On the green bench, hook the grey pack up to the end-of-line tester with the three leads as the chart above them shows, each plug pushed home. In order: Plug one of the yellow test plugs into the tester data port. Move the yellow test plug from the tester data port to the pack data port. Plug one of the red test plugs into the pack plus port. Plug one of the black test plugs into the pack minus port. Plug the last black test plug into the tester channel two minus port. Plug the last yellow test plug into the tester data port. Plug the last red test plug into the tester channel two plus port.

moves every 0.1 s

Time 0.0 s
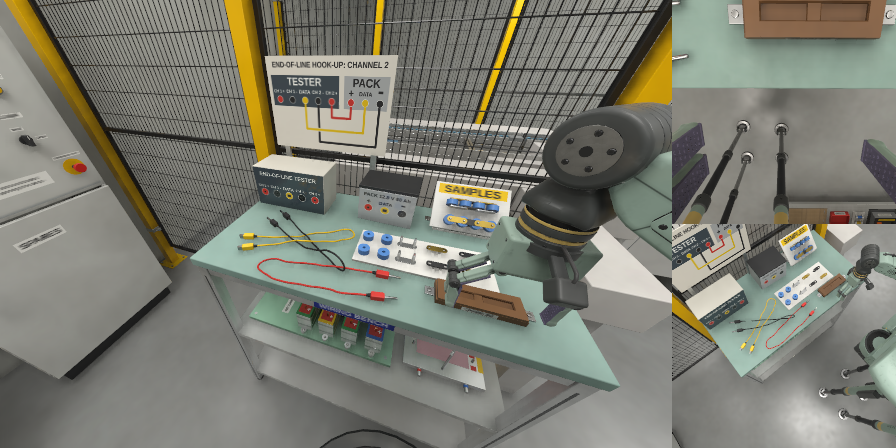C536 R563572302500600500594500466120e587545222 E519536

hold
B500501500
B499505500
B498510500
B497515500
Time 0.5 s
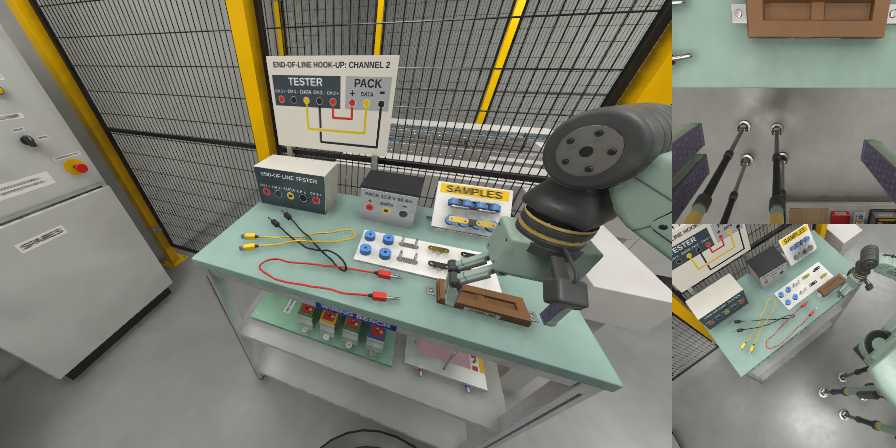C536 R563572302500600500594500466120e587545222 E519536

B497520500
B496525500
B495529500
B494533500
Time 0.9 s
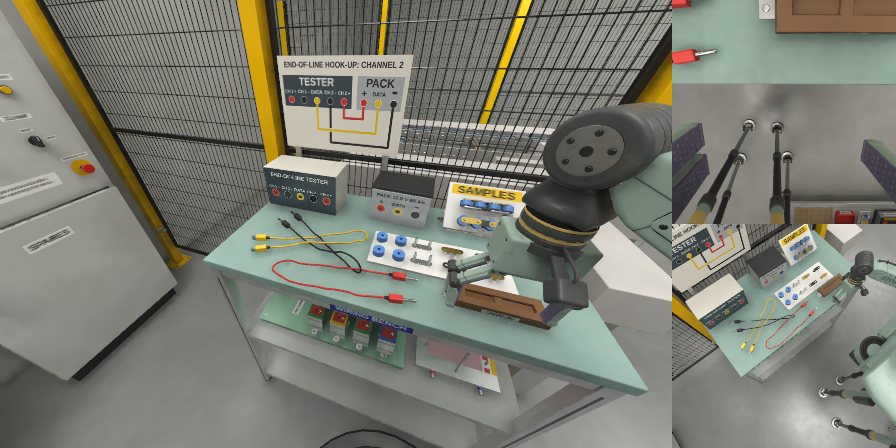C536 R563572302500600500594500466120e587545222 E519536

B494535500
B493538500
B493540500
B493542500
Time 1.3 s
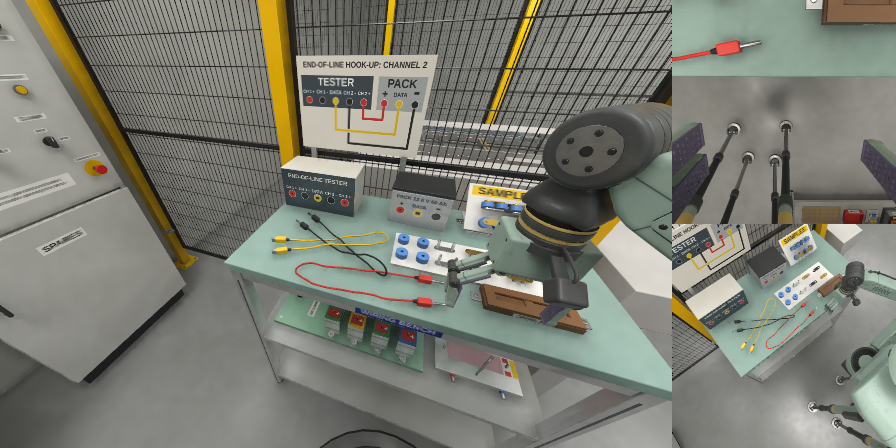C536 R563572302500600500594500466120e585545222 E519536

B493543500
B492544500
B492545501
B492544501
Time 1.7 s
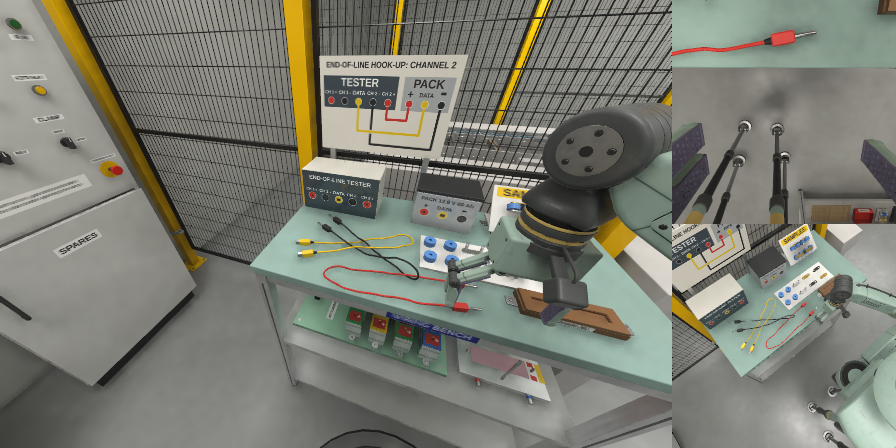C536 R563572302500600500594500466120e587545222 E519536

B493542500
B493541500
B493539500
B493536500
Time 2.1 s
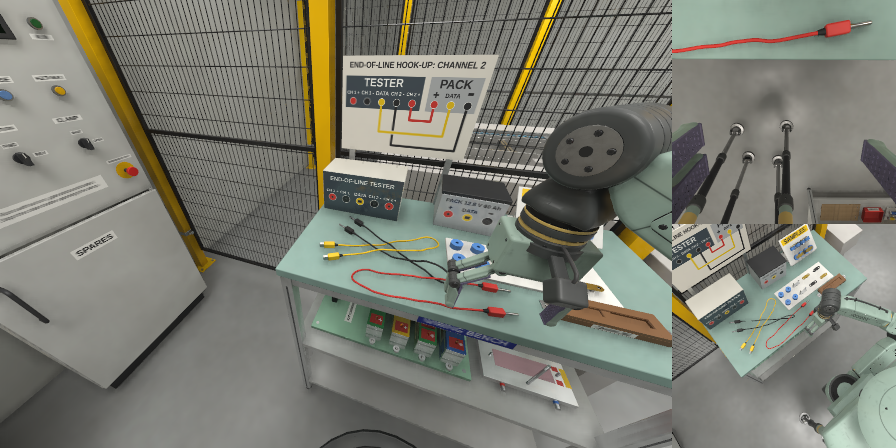C536 R563572302500600500594500466120e588545222 E519536

B494532500
B495528500
B496524500
B497520500
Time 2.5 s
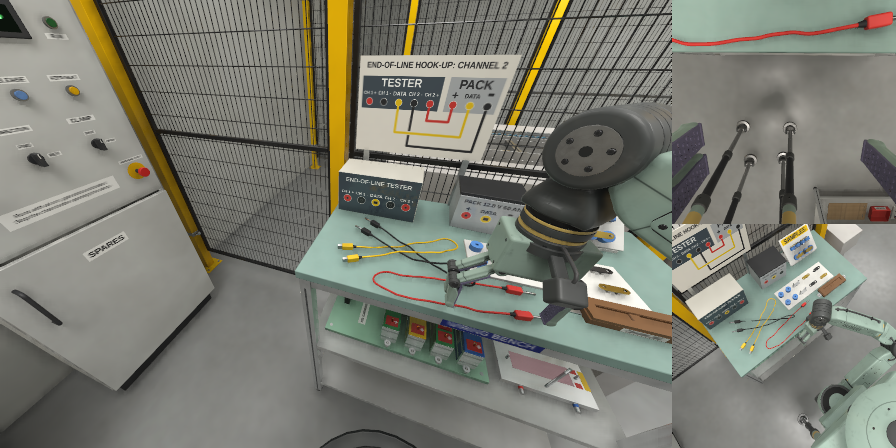C536 R563572302500600500594500466120e586545222 E519536

B498515500
B499510500
hold
hold
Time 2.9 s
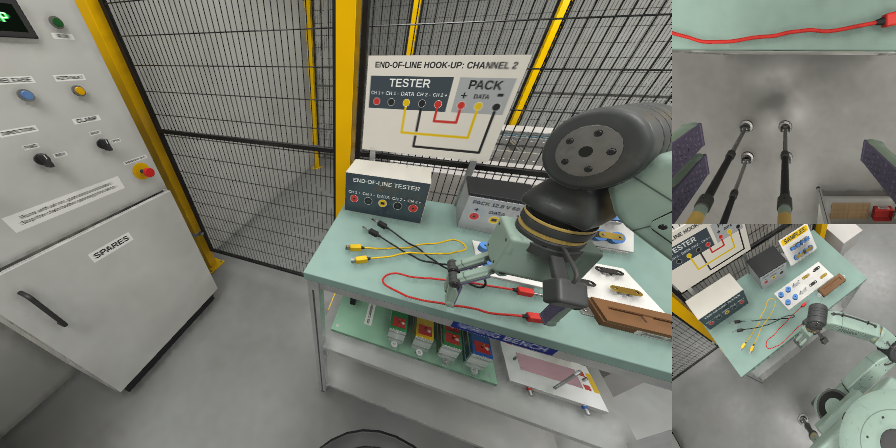C536 R563572302500600500594500467120e588545222 E519536

hold
hold
hold
E496500
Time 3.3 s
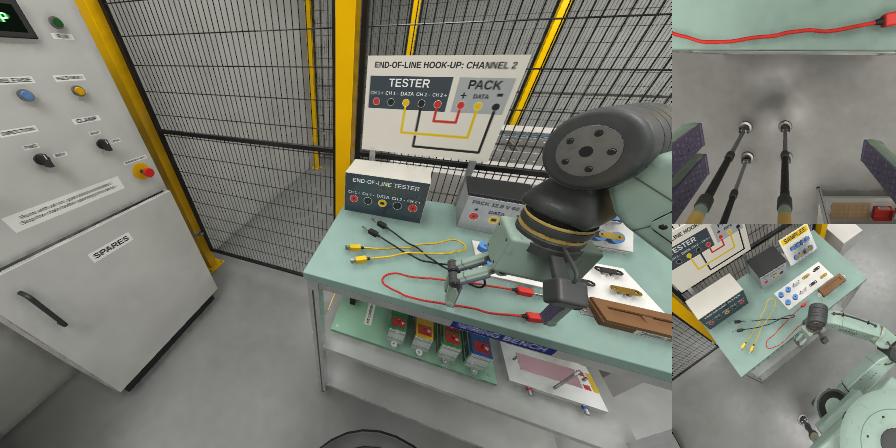C536 R563572302500600500594500466120e587545222 E519536

E476500
E446500
E419500
E408500
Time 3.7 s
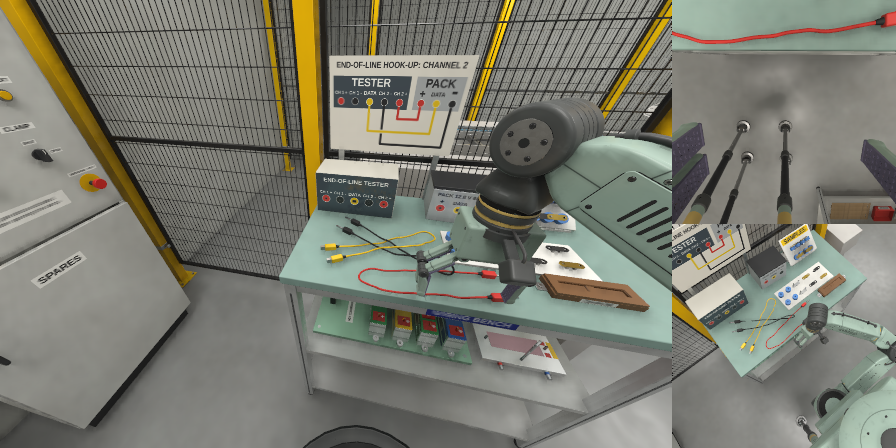C536 R553572309500600500598500479120e588545233 E512536

E418500
E447500
hold
hold
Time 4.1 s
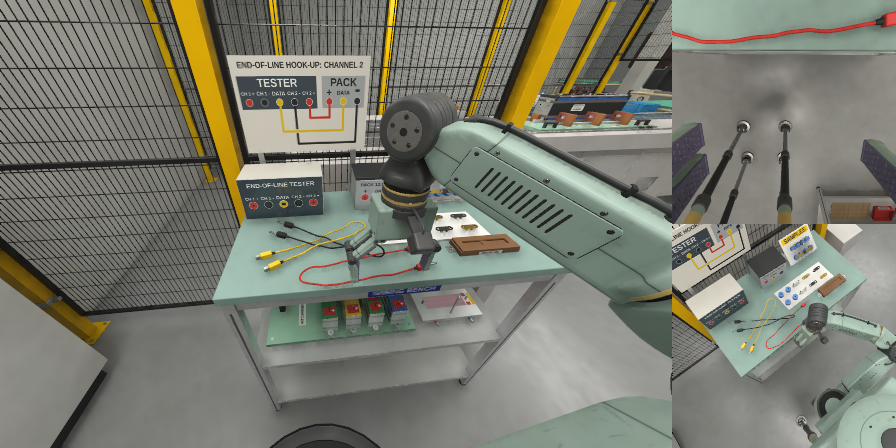C536 R525572322500600500599500511120e582545261 E493536

hold
hold
hold
hold
R489502507501490501492e496492504
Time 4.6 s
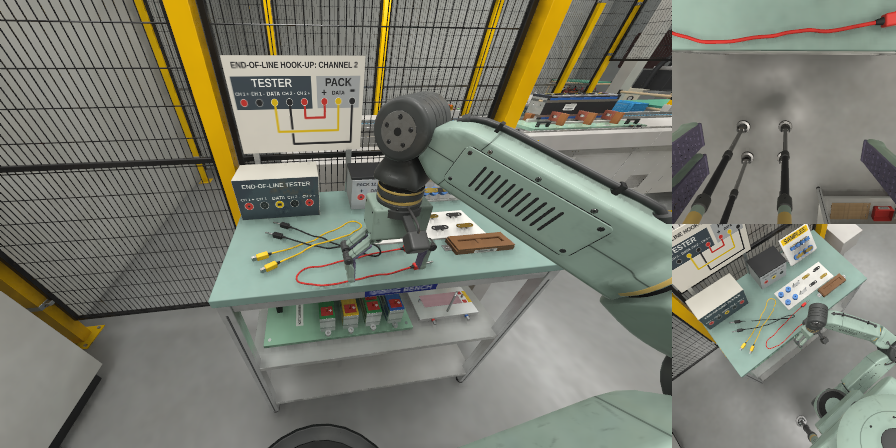C536 R524572323500600500599500513120e582545261 E493536

R478505514502480503482e494493514
R472507518502474504500e495503527
R471509519502473504478e496513535
R469509519502472504500e494515539
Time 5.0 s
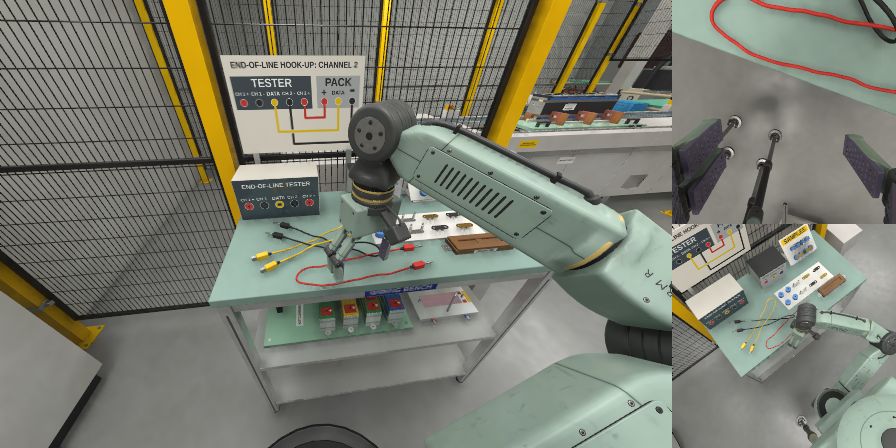C536 R512575330494600502587504549093e580545271 E493536

R469509519501472504485e491513538
R470507520500472505500e488503531
R471507520500472505485e487501528
R470507519500472505500e486507532
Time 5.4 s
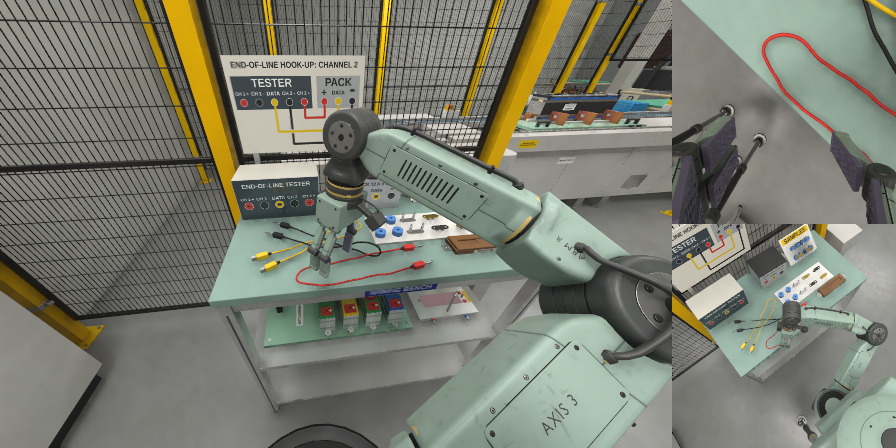C536 R499579339488599497559509580076e575548286 E493536

R470508518500472505484e484514536
R471508517499473505500e482510533
R470507517499472504484e479500529
R470508517499473504500e477500529
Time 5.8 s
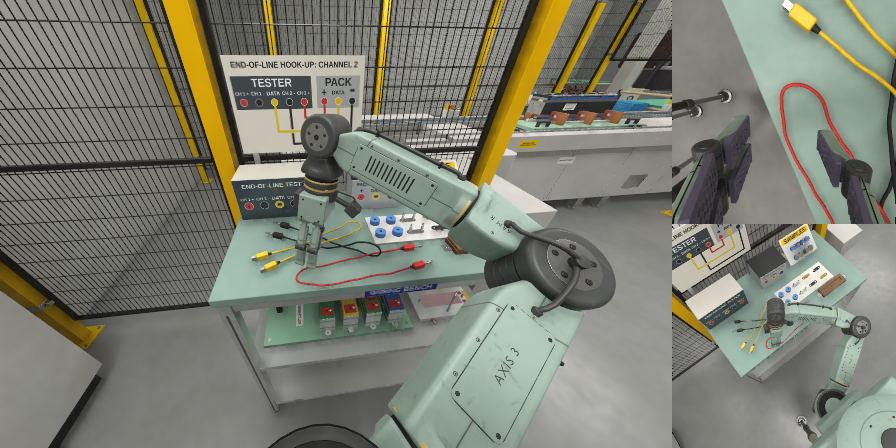C536 R487582346484598490522514597054e567551300 E493536

R469508517498472504488e474508533
R470508517497472504500e470507533
R470508518497472503484e468498528
R470507518497473503500e465497527
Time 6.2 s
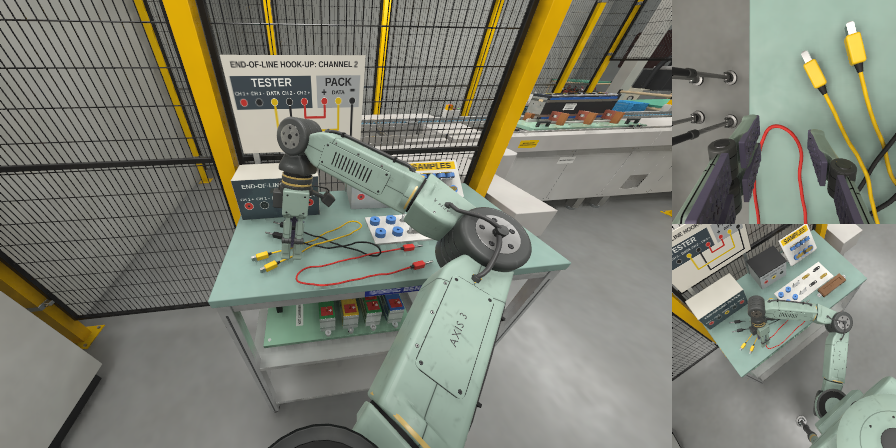C536 R474585354485597478481519596037e555552314 E493536

R470508518497473503487e462499527
R472509517497475502500e462502525
R477507514498479501500e467498518
R487503507499488501500e481496509
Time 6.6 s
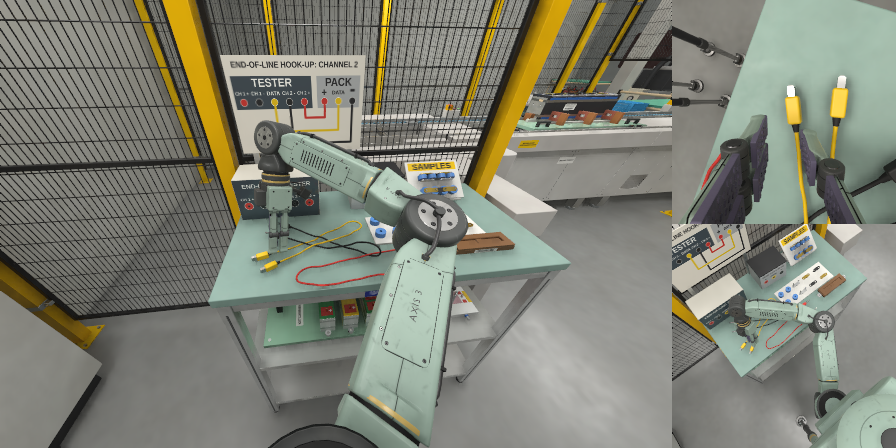C536 R464588360491595470452522585028e539552324 E493536

R496501502
R500500500501500500500
hold
R500502500501499500496
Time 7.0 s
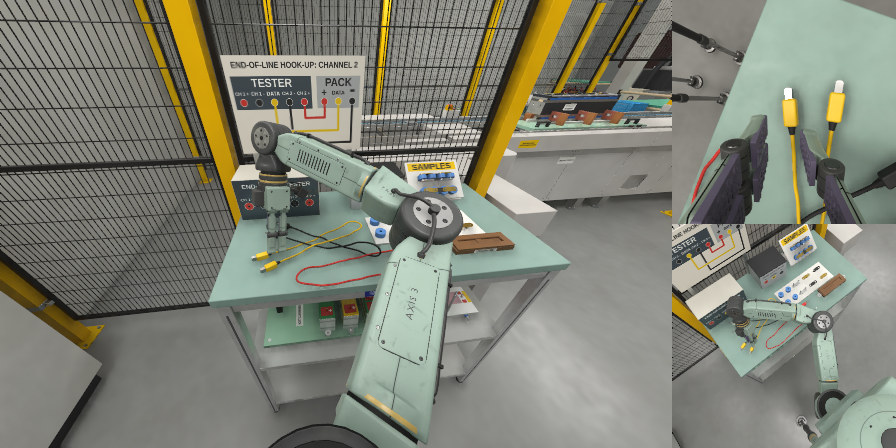C536 R463589360492595470448522583028e537551325 E493536

R499514500501496500500
R497527499501493500500e500506502
R496530497500494500500e501499499
R498525495e504500498
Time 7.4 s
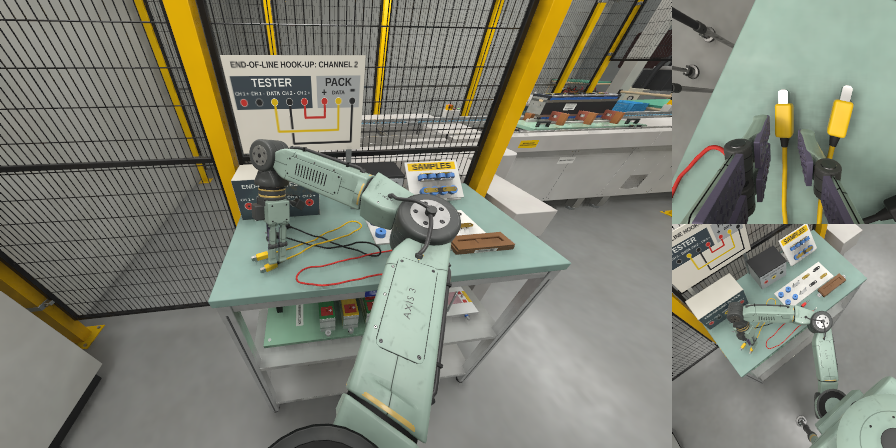C536 R462599360495595470442522579024e538553326 E493536

R499514496e503502499
hold
R500500500
R500499500500500500476
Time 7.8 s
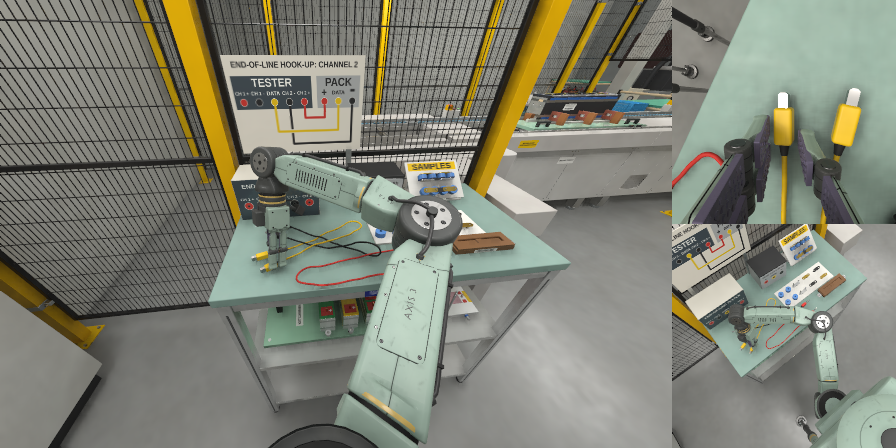C536 R462601359495595470442522579024e538553325 E493536

hold
hold
hold
hold
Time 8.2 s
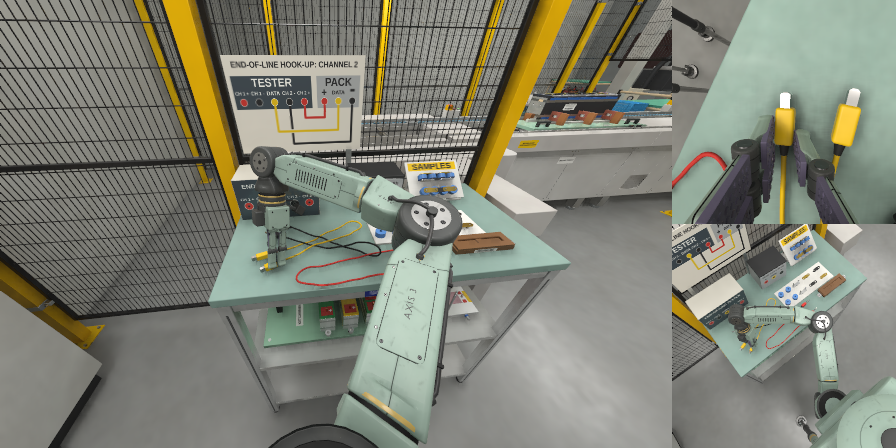C536 R462601359495595470442522579016e538553325 E493536

hold
hold
hold
hold
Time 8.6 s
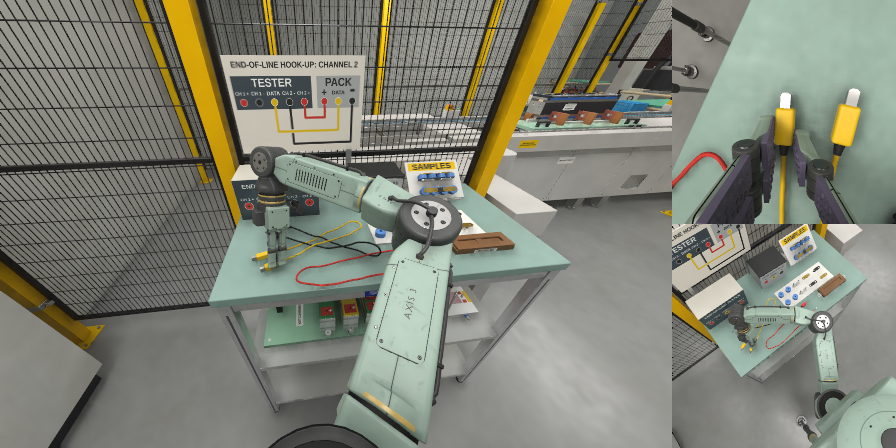C536 R462601359495595470442522579015e538553325 E493536

hold
R499489503504505502500
R498478506508510504500
R498477509513516506500
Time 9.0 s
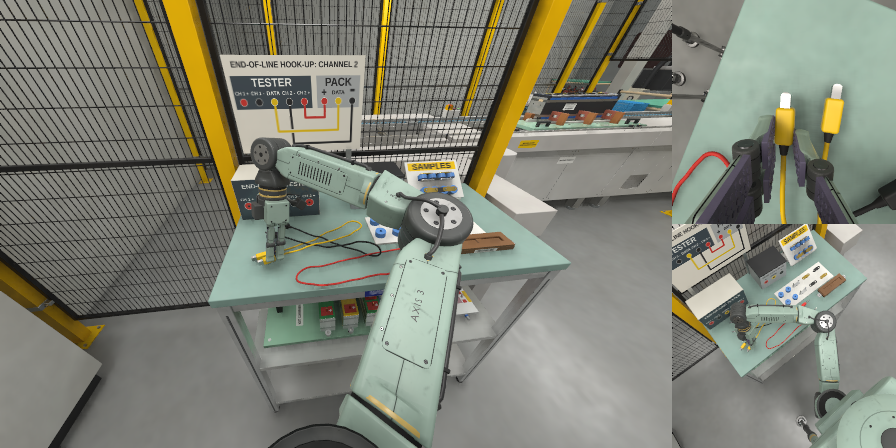C536 R461595361488597478449513585015e540551323 E493536

R496485512516520506500e522486482
R496490514517522506500
R495492514518522505500e517496487
R496494515518522503500e513500491
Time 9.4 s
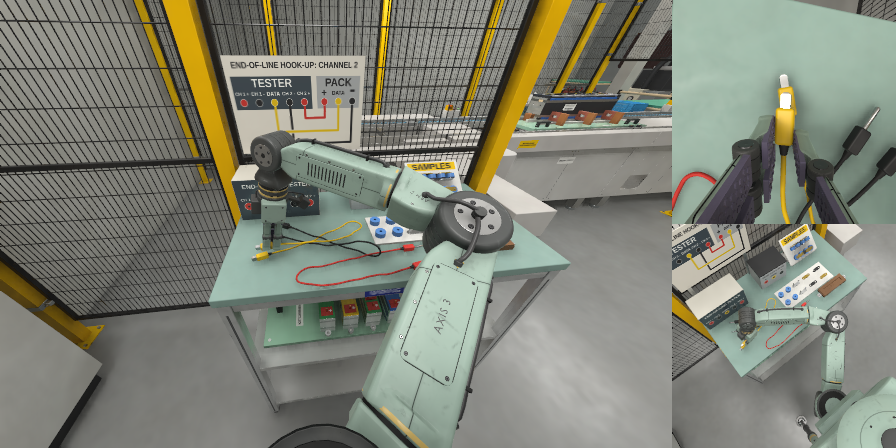C536 R459591366479597509479487597015e548547317 E493536

R496496516519522501500e508503496
R497497515519522500500e502499498
R497498515519523499500e496501503
R497497515518523497500e488502509
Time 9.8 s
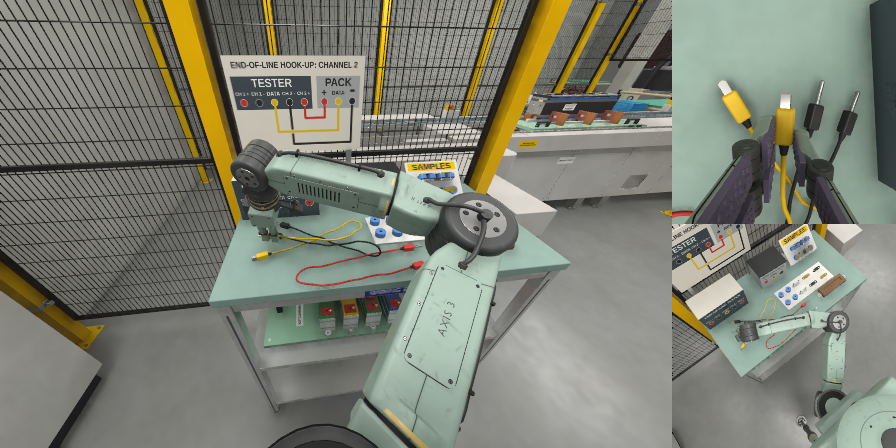C536 R458590373489591540510461591015e549547316 E493536

R495497514518523495500e479499514
R496498514518523493500e472498517
R497499514518523492500e466497518
R498500515516523491500
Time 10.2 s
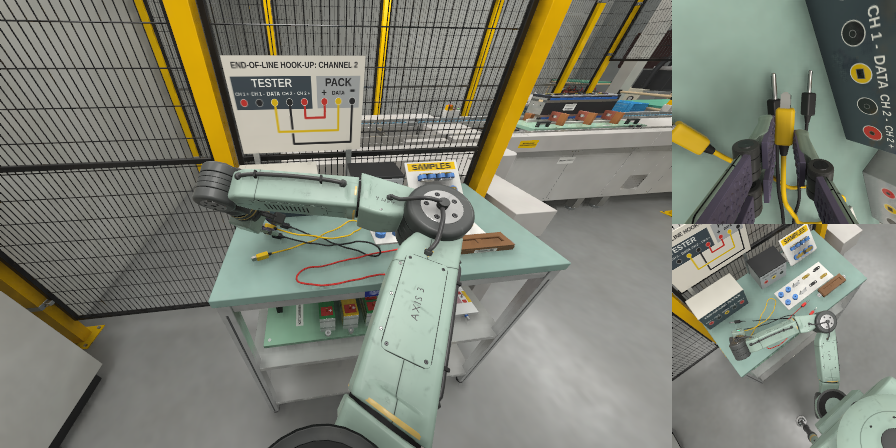C536 R457589378510579560530440574015e539547323 E493536

R497499514516524490500
R497499513515524489500
R498500513514524487500e443486510
R498500514513524486500e440492509
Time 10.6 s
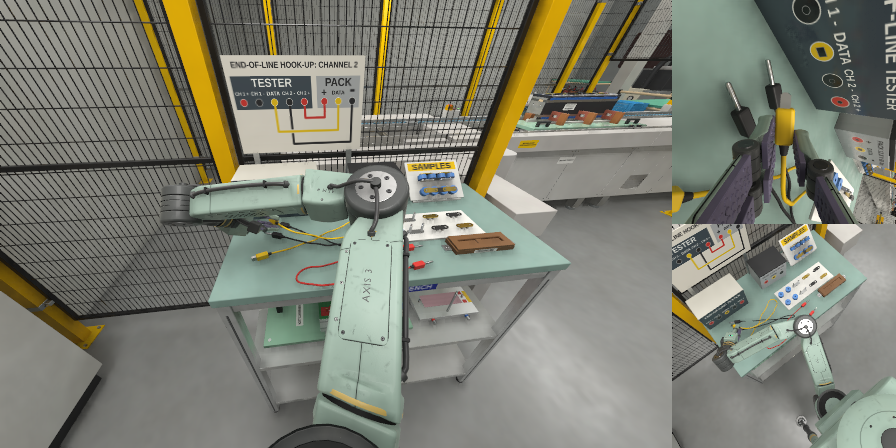C536 R456589385548558565540419543015e518542328 E493536

R497499514512524485500e437497507
R497502513511524484500e431492499
R497502512510524484500e424486489
R497501513508524484500e420494485
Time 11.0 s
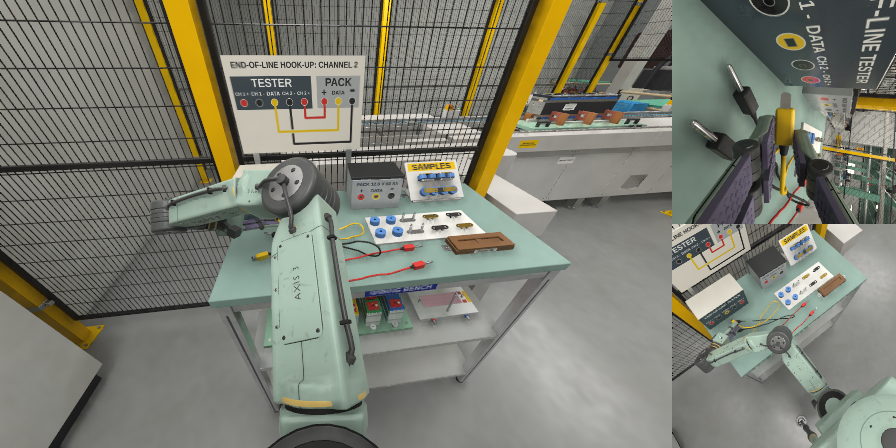C536 R455590391580534550530406516015e489539329 E493536

R497502516506522484500e422510485
R497506520505517488500e437526490
R496509521504511492500e457535496
R498508514501505496500e478524499
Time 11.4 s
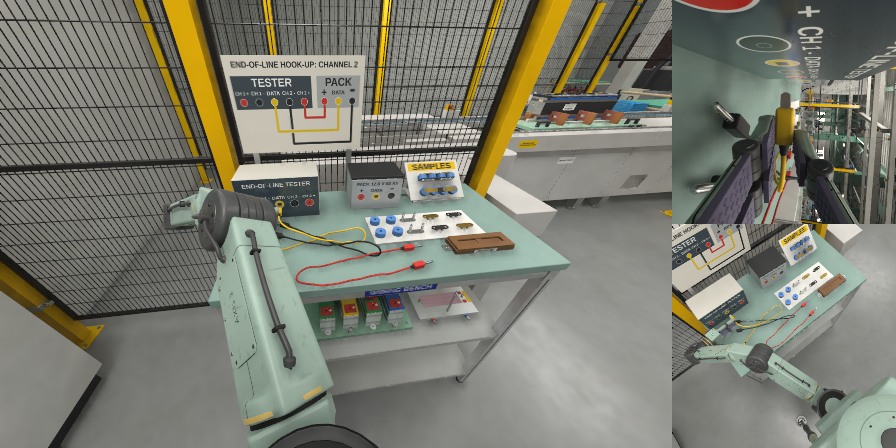C536 R454592398593519533518402505015e463548325 E493536

hold
hold
hold
R499501503500500499500
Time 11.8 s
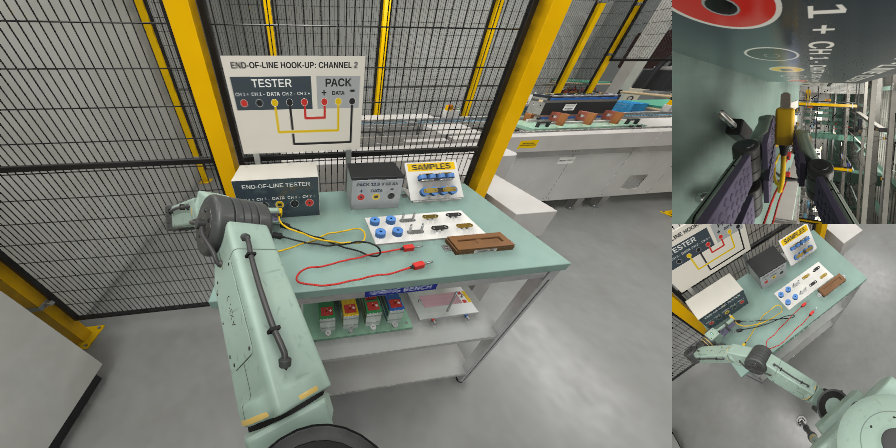C536 R453593399593518532517402505015e461550325 E493536

R498501506500499498500
R497501506499499497500
R498501506499499497500
R498500508
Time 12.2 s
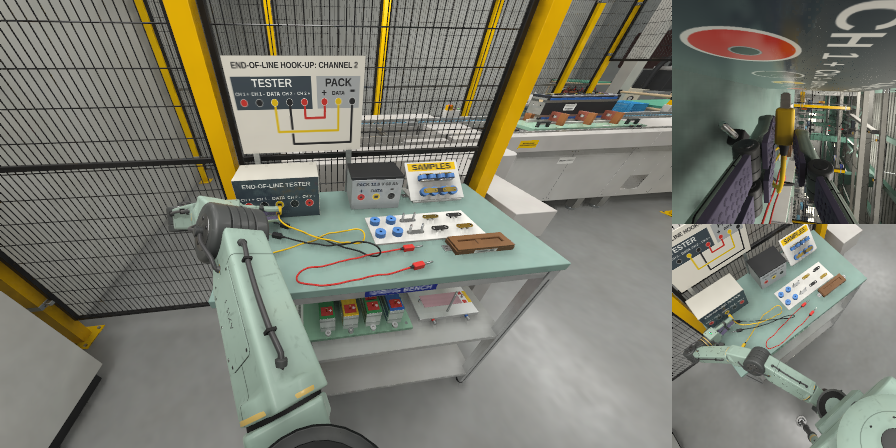C536 R452593402593514533513401506015e459553325 E493536

R498500509
R498500510
R498500510e497515503
R497501511e497516502
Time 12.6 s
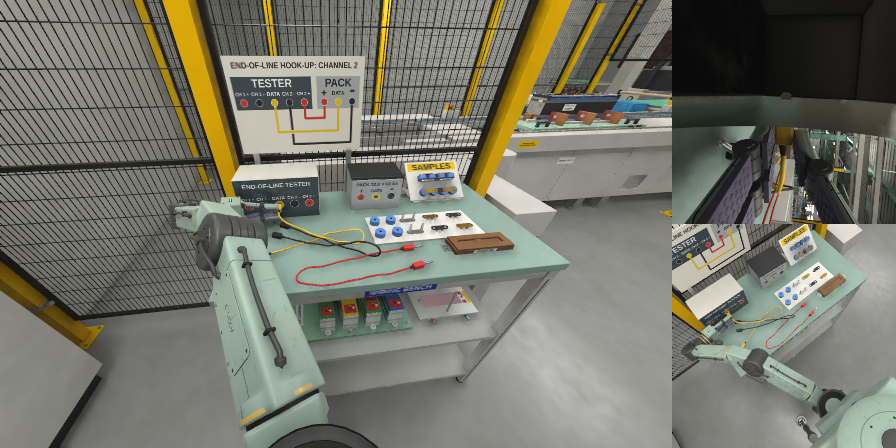C536 R452593406594514532513401506015e457559326 E493536

R498501512e497513501
R498501509e498509502
R499501506501498500500e502504502
R499502503e504498501
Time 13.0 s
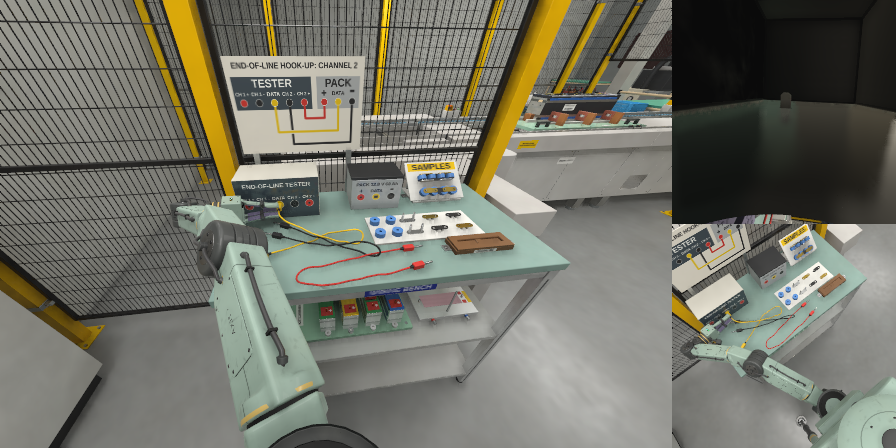C536 R451593407594513531513401505015e456563326 E493536

R500502500e504492501
hold
R499501500
R499501500
hold
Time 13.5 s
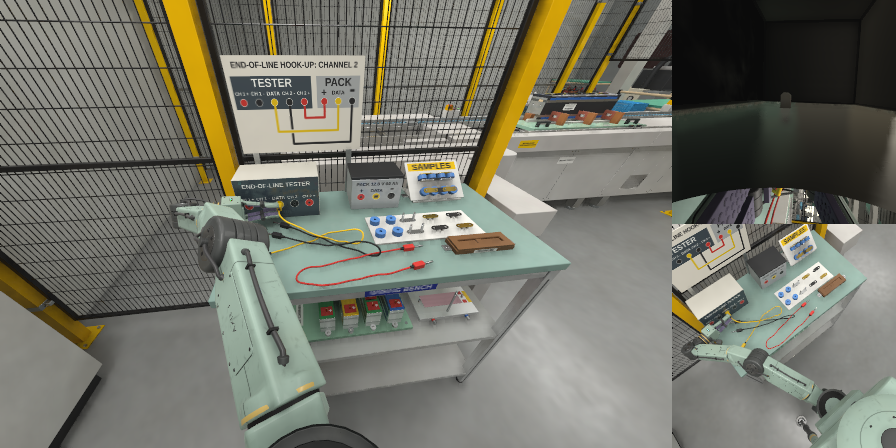C536 R452593407593513533512401505015e457561326 E493536

R499501500499500500519
hold
hold
hold
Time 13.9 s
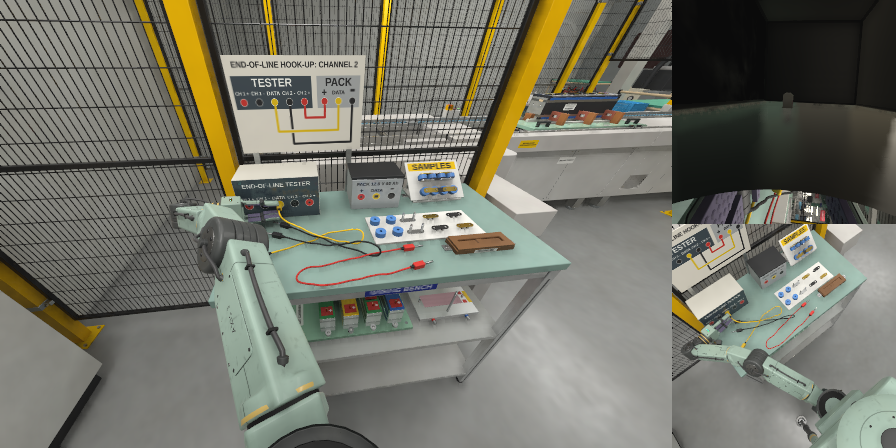C536 R451593407594513533512401505034e457562326 E493536

hold
hold
R500500500500500502474
R501499499497500508500
R502498499495500515483e519482505
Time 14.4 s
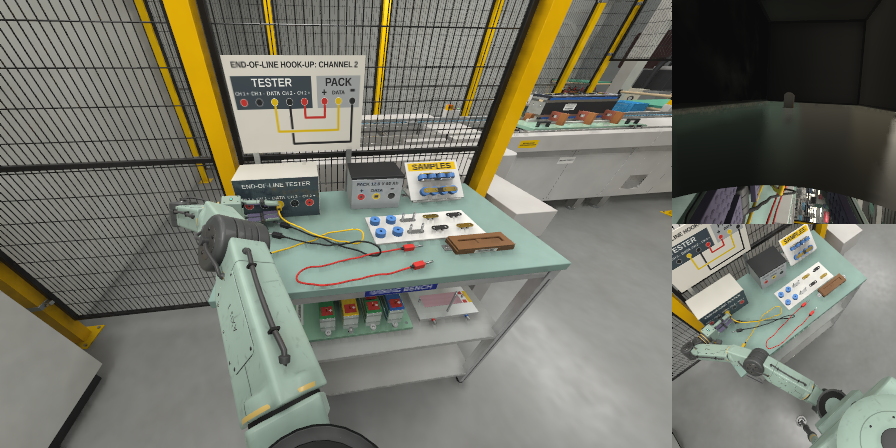C536 R451593407593518533517402507029e458560326 E493536

R504497499493500521500
R504498500492500525504
R504500500492500526500
R504499500493501527509
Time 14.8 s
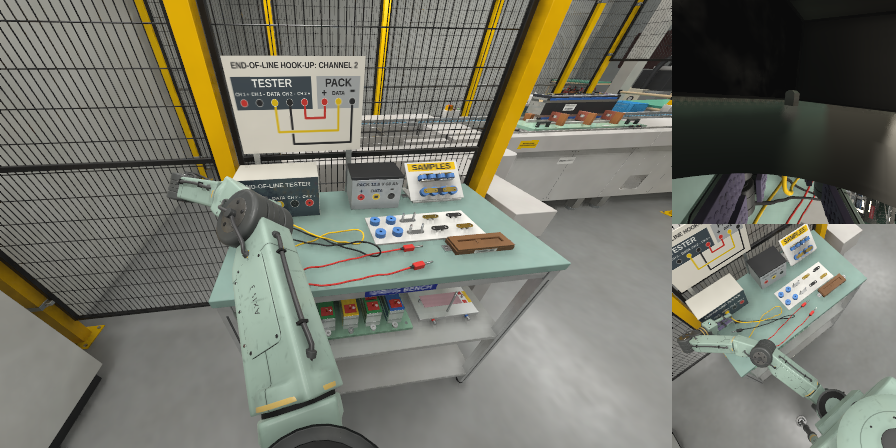C536 R453593407581550530548414516025e470550329 E493536

R504498499495501527500
R504499500495501527505e539481502
R503499500496502527500e539484501
R503498501497502528500
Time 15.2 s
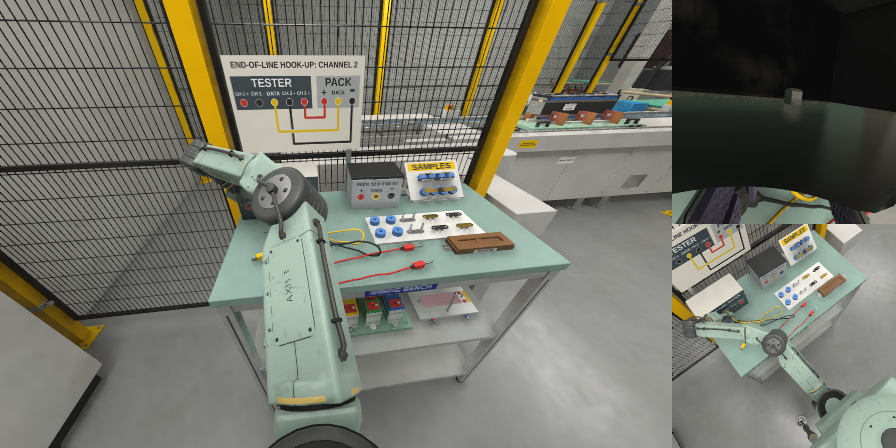C536 R454592406556579524577439520034e486542330 E493536

R503498501497502528500
R503499501498503527500
R503499501499503527500e549507502
R503499501499504527500
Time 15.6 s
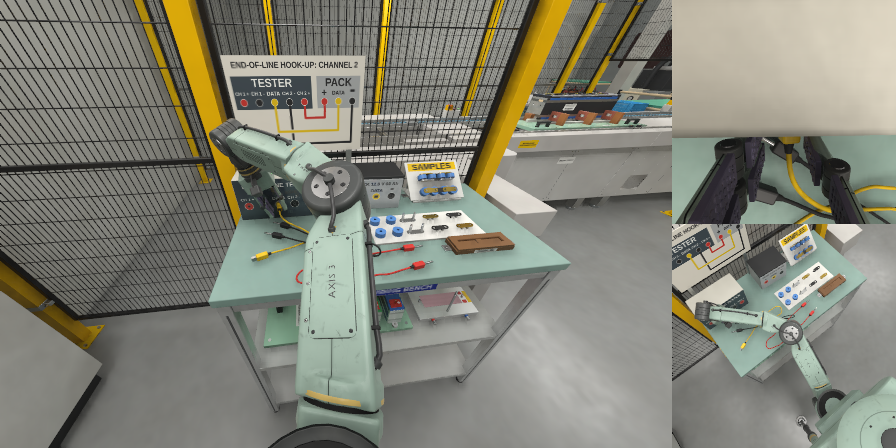C536 R455591406526594521594470518034e506541330 E493536

R504499502499503523500e543519502
R502499501500503518500e534518501
R501500501500502511500
hold
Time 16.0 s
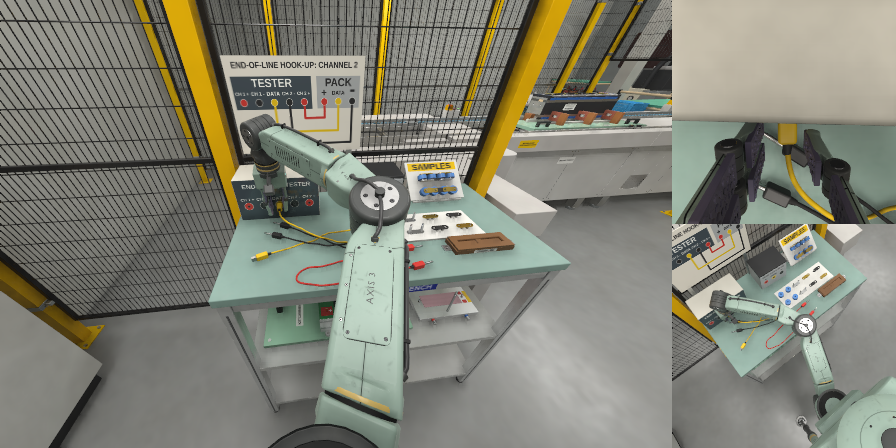C536 R456590407497598521599500514034e520547330 E493536

hold
hold
R502500501500499499493
R503500502501498499466
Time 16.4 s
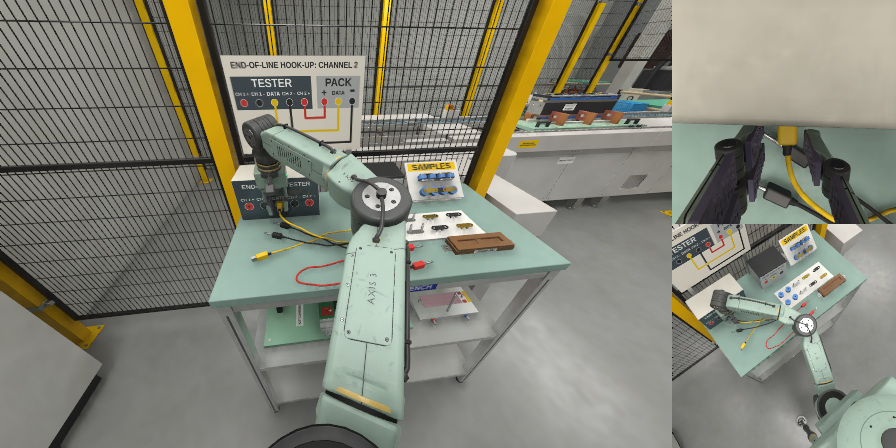C536 R456590407497598521599500514034e520547330 E493536

hold
hold
hold
hold
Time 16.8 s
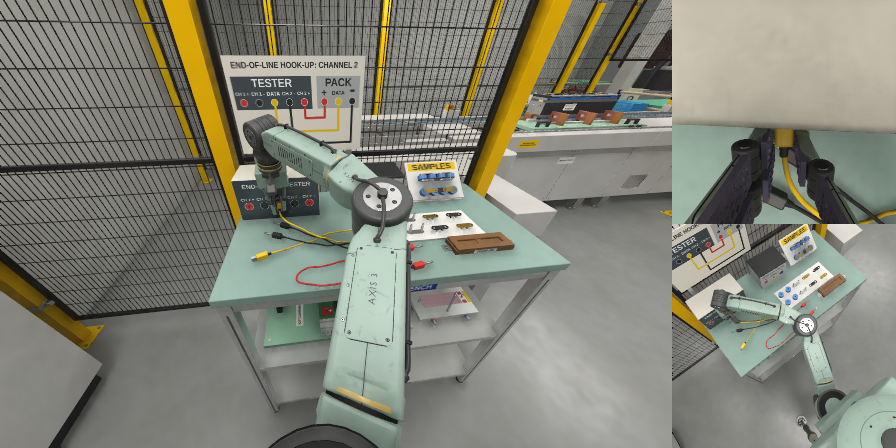C536 R457590408497598522599500516015e520547330 E493536

hold
hold
hold
hold
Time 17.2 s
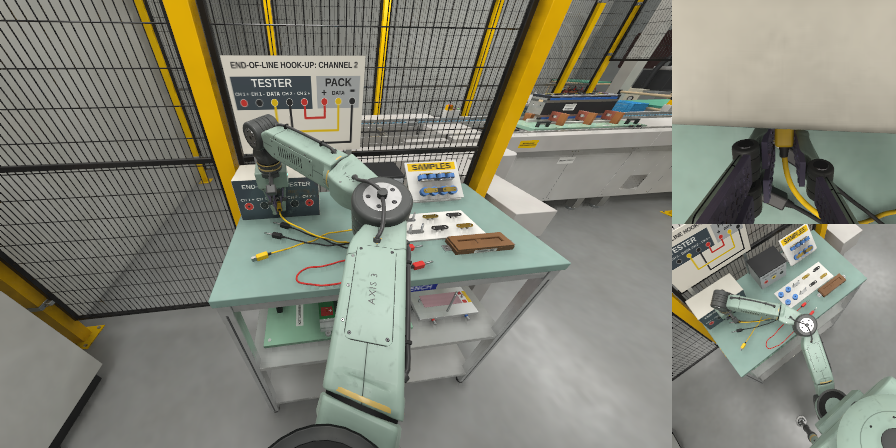C536 R457590408497598522599500516015e520547330 E493536

hold
R508497487
R517492476
R535481478499502499500e532487484
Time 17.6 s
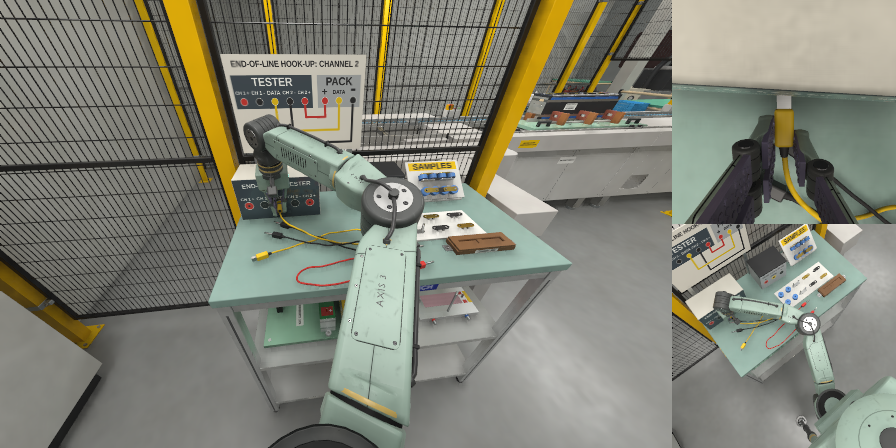C536 R459590403497597522599500516015e526546328 E493536

R547472493499503500500e527485484
R552476505498502500500e523490486
R555481508499502500500e523494487
R557486509500502499500e522497488
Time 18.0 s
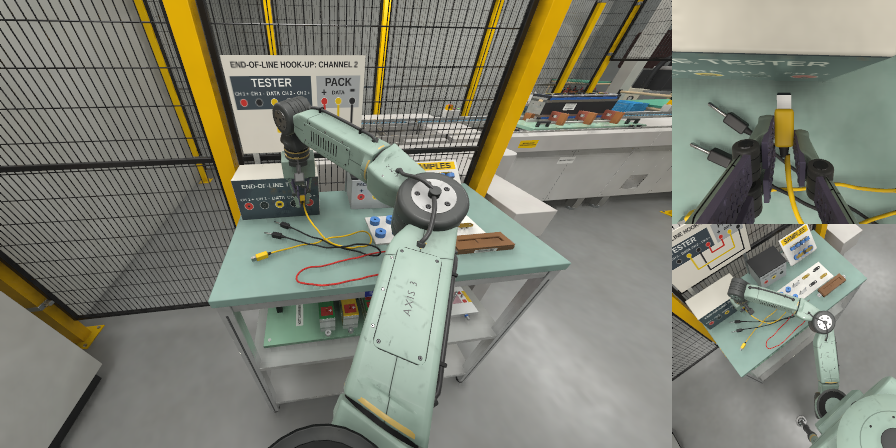C536 R480579403497598521599500513015e537542322 E493536

R558491509500502499500e521499489
R558496510499502499500e520501488
R557498510500503500500e518503491
R556498510e516503492
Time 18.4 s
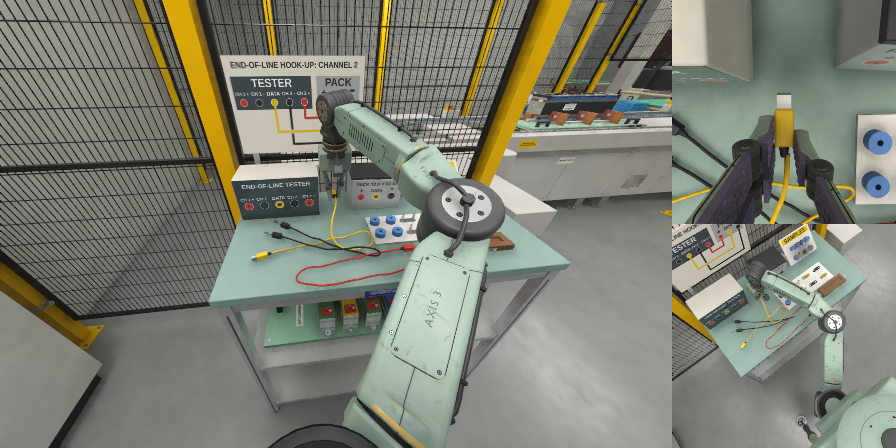C536 R501577406498598521599500511015e545542317 E493536

R558498510500502499500e513503493
R558502509500502499500e512504493
R555508507500502499500e513507494
R551518505500502499500e515511493
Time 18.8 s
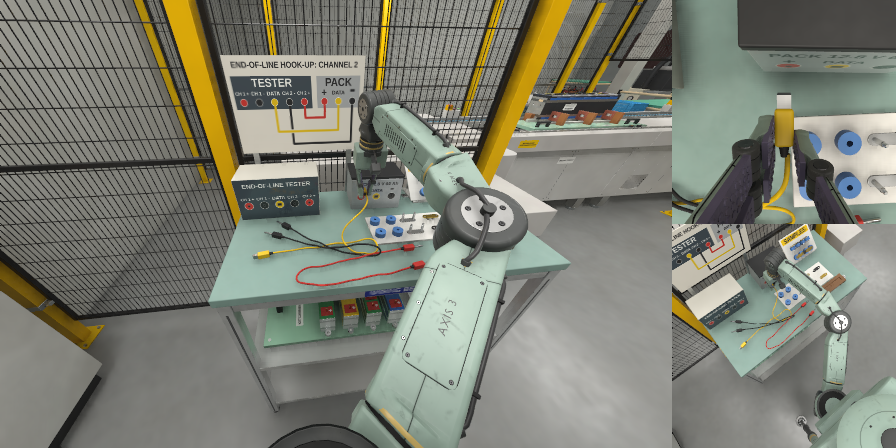C536 R528578410499598521600499507015e551545314 E493536

R541527504500502499500
R527532506
R511527509
R503516507
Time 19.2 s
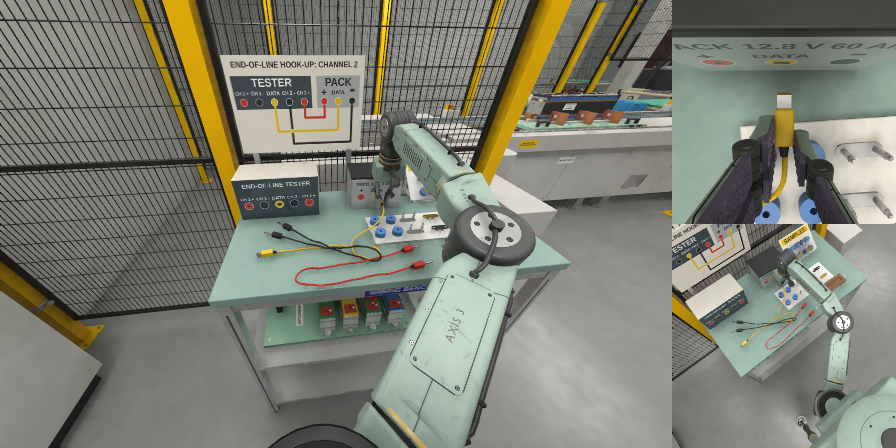C536 R540588412500598520600499505015e555551313 E493536

R500505503
hold
hold
R498499505
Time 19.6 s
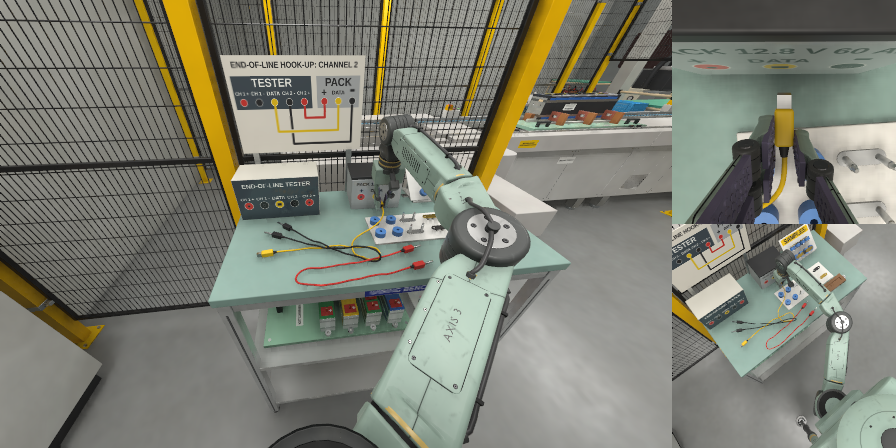C536 R541591413500598521600498505015e555552314 E493536

R497499510501500501500
R497499514
R499500514
R499500512
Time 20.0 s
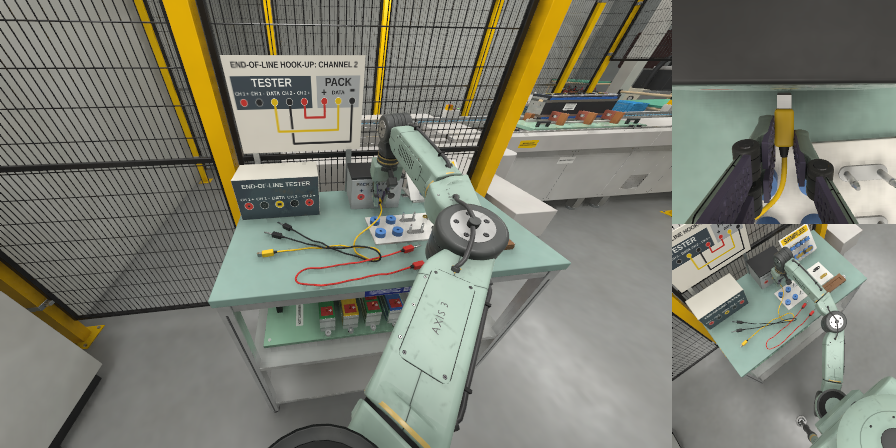C536 R540590418499598521600500505015e550553318 E493536

R499500511
R499499512
R499499512
R499499510
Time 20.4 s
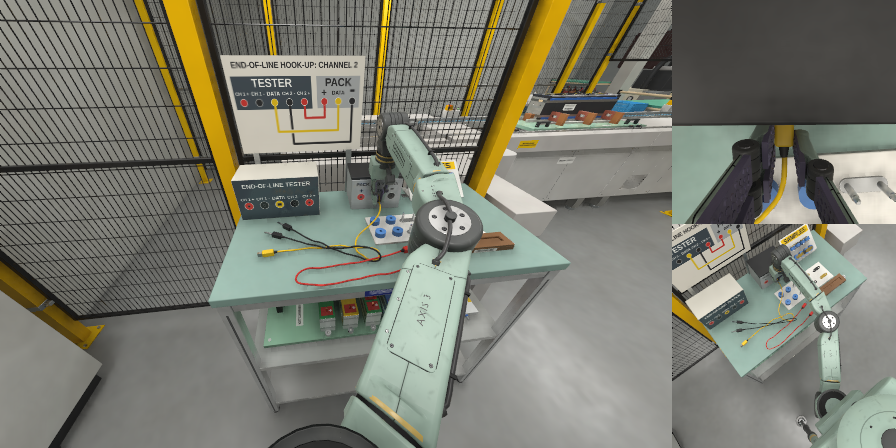C536 R539590422499598520600500506015e544553323 E493536

hold
R500499504
R500499501
R500499500
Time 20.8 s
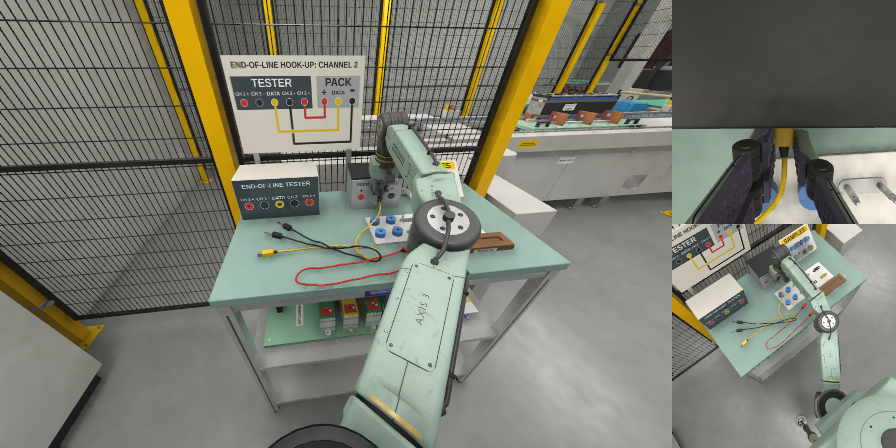C536 R540590422499598520600499506015e544553322 E493536

hold
hold
R500499501501500500515
hold
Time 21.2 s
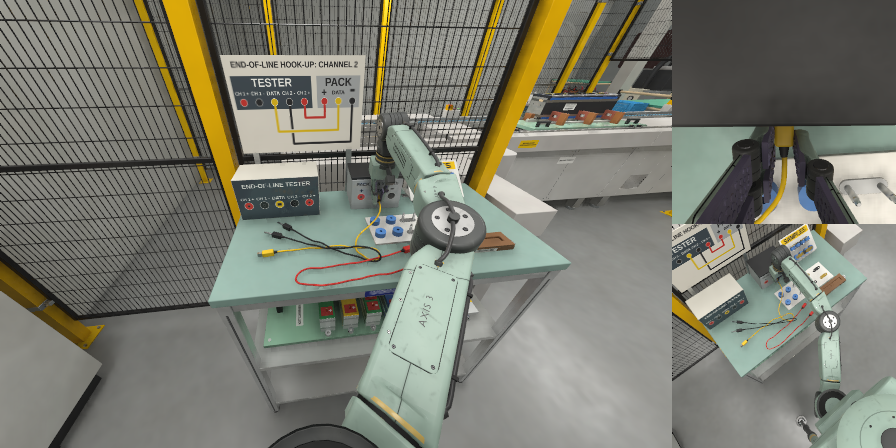C536 R539590422499598521600499506015e545553321 E493536

hold
hold
hold
hold
hold
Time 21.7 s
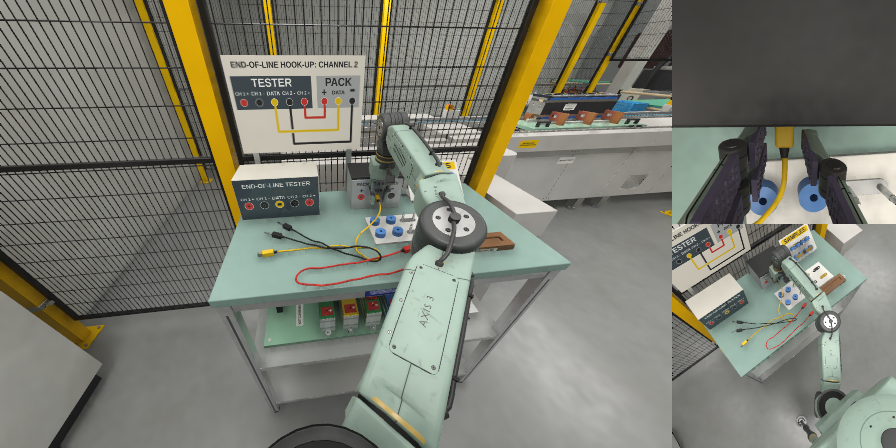C536 R540590422500598522600499506030e545553321 E493536

hold
R502487491500503500500e506489493
R504475482500506501503e513482485
R509478472499514502500
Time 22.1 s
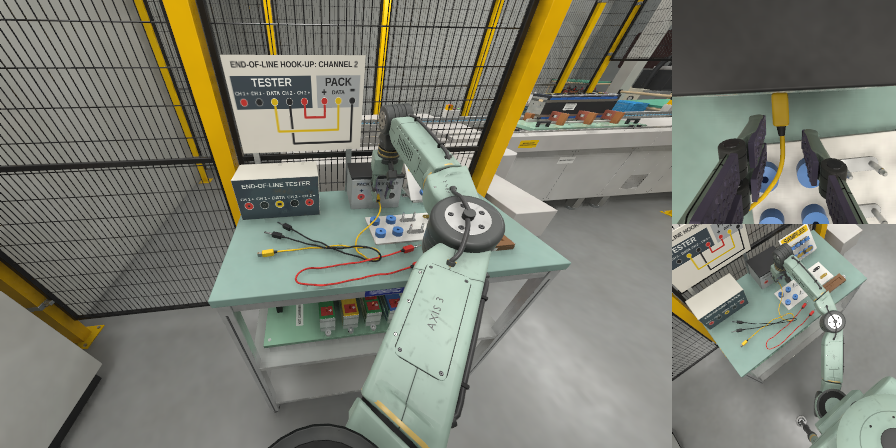C536 R541584417500598522600500499032e548549318 E493536

R512491467499521504500
R512499464499525505495
R511500462499526506500e531494468
R510500462499526506500e527492467
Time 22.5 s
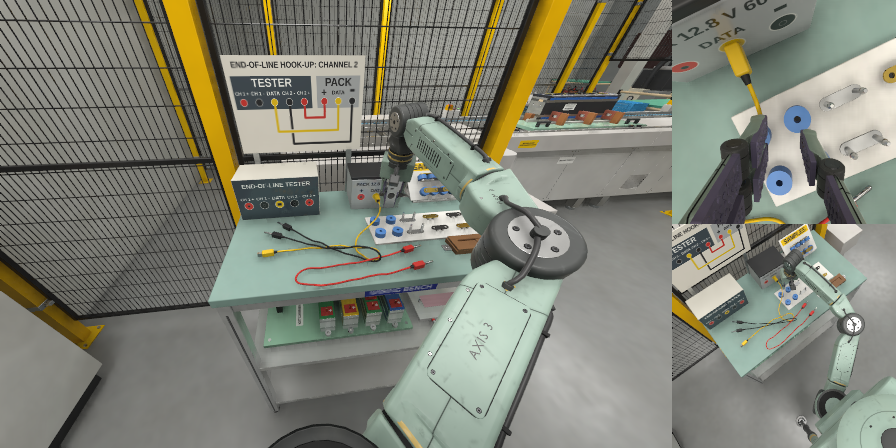C536 R545583403501598521595506468028e561546305 E493536

R509502463500527506500
R509503463500526505500
R509503463500526505500
R508504464501526505500e521506468
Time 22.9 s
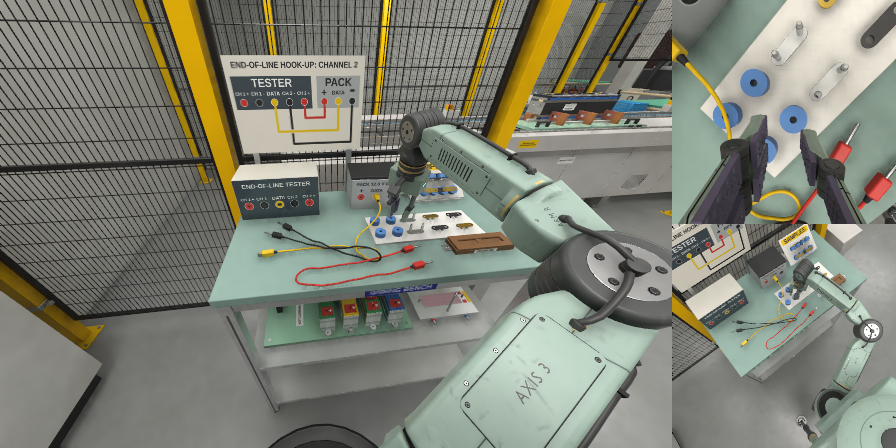C536 R549584386503598522572513432028e572544290 E493536

R507505464502527505500e521509468
R507507465502526505500e518506466
R506507466502524505500e514501466
R505507471502521504500e510500471
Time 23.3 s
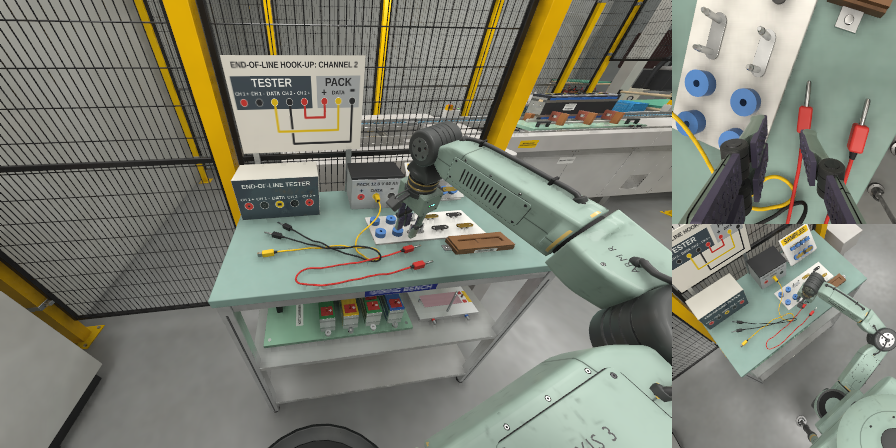C536 R551587371505597525541520411028e579547275 E493536

R504506479501515502500e507500479
R502504490501508501500e503499489
R501501497500503501500
hold
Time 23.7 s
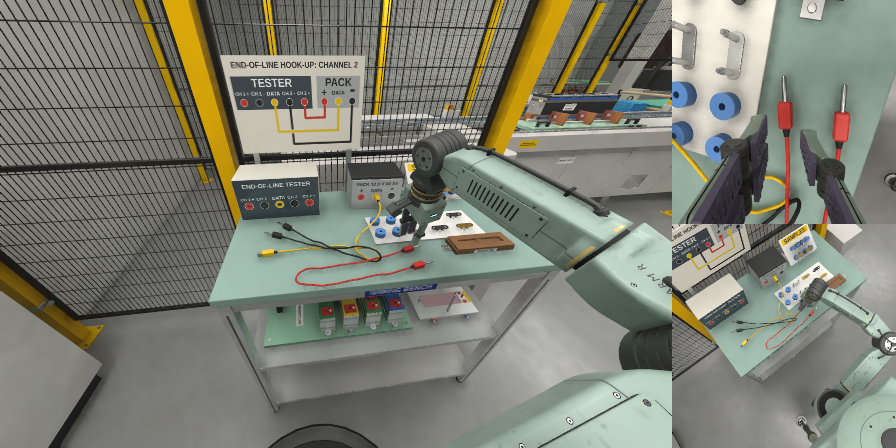C536 R552588367506596525531522408028e581546269 E493536

R500500500
R500503500500499500496
R499516502500497500500
R498530504500495500500
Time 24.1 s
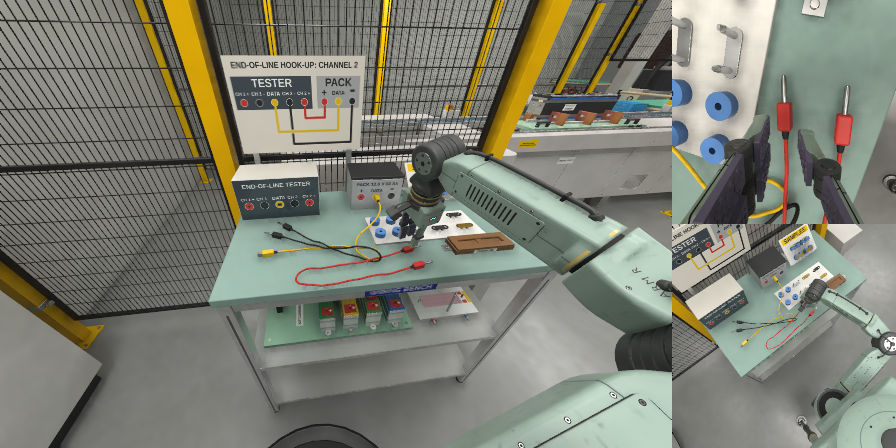C536 R552592368506597525534522408024e581548269 E493536

R499533505
R500525505e502510504
R501513503
hold
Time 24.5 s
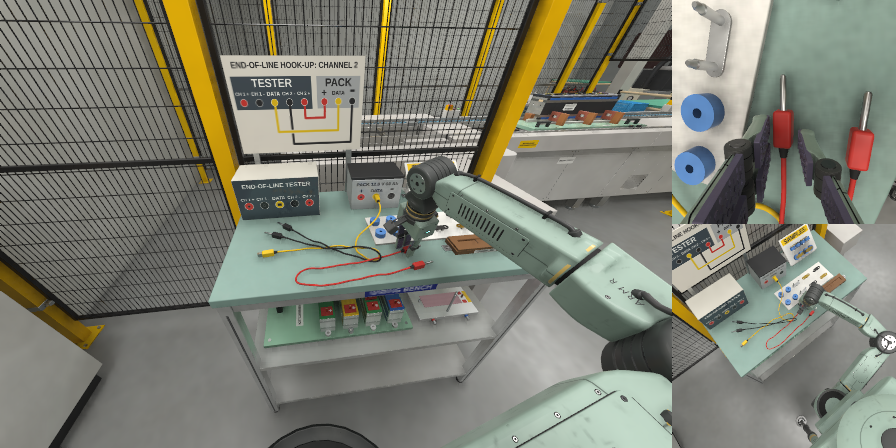C536 R552601369505597525536522409024e583553271 E493536

hold
R500500500500500500476
hold
hold
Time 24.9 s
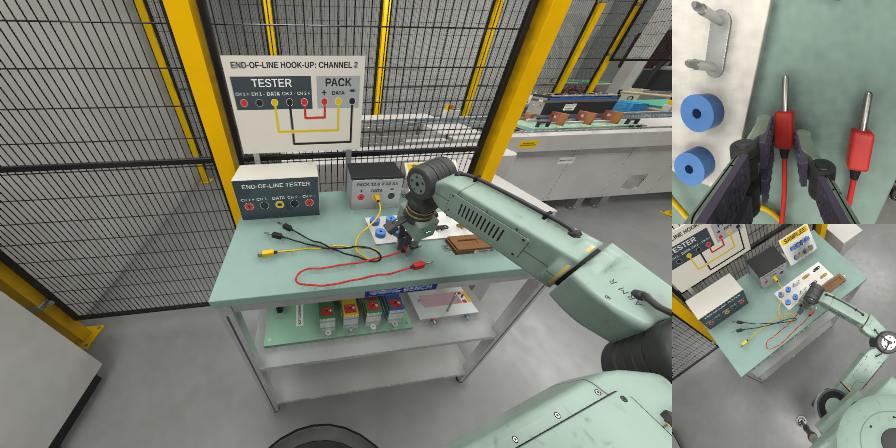C536 R552601369505597525536522409017e583553271 E493536

hold
hold
hold
hold
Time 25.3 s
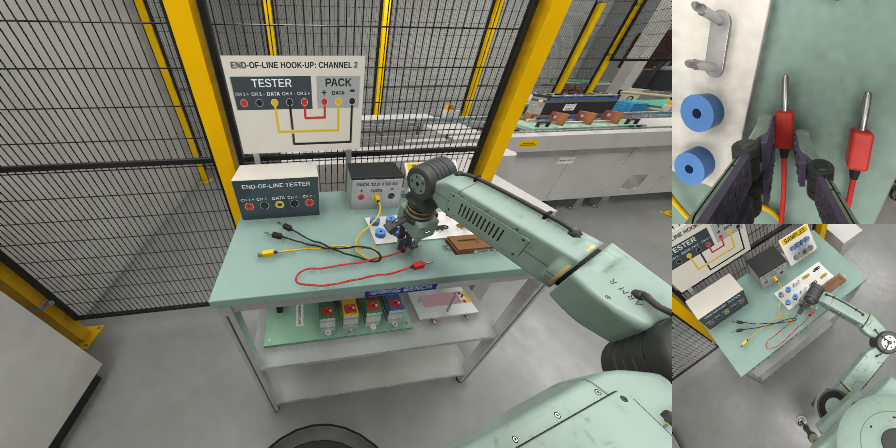C536 R552601369505597525536522409015e583553271 E493536

hold
hold
hold
R501484499499497500500
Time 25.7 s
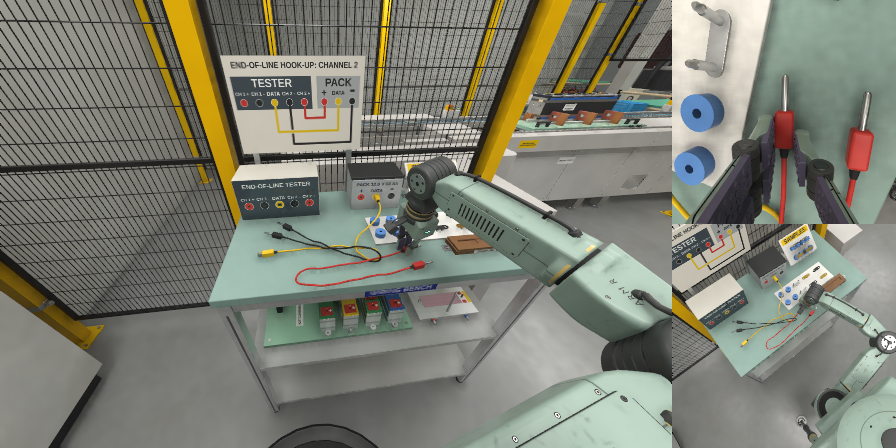C536 R552601369505597525536522409015e583553271 E493536

R503467499498492499500
R505458510498484499500e491485513
R504460524497477498500e486486527
R499467533496474497500e481489539
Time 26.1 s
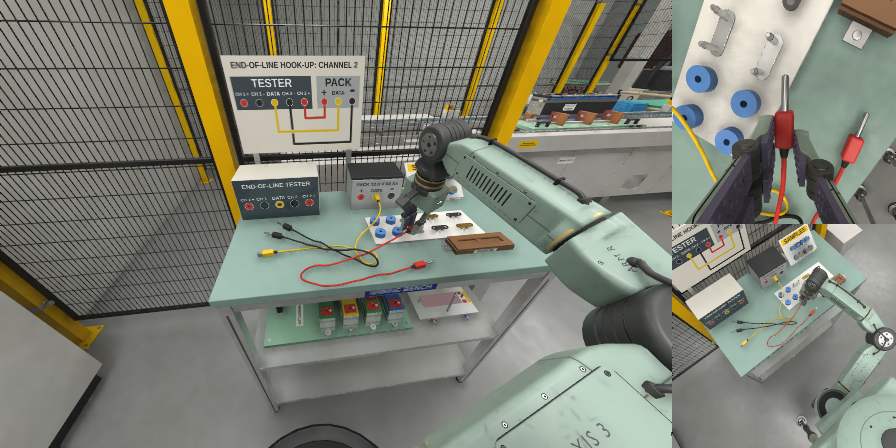C536 R554584375500598522559517421015e579548276 E493536

R493474536496473496500e478493542
R485482536497472496500e475495544
R478490536498473496500e473497542
R471495536498474495500e469498542
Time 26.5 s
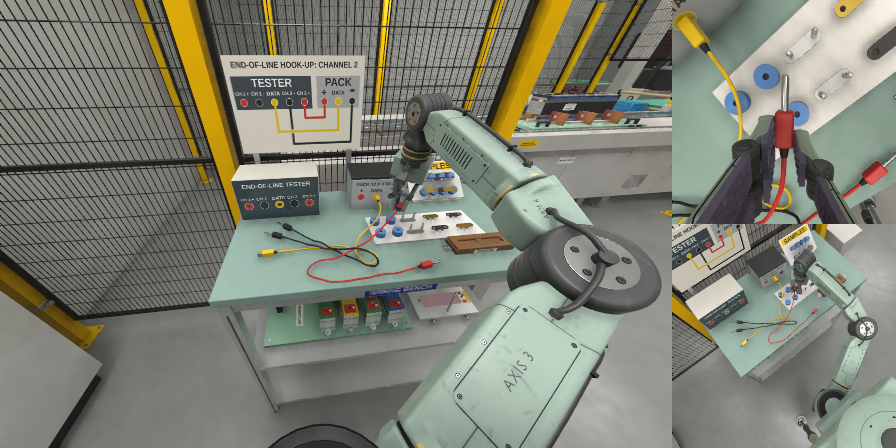C536 R547577390497599516586510449015e569546295 E493536

R467497536499473495500e466498541
R464500536499472495500e463500540
R465505533499473495500e463503537
R468516526500474495500e473507527
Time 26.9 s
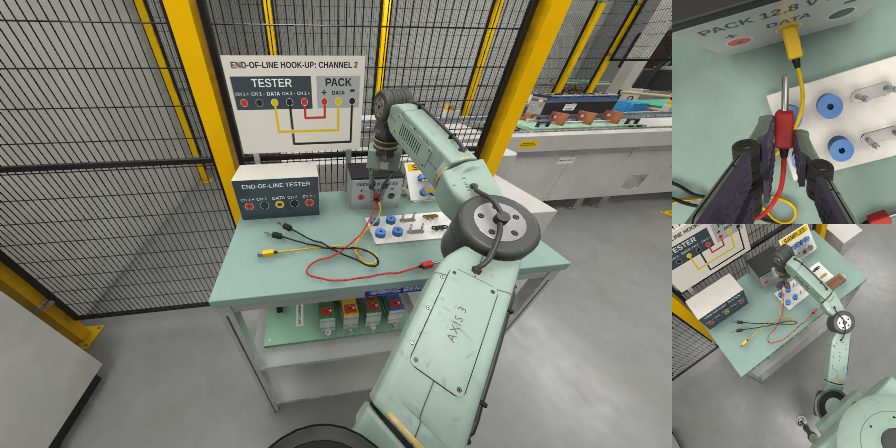C536 R532578405498599512599503487015e554546312 E493536

R474526518501477496500
R484530514501484497500
R493528512500492499500
R498517507500498500500
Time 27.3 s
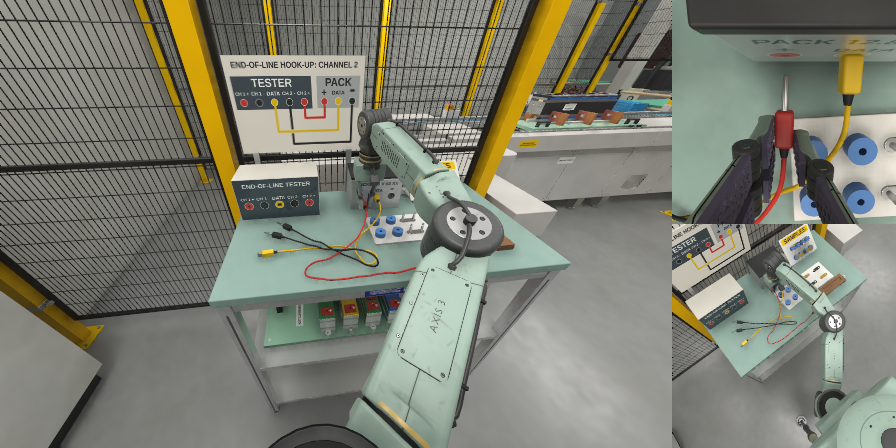C536 R526588410499599512600500506015e549552318 E493536

hold
hold
hold
R500499504501499500500
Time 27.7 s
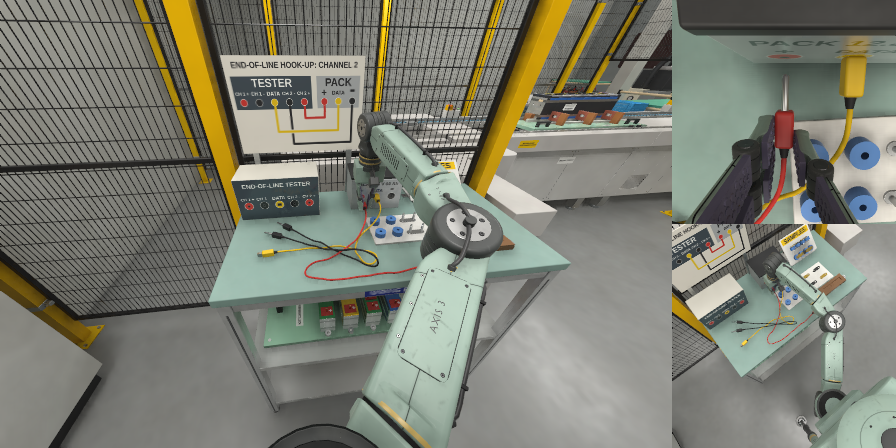C536 R526590411499599513600500506015e549553319 E493536

R500499508502498500500
R500499510
R499500509501499500500
R499499511
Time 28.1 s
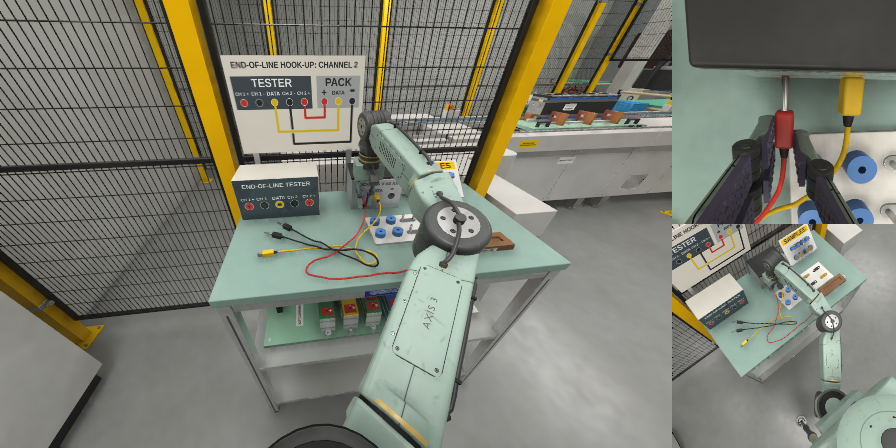C536 R526590414499599514600500509015e546553321 E493536

R499499513
R498498515
R498498514
R498499515
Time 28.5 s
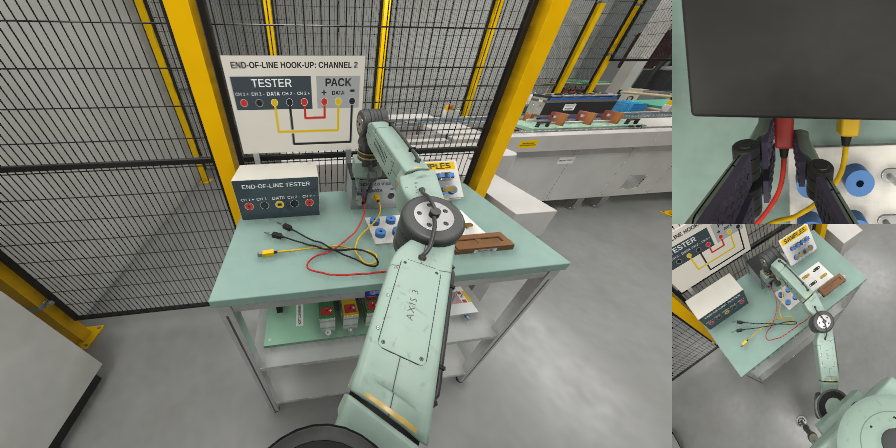C536 R526590419499599512600500508015e539553325 E493536

R498499516
R498500515
hold
R499499506
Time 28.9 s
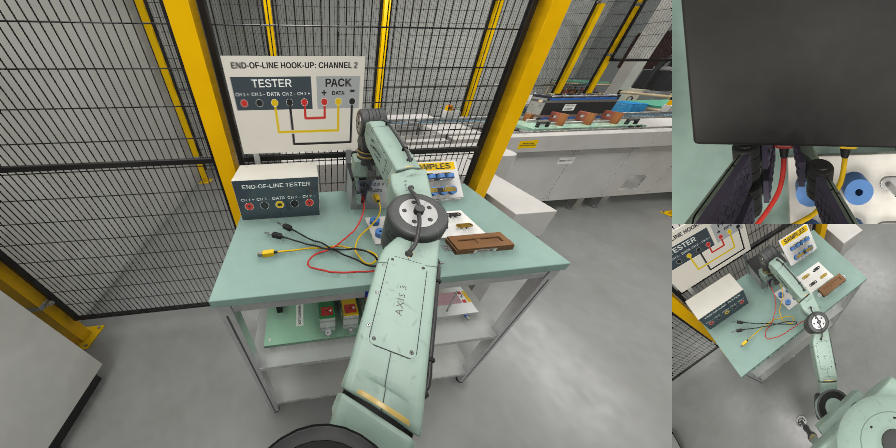C536 R526590422499599512600500508015e534554328 E493536

R500499501
hold
R500499501
hold
hold
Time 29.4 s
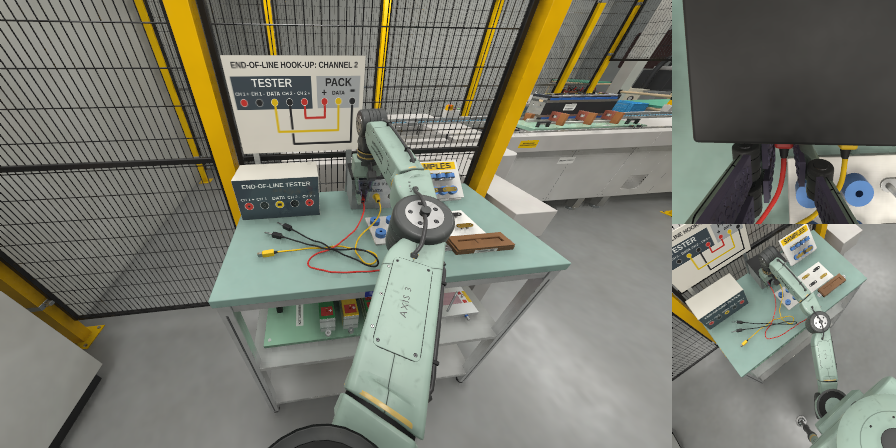C536 R526590421499599514600500508015e536554327 E493536

R499499501501500500515
hold
hold
hold
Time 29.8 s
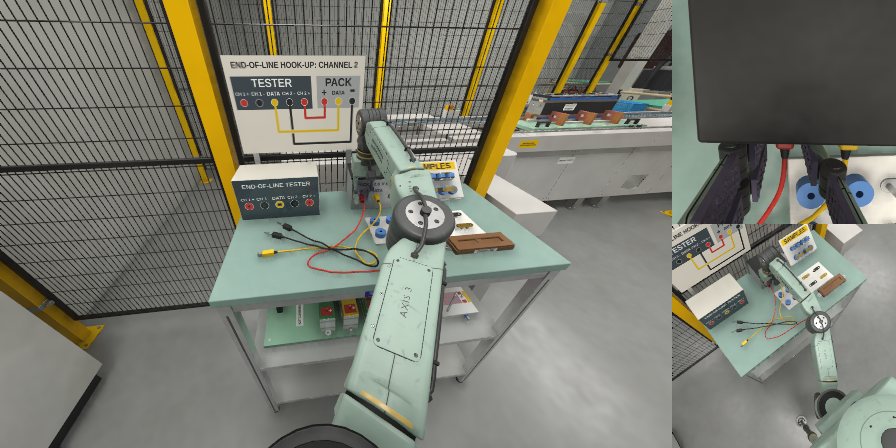C536 R526589422499599514600500508030e536553326 E493536

hold
hold
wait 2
R502488493e506490494
R503477484
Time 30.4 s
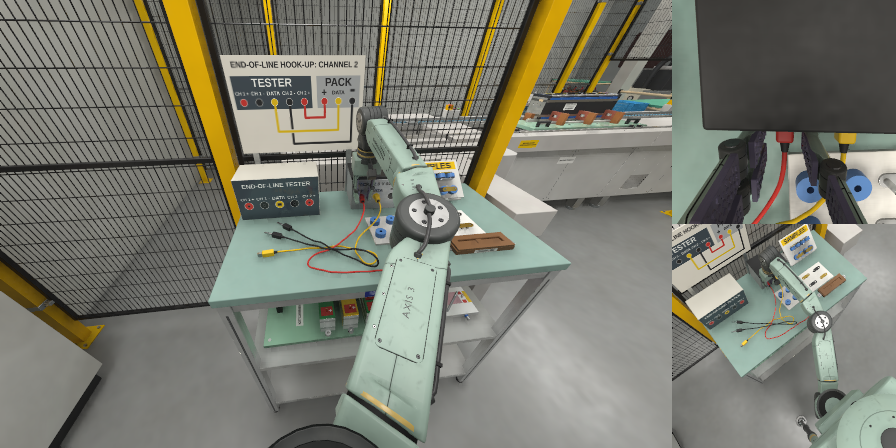C536 R526587420499599514600500508030e537552325 E493536

R505475469
R505483457
R507489452e545492464
R506491453e538493465
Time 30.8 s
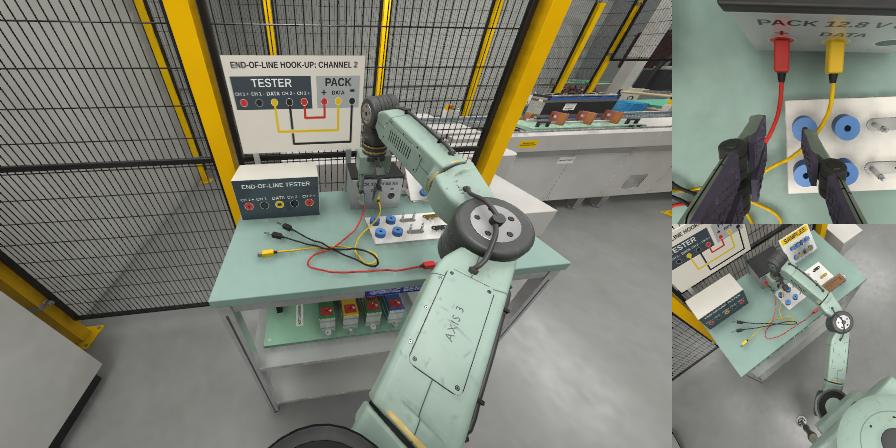C536 R528579402500599515600499508030e553547313 E493536

R505494459e530495470
R503496468e521497478
R502498482
hold
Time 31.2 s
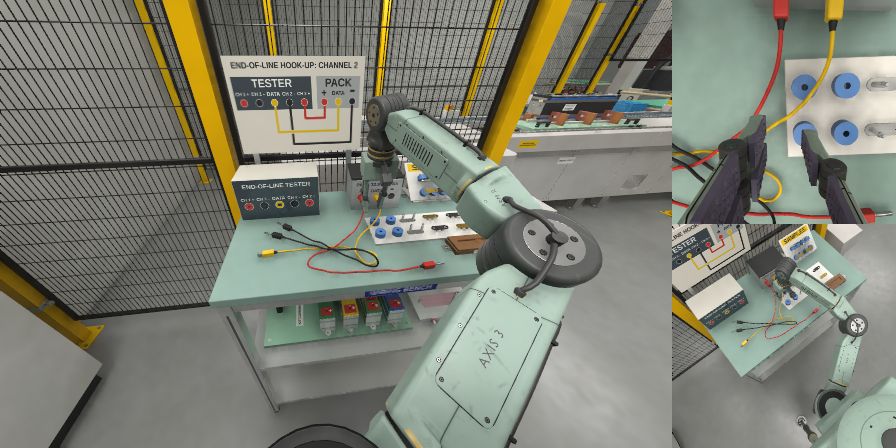C536 R529578391499599515600499508030e563546303 E493536

hold
hold
hold
hold
B504499500
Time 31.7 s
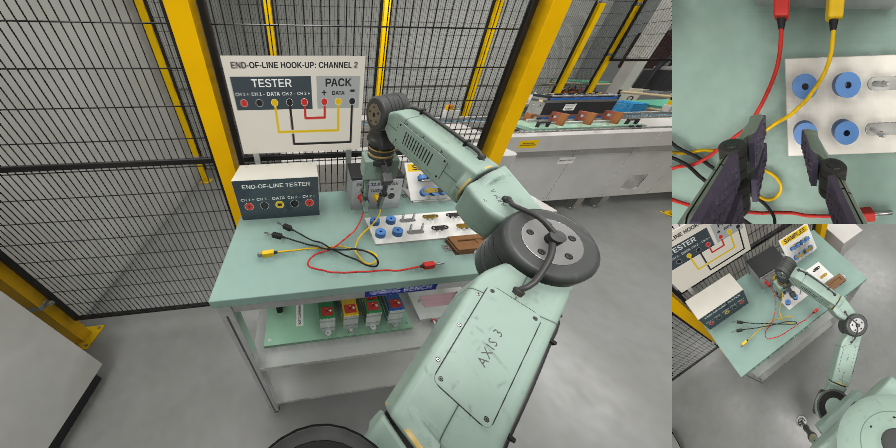C536 R529578391499599514600500508030e563546303 E493536

B515498500
B525497500
B527497500
B516498500
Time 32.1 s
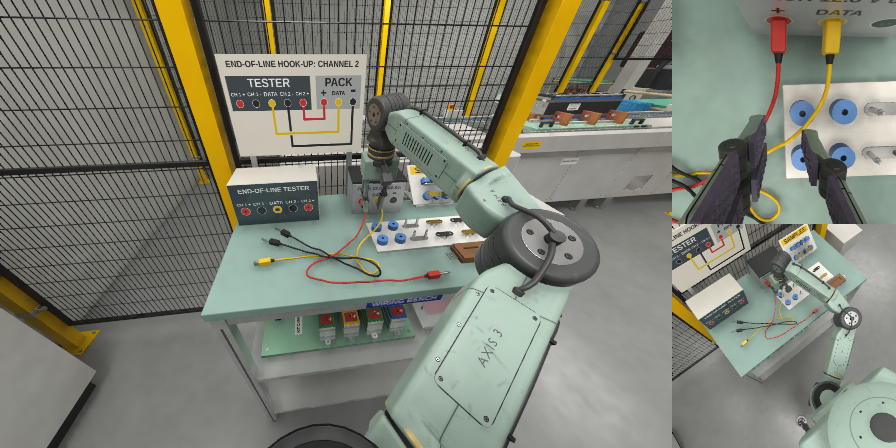C536 R529579391499599514600500508030e563546302 E493536

hold
hold
hold
hold
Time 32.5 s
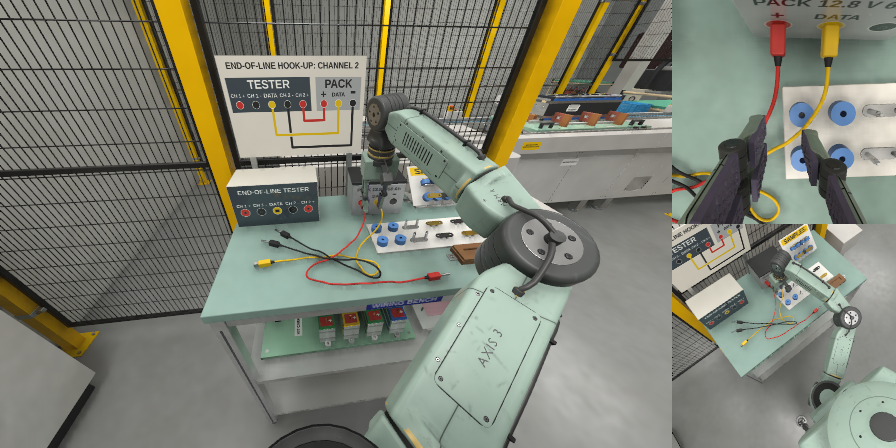C536 R529578391499599514600500508030e563546303 E493536

hold
R500500499
hold
hold
hold
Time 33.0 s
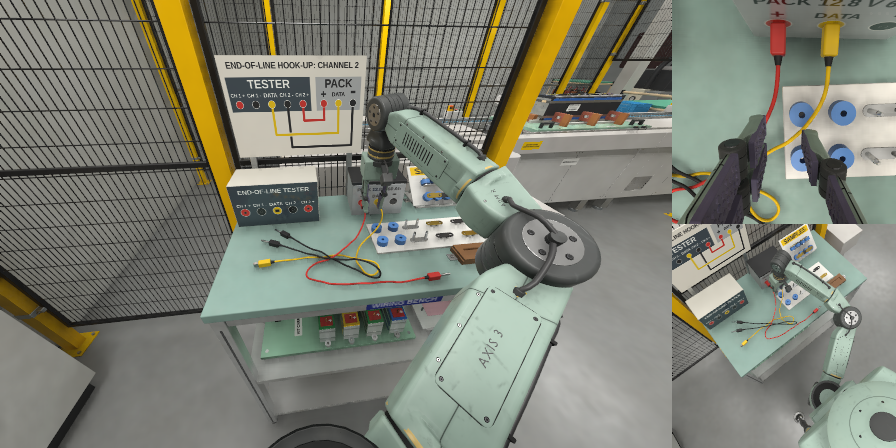C536 R529578391499599514600500508030e563546303 E493536

R482500496500492500500
R462500492500483500500
R447499488500476500500e491500510
R444499486500475500500e489499511
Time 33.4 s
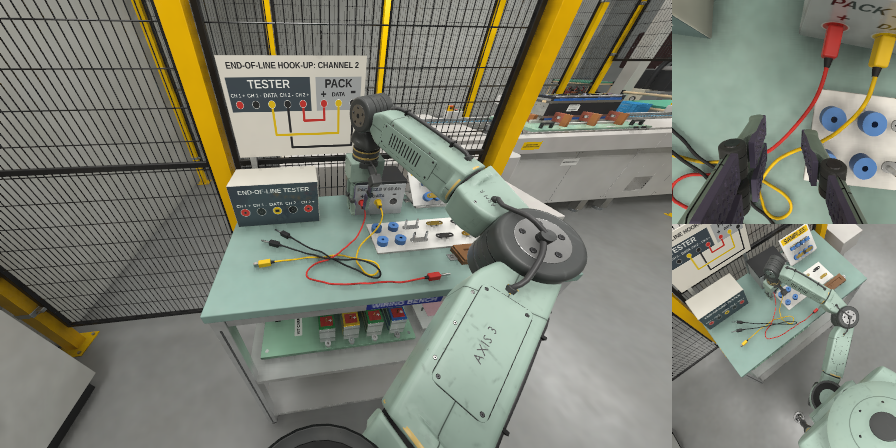C536 R516578388496599514596500529030e561547306 E493536

R439500484500473500500e485501515
R439502485499473500500e482503518
R439505485499472500500e480505520
R439509485500472501500e479507521
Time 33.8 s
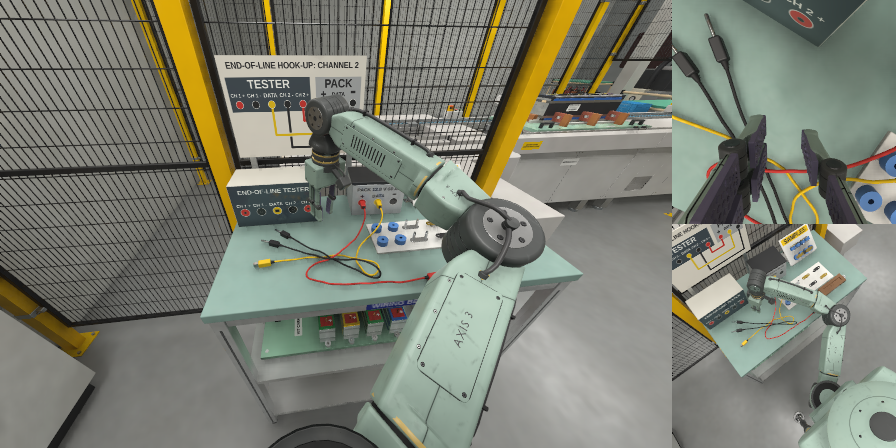C536 R490579382492599511577499564030e554547313 E493536

R441516485500472501500e478510521
R444519487500473500500e476512521
R454519490500477500500e478511518
R467516493500483501500
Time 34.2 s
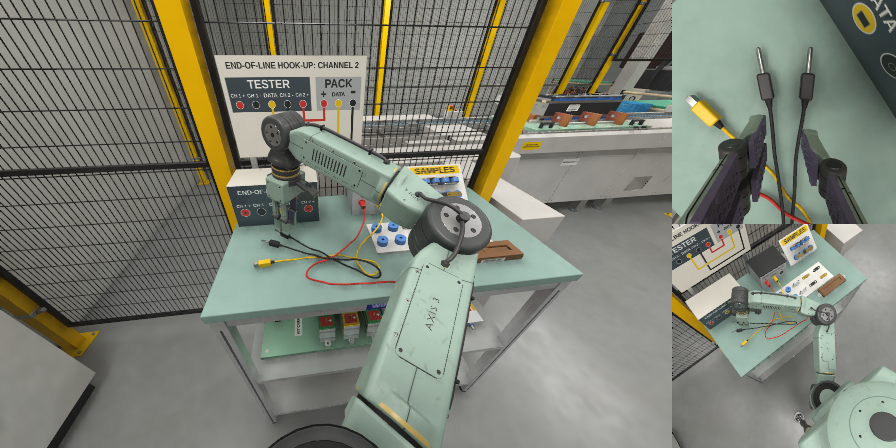C536 R467586377488599507548499588030e544551321 E493536

R483509496500491501500
hold
hold
hold
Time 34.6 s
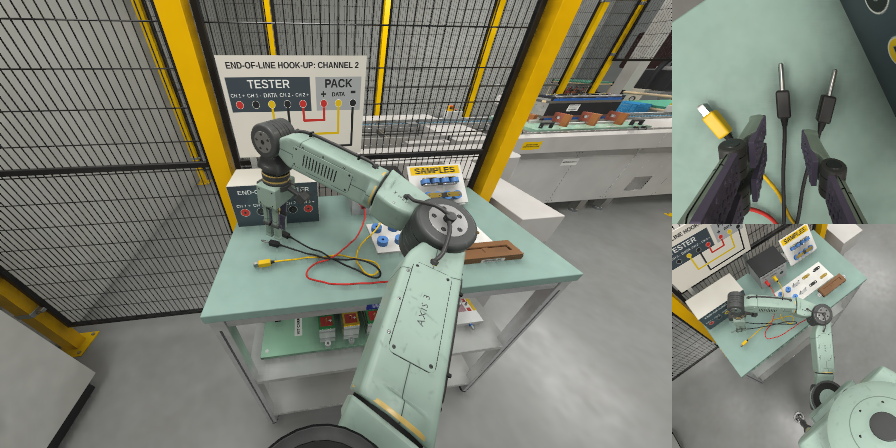C536 R463588376487599506541499591030e542553323 E493536

hold
R495515503499496500500
R490529505499493500500
R490533505499495500500e495516507
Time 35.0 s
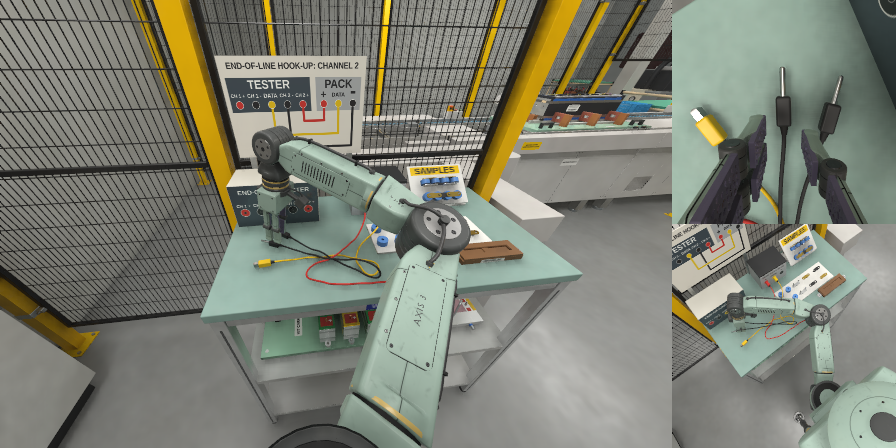C536 R461592377487599505537500593030e541557325 E493536

R493527503500498500500e498512504
R497516501e499506502
hold
hold
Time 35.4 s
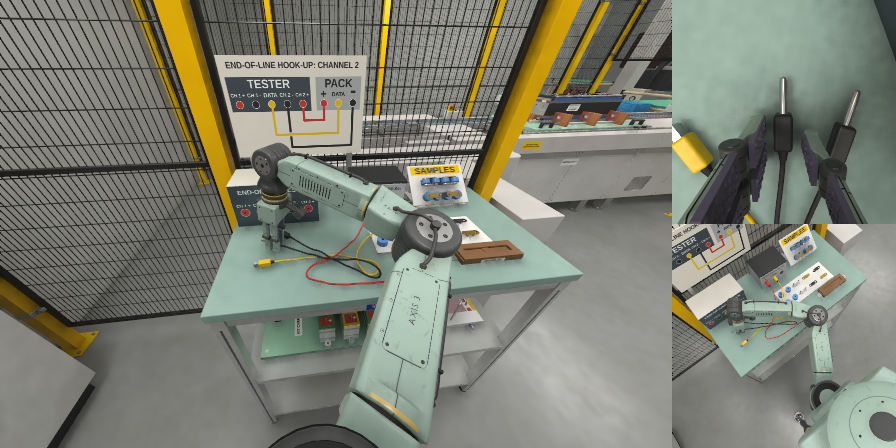C536 R459602378487599504534501594030e540560326 E493536

hold
R500500500500500500470
hold
hold
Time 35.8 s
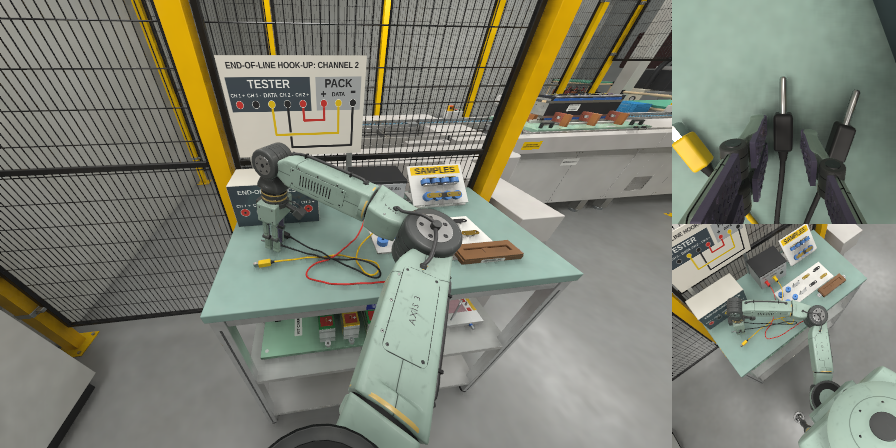C536 R459602378487599504534501594026e540560326 E493536

hold
hold
hold
hold
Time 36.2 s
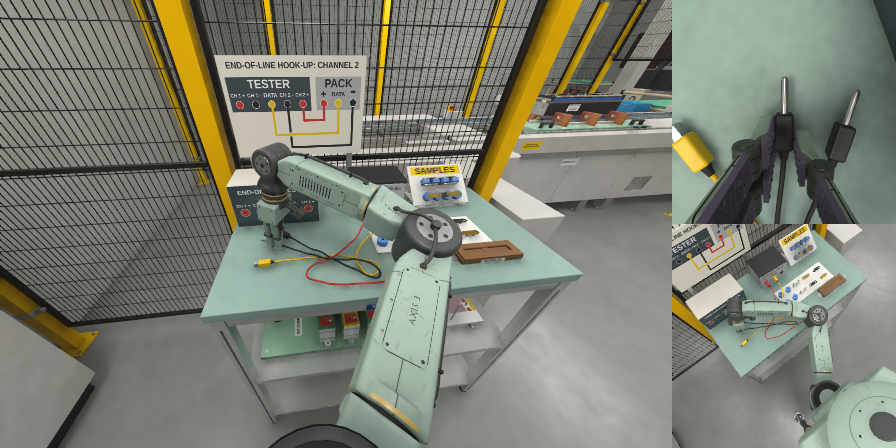C536 R459602378487599504534501594015e540560326 E493536

hold
hold
hold
R505482502500502500500
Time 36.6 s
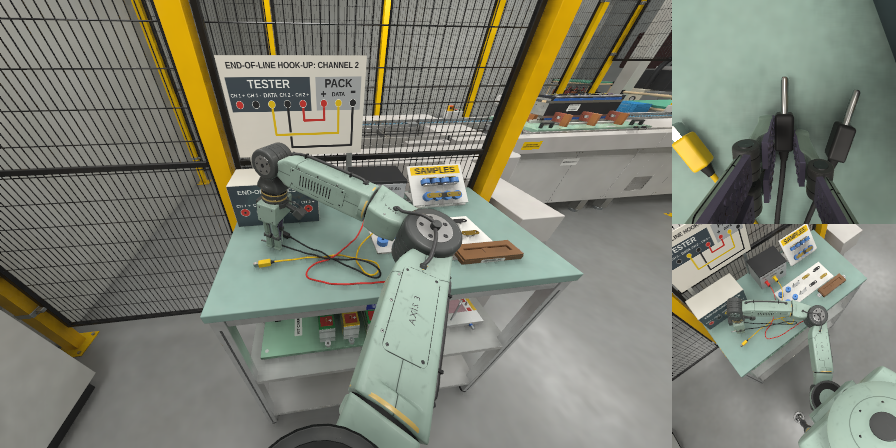C536 R459602378487599504534501594015e540560326 E493536

R511464505500505500500
R523454510500511500500e504476491
R535456514500516500500e508474488
R546462516500518500500e515481485
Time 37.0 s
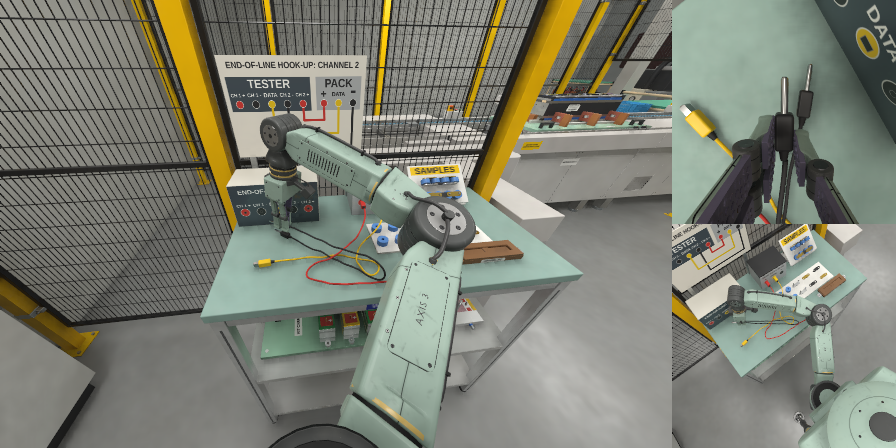C536 R466587381487599506545501589015e542551323 E493536

R553470516500519500500e518486484
R558480516500519500500e521490482
R562487515500519499500e521493482
R564493514500519499500e522497481
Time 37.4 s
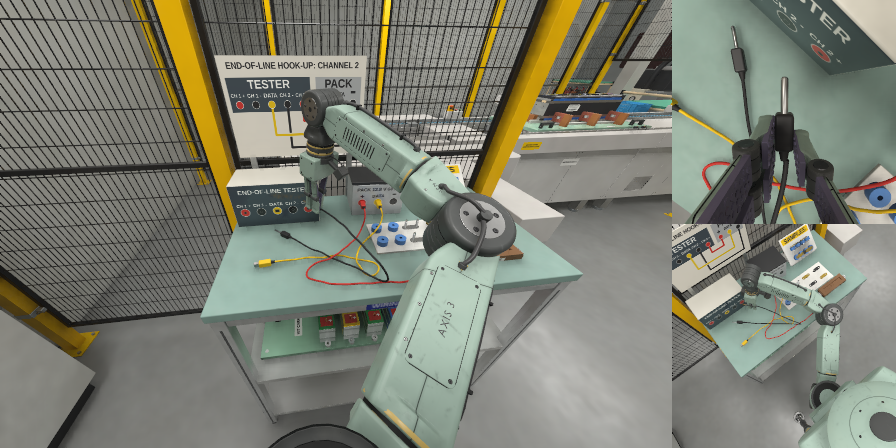C536 R492575388489599509570501572015e550547316 E493536

R564496513500519500500e520498483
R565497513500518500500e517499485
R565497514501518499500e514499487
R564497513501518499500e511498489
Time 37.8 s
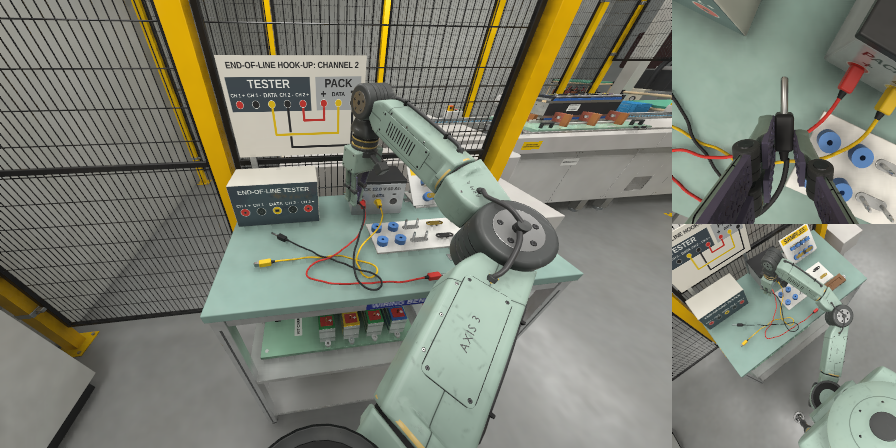C536 R520573394492599512586501550015e558546309 E493536

R563497512500518499500e507498492
R564500512500519499500e505499494
R562506511500520499500e504500496
R547522510501519499500
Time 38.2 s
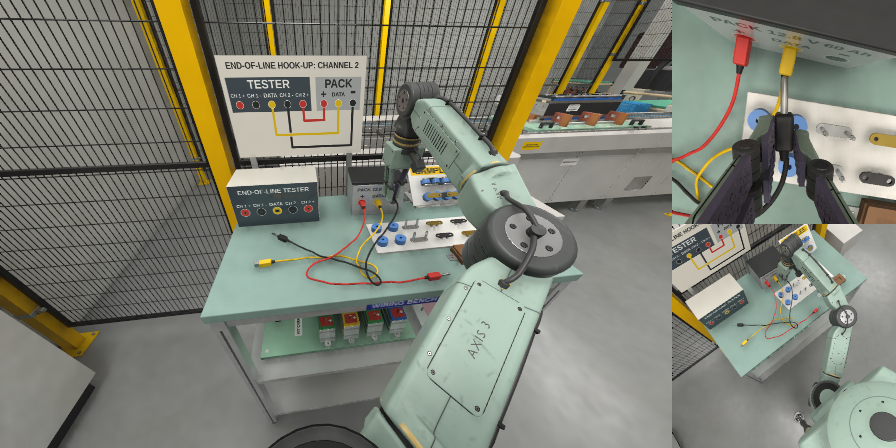C536 R547574398496599513597501524015e560546307 E493536

R531537509501518499500
R513541510500512499500
R503535510500506499500
R499519507
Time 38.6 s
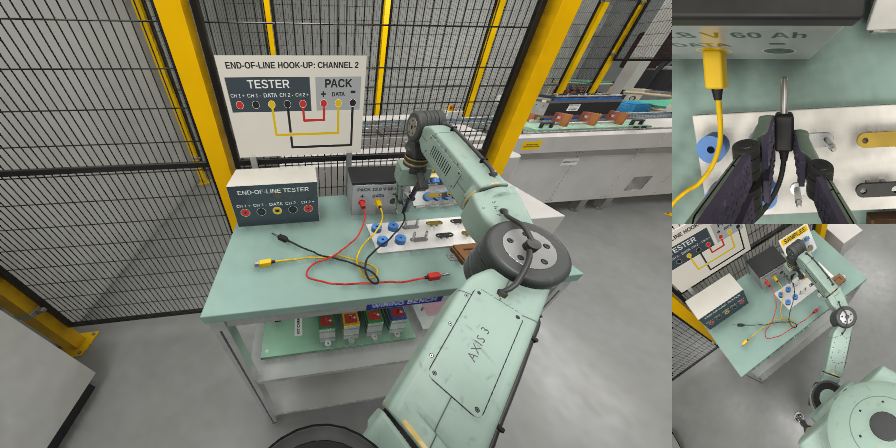C536 R555589402499599514600500506015e563554307 E493536

R499507502
hold
hold
R497499506500501501500
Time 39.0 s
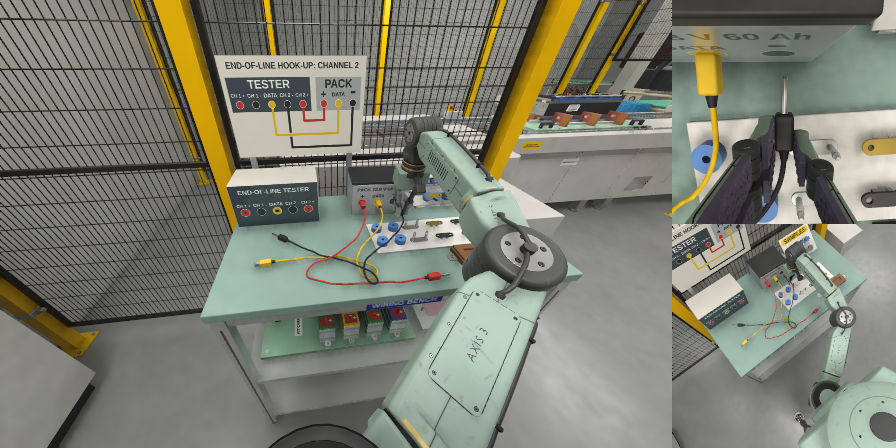C536 R555591403500599514600500506015e563555307 E493536

R494498511
R495499511
R498500509
R499499510500500500500
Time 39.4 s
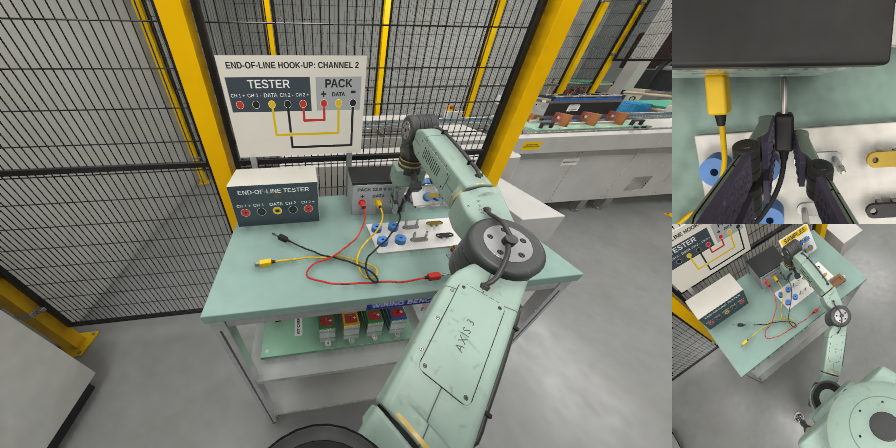C536 R553590406499599514600501505015e559555311 E493536

R498499513
R498499515
R499499514
R498499515
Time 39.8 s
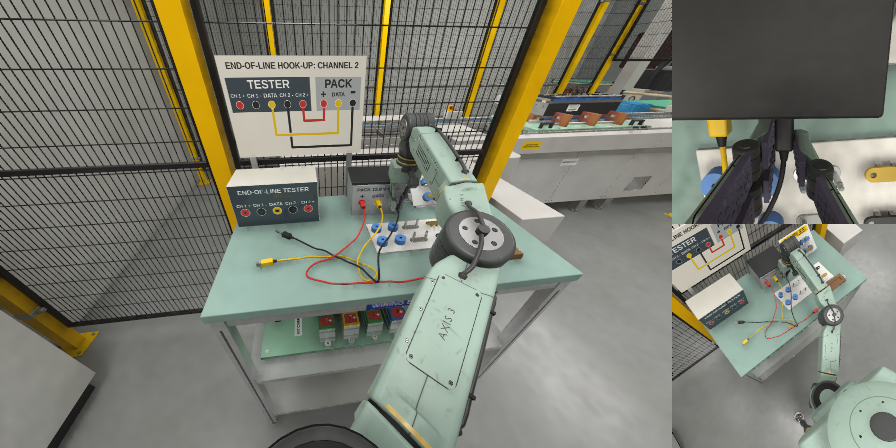C536 R553591412498599512600501505015e552555317 E493536

R498499516
R498500514
hold
R499499504
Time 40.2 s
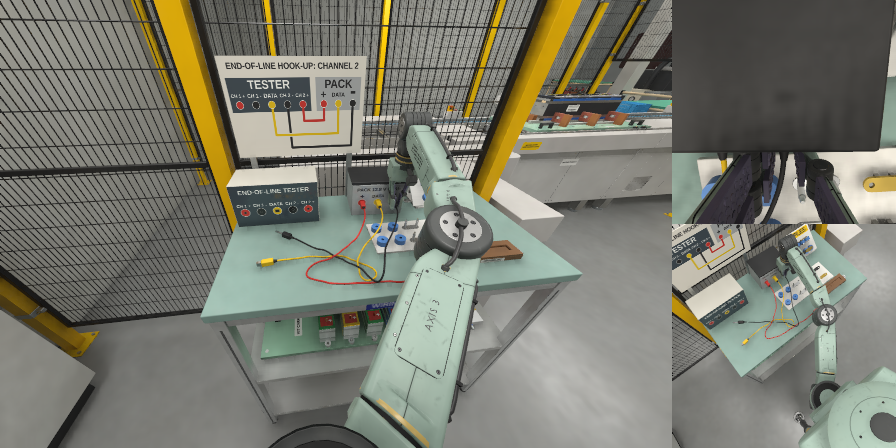C536 R553591415499599512600501505015e547555321 E493536

R499499500e507496494
R499499499
hold
hold
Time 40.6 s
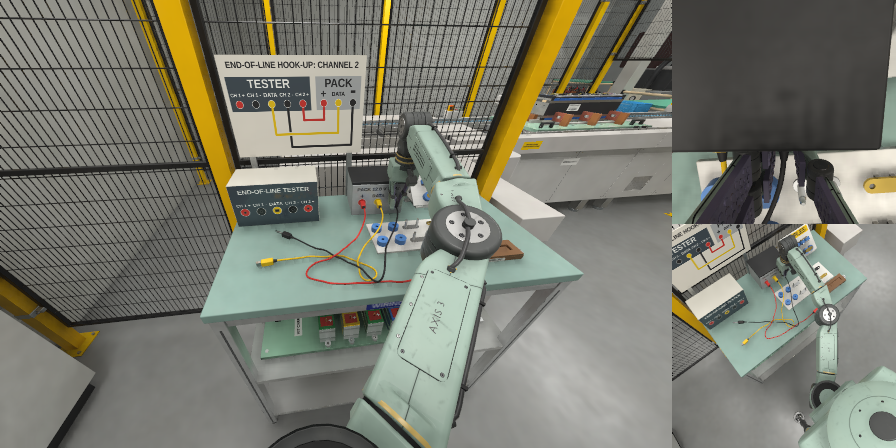C536 R553590414499599513600500505015e549554319 E493536

R499499500500500500515
hold
hold
hold
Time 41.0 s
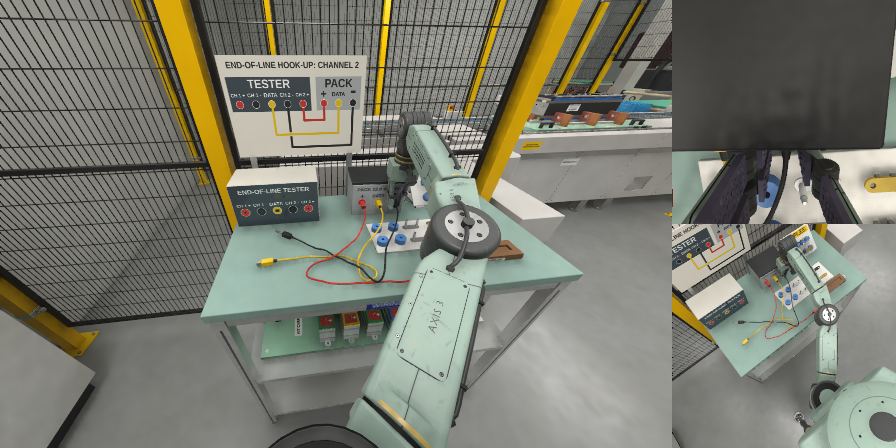C536 R553590414499599513600500505022e549554319 E493536

hold
hold
R500500500
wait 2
R493487493500498500500
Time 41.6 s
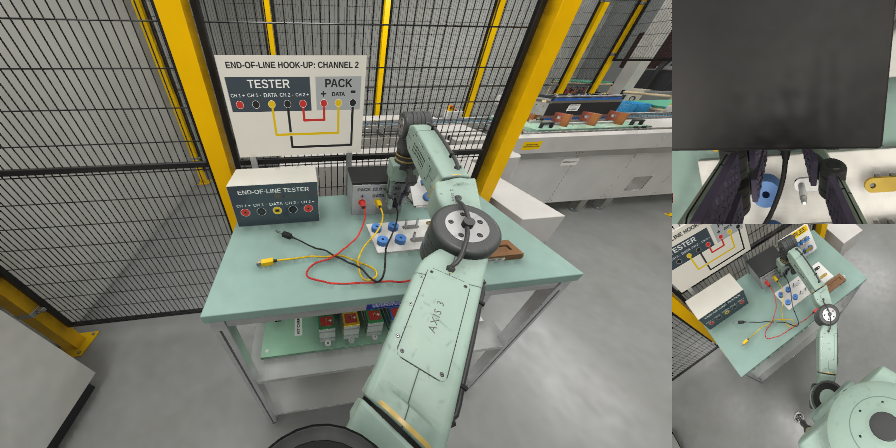C536 R553590414499599513600500505030e549554319 E493536

R483477486500495500500
R467480482500490500500
R452492481500485500500e512495490
R443499481500482500500e509498492
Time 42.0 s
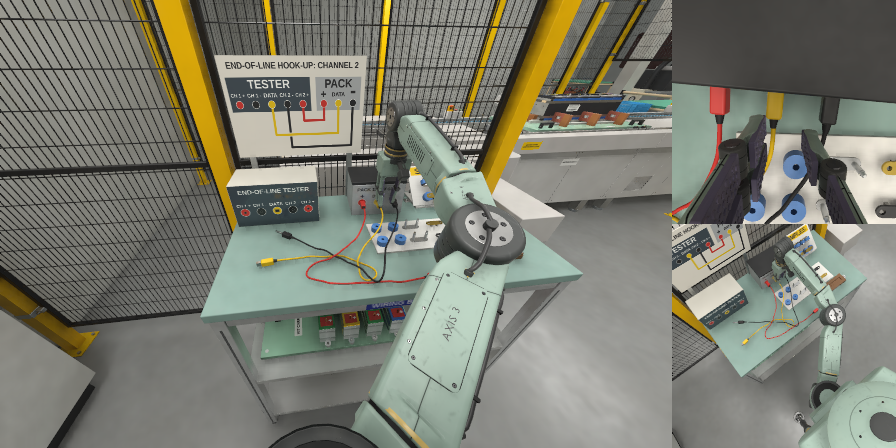C536 R543583409498599514599500515030e554551314 E493536

R442498481500482501500e504500497
R441498482499482501500e498501501
R439501482499482501500e494500505
R440502482499482500500e491500507
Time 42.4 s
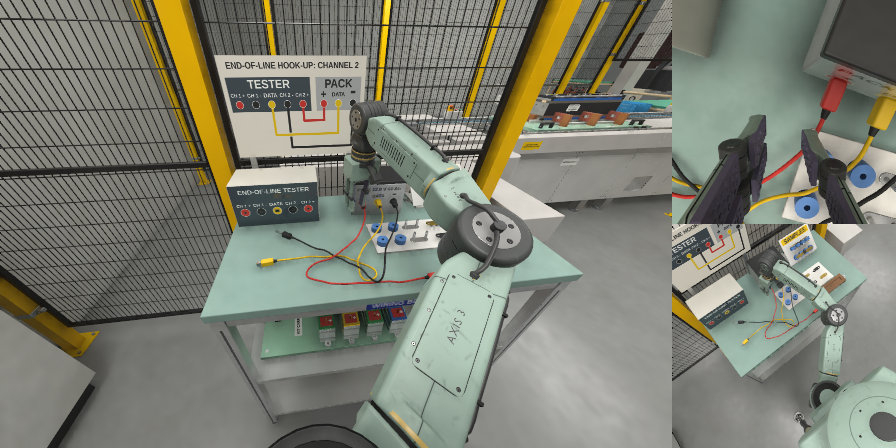C536 R515583400494599513590500543030e554550314 E493536

R440500480500482500500e490501508
R441500480500482501500e488501510
R442501480499483501500e484501512
R442503481499482501500e481500513
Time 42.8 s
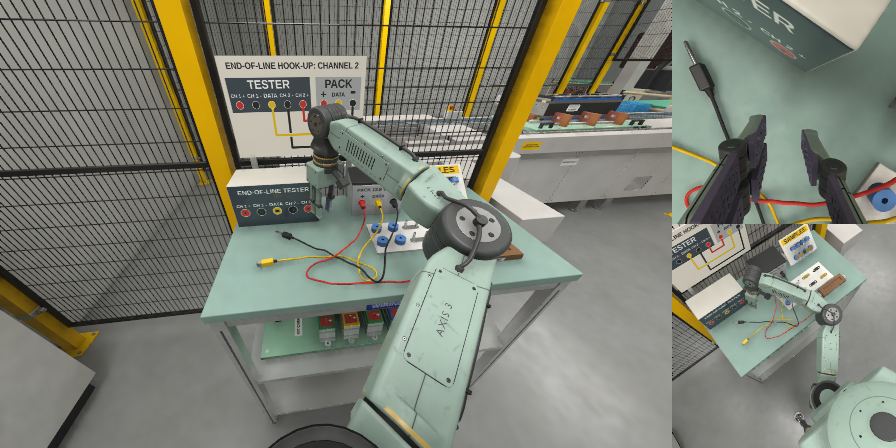C536 R493583393492599511578499563030e549550318 E493536

R445505482500482500500
R454510485500485500500
R468514490500489501500
R485510495500494501500
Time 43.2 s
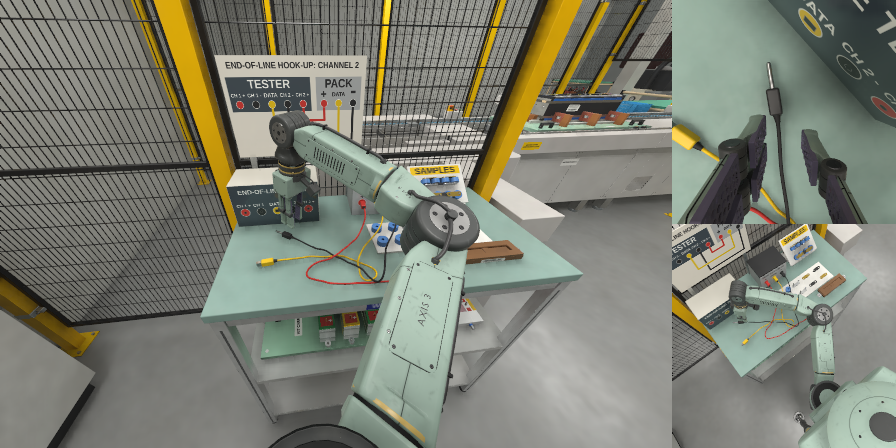C536 R470587386489599509560499580030e542552323 E493536

R496503499
R499500500
hold
R500503501500499500500
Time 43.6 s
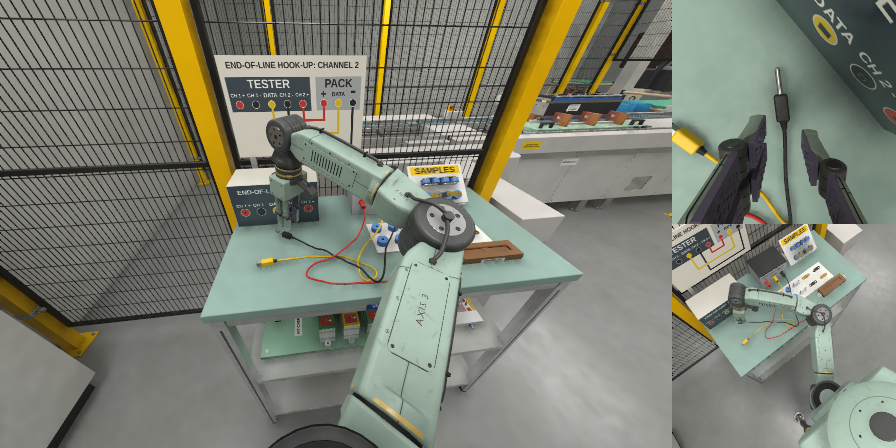C536 R469588386489599509559500581030e542553323 E493536

R497516503499494500500
R494530505499489500500e497515506
R493534505500491500500e499516505
R496528503500495500500e501515503
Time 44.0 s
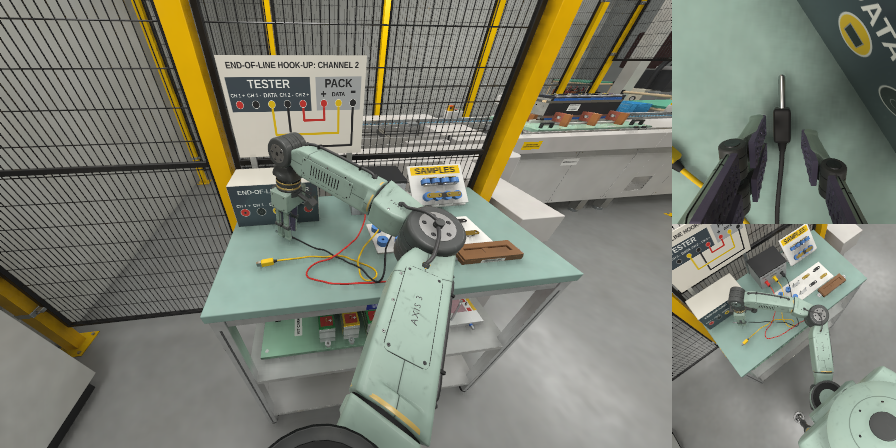C536 R467600387488599507549500587030e541559325 E493536

R498515501e501508501
hold
hold
hold
R500500500500500500470
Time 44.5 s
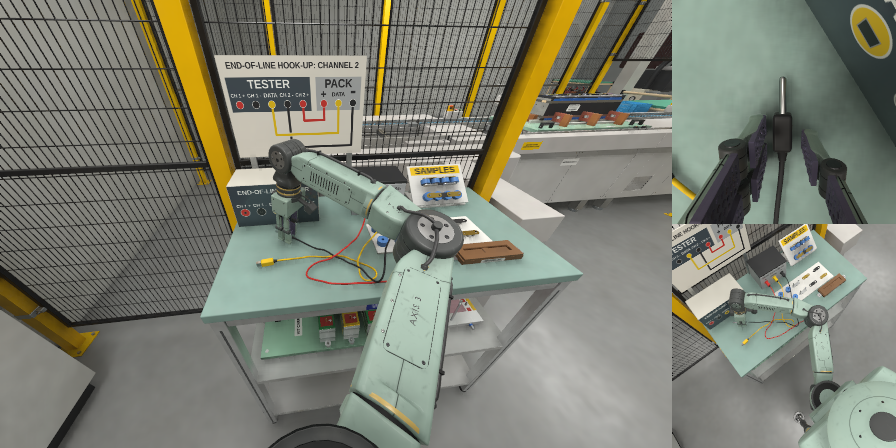C536 R467602387488599506548501588030e541560326 E493536

hold
hold
hold
hold
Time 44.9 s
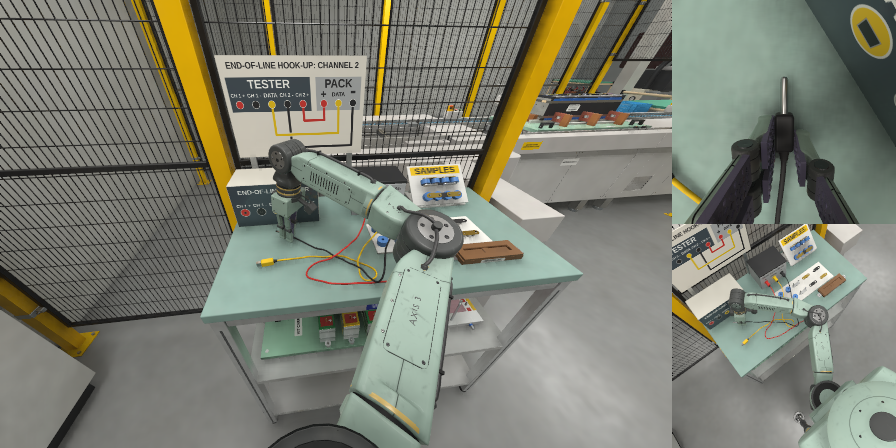C536 R467602387488599506548501588015e541560326 E493536

hold
hold
hold
hold
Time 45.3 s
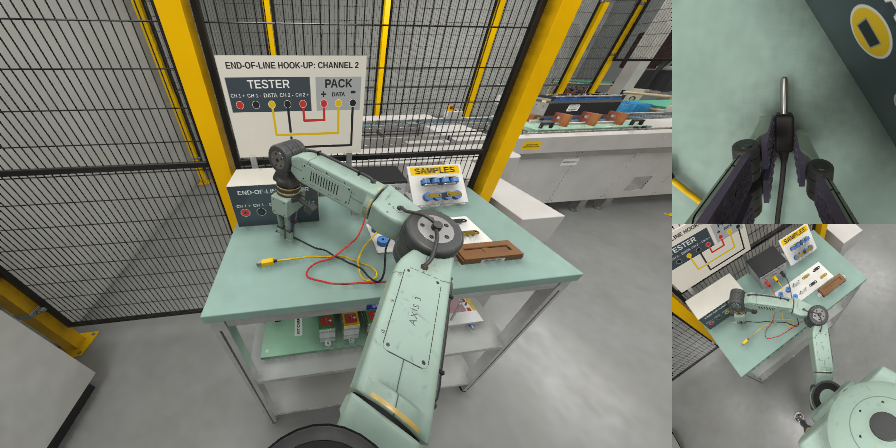C536 R467602387488599506548501588015e541560326 E493536

hold
R501487500500506500500
R502476500500513500500
R503474500501519500500
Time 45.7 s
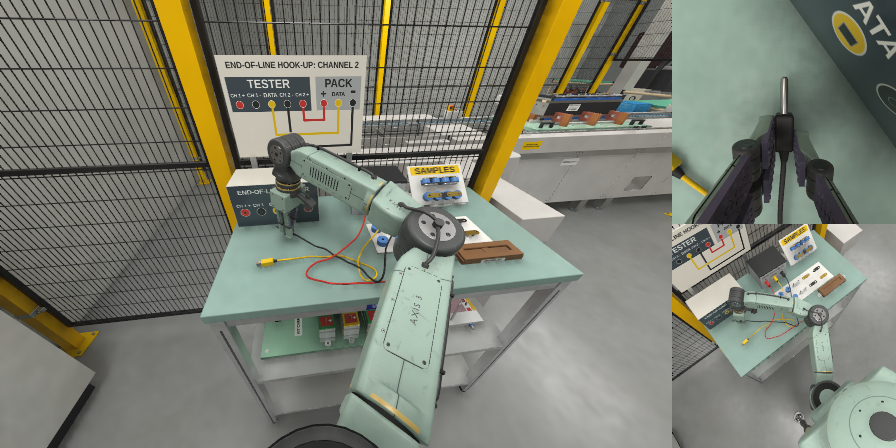C536 R467597387488599507556500583015e541558325 E493536

R504480500500524500500e500482495
R505485500500526500500
R505487500500526500500
R504490500500526500500
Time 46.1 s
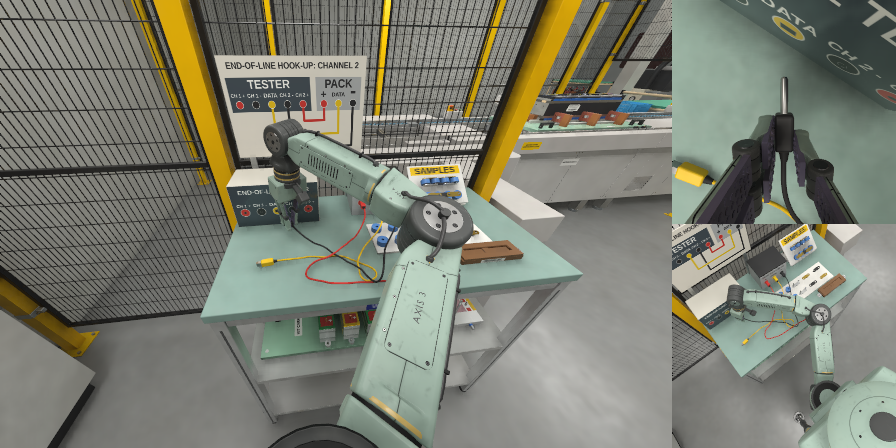C536 R469590387492599511581500558015e541552324 E493536

R503491501500527500500
R502493502500526500500e496489498
R502497503500524500500e496489498
R502506505500519500500
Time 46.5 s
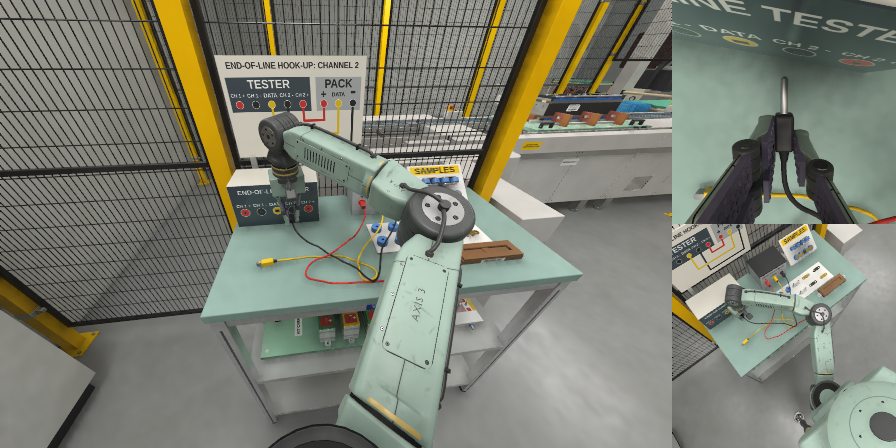C536 R470587388496599514597500524015e539547323 E493536

R501512507500513500500
R501510506
R500504502
hold
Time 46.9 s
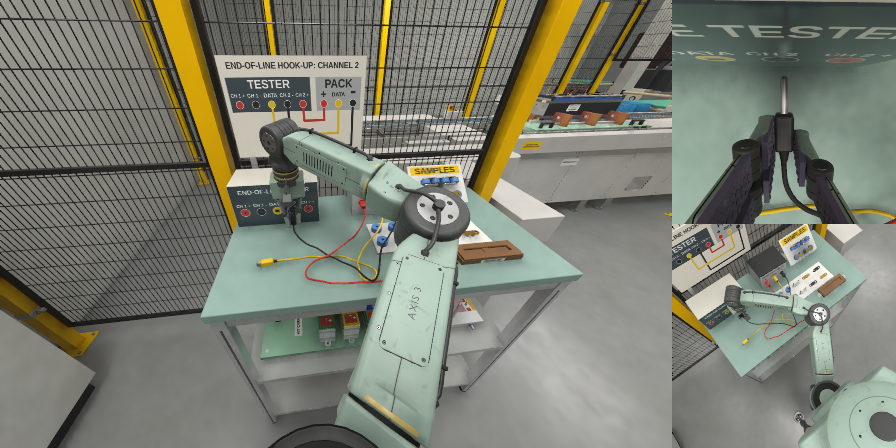C536 R470591390498599514599500513015e538548324 E493536

hold
hold
hold
hold
R498499505499502500500
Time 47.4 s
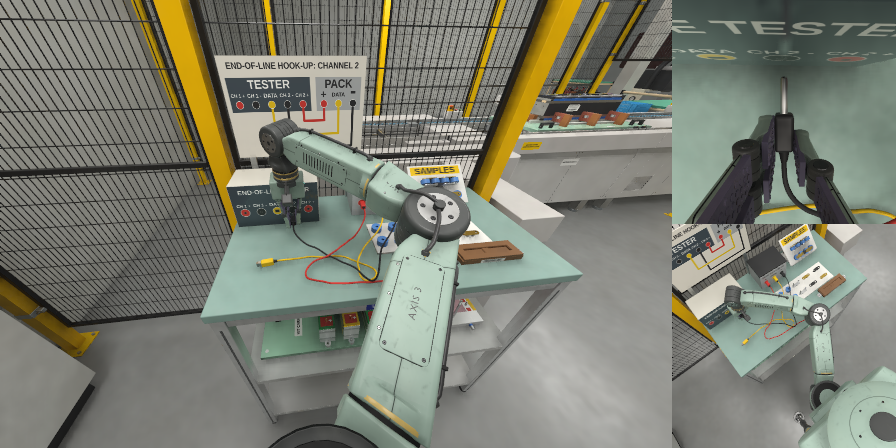C536 R470591390498599514599500513015e539548324 E493536

R497498509499503500500
R496499510
R498499510
R498500511
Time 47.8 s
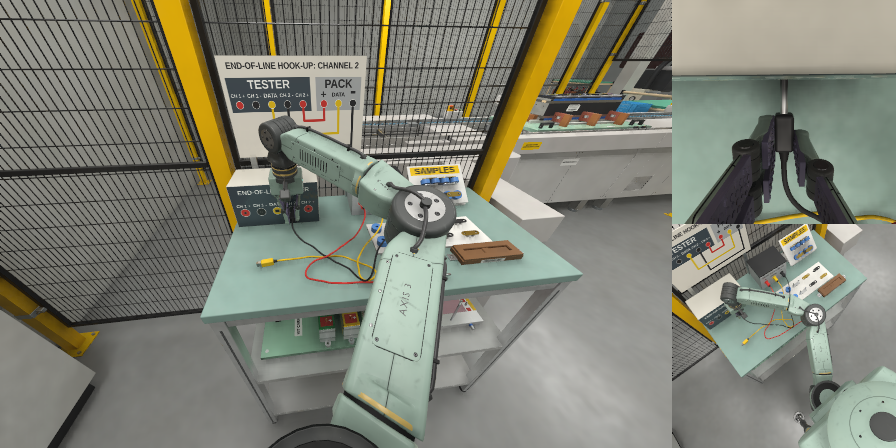C536 R469590394498599513599500510015e535549326 E493536

R499500513
R499500514
R498500514
R498500515501501499500e487498504
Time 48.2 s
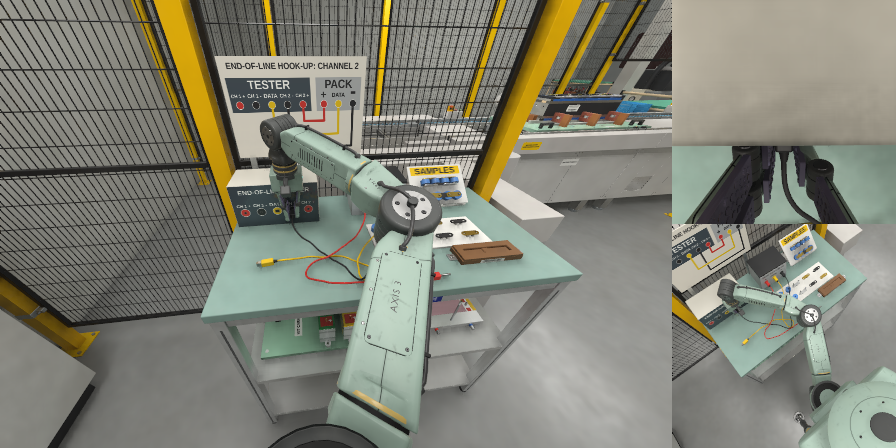C536 R468590399499599512599500510015e530550328 E493536

R497500516e488498503
R498500514e492499502
Re497500501
R500500506
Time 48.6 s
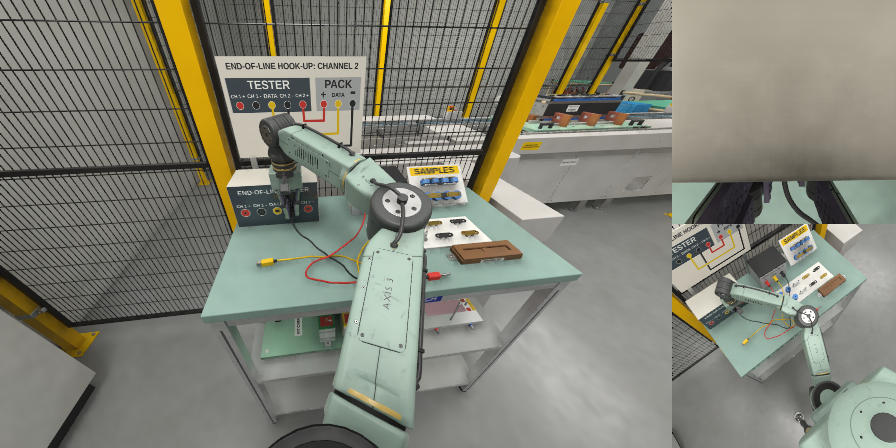C536 R468590401500599511599499510015e527549329 E493536

R500500503
hold
R500500503
R500500503
hold
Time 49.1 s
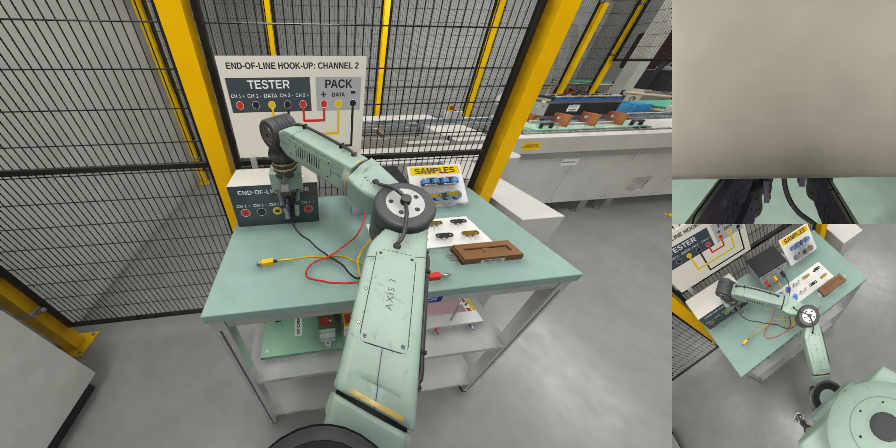C536 R468590401499599512599499510015e528549329 E493536

R500500503501500501515
hold
hold
hold
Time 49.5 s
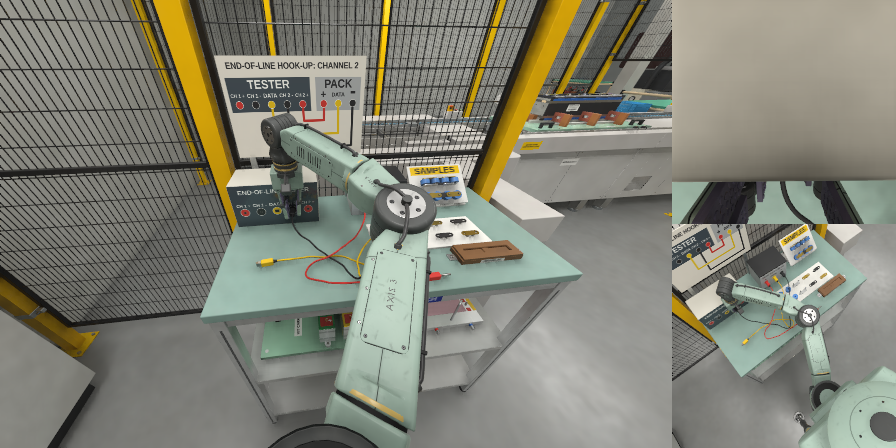C536 R468590401499599512599500510023e528549328 E493536

hold
hold
hold
hold
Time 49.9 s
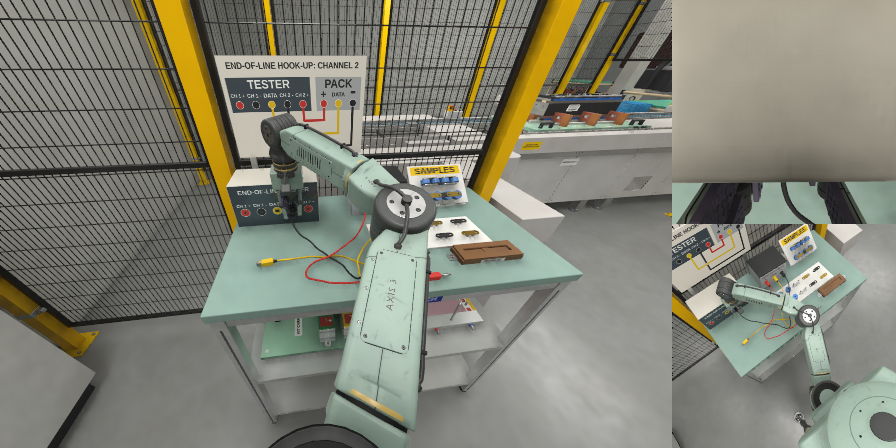C536 R468590401499599513599500510028e528549328 E493536

R499488492501495501500
R498478483501488502503
R498480477501481503500e518494491
R497492478500475504500e520503492
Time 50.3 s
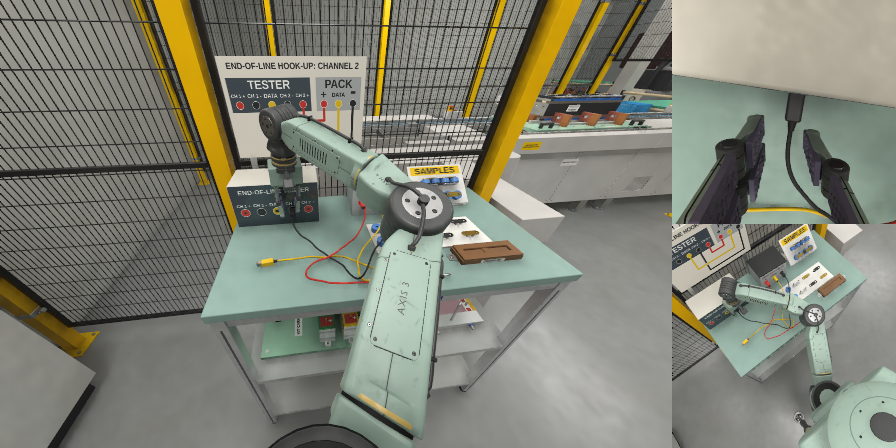C536 R468584394493599513595503530033e533547326 E493536

R498500480499472505495e519509494
R497502480498471505500e516513496
R497501480498472505500e513513498
R496501480498473505500e509512500
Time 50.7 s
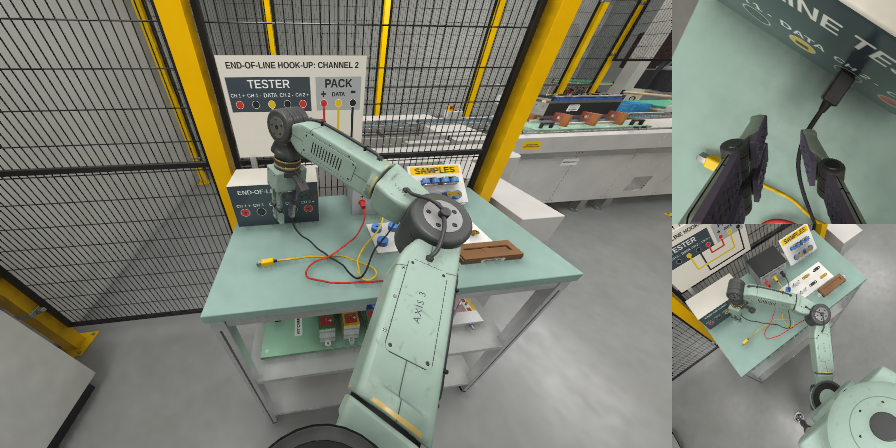C536 R466584386481598506574510566028e540552324 E493536

R496500480498473504500
R496500479497472504500
R496502479496472504500
R496504480496472503500e498511504
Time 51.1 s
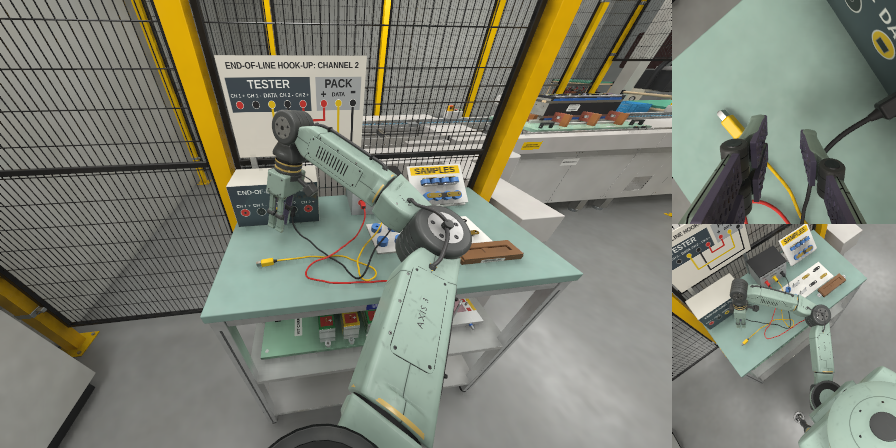C536 R464584377476597493541517590028e542557325 E493536

R496505481496472503500e498499501
R497505481496472502500e496494501
R498506481495472502500e495494501
R498507482495474502500e494495502
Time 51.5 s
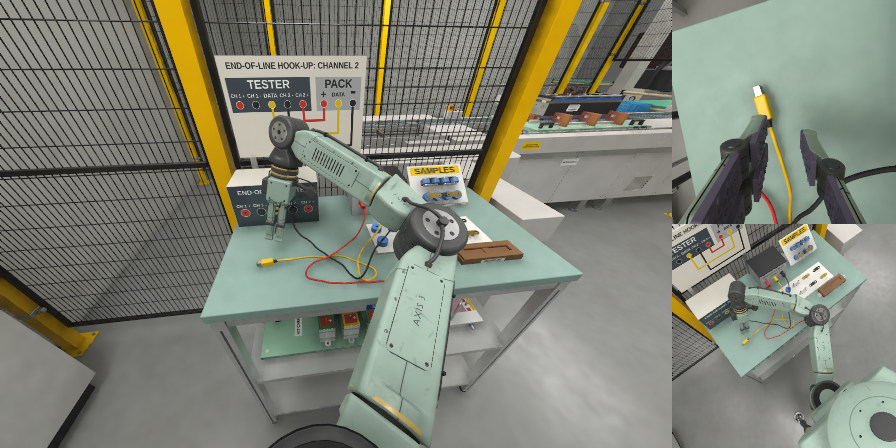C536 R463587369478595478501523597028e541557325 E493536

R499506485496478501500e494492501
R500504489497483500500e495491500
R500502495498491500500e496494500
hold
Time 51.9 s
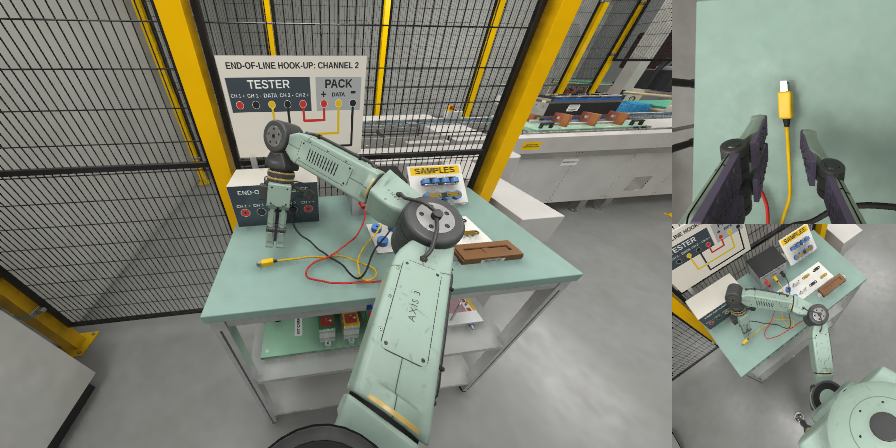C536 R463588365483594470481527595028e539554325 E493536

R500501500
hold
R499503499500500500496
R494515496500498500500
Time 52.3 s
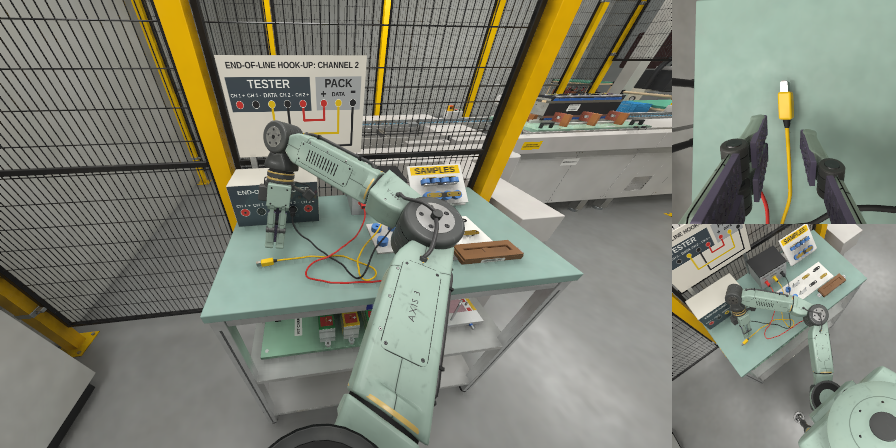C536 R463589365483594470481527595028e539554325 E493536

R490529493500496500500
R491531492500496500500e502515503
R494525493e503510501
R497514495
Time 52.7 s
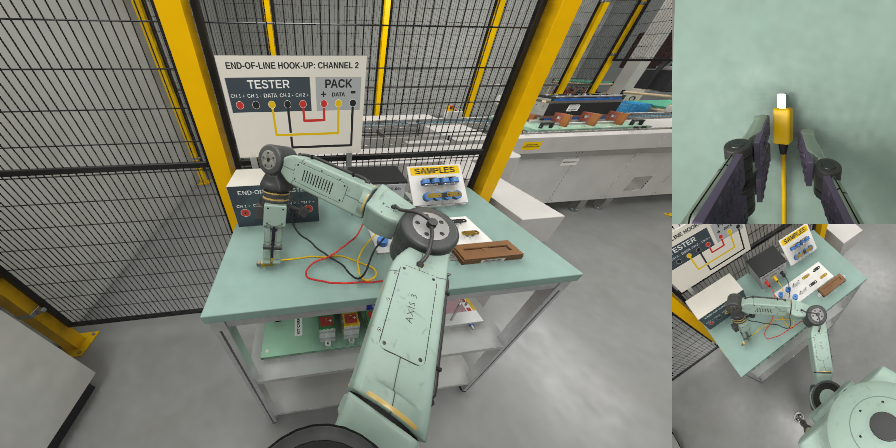C536 R459601362484594469477527594024e539560327 E493536

R499505498
hold
R500500500500500501476
hold
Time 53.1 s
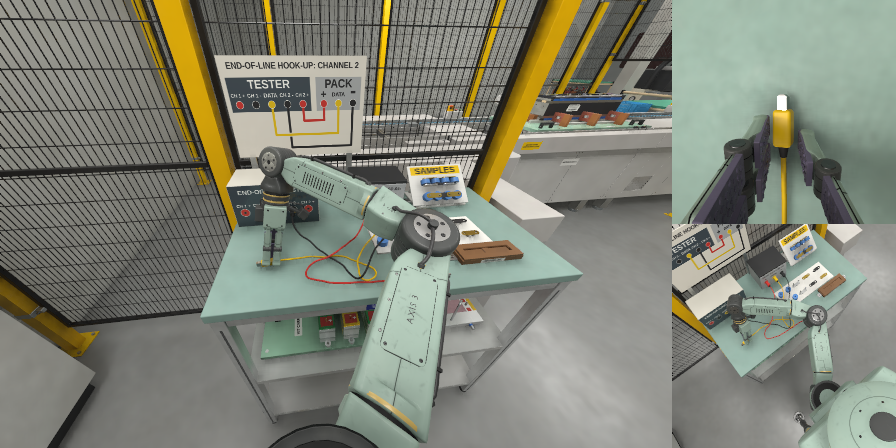C536 R459601362483594470477526594022e540560326 E493536

R500500500499500500500
R500500500
hold
hold
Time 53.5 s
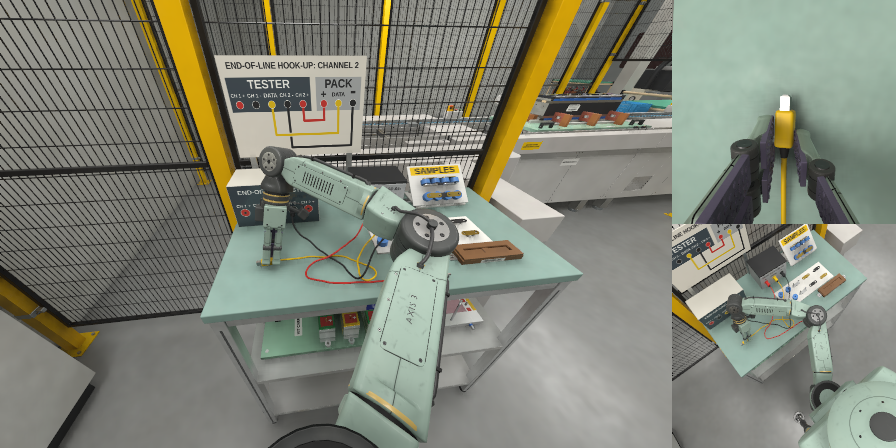C536 R459601362484594469477527593016e540560327 E493536

hold
hold
hold
hold
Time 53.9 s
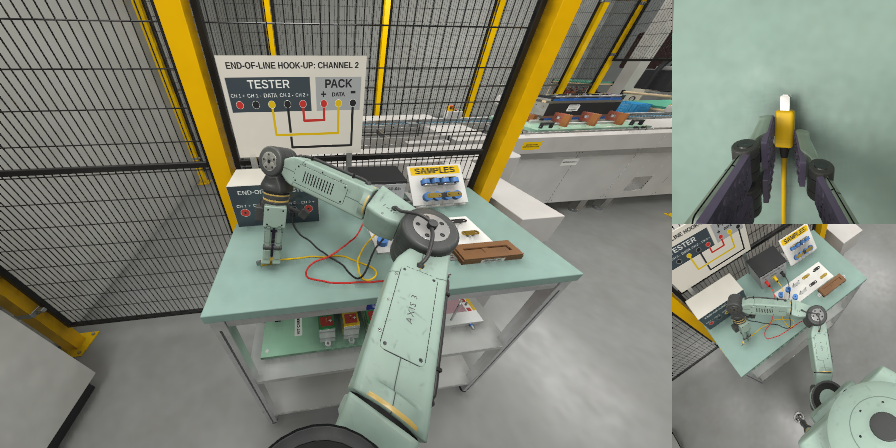C536 R459601362484594469477527594015e540560327 E493536

R499489502504504500500
R497477506509508501500
R496475509515513501500e511477488
R496482511518517501500e514476485
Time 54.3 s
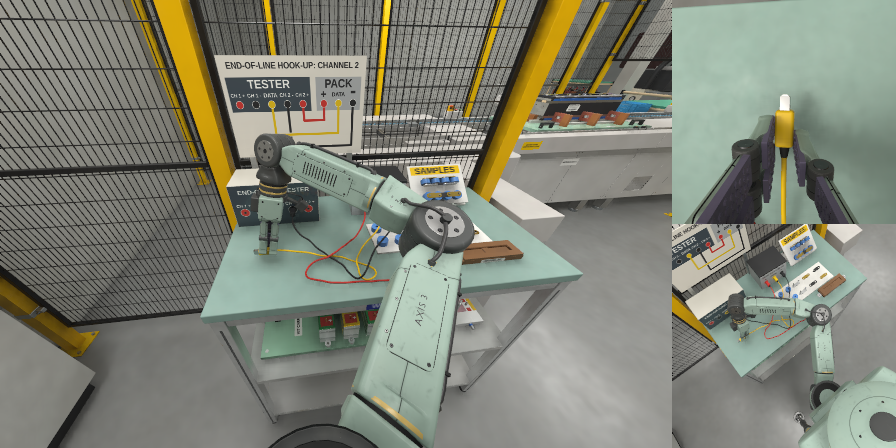C536 R458593365480597487490512599015e542555324 E493536

R496489511519518500500e514478484
R496491512520518499500e510479486
R496491512520518497500e504488493
R496490512520519496500e498497500
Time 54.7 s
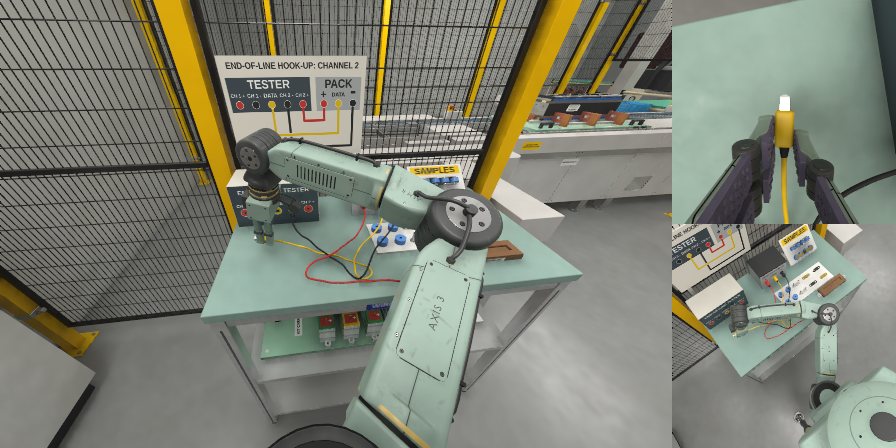C536 R456589370484597520517483597015e546547319 E493536

R496491512519519494500e491496504
R496491512518519493500e484493507
R497491510515516493500e482494508
R498493508512513494500e484493506
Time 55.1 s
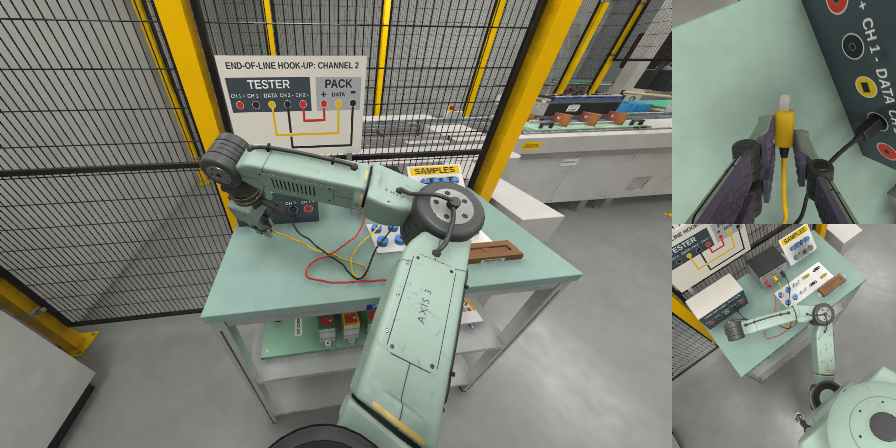C536 R455585374501590544537458583015e541545321 E493536

R499496505507507497500
hold
hold
hold
hold
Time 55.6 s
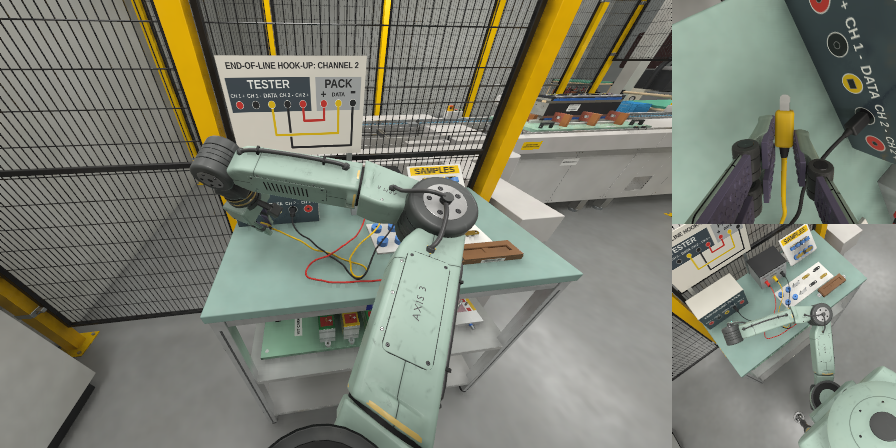C536 R455585375504588548539454580015e538544322 E493536

R501501500500500499500
R503501502 B499502500
R504500503 B497504500
R506499505 B496507500
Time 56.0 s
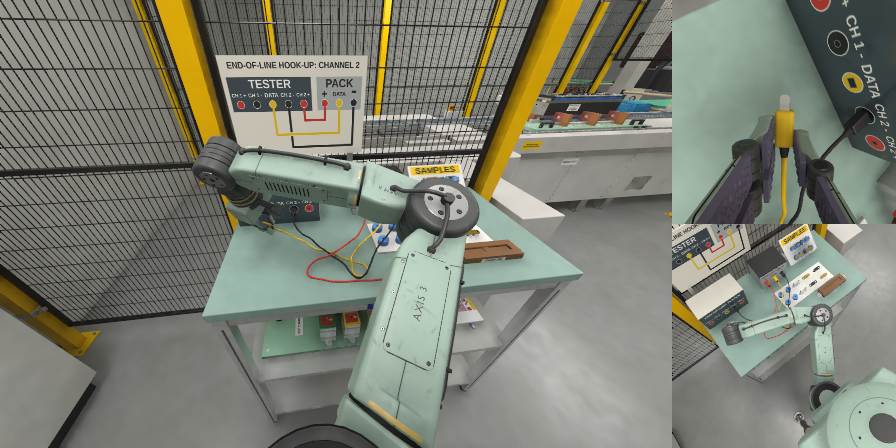C536 R456585376505588548539454580015e539544322 E493536

R508499506 B495509500
R509500507 B494510500
R510501508 B493511500
R511500509 B492512500
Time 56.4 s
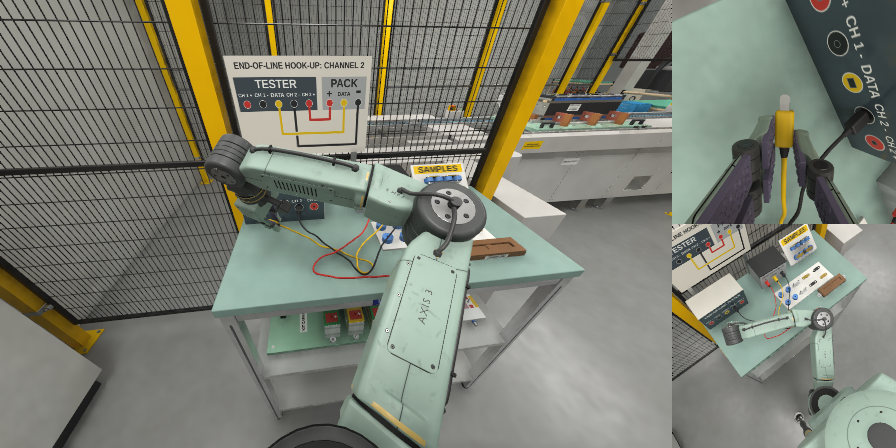C536 R460585379505588548539454580015e541545321 E493536

R512500510 B492513500
R512500510 B492514500
R511500509 B492513500
R511500509e506499496 B492513499
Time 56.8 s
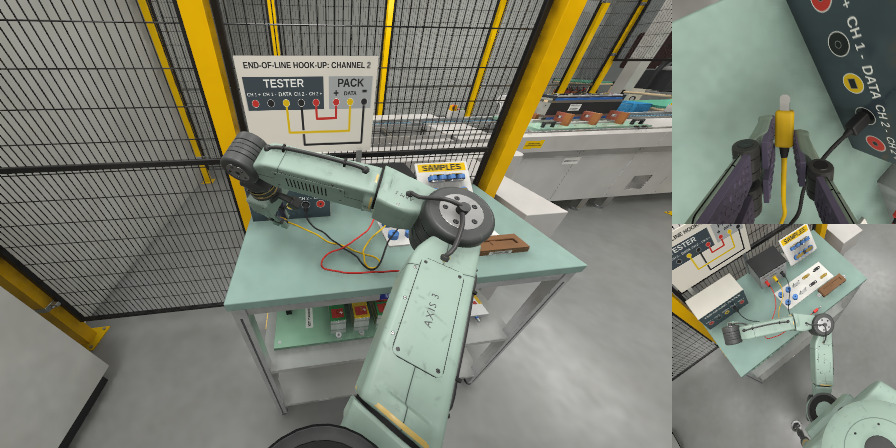C536 R465585383505588548539454580015e545547320 E493536

R511499508 B493512499
R510499507 B494510500
R508501507 B495508500
R507500506 B495507500
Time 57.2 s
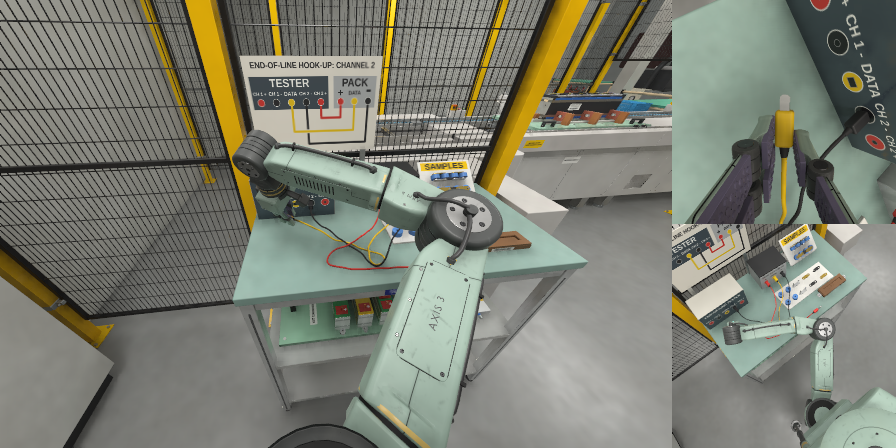C536 R469585386505588548539454580015e546547319 E493536

R504500503 B497505500
R502500502
hold
hold
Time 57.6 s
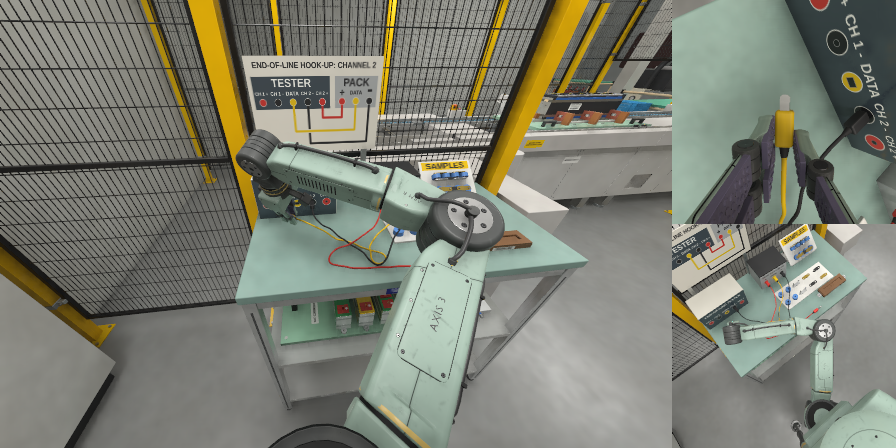C536 R470585387505588548539454580015e546547318 E493536

hold
hold
hold
R500501503505506497500
R499502506511513493500
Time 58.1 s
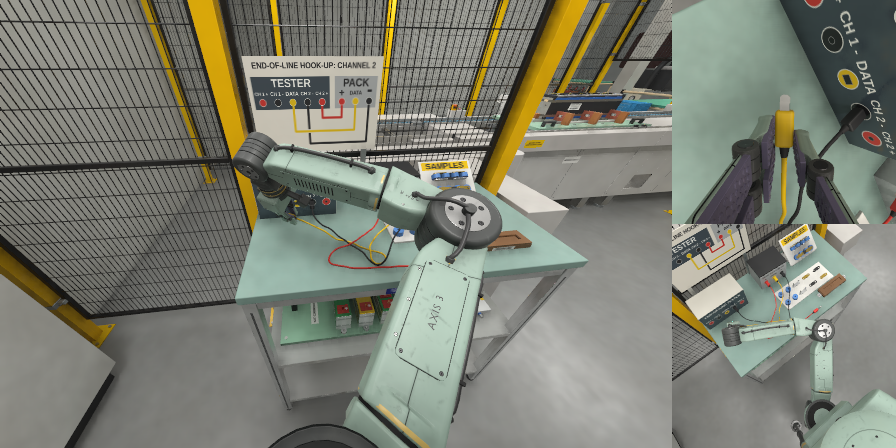C536 R470586388510585551542449575015e546547319 E493536

R498503508514517489500
R497503509515519487500
R498502510515520486500
R498502509515521485500
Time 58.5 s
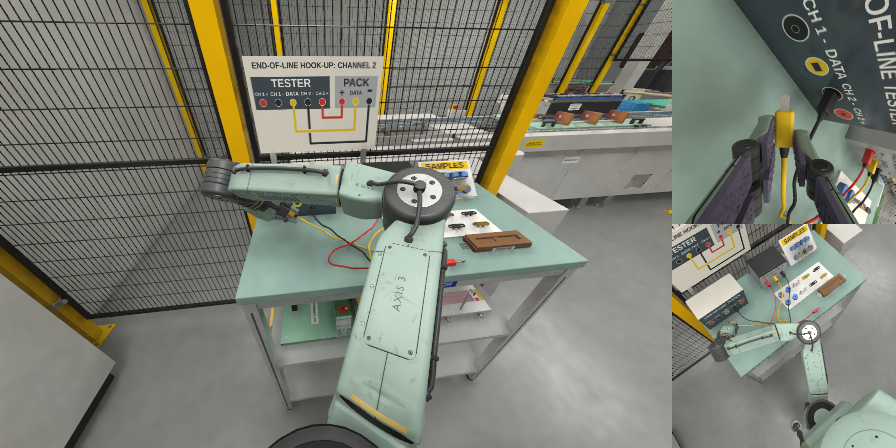C536 R469587392541568561548427549015e531541324 E493536

R499503509514521484500e448496515
R499503508512521484500e446501514
R498503508511521483500e443507513
R497505509510521481500e435502507
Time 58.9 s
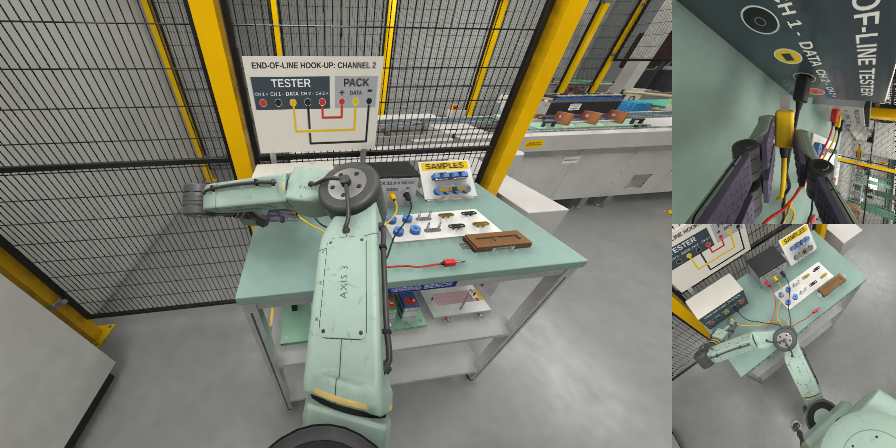C536 R469588395573544553539410522015e509541330 E493536

R496508511508521481500e426498499
R497507513507520482500e424504495
R496508516506515486500e437516496
R497510518503509491500e457524500
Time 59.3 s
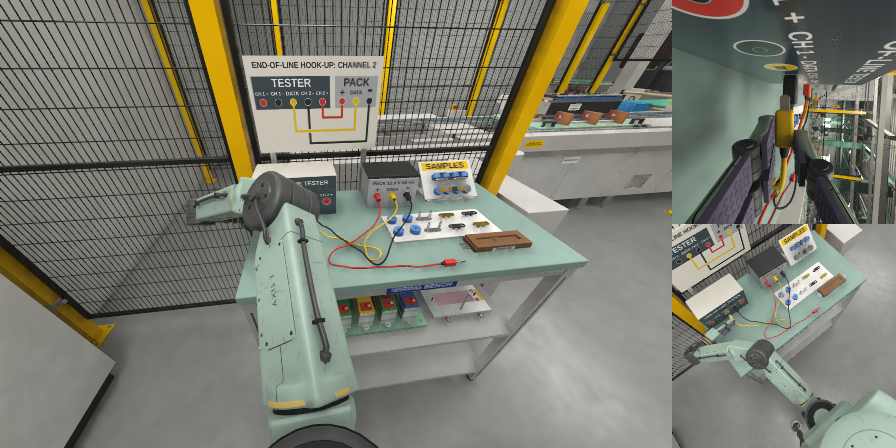C536 R468591400591522536521403506015e480544329 E493536

R498507512501504495500e478518501
Re493507501
R500501500500500500500
hold
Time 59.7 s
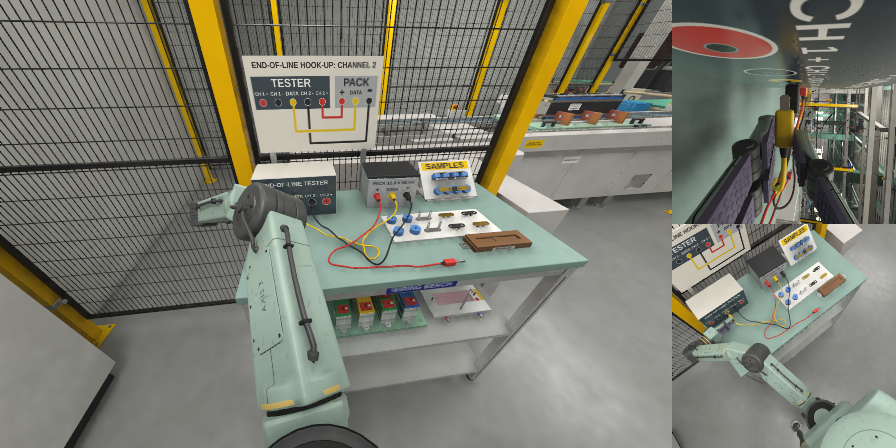C536 R467593404593518532517402504015e474548330 E493536

hold
hold
hold
R499500502500499498500
R498500503500498496500
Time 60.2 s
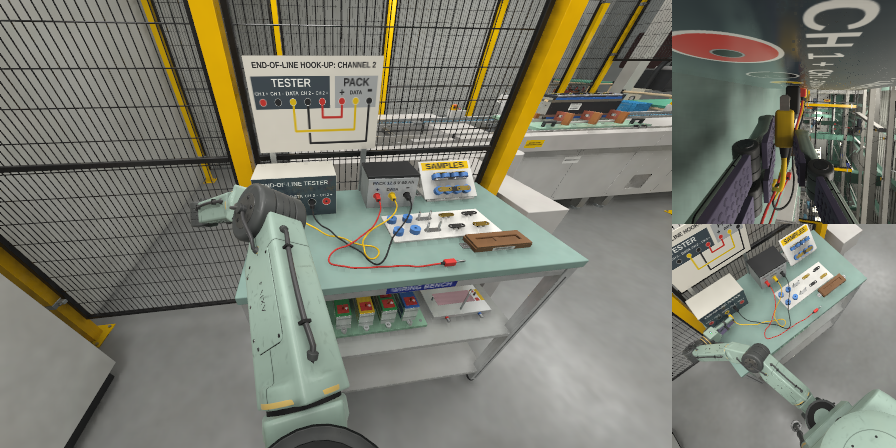C536 R467593404593516533516401505015e474549330 E493536

R498501503500498496500
R499500504500499496500
R499500506
R499500508
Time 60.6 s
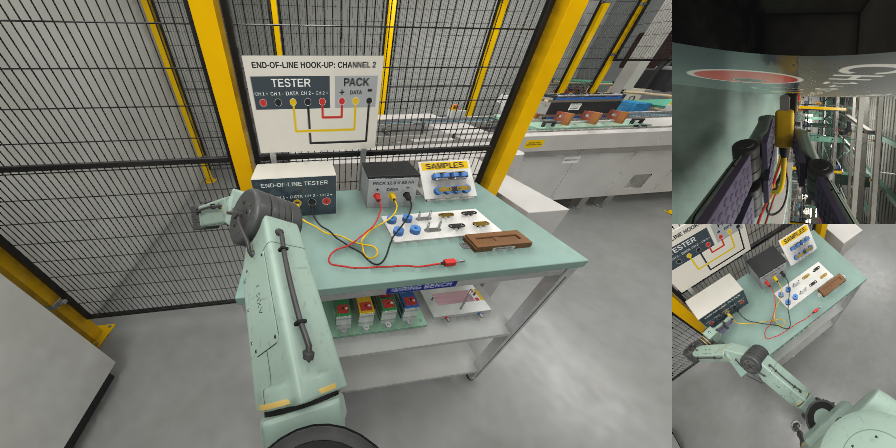C536 R466593406593512534511401505015e472551330 E493536

R499500509
R498500509e500511503
R498501511e498511503
R498501512
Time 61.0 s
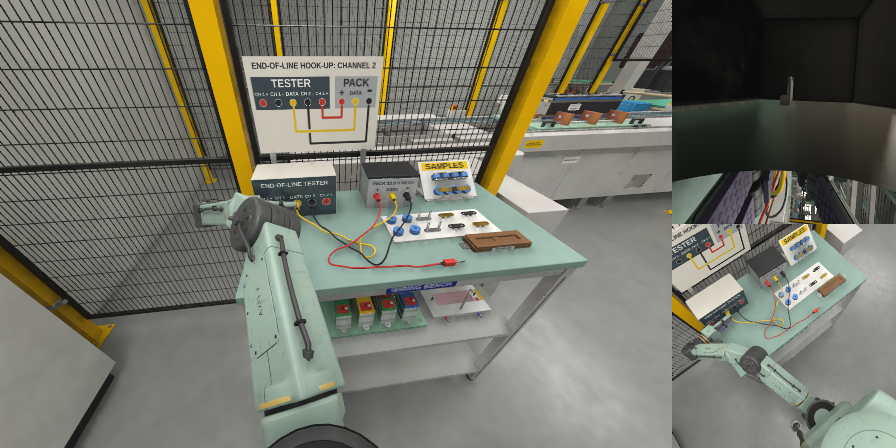C536 R466593409594512532511401505015e471555331 E493536

R498501510
hold
R500501503
R500501500500497500500
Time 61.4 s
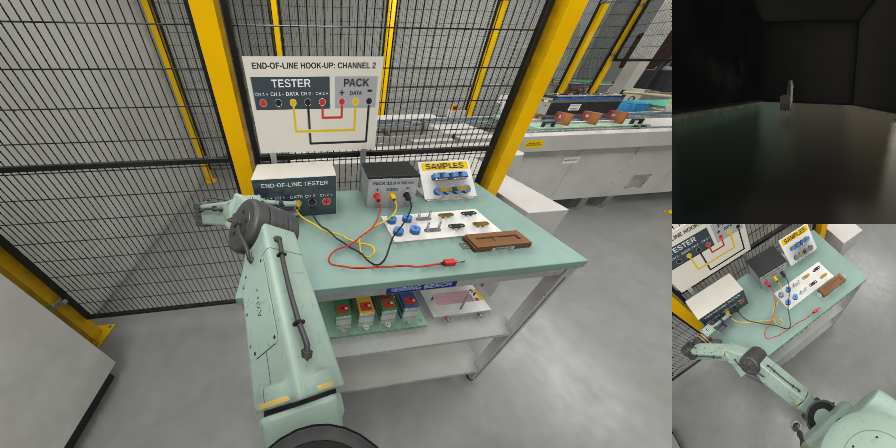C536 R466593410594512533511401504015e470556331 E493536

hold
R500501500
hold
hold
R500501500500500500515
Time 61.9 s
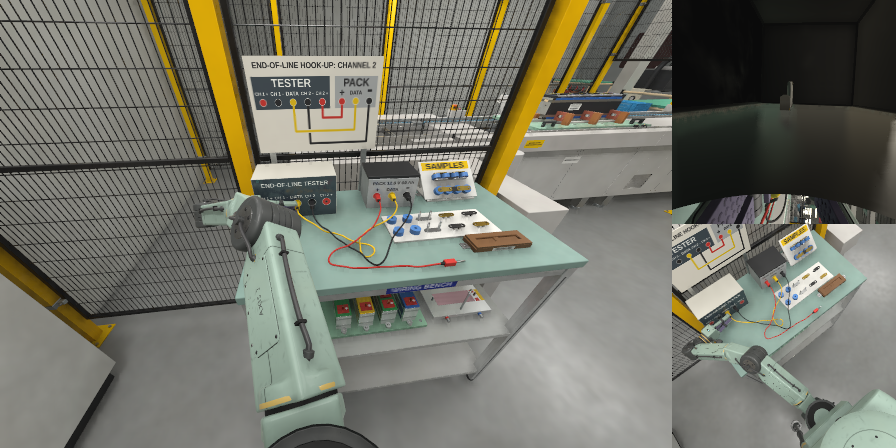C536 R466593410593512534511401504015e471555331 E493536

hold
R500500500
hold
hold
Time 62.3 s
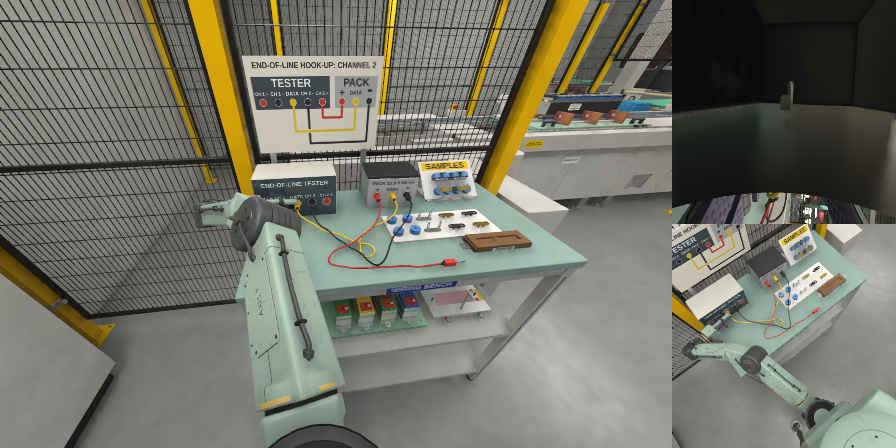C536 R466593410593511534511401504030e471555331 E493536

hold
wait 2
R488496490499499502500e495490496
R479491481497498506500e494477491
R486481478495496514500e516463493
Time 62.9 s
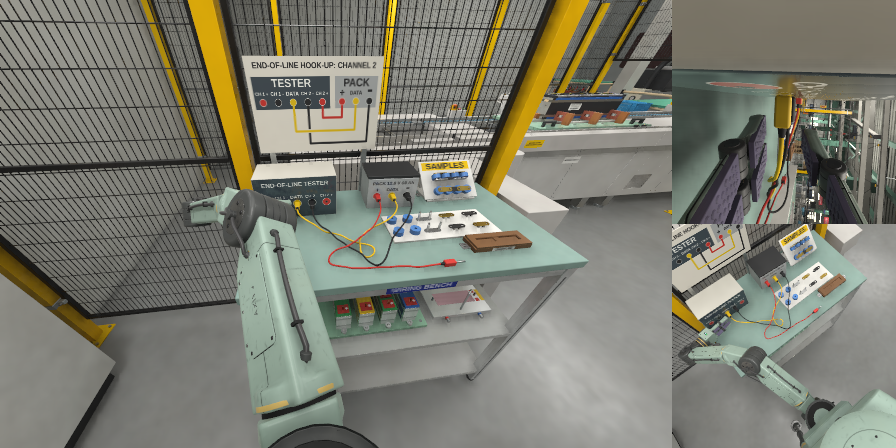C536 R462592406592516535514401506030e470551329 E493536

R503475483493495521500e542455495
R516473486492496525500e556456494
R521475485493499526500e560466493
R532481483494505525500e560475492
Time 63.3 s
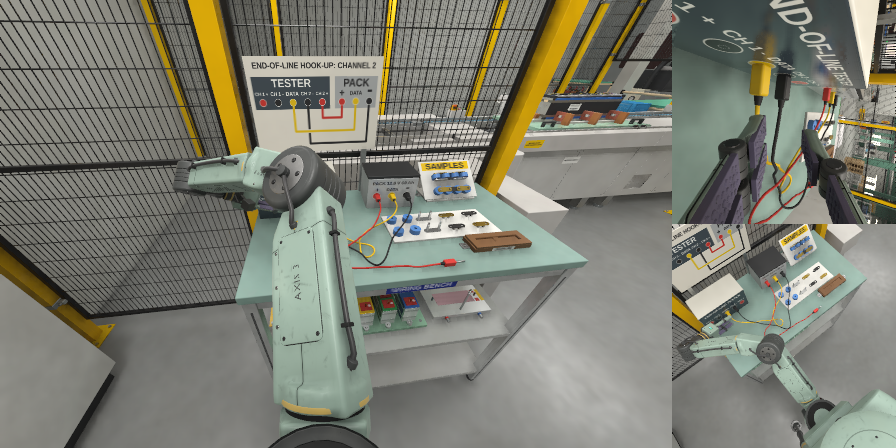C536 R467580398577552536549415518030e491534327 E493536

R541489481495512522500e556485492
R548497480497519519500
R552503480498523516500
R554506479499525514500
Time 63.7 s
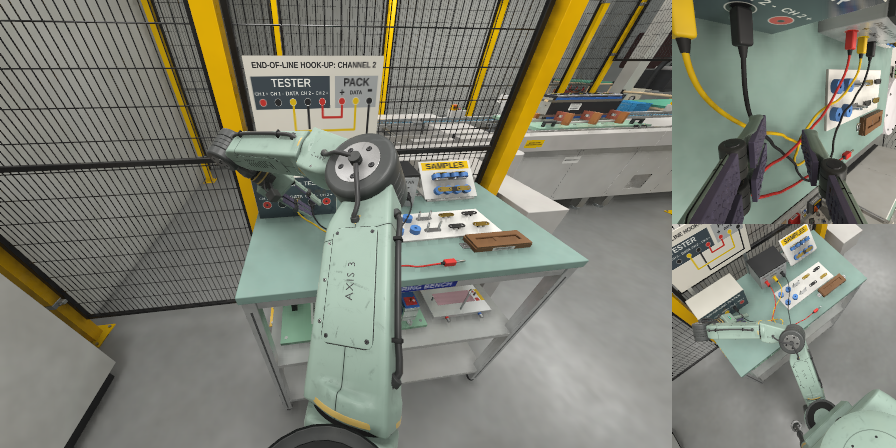C536 R487579389568572515572431504030e513529323 E493536

R555506479500526514500
R556506479501526514500e548498483
R557506481502526513500e548497478
R556505481503526513500e551505478
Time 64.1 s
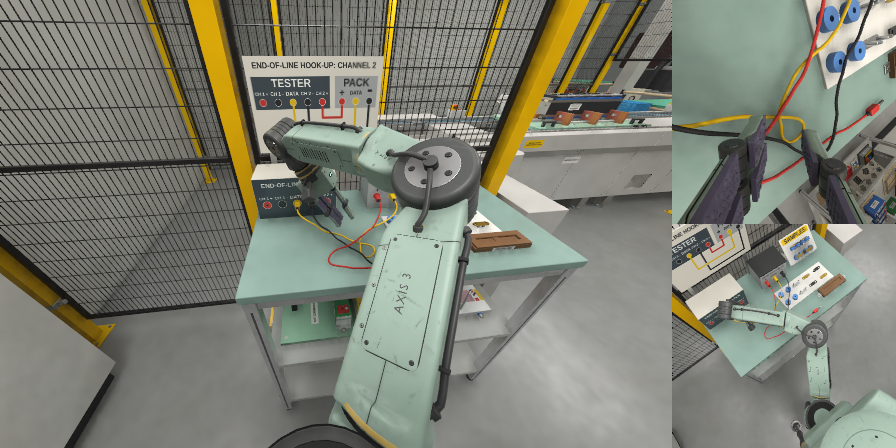C536 R510582380554584495580447473030e533528315 E493536

R555504481505525513500e553513477
R554505480506525512500e550510471
R554505480507526511500e545505465
R553505480508525510500e541503462
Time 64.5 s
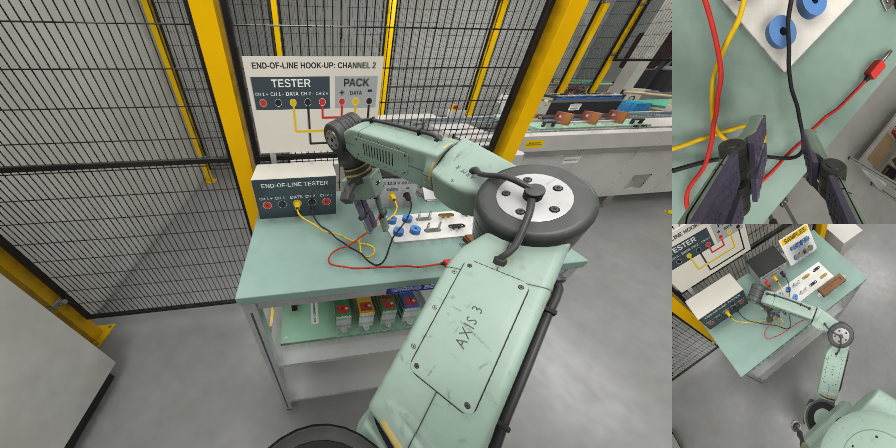C536 R533584372535593488572465440030e554532303 E493536

R553506481509525509500e538505459
R554506482510525508500e538513460
R554505483510525508500e537521461
R556506483511525507500e534519458
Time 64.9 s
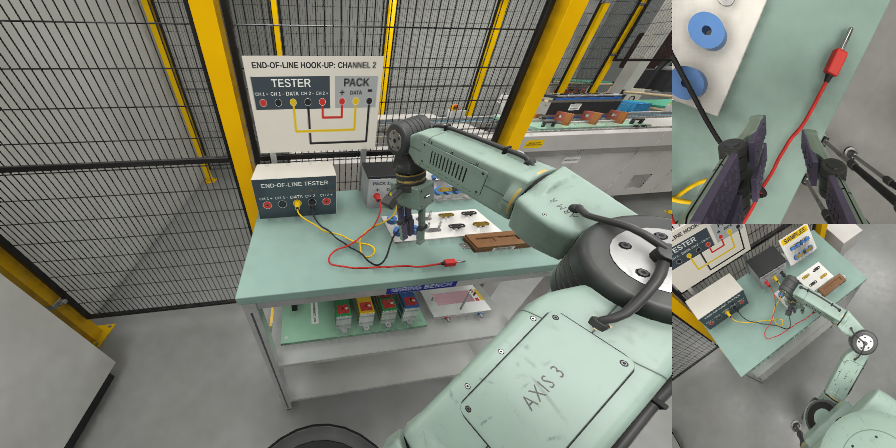C536 R556586364519598492548484414030e570537286 E493536

R555507483512524505500e527513455
R548505484511522504500e519508460
R540504486509519503500e513505466
R523502492505511501500e507503481
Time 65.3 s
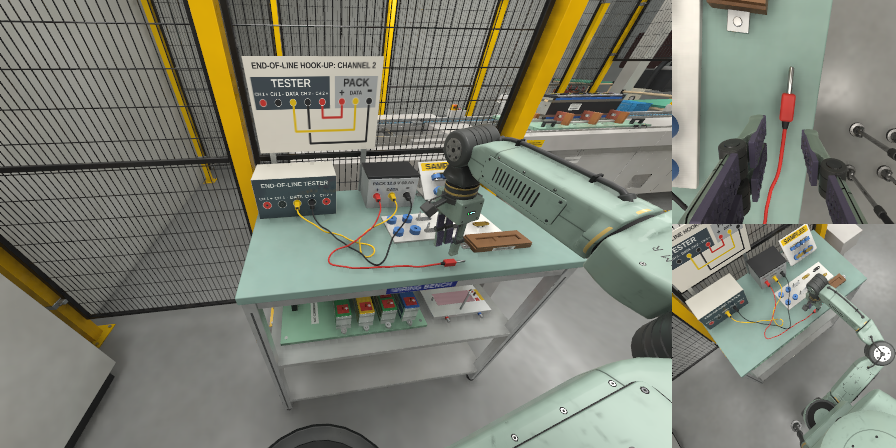C536 R574588357513599502521499402030e579541269 E493536

hold
hold
hold
R500515501500503500500
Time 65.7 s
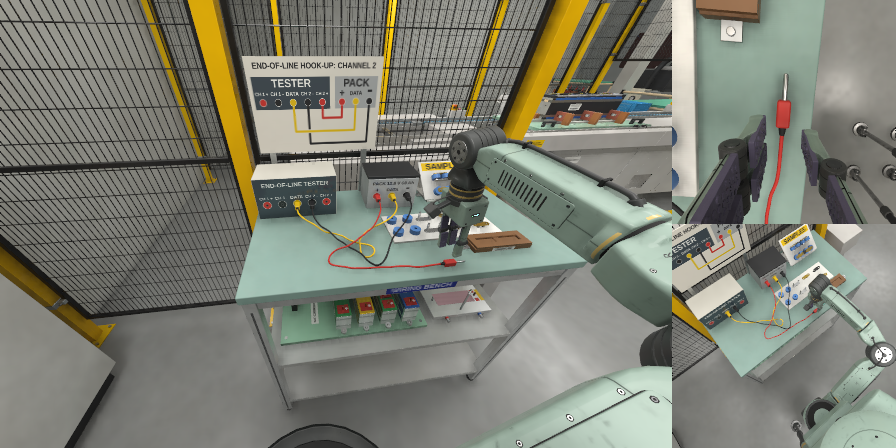C536 R575589357514599503519500402030e580542267 E493536

R501530502500506500500
R502533501500505500500
R502525500e503507498
R501514499e502504497
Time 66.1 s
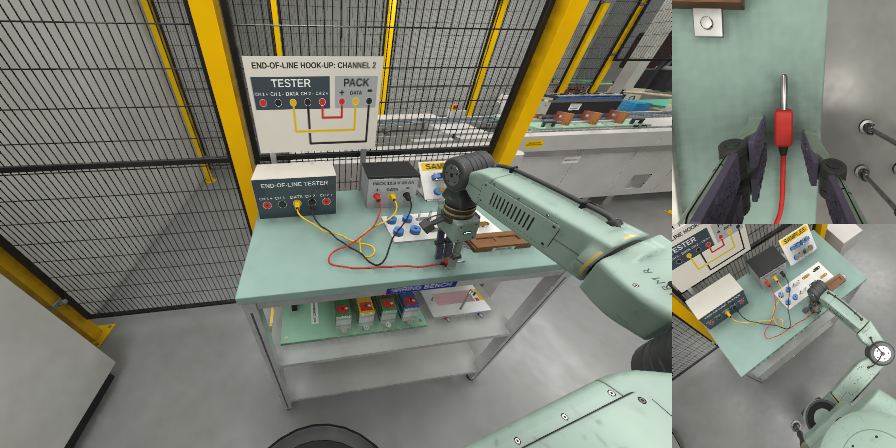C536 R576600358514599502513500401030e581546267 E493536

hold
hold
hold
R500500500500500500470
hold
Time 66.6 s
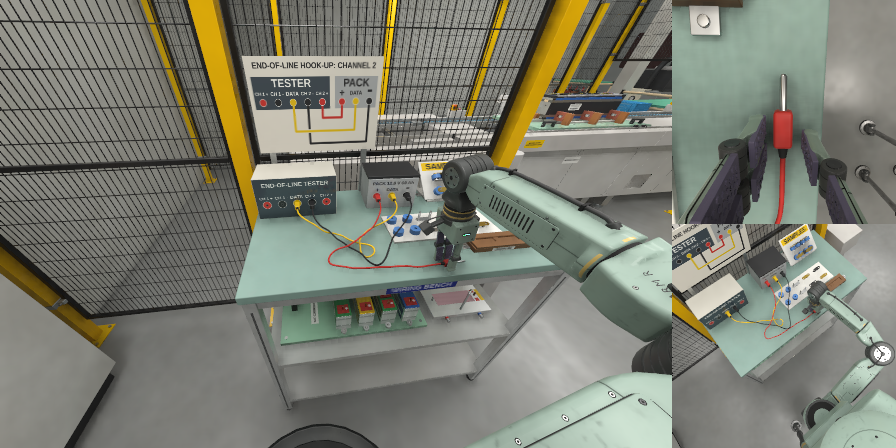C536 R576602357514599502513500401030e582547267 E493536

hold
hold
hold
hold
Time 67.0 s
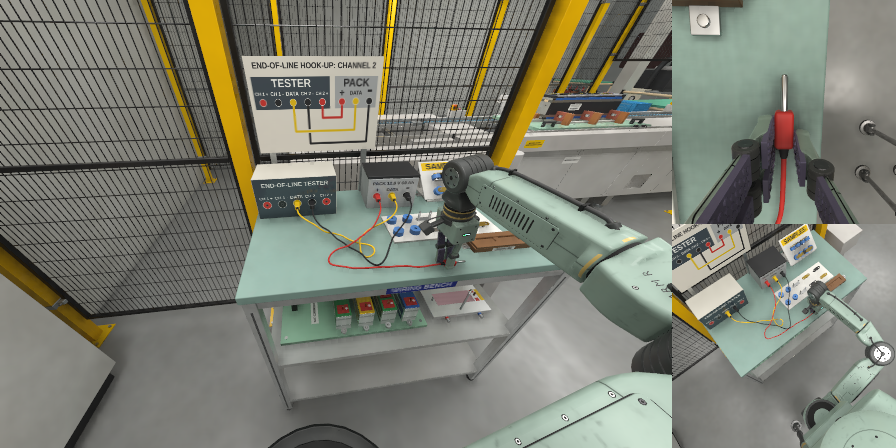C536 R576602357514599502513500401015e582547267 E493536

hold
hold
hold
hold
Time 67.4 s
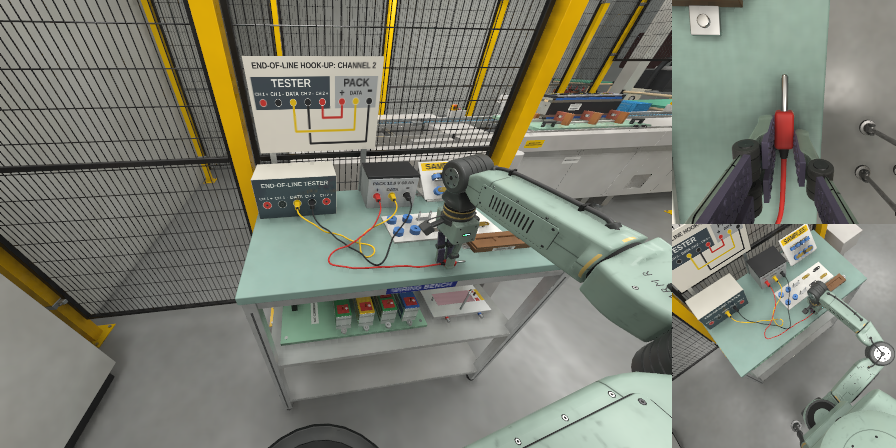C536 R576602357514599502513500401015e582547267 E493536

R498483501500498500500
R496465502500494500500
R490451507500486500500
R484451512500479500500e493493514
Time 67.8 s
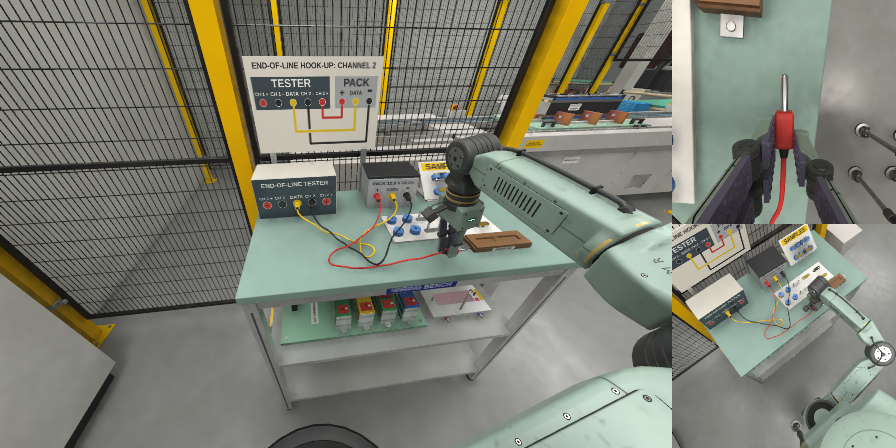C536 R574589359513599504523500403015e580543269 E493536

R473460518500475499500e492497522
R463472522500473499500e489496527
R454485526500473500500e487496530
R450494528500473500500e486500532
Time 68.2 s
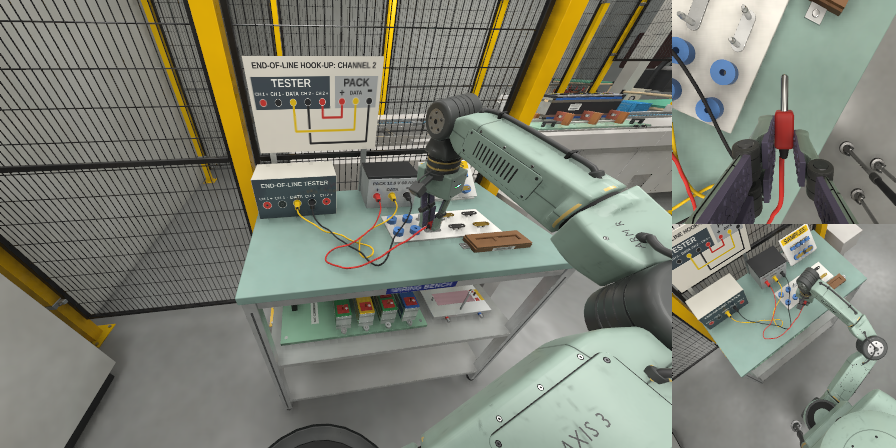C536 R560576368512599508557500418015e576541279 E493536

R448499528500473500500e484501534
R448501527500474500500e483503533
R447501527500474500500e481504534
R446502528501474500500e478504535
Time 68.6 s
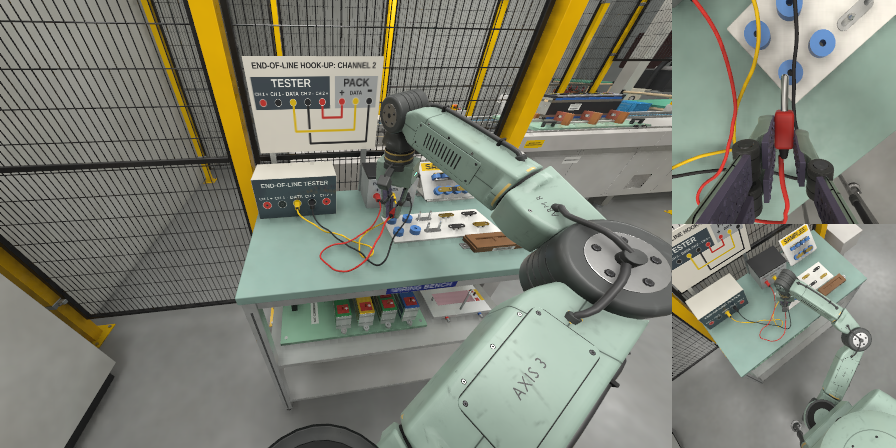C536 R538576380508599511584499446015e568542294 E493536

R447503528501475501500e476505534
R448504527501475501500e474505533
R448506527500475500500e471506533
R449509526501475500500e470508533
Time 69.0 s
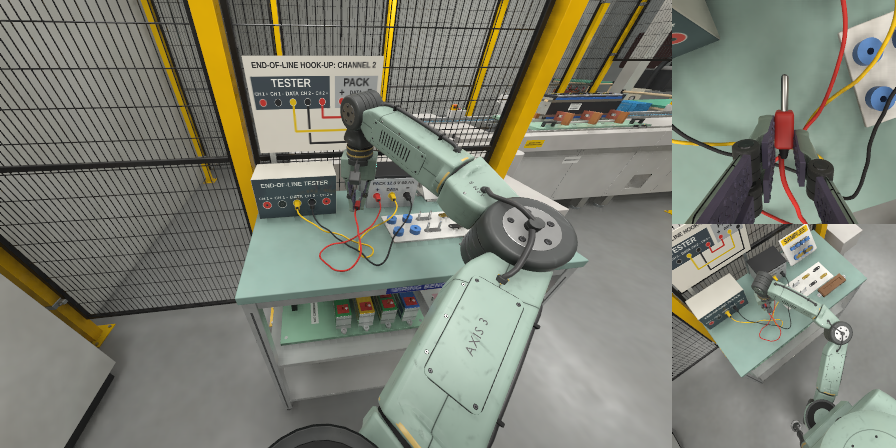C536 R515578392503599513598500481015e556544309 E493536

R453516523501476500500e474512528
R458524521501478500500e477515524
R471528518501485500500e484515517
R485526514501493501500
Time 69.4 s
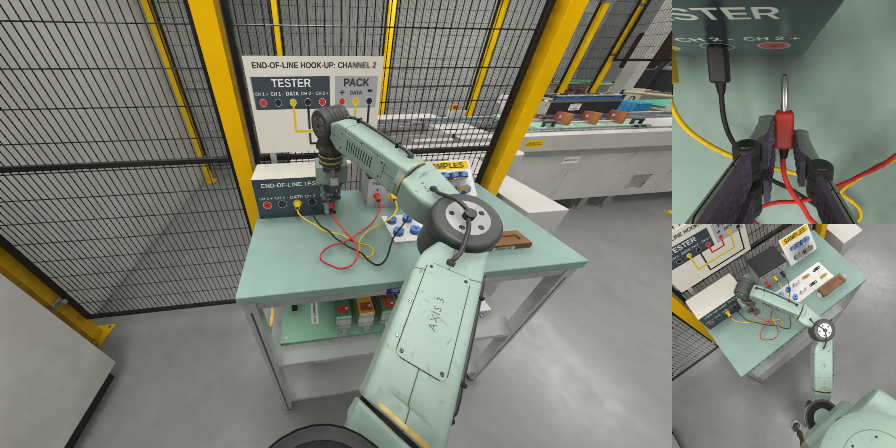C536 R498587401499599514599499512015e547550319 E493536

R496516508
R500506502
R500500500500500500500
hold
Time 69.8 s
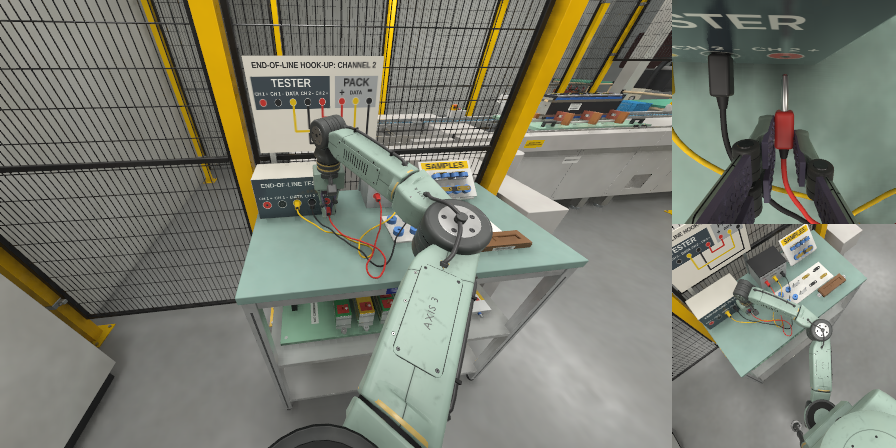C536 R497591403498599514599500513015e546552321 E493536

hold
R500498505
R499496509
R498497510
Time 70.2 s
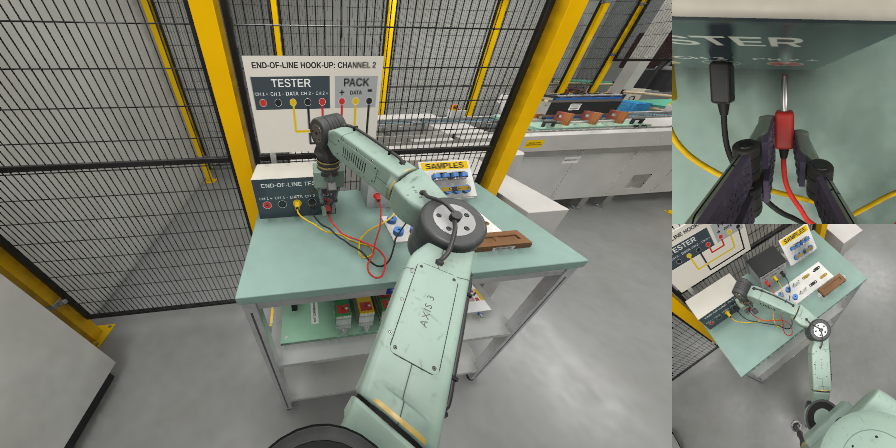C536 R497590404498599514599500513015e544552322 E493536

R499499510
R499499511
R499499513
R498499514
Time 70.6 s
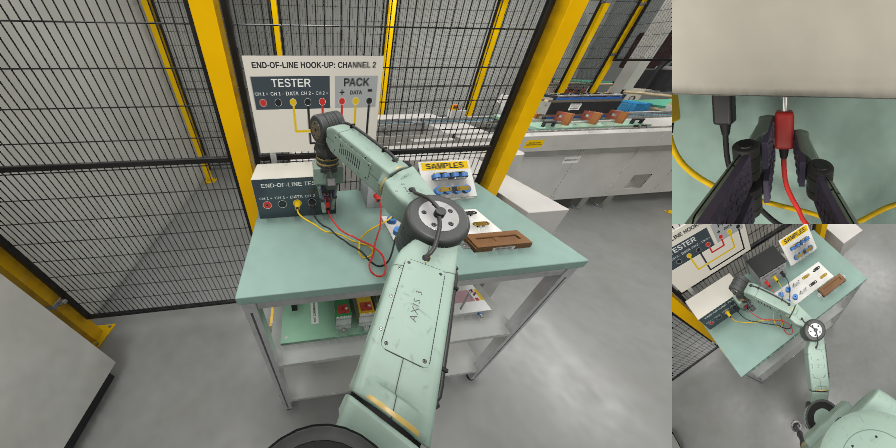C536 R496590409498599513599500514015e539552325 E493536

R499499515
R498499516
R498500518
R499500515
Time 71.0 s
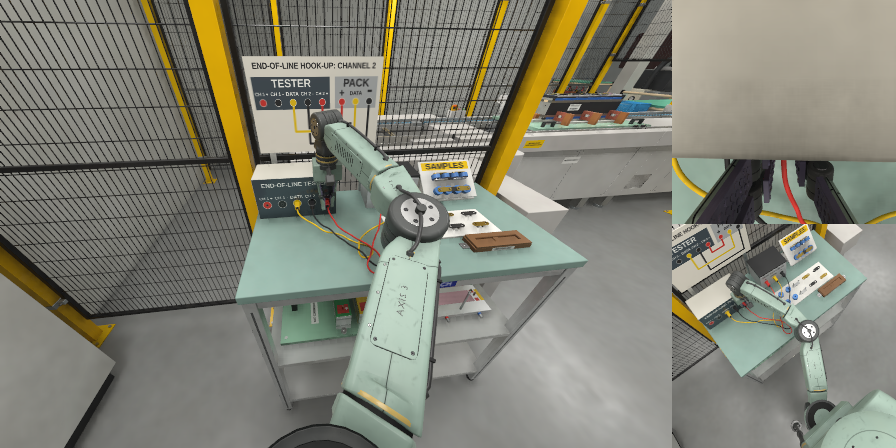C536 R495590414498599512599500513015e533553328 E493536

hold
R500499506
R500499502e507495496
R500499501
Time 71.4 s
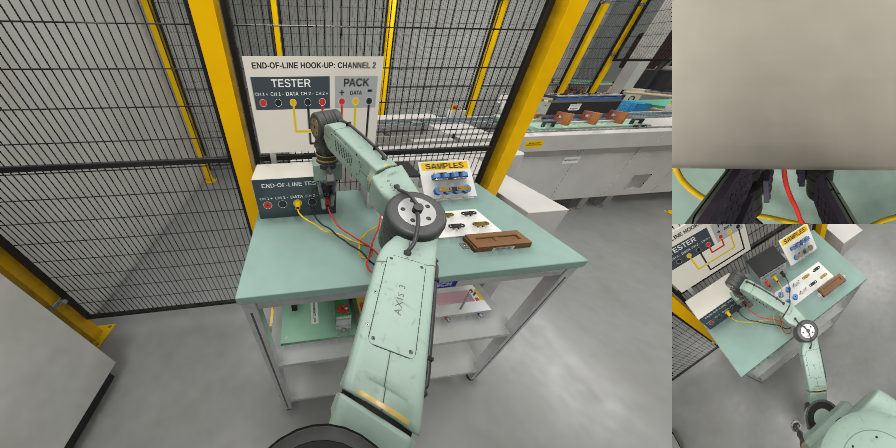C536 R496590414498599512599500514015e533552327 E493536

hold
hold
R500498502501500500515
hold
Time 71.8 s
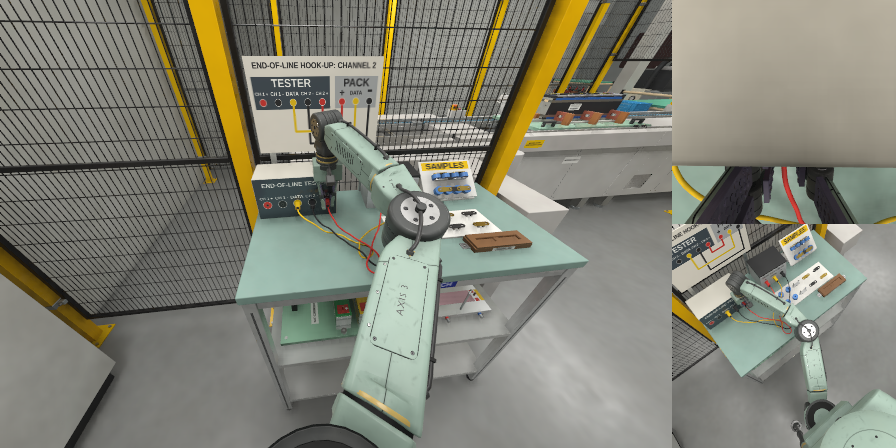C536 R496590414498599513599500514015e534552327 E493536

hold
hold
hold
hold
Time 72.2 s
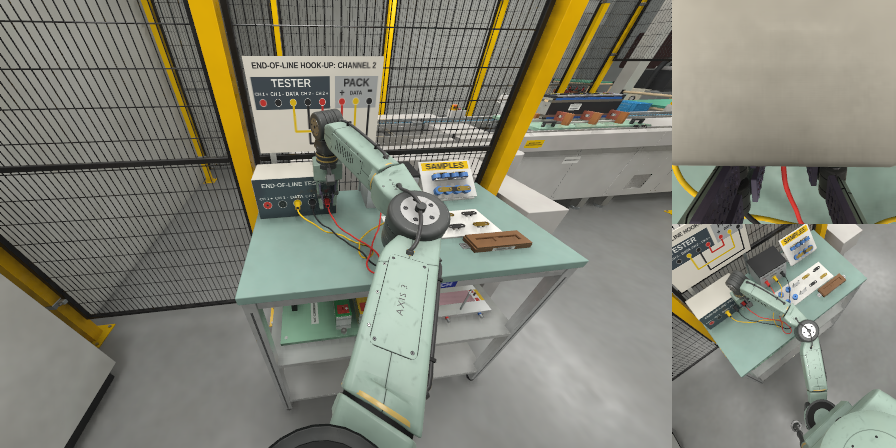C536 R496589415498599514599500514030e534552327 E493536

hold
hold
R504486493
R509472484501501500540
R519465475503501501540
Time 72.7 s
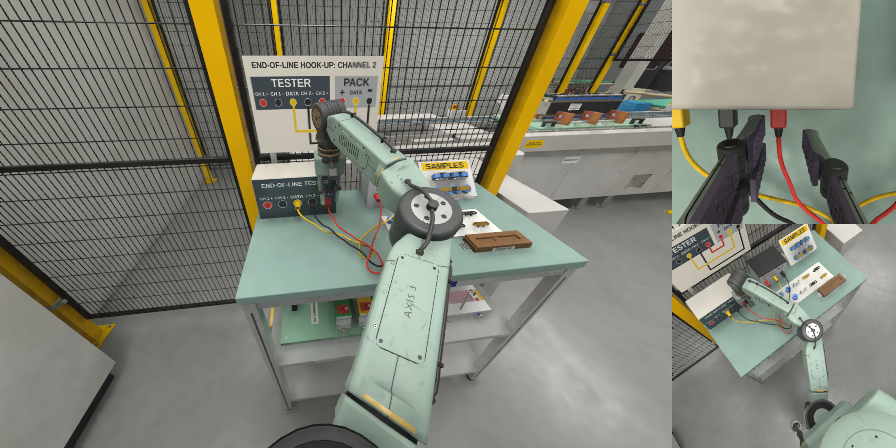C536 R498582410498599515599500513034e537549325 E493536

R528468470504500501540
R534468467505500501540e542484466
R533468467505501501540e538484464
R528472471504501501540
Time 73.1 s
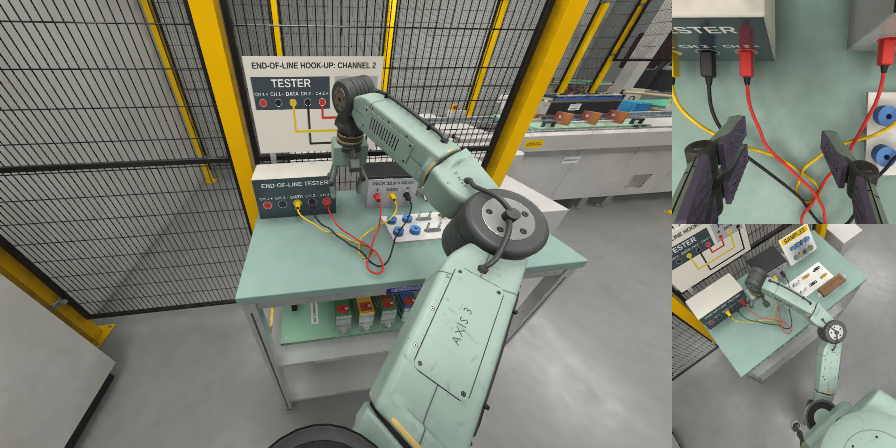C536 R510570398497597522599500512063e553543311 E493536

R522480478502500500540
R513489488501500500540
R504496496500500500539
hold
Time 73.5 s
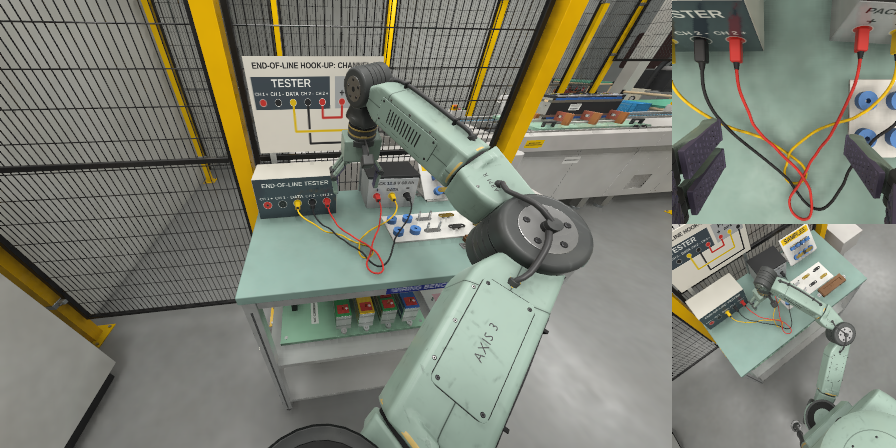C536 R516564392497597525599500512103e559541305 E493536

hold
hold
hold
hold
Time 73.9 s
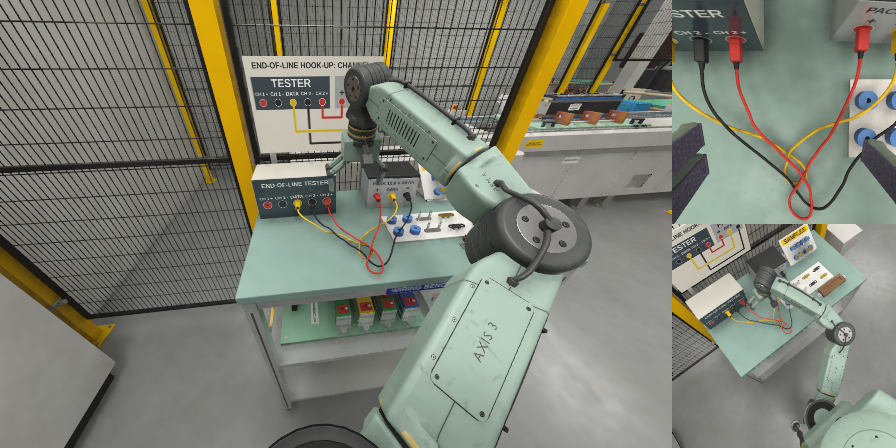C536 R516564392497597525599500512120e559541305 E493536

hold
hold
hold
hold
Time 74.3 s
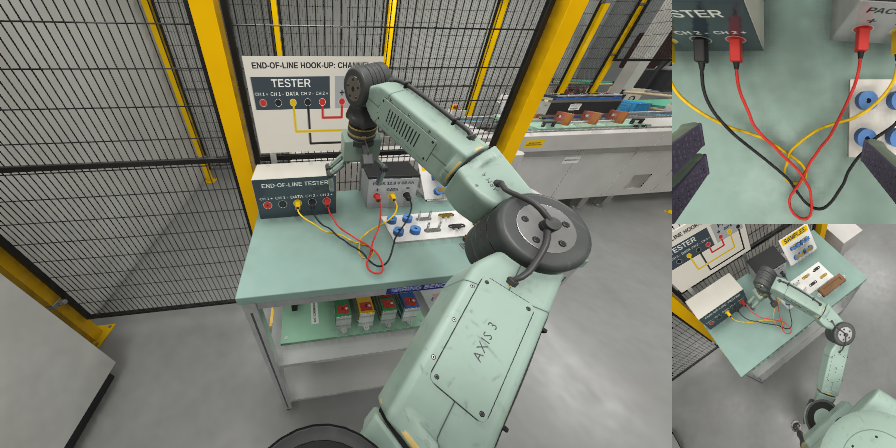C536 R516564392497597525599500512120e559541305 E493536

hold
hold
hold
hold
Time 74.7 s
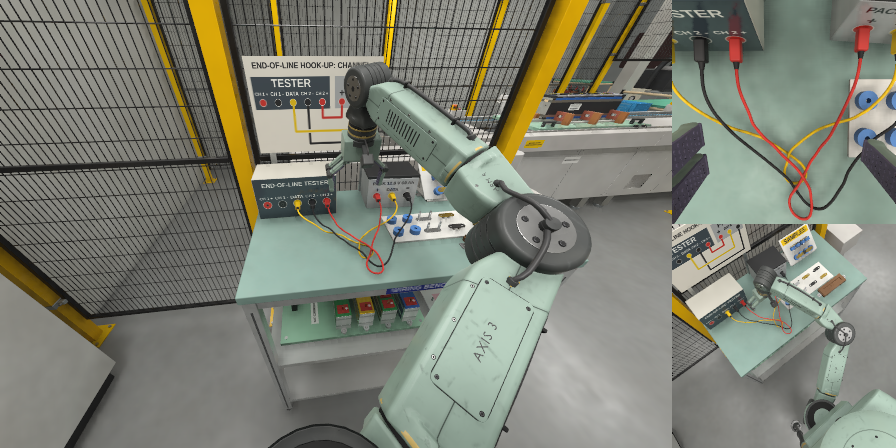C536 R516564392497597525599500512120e559541305 E493536

done
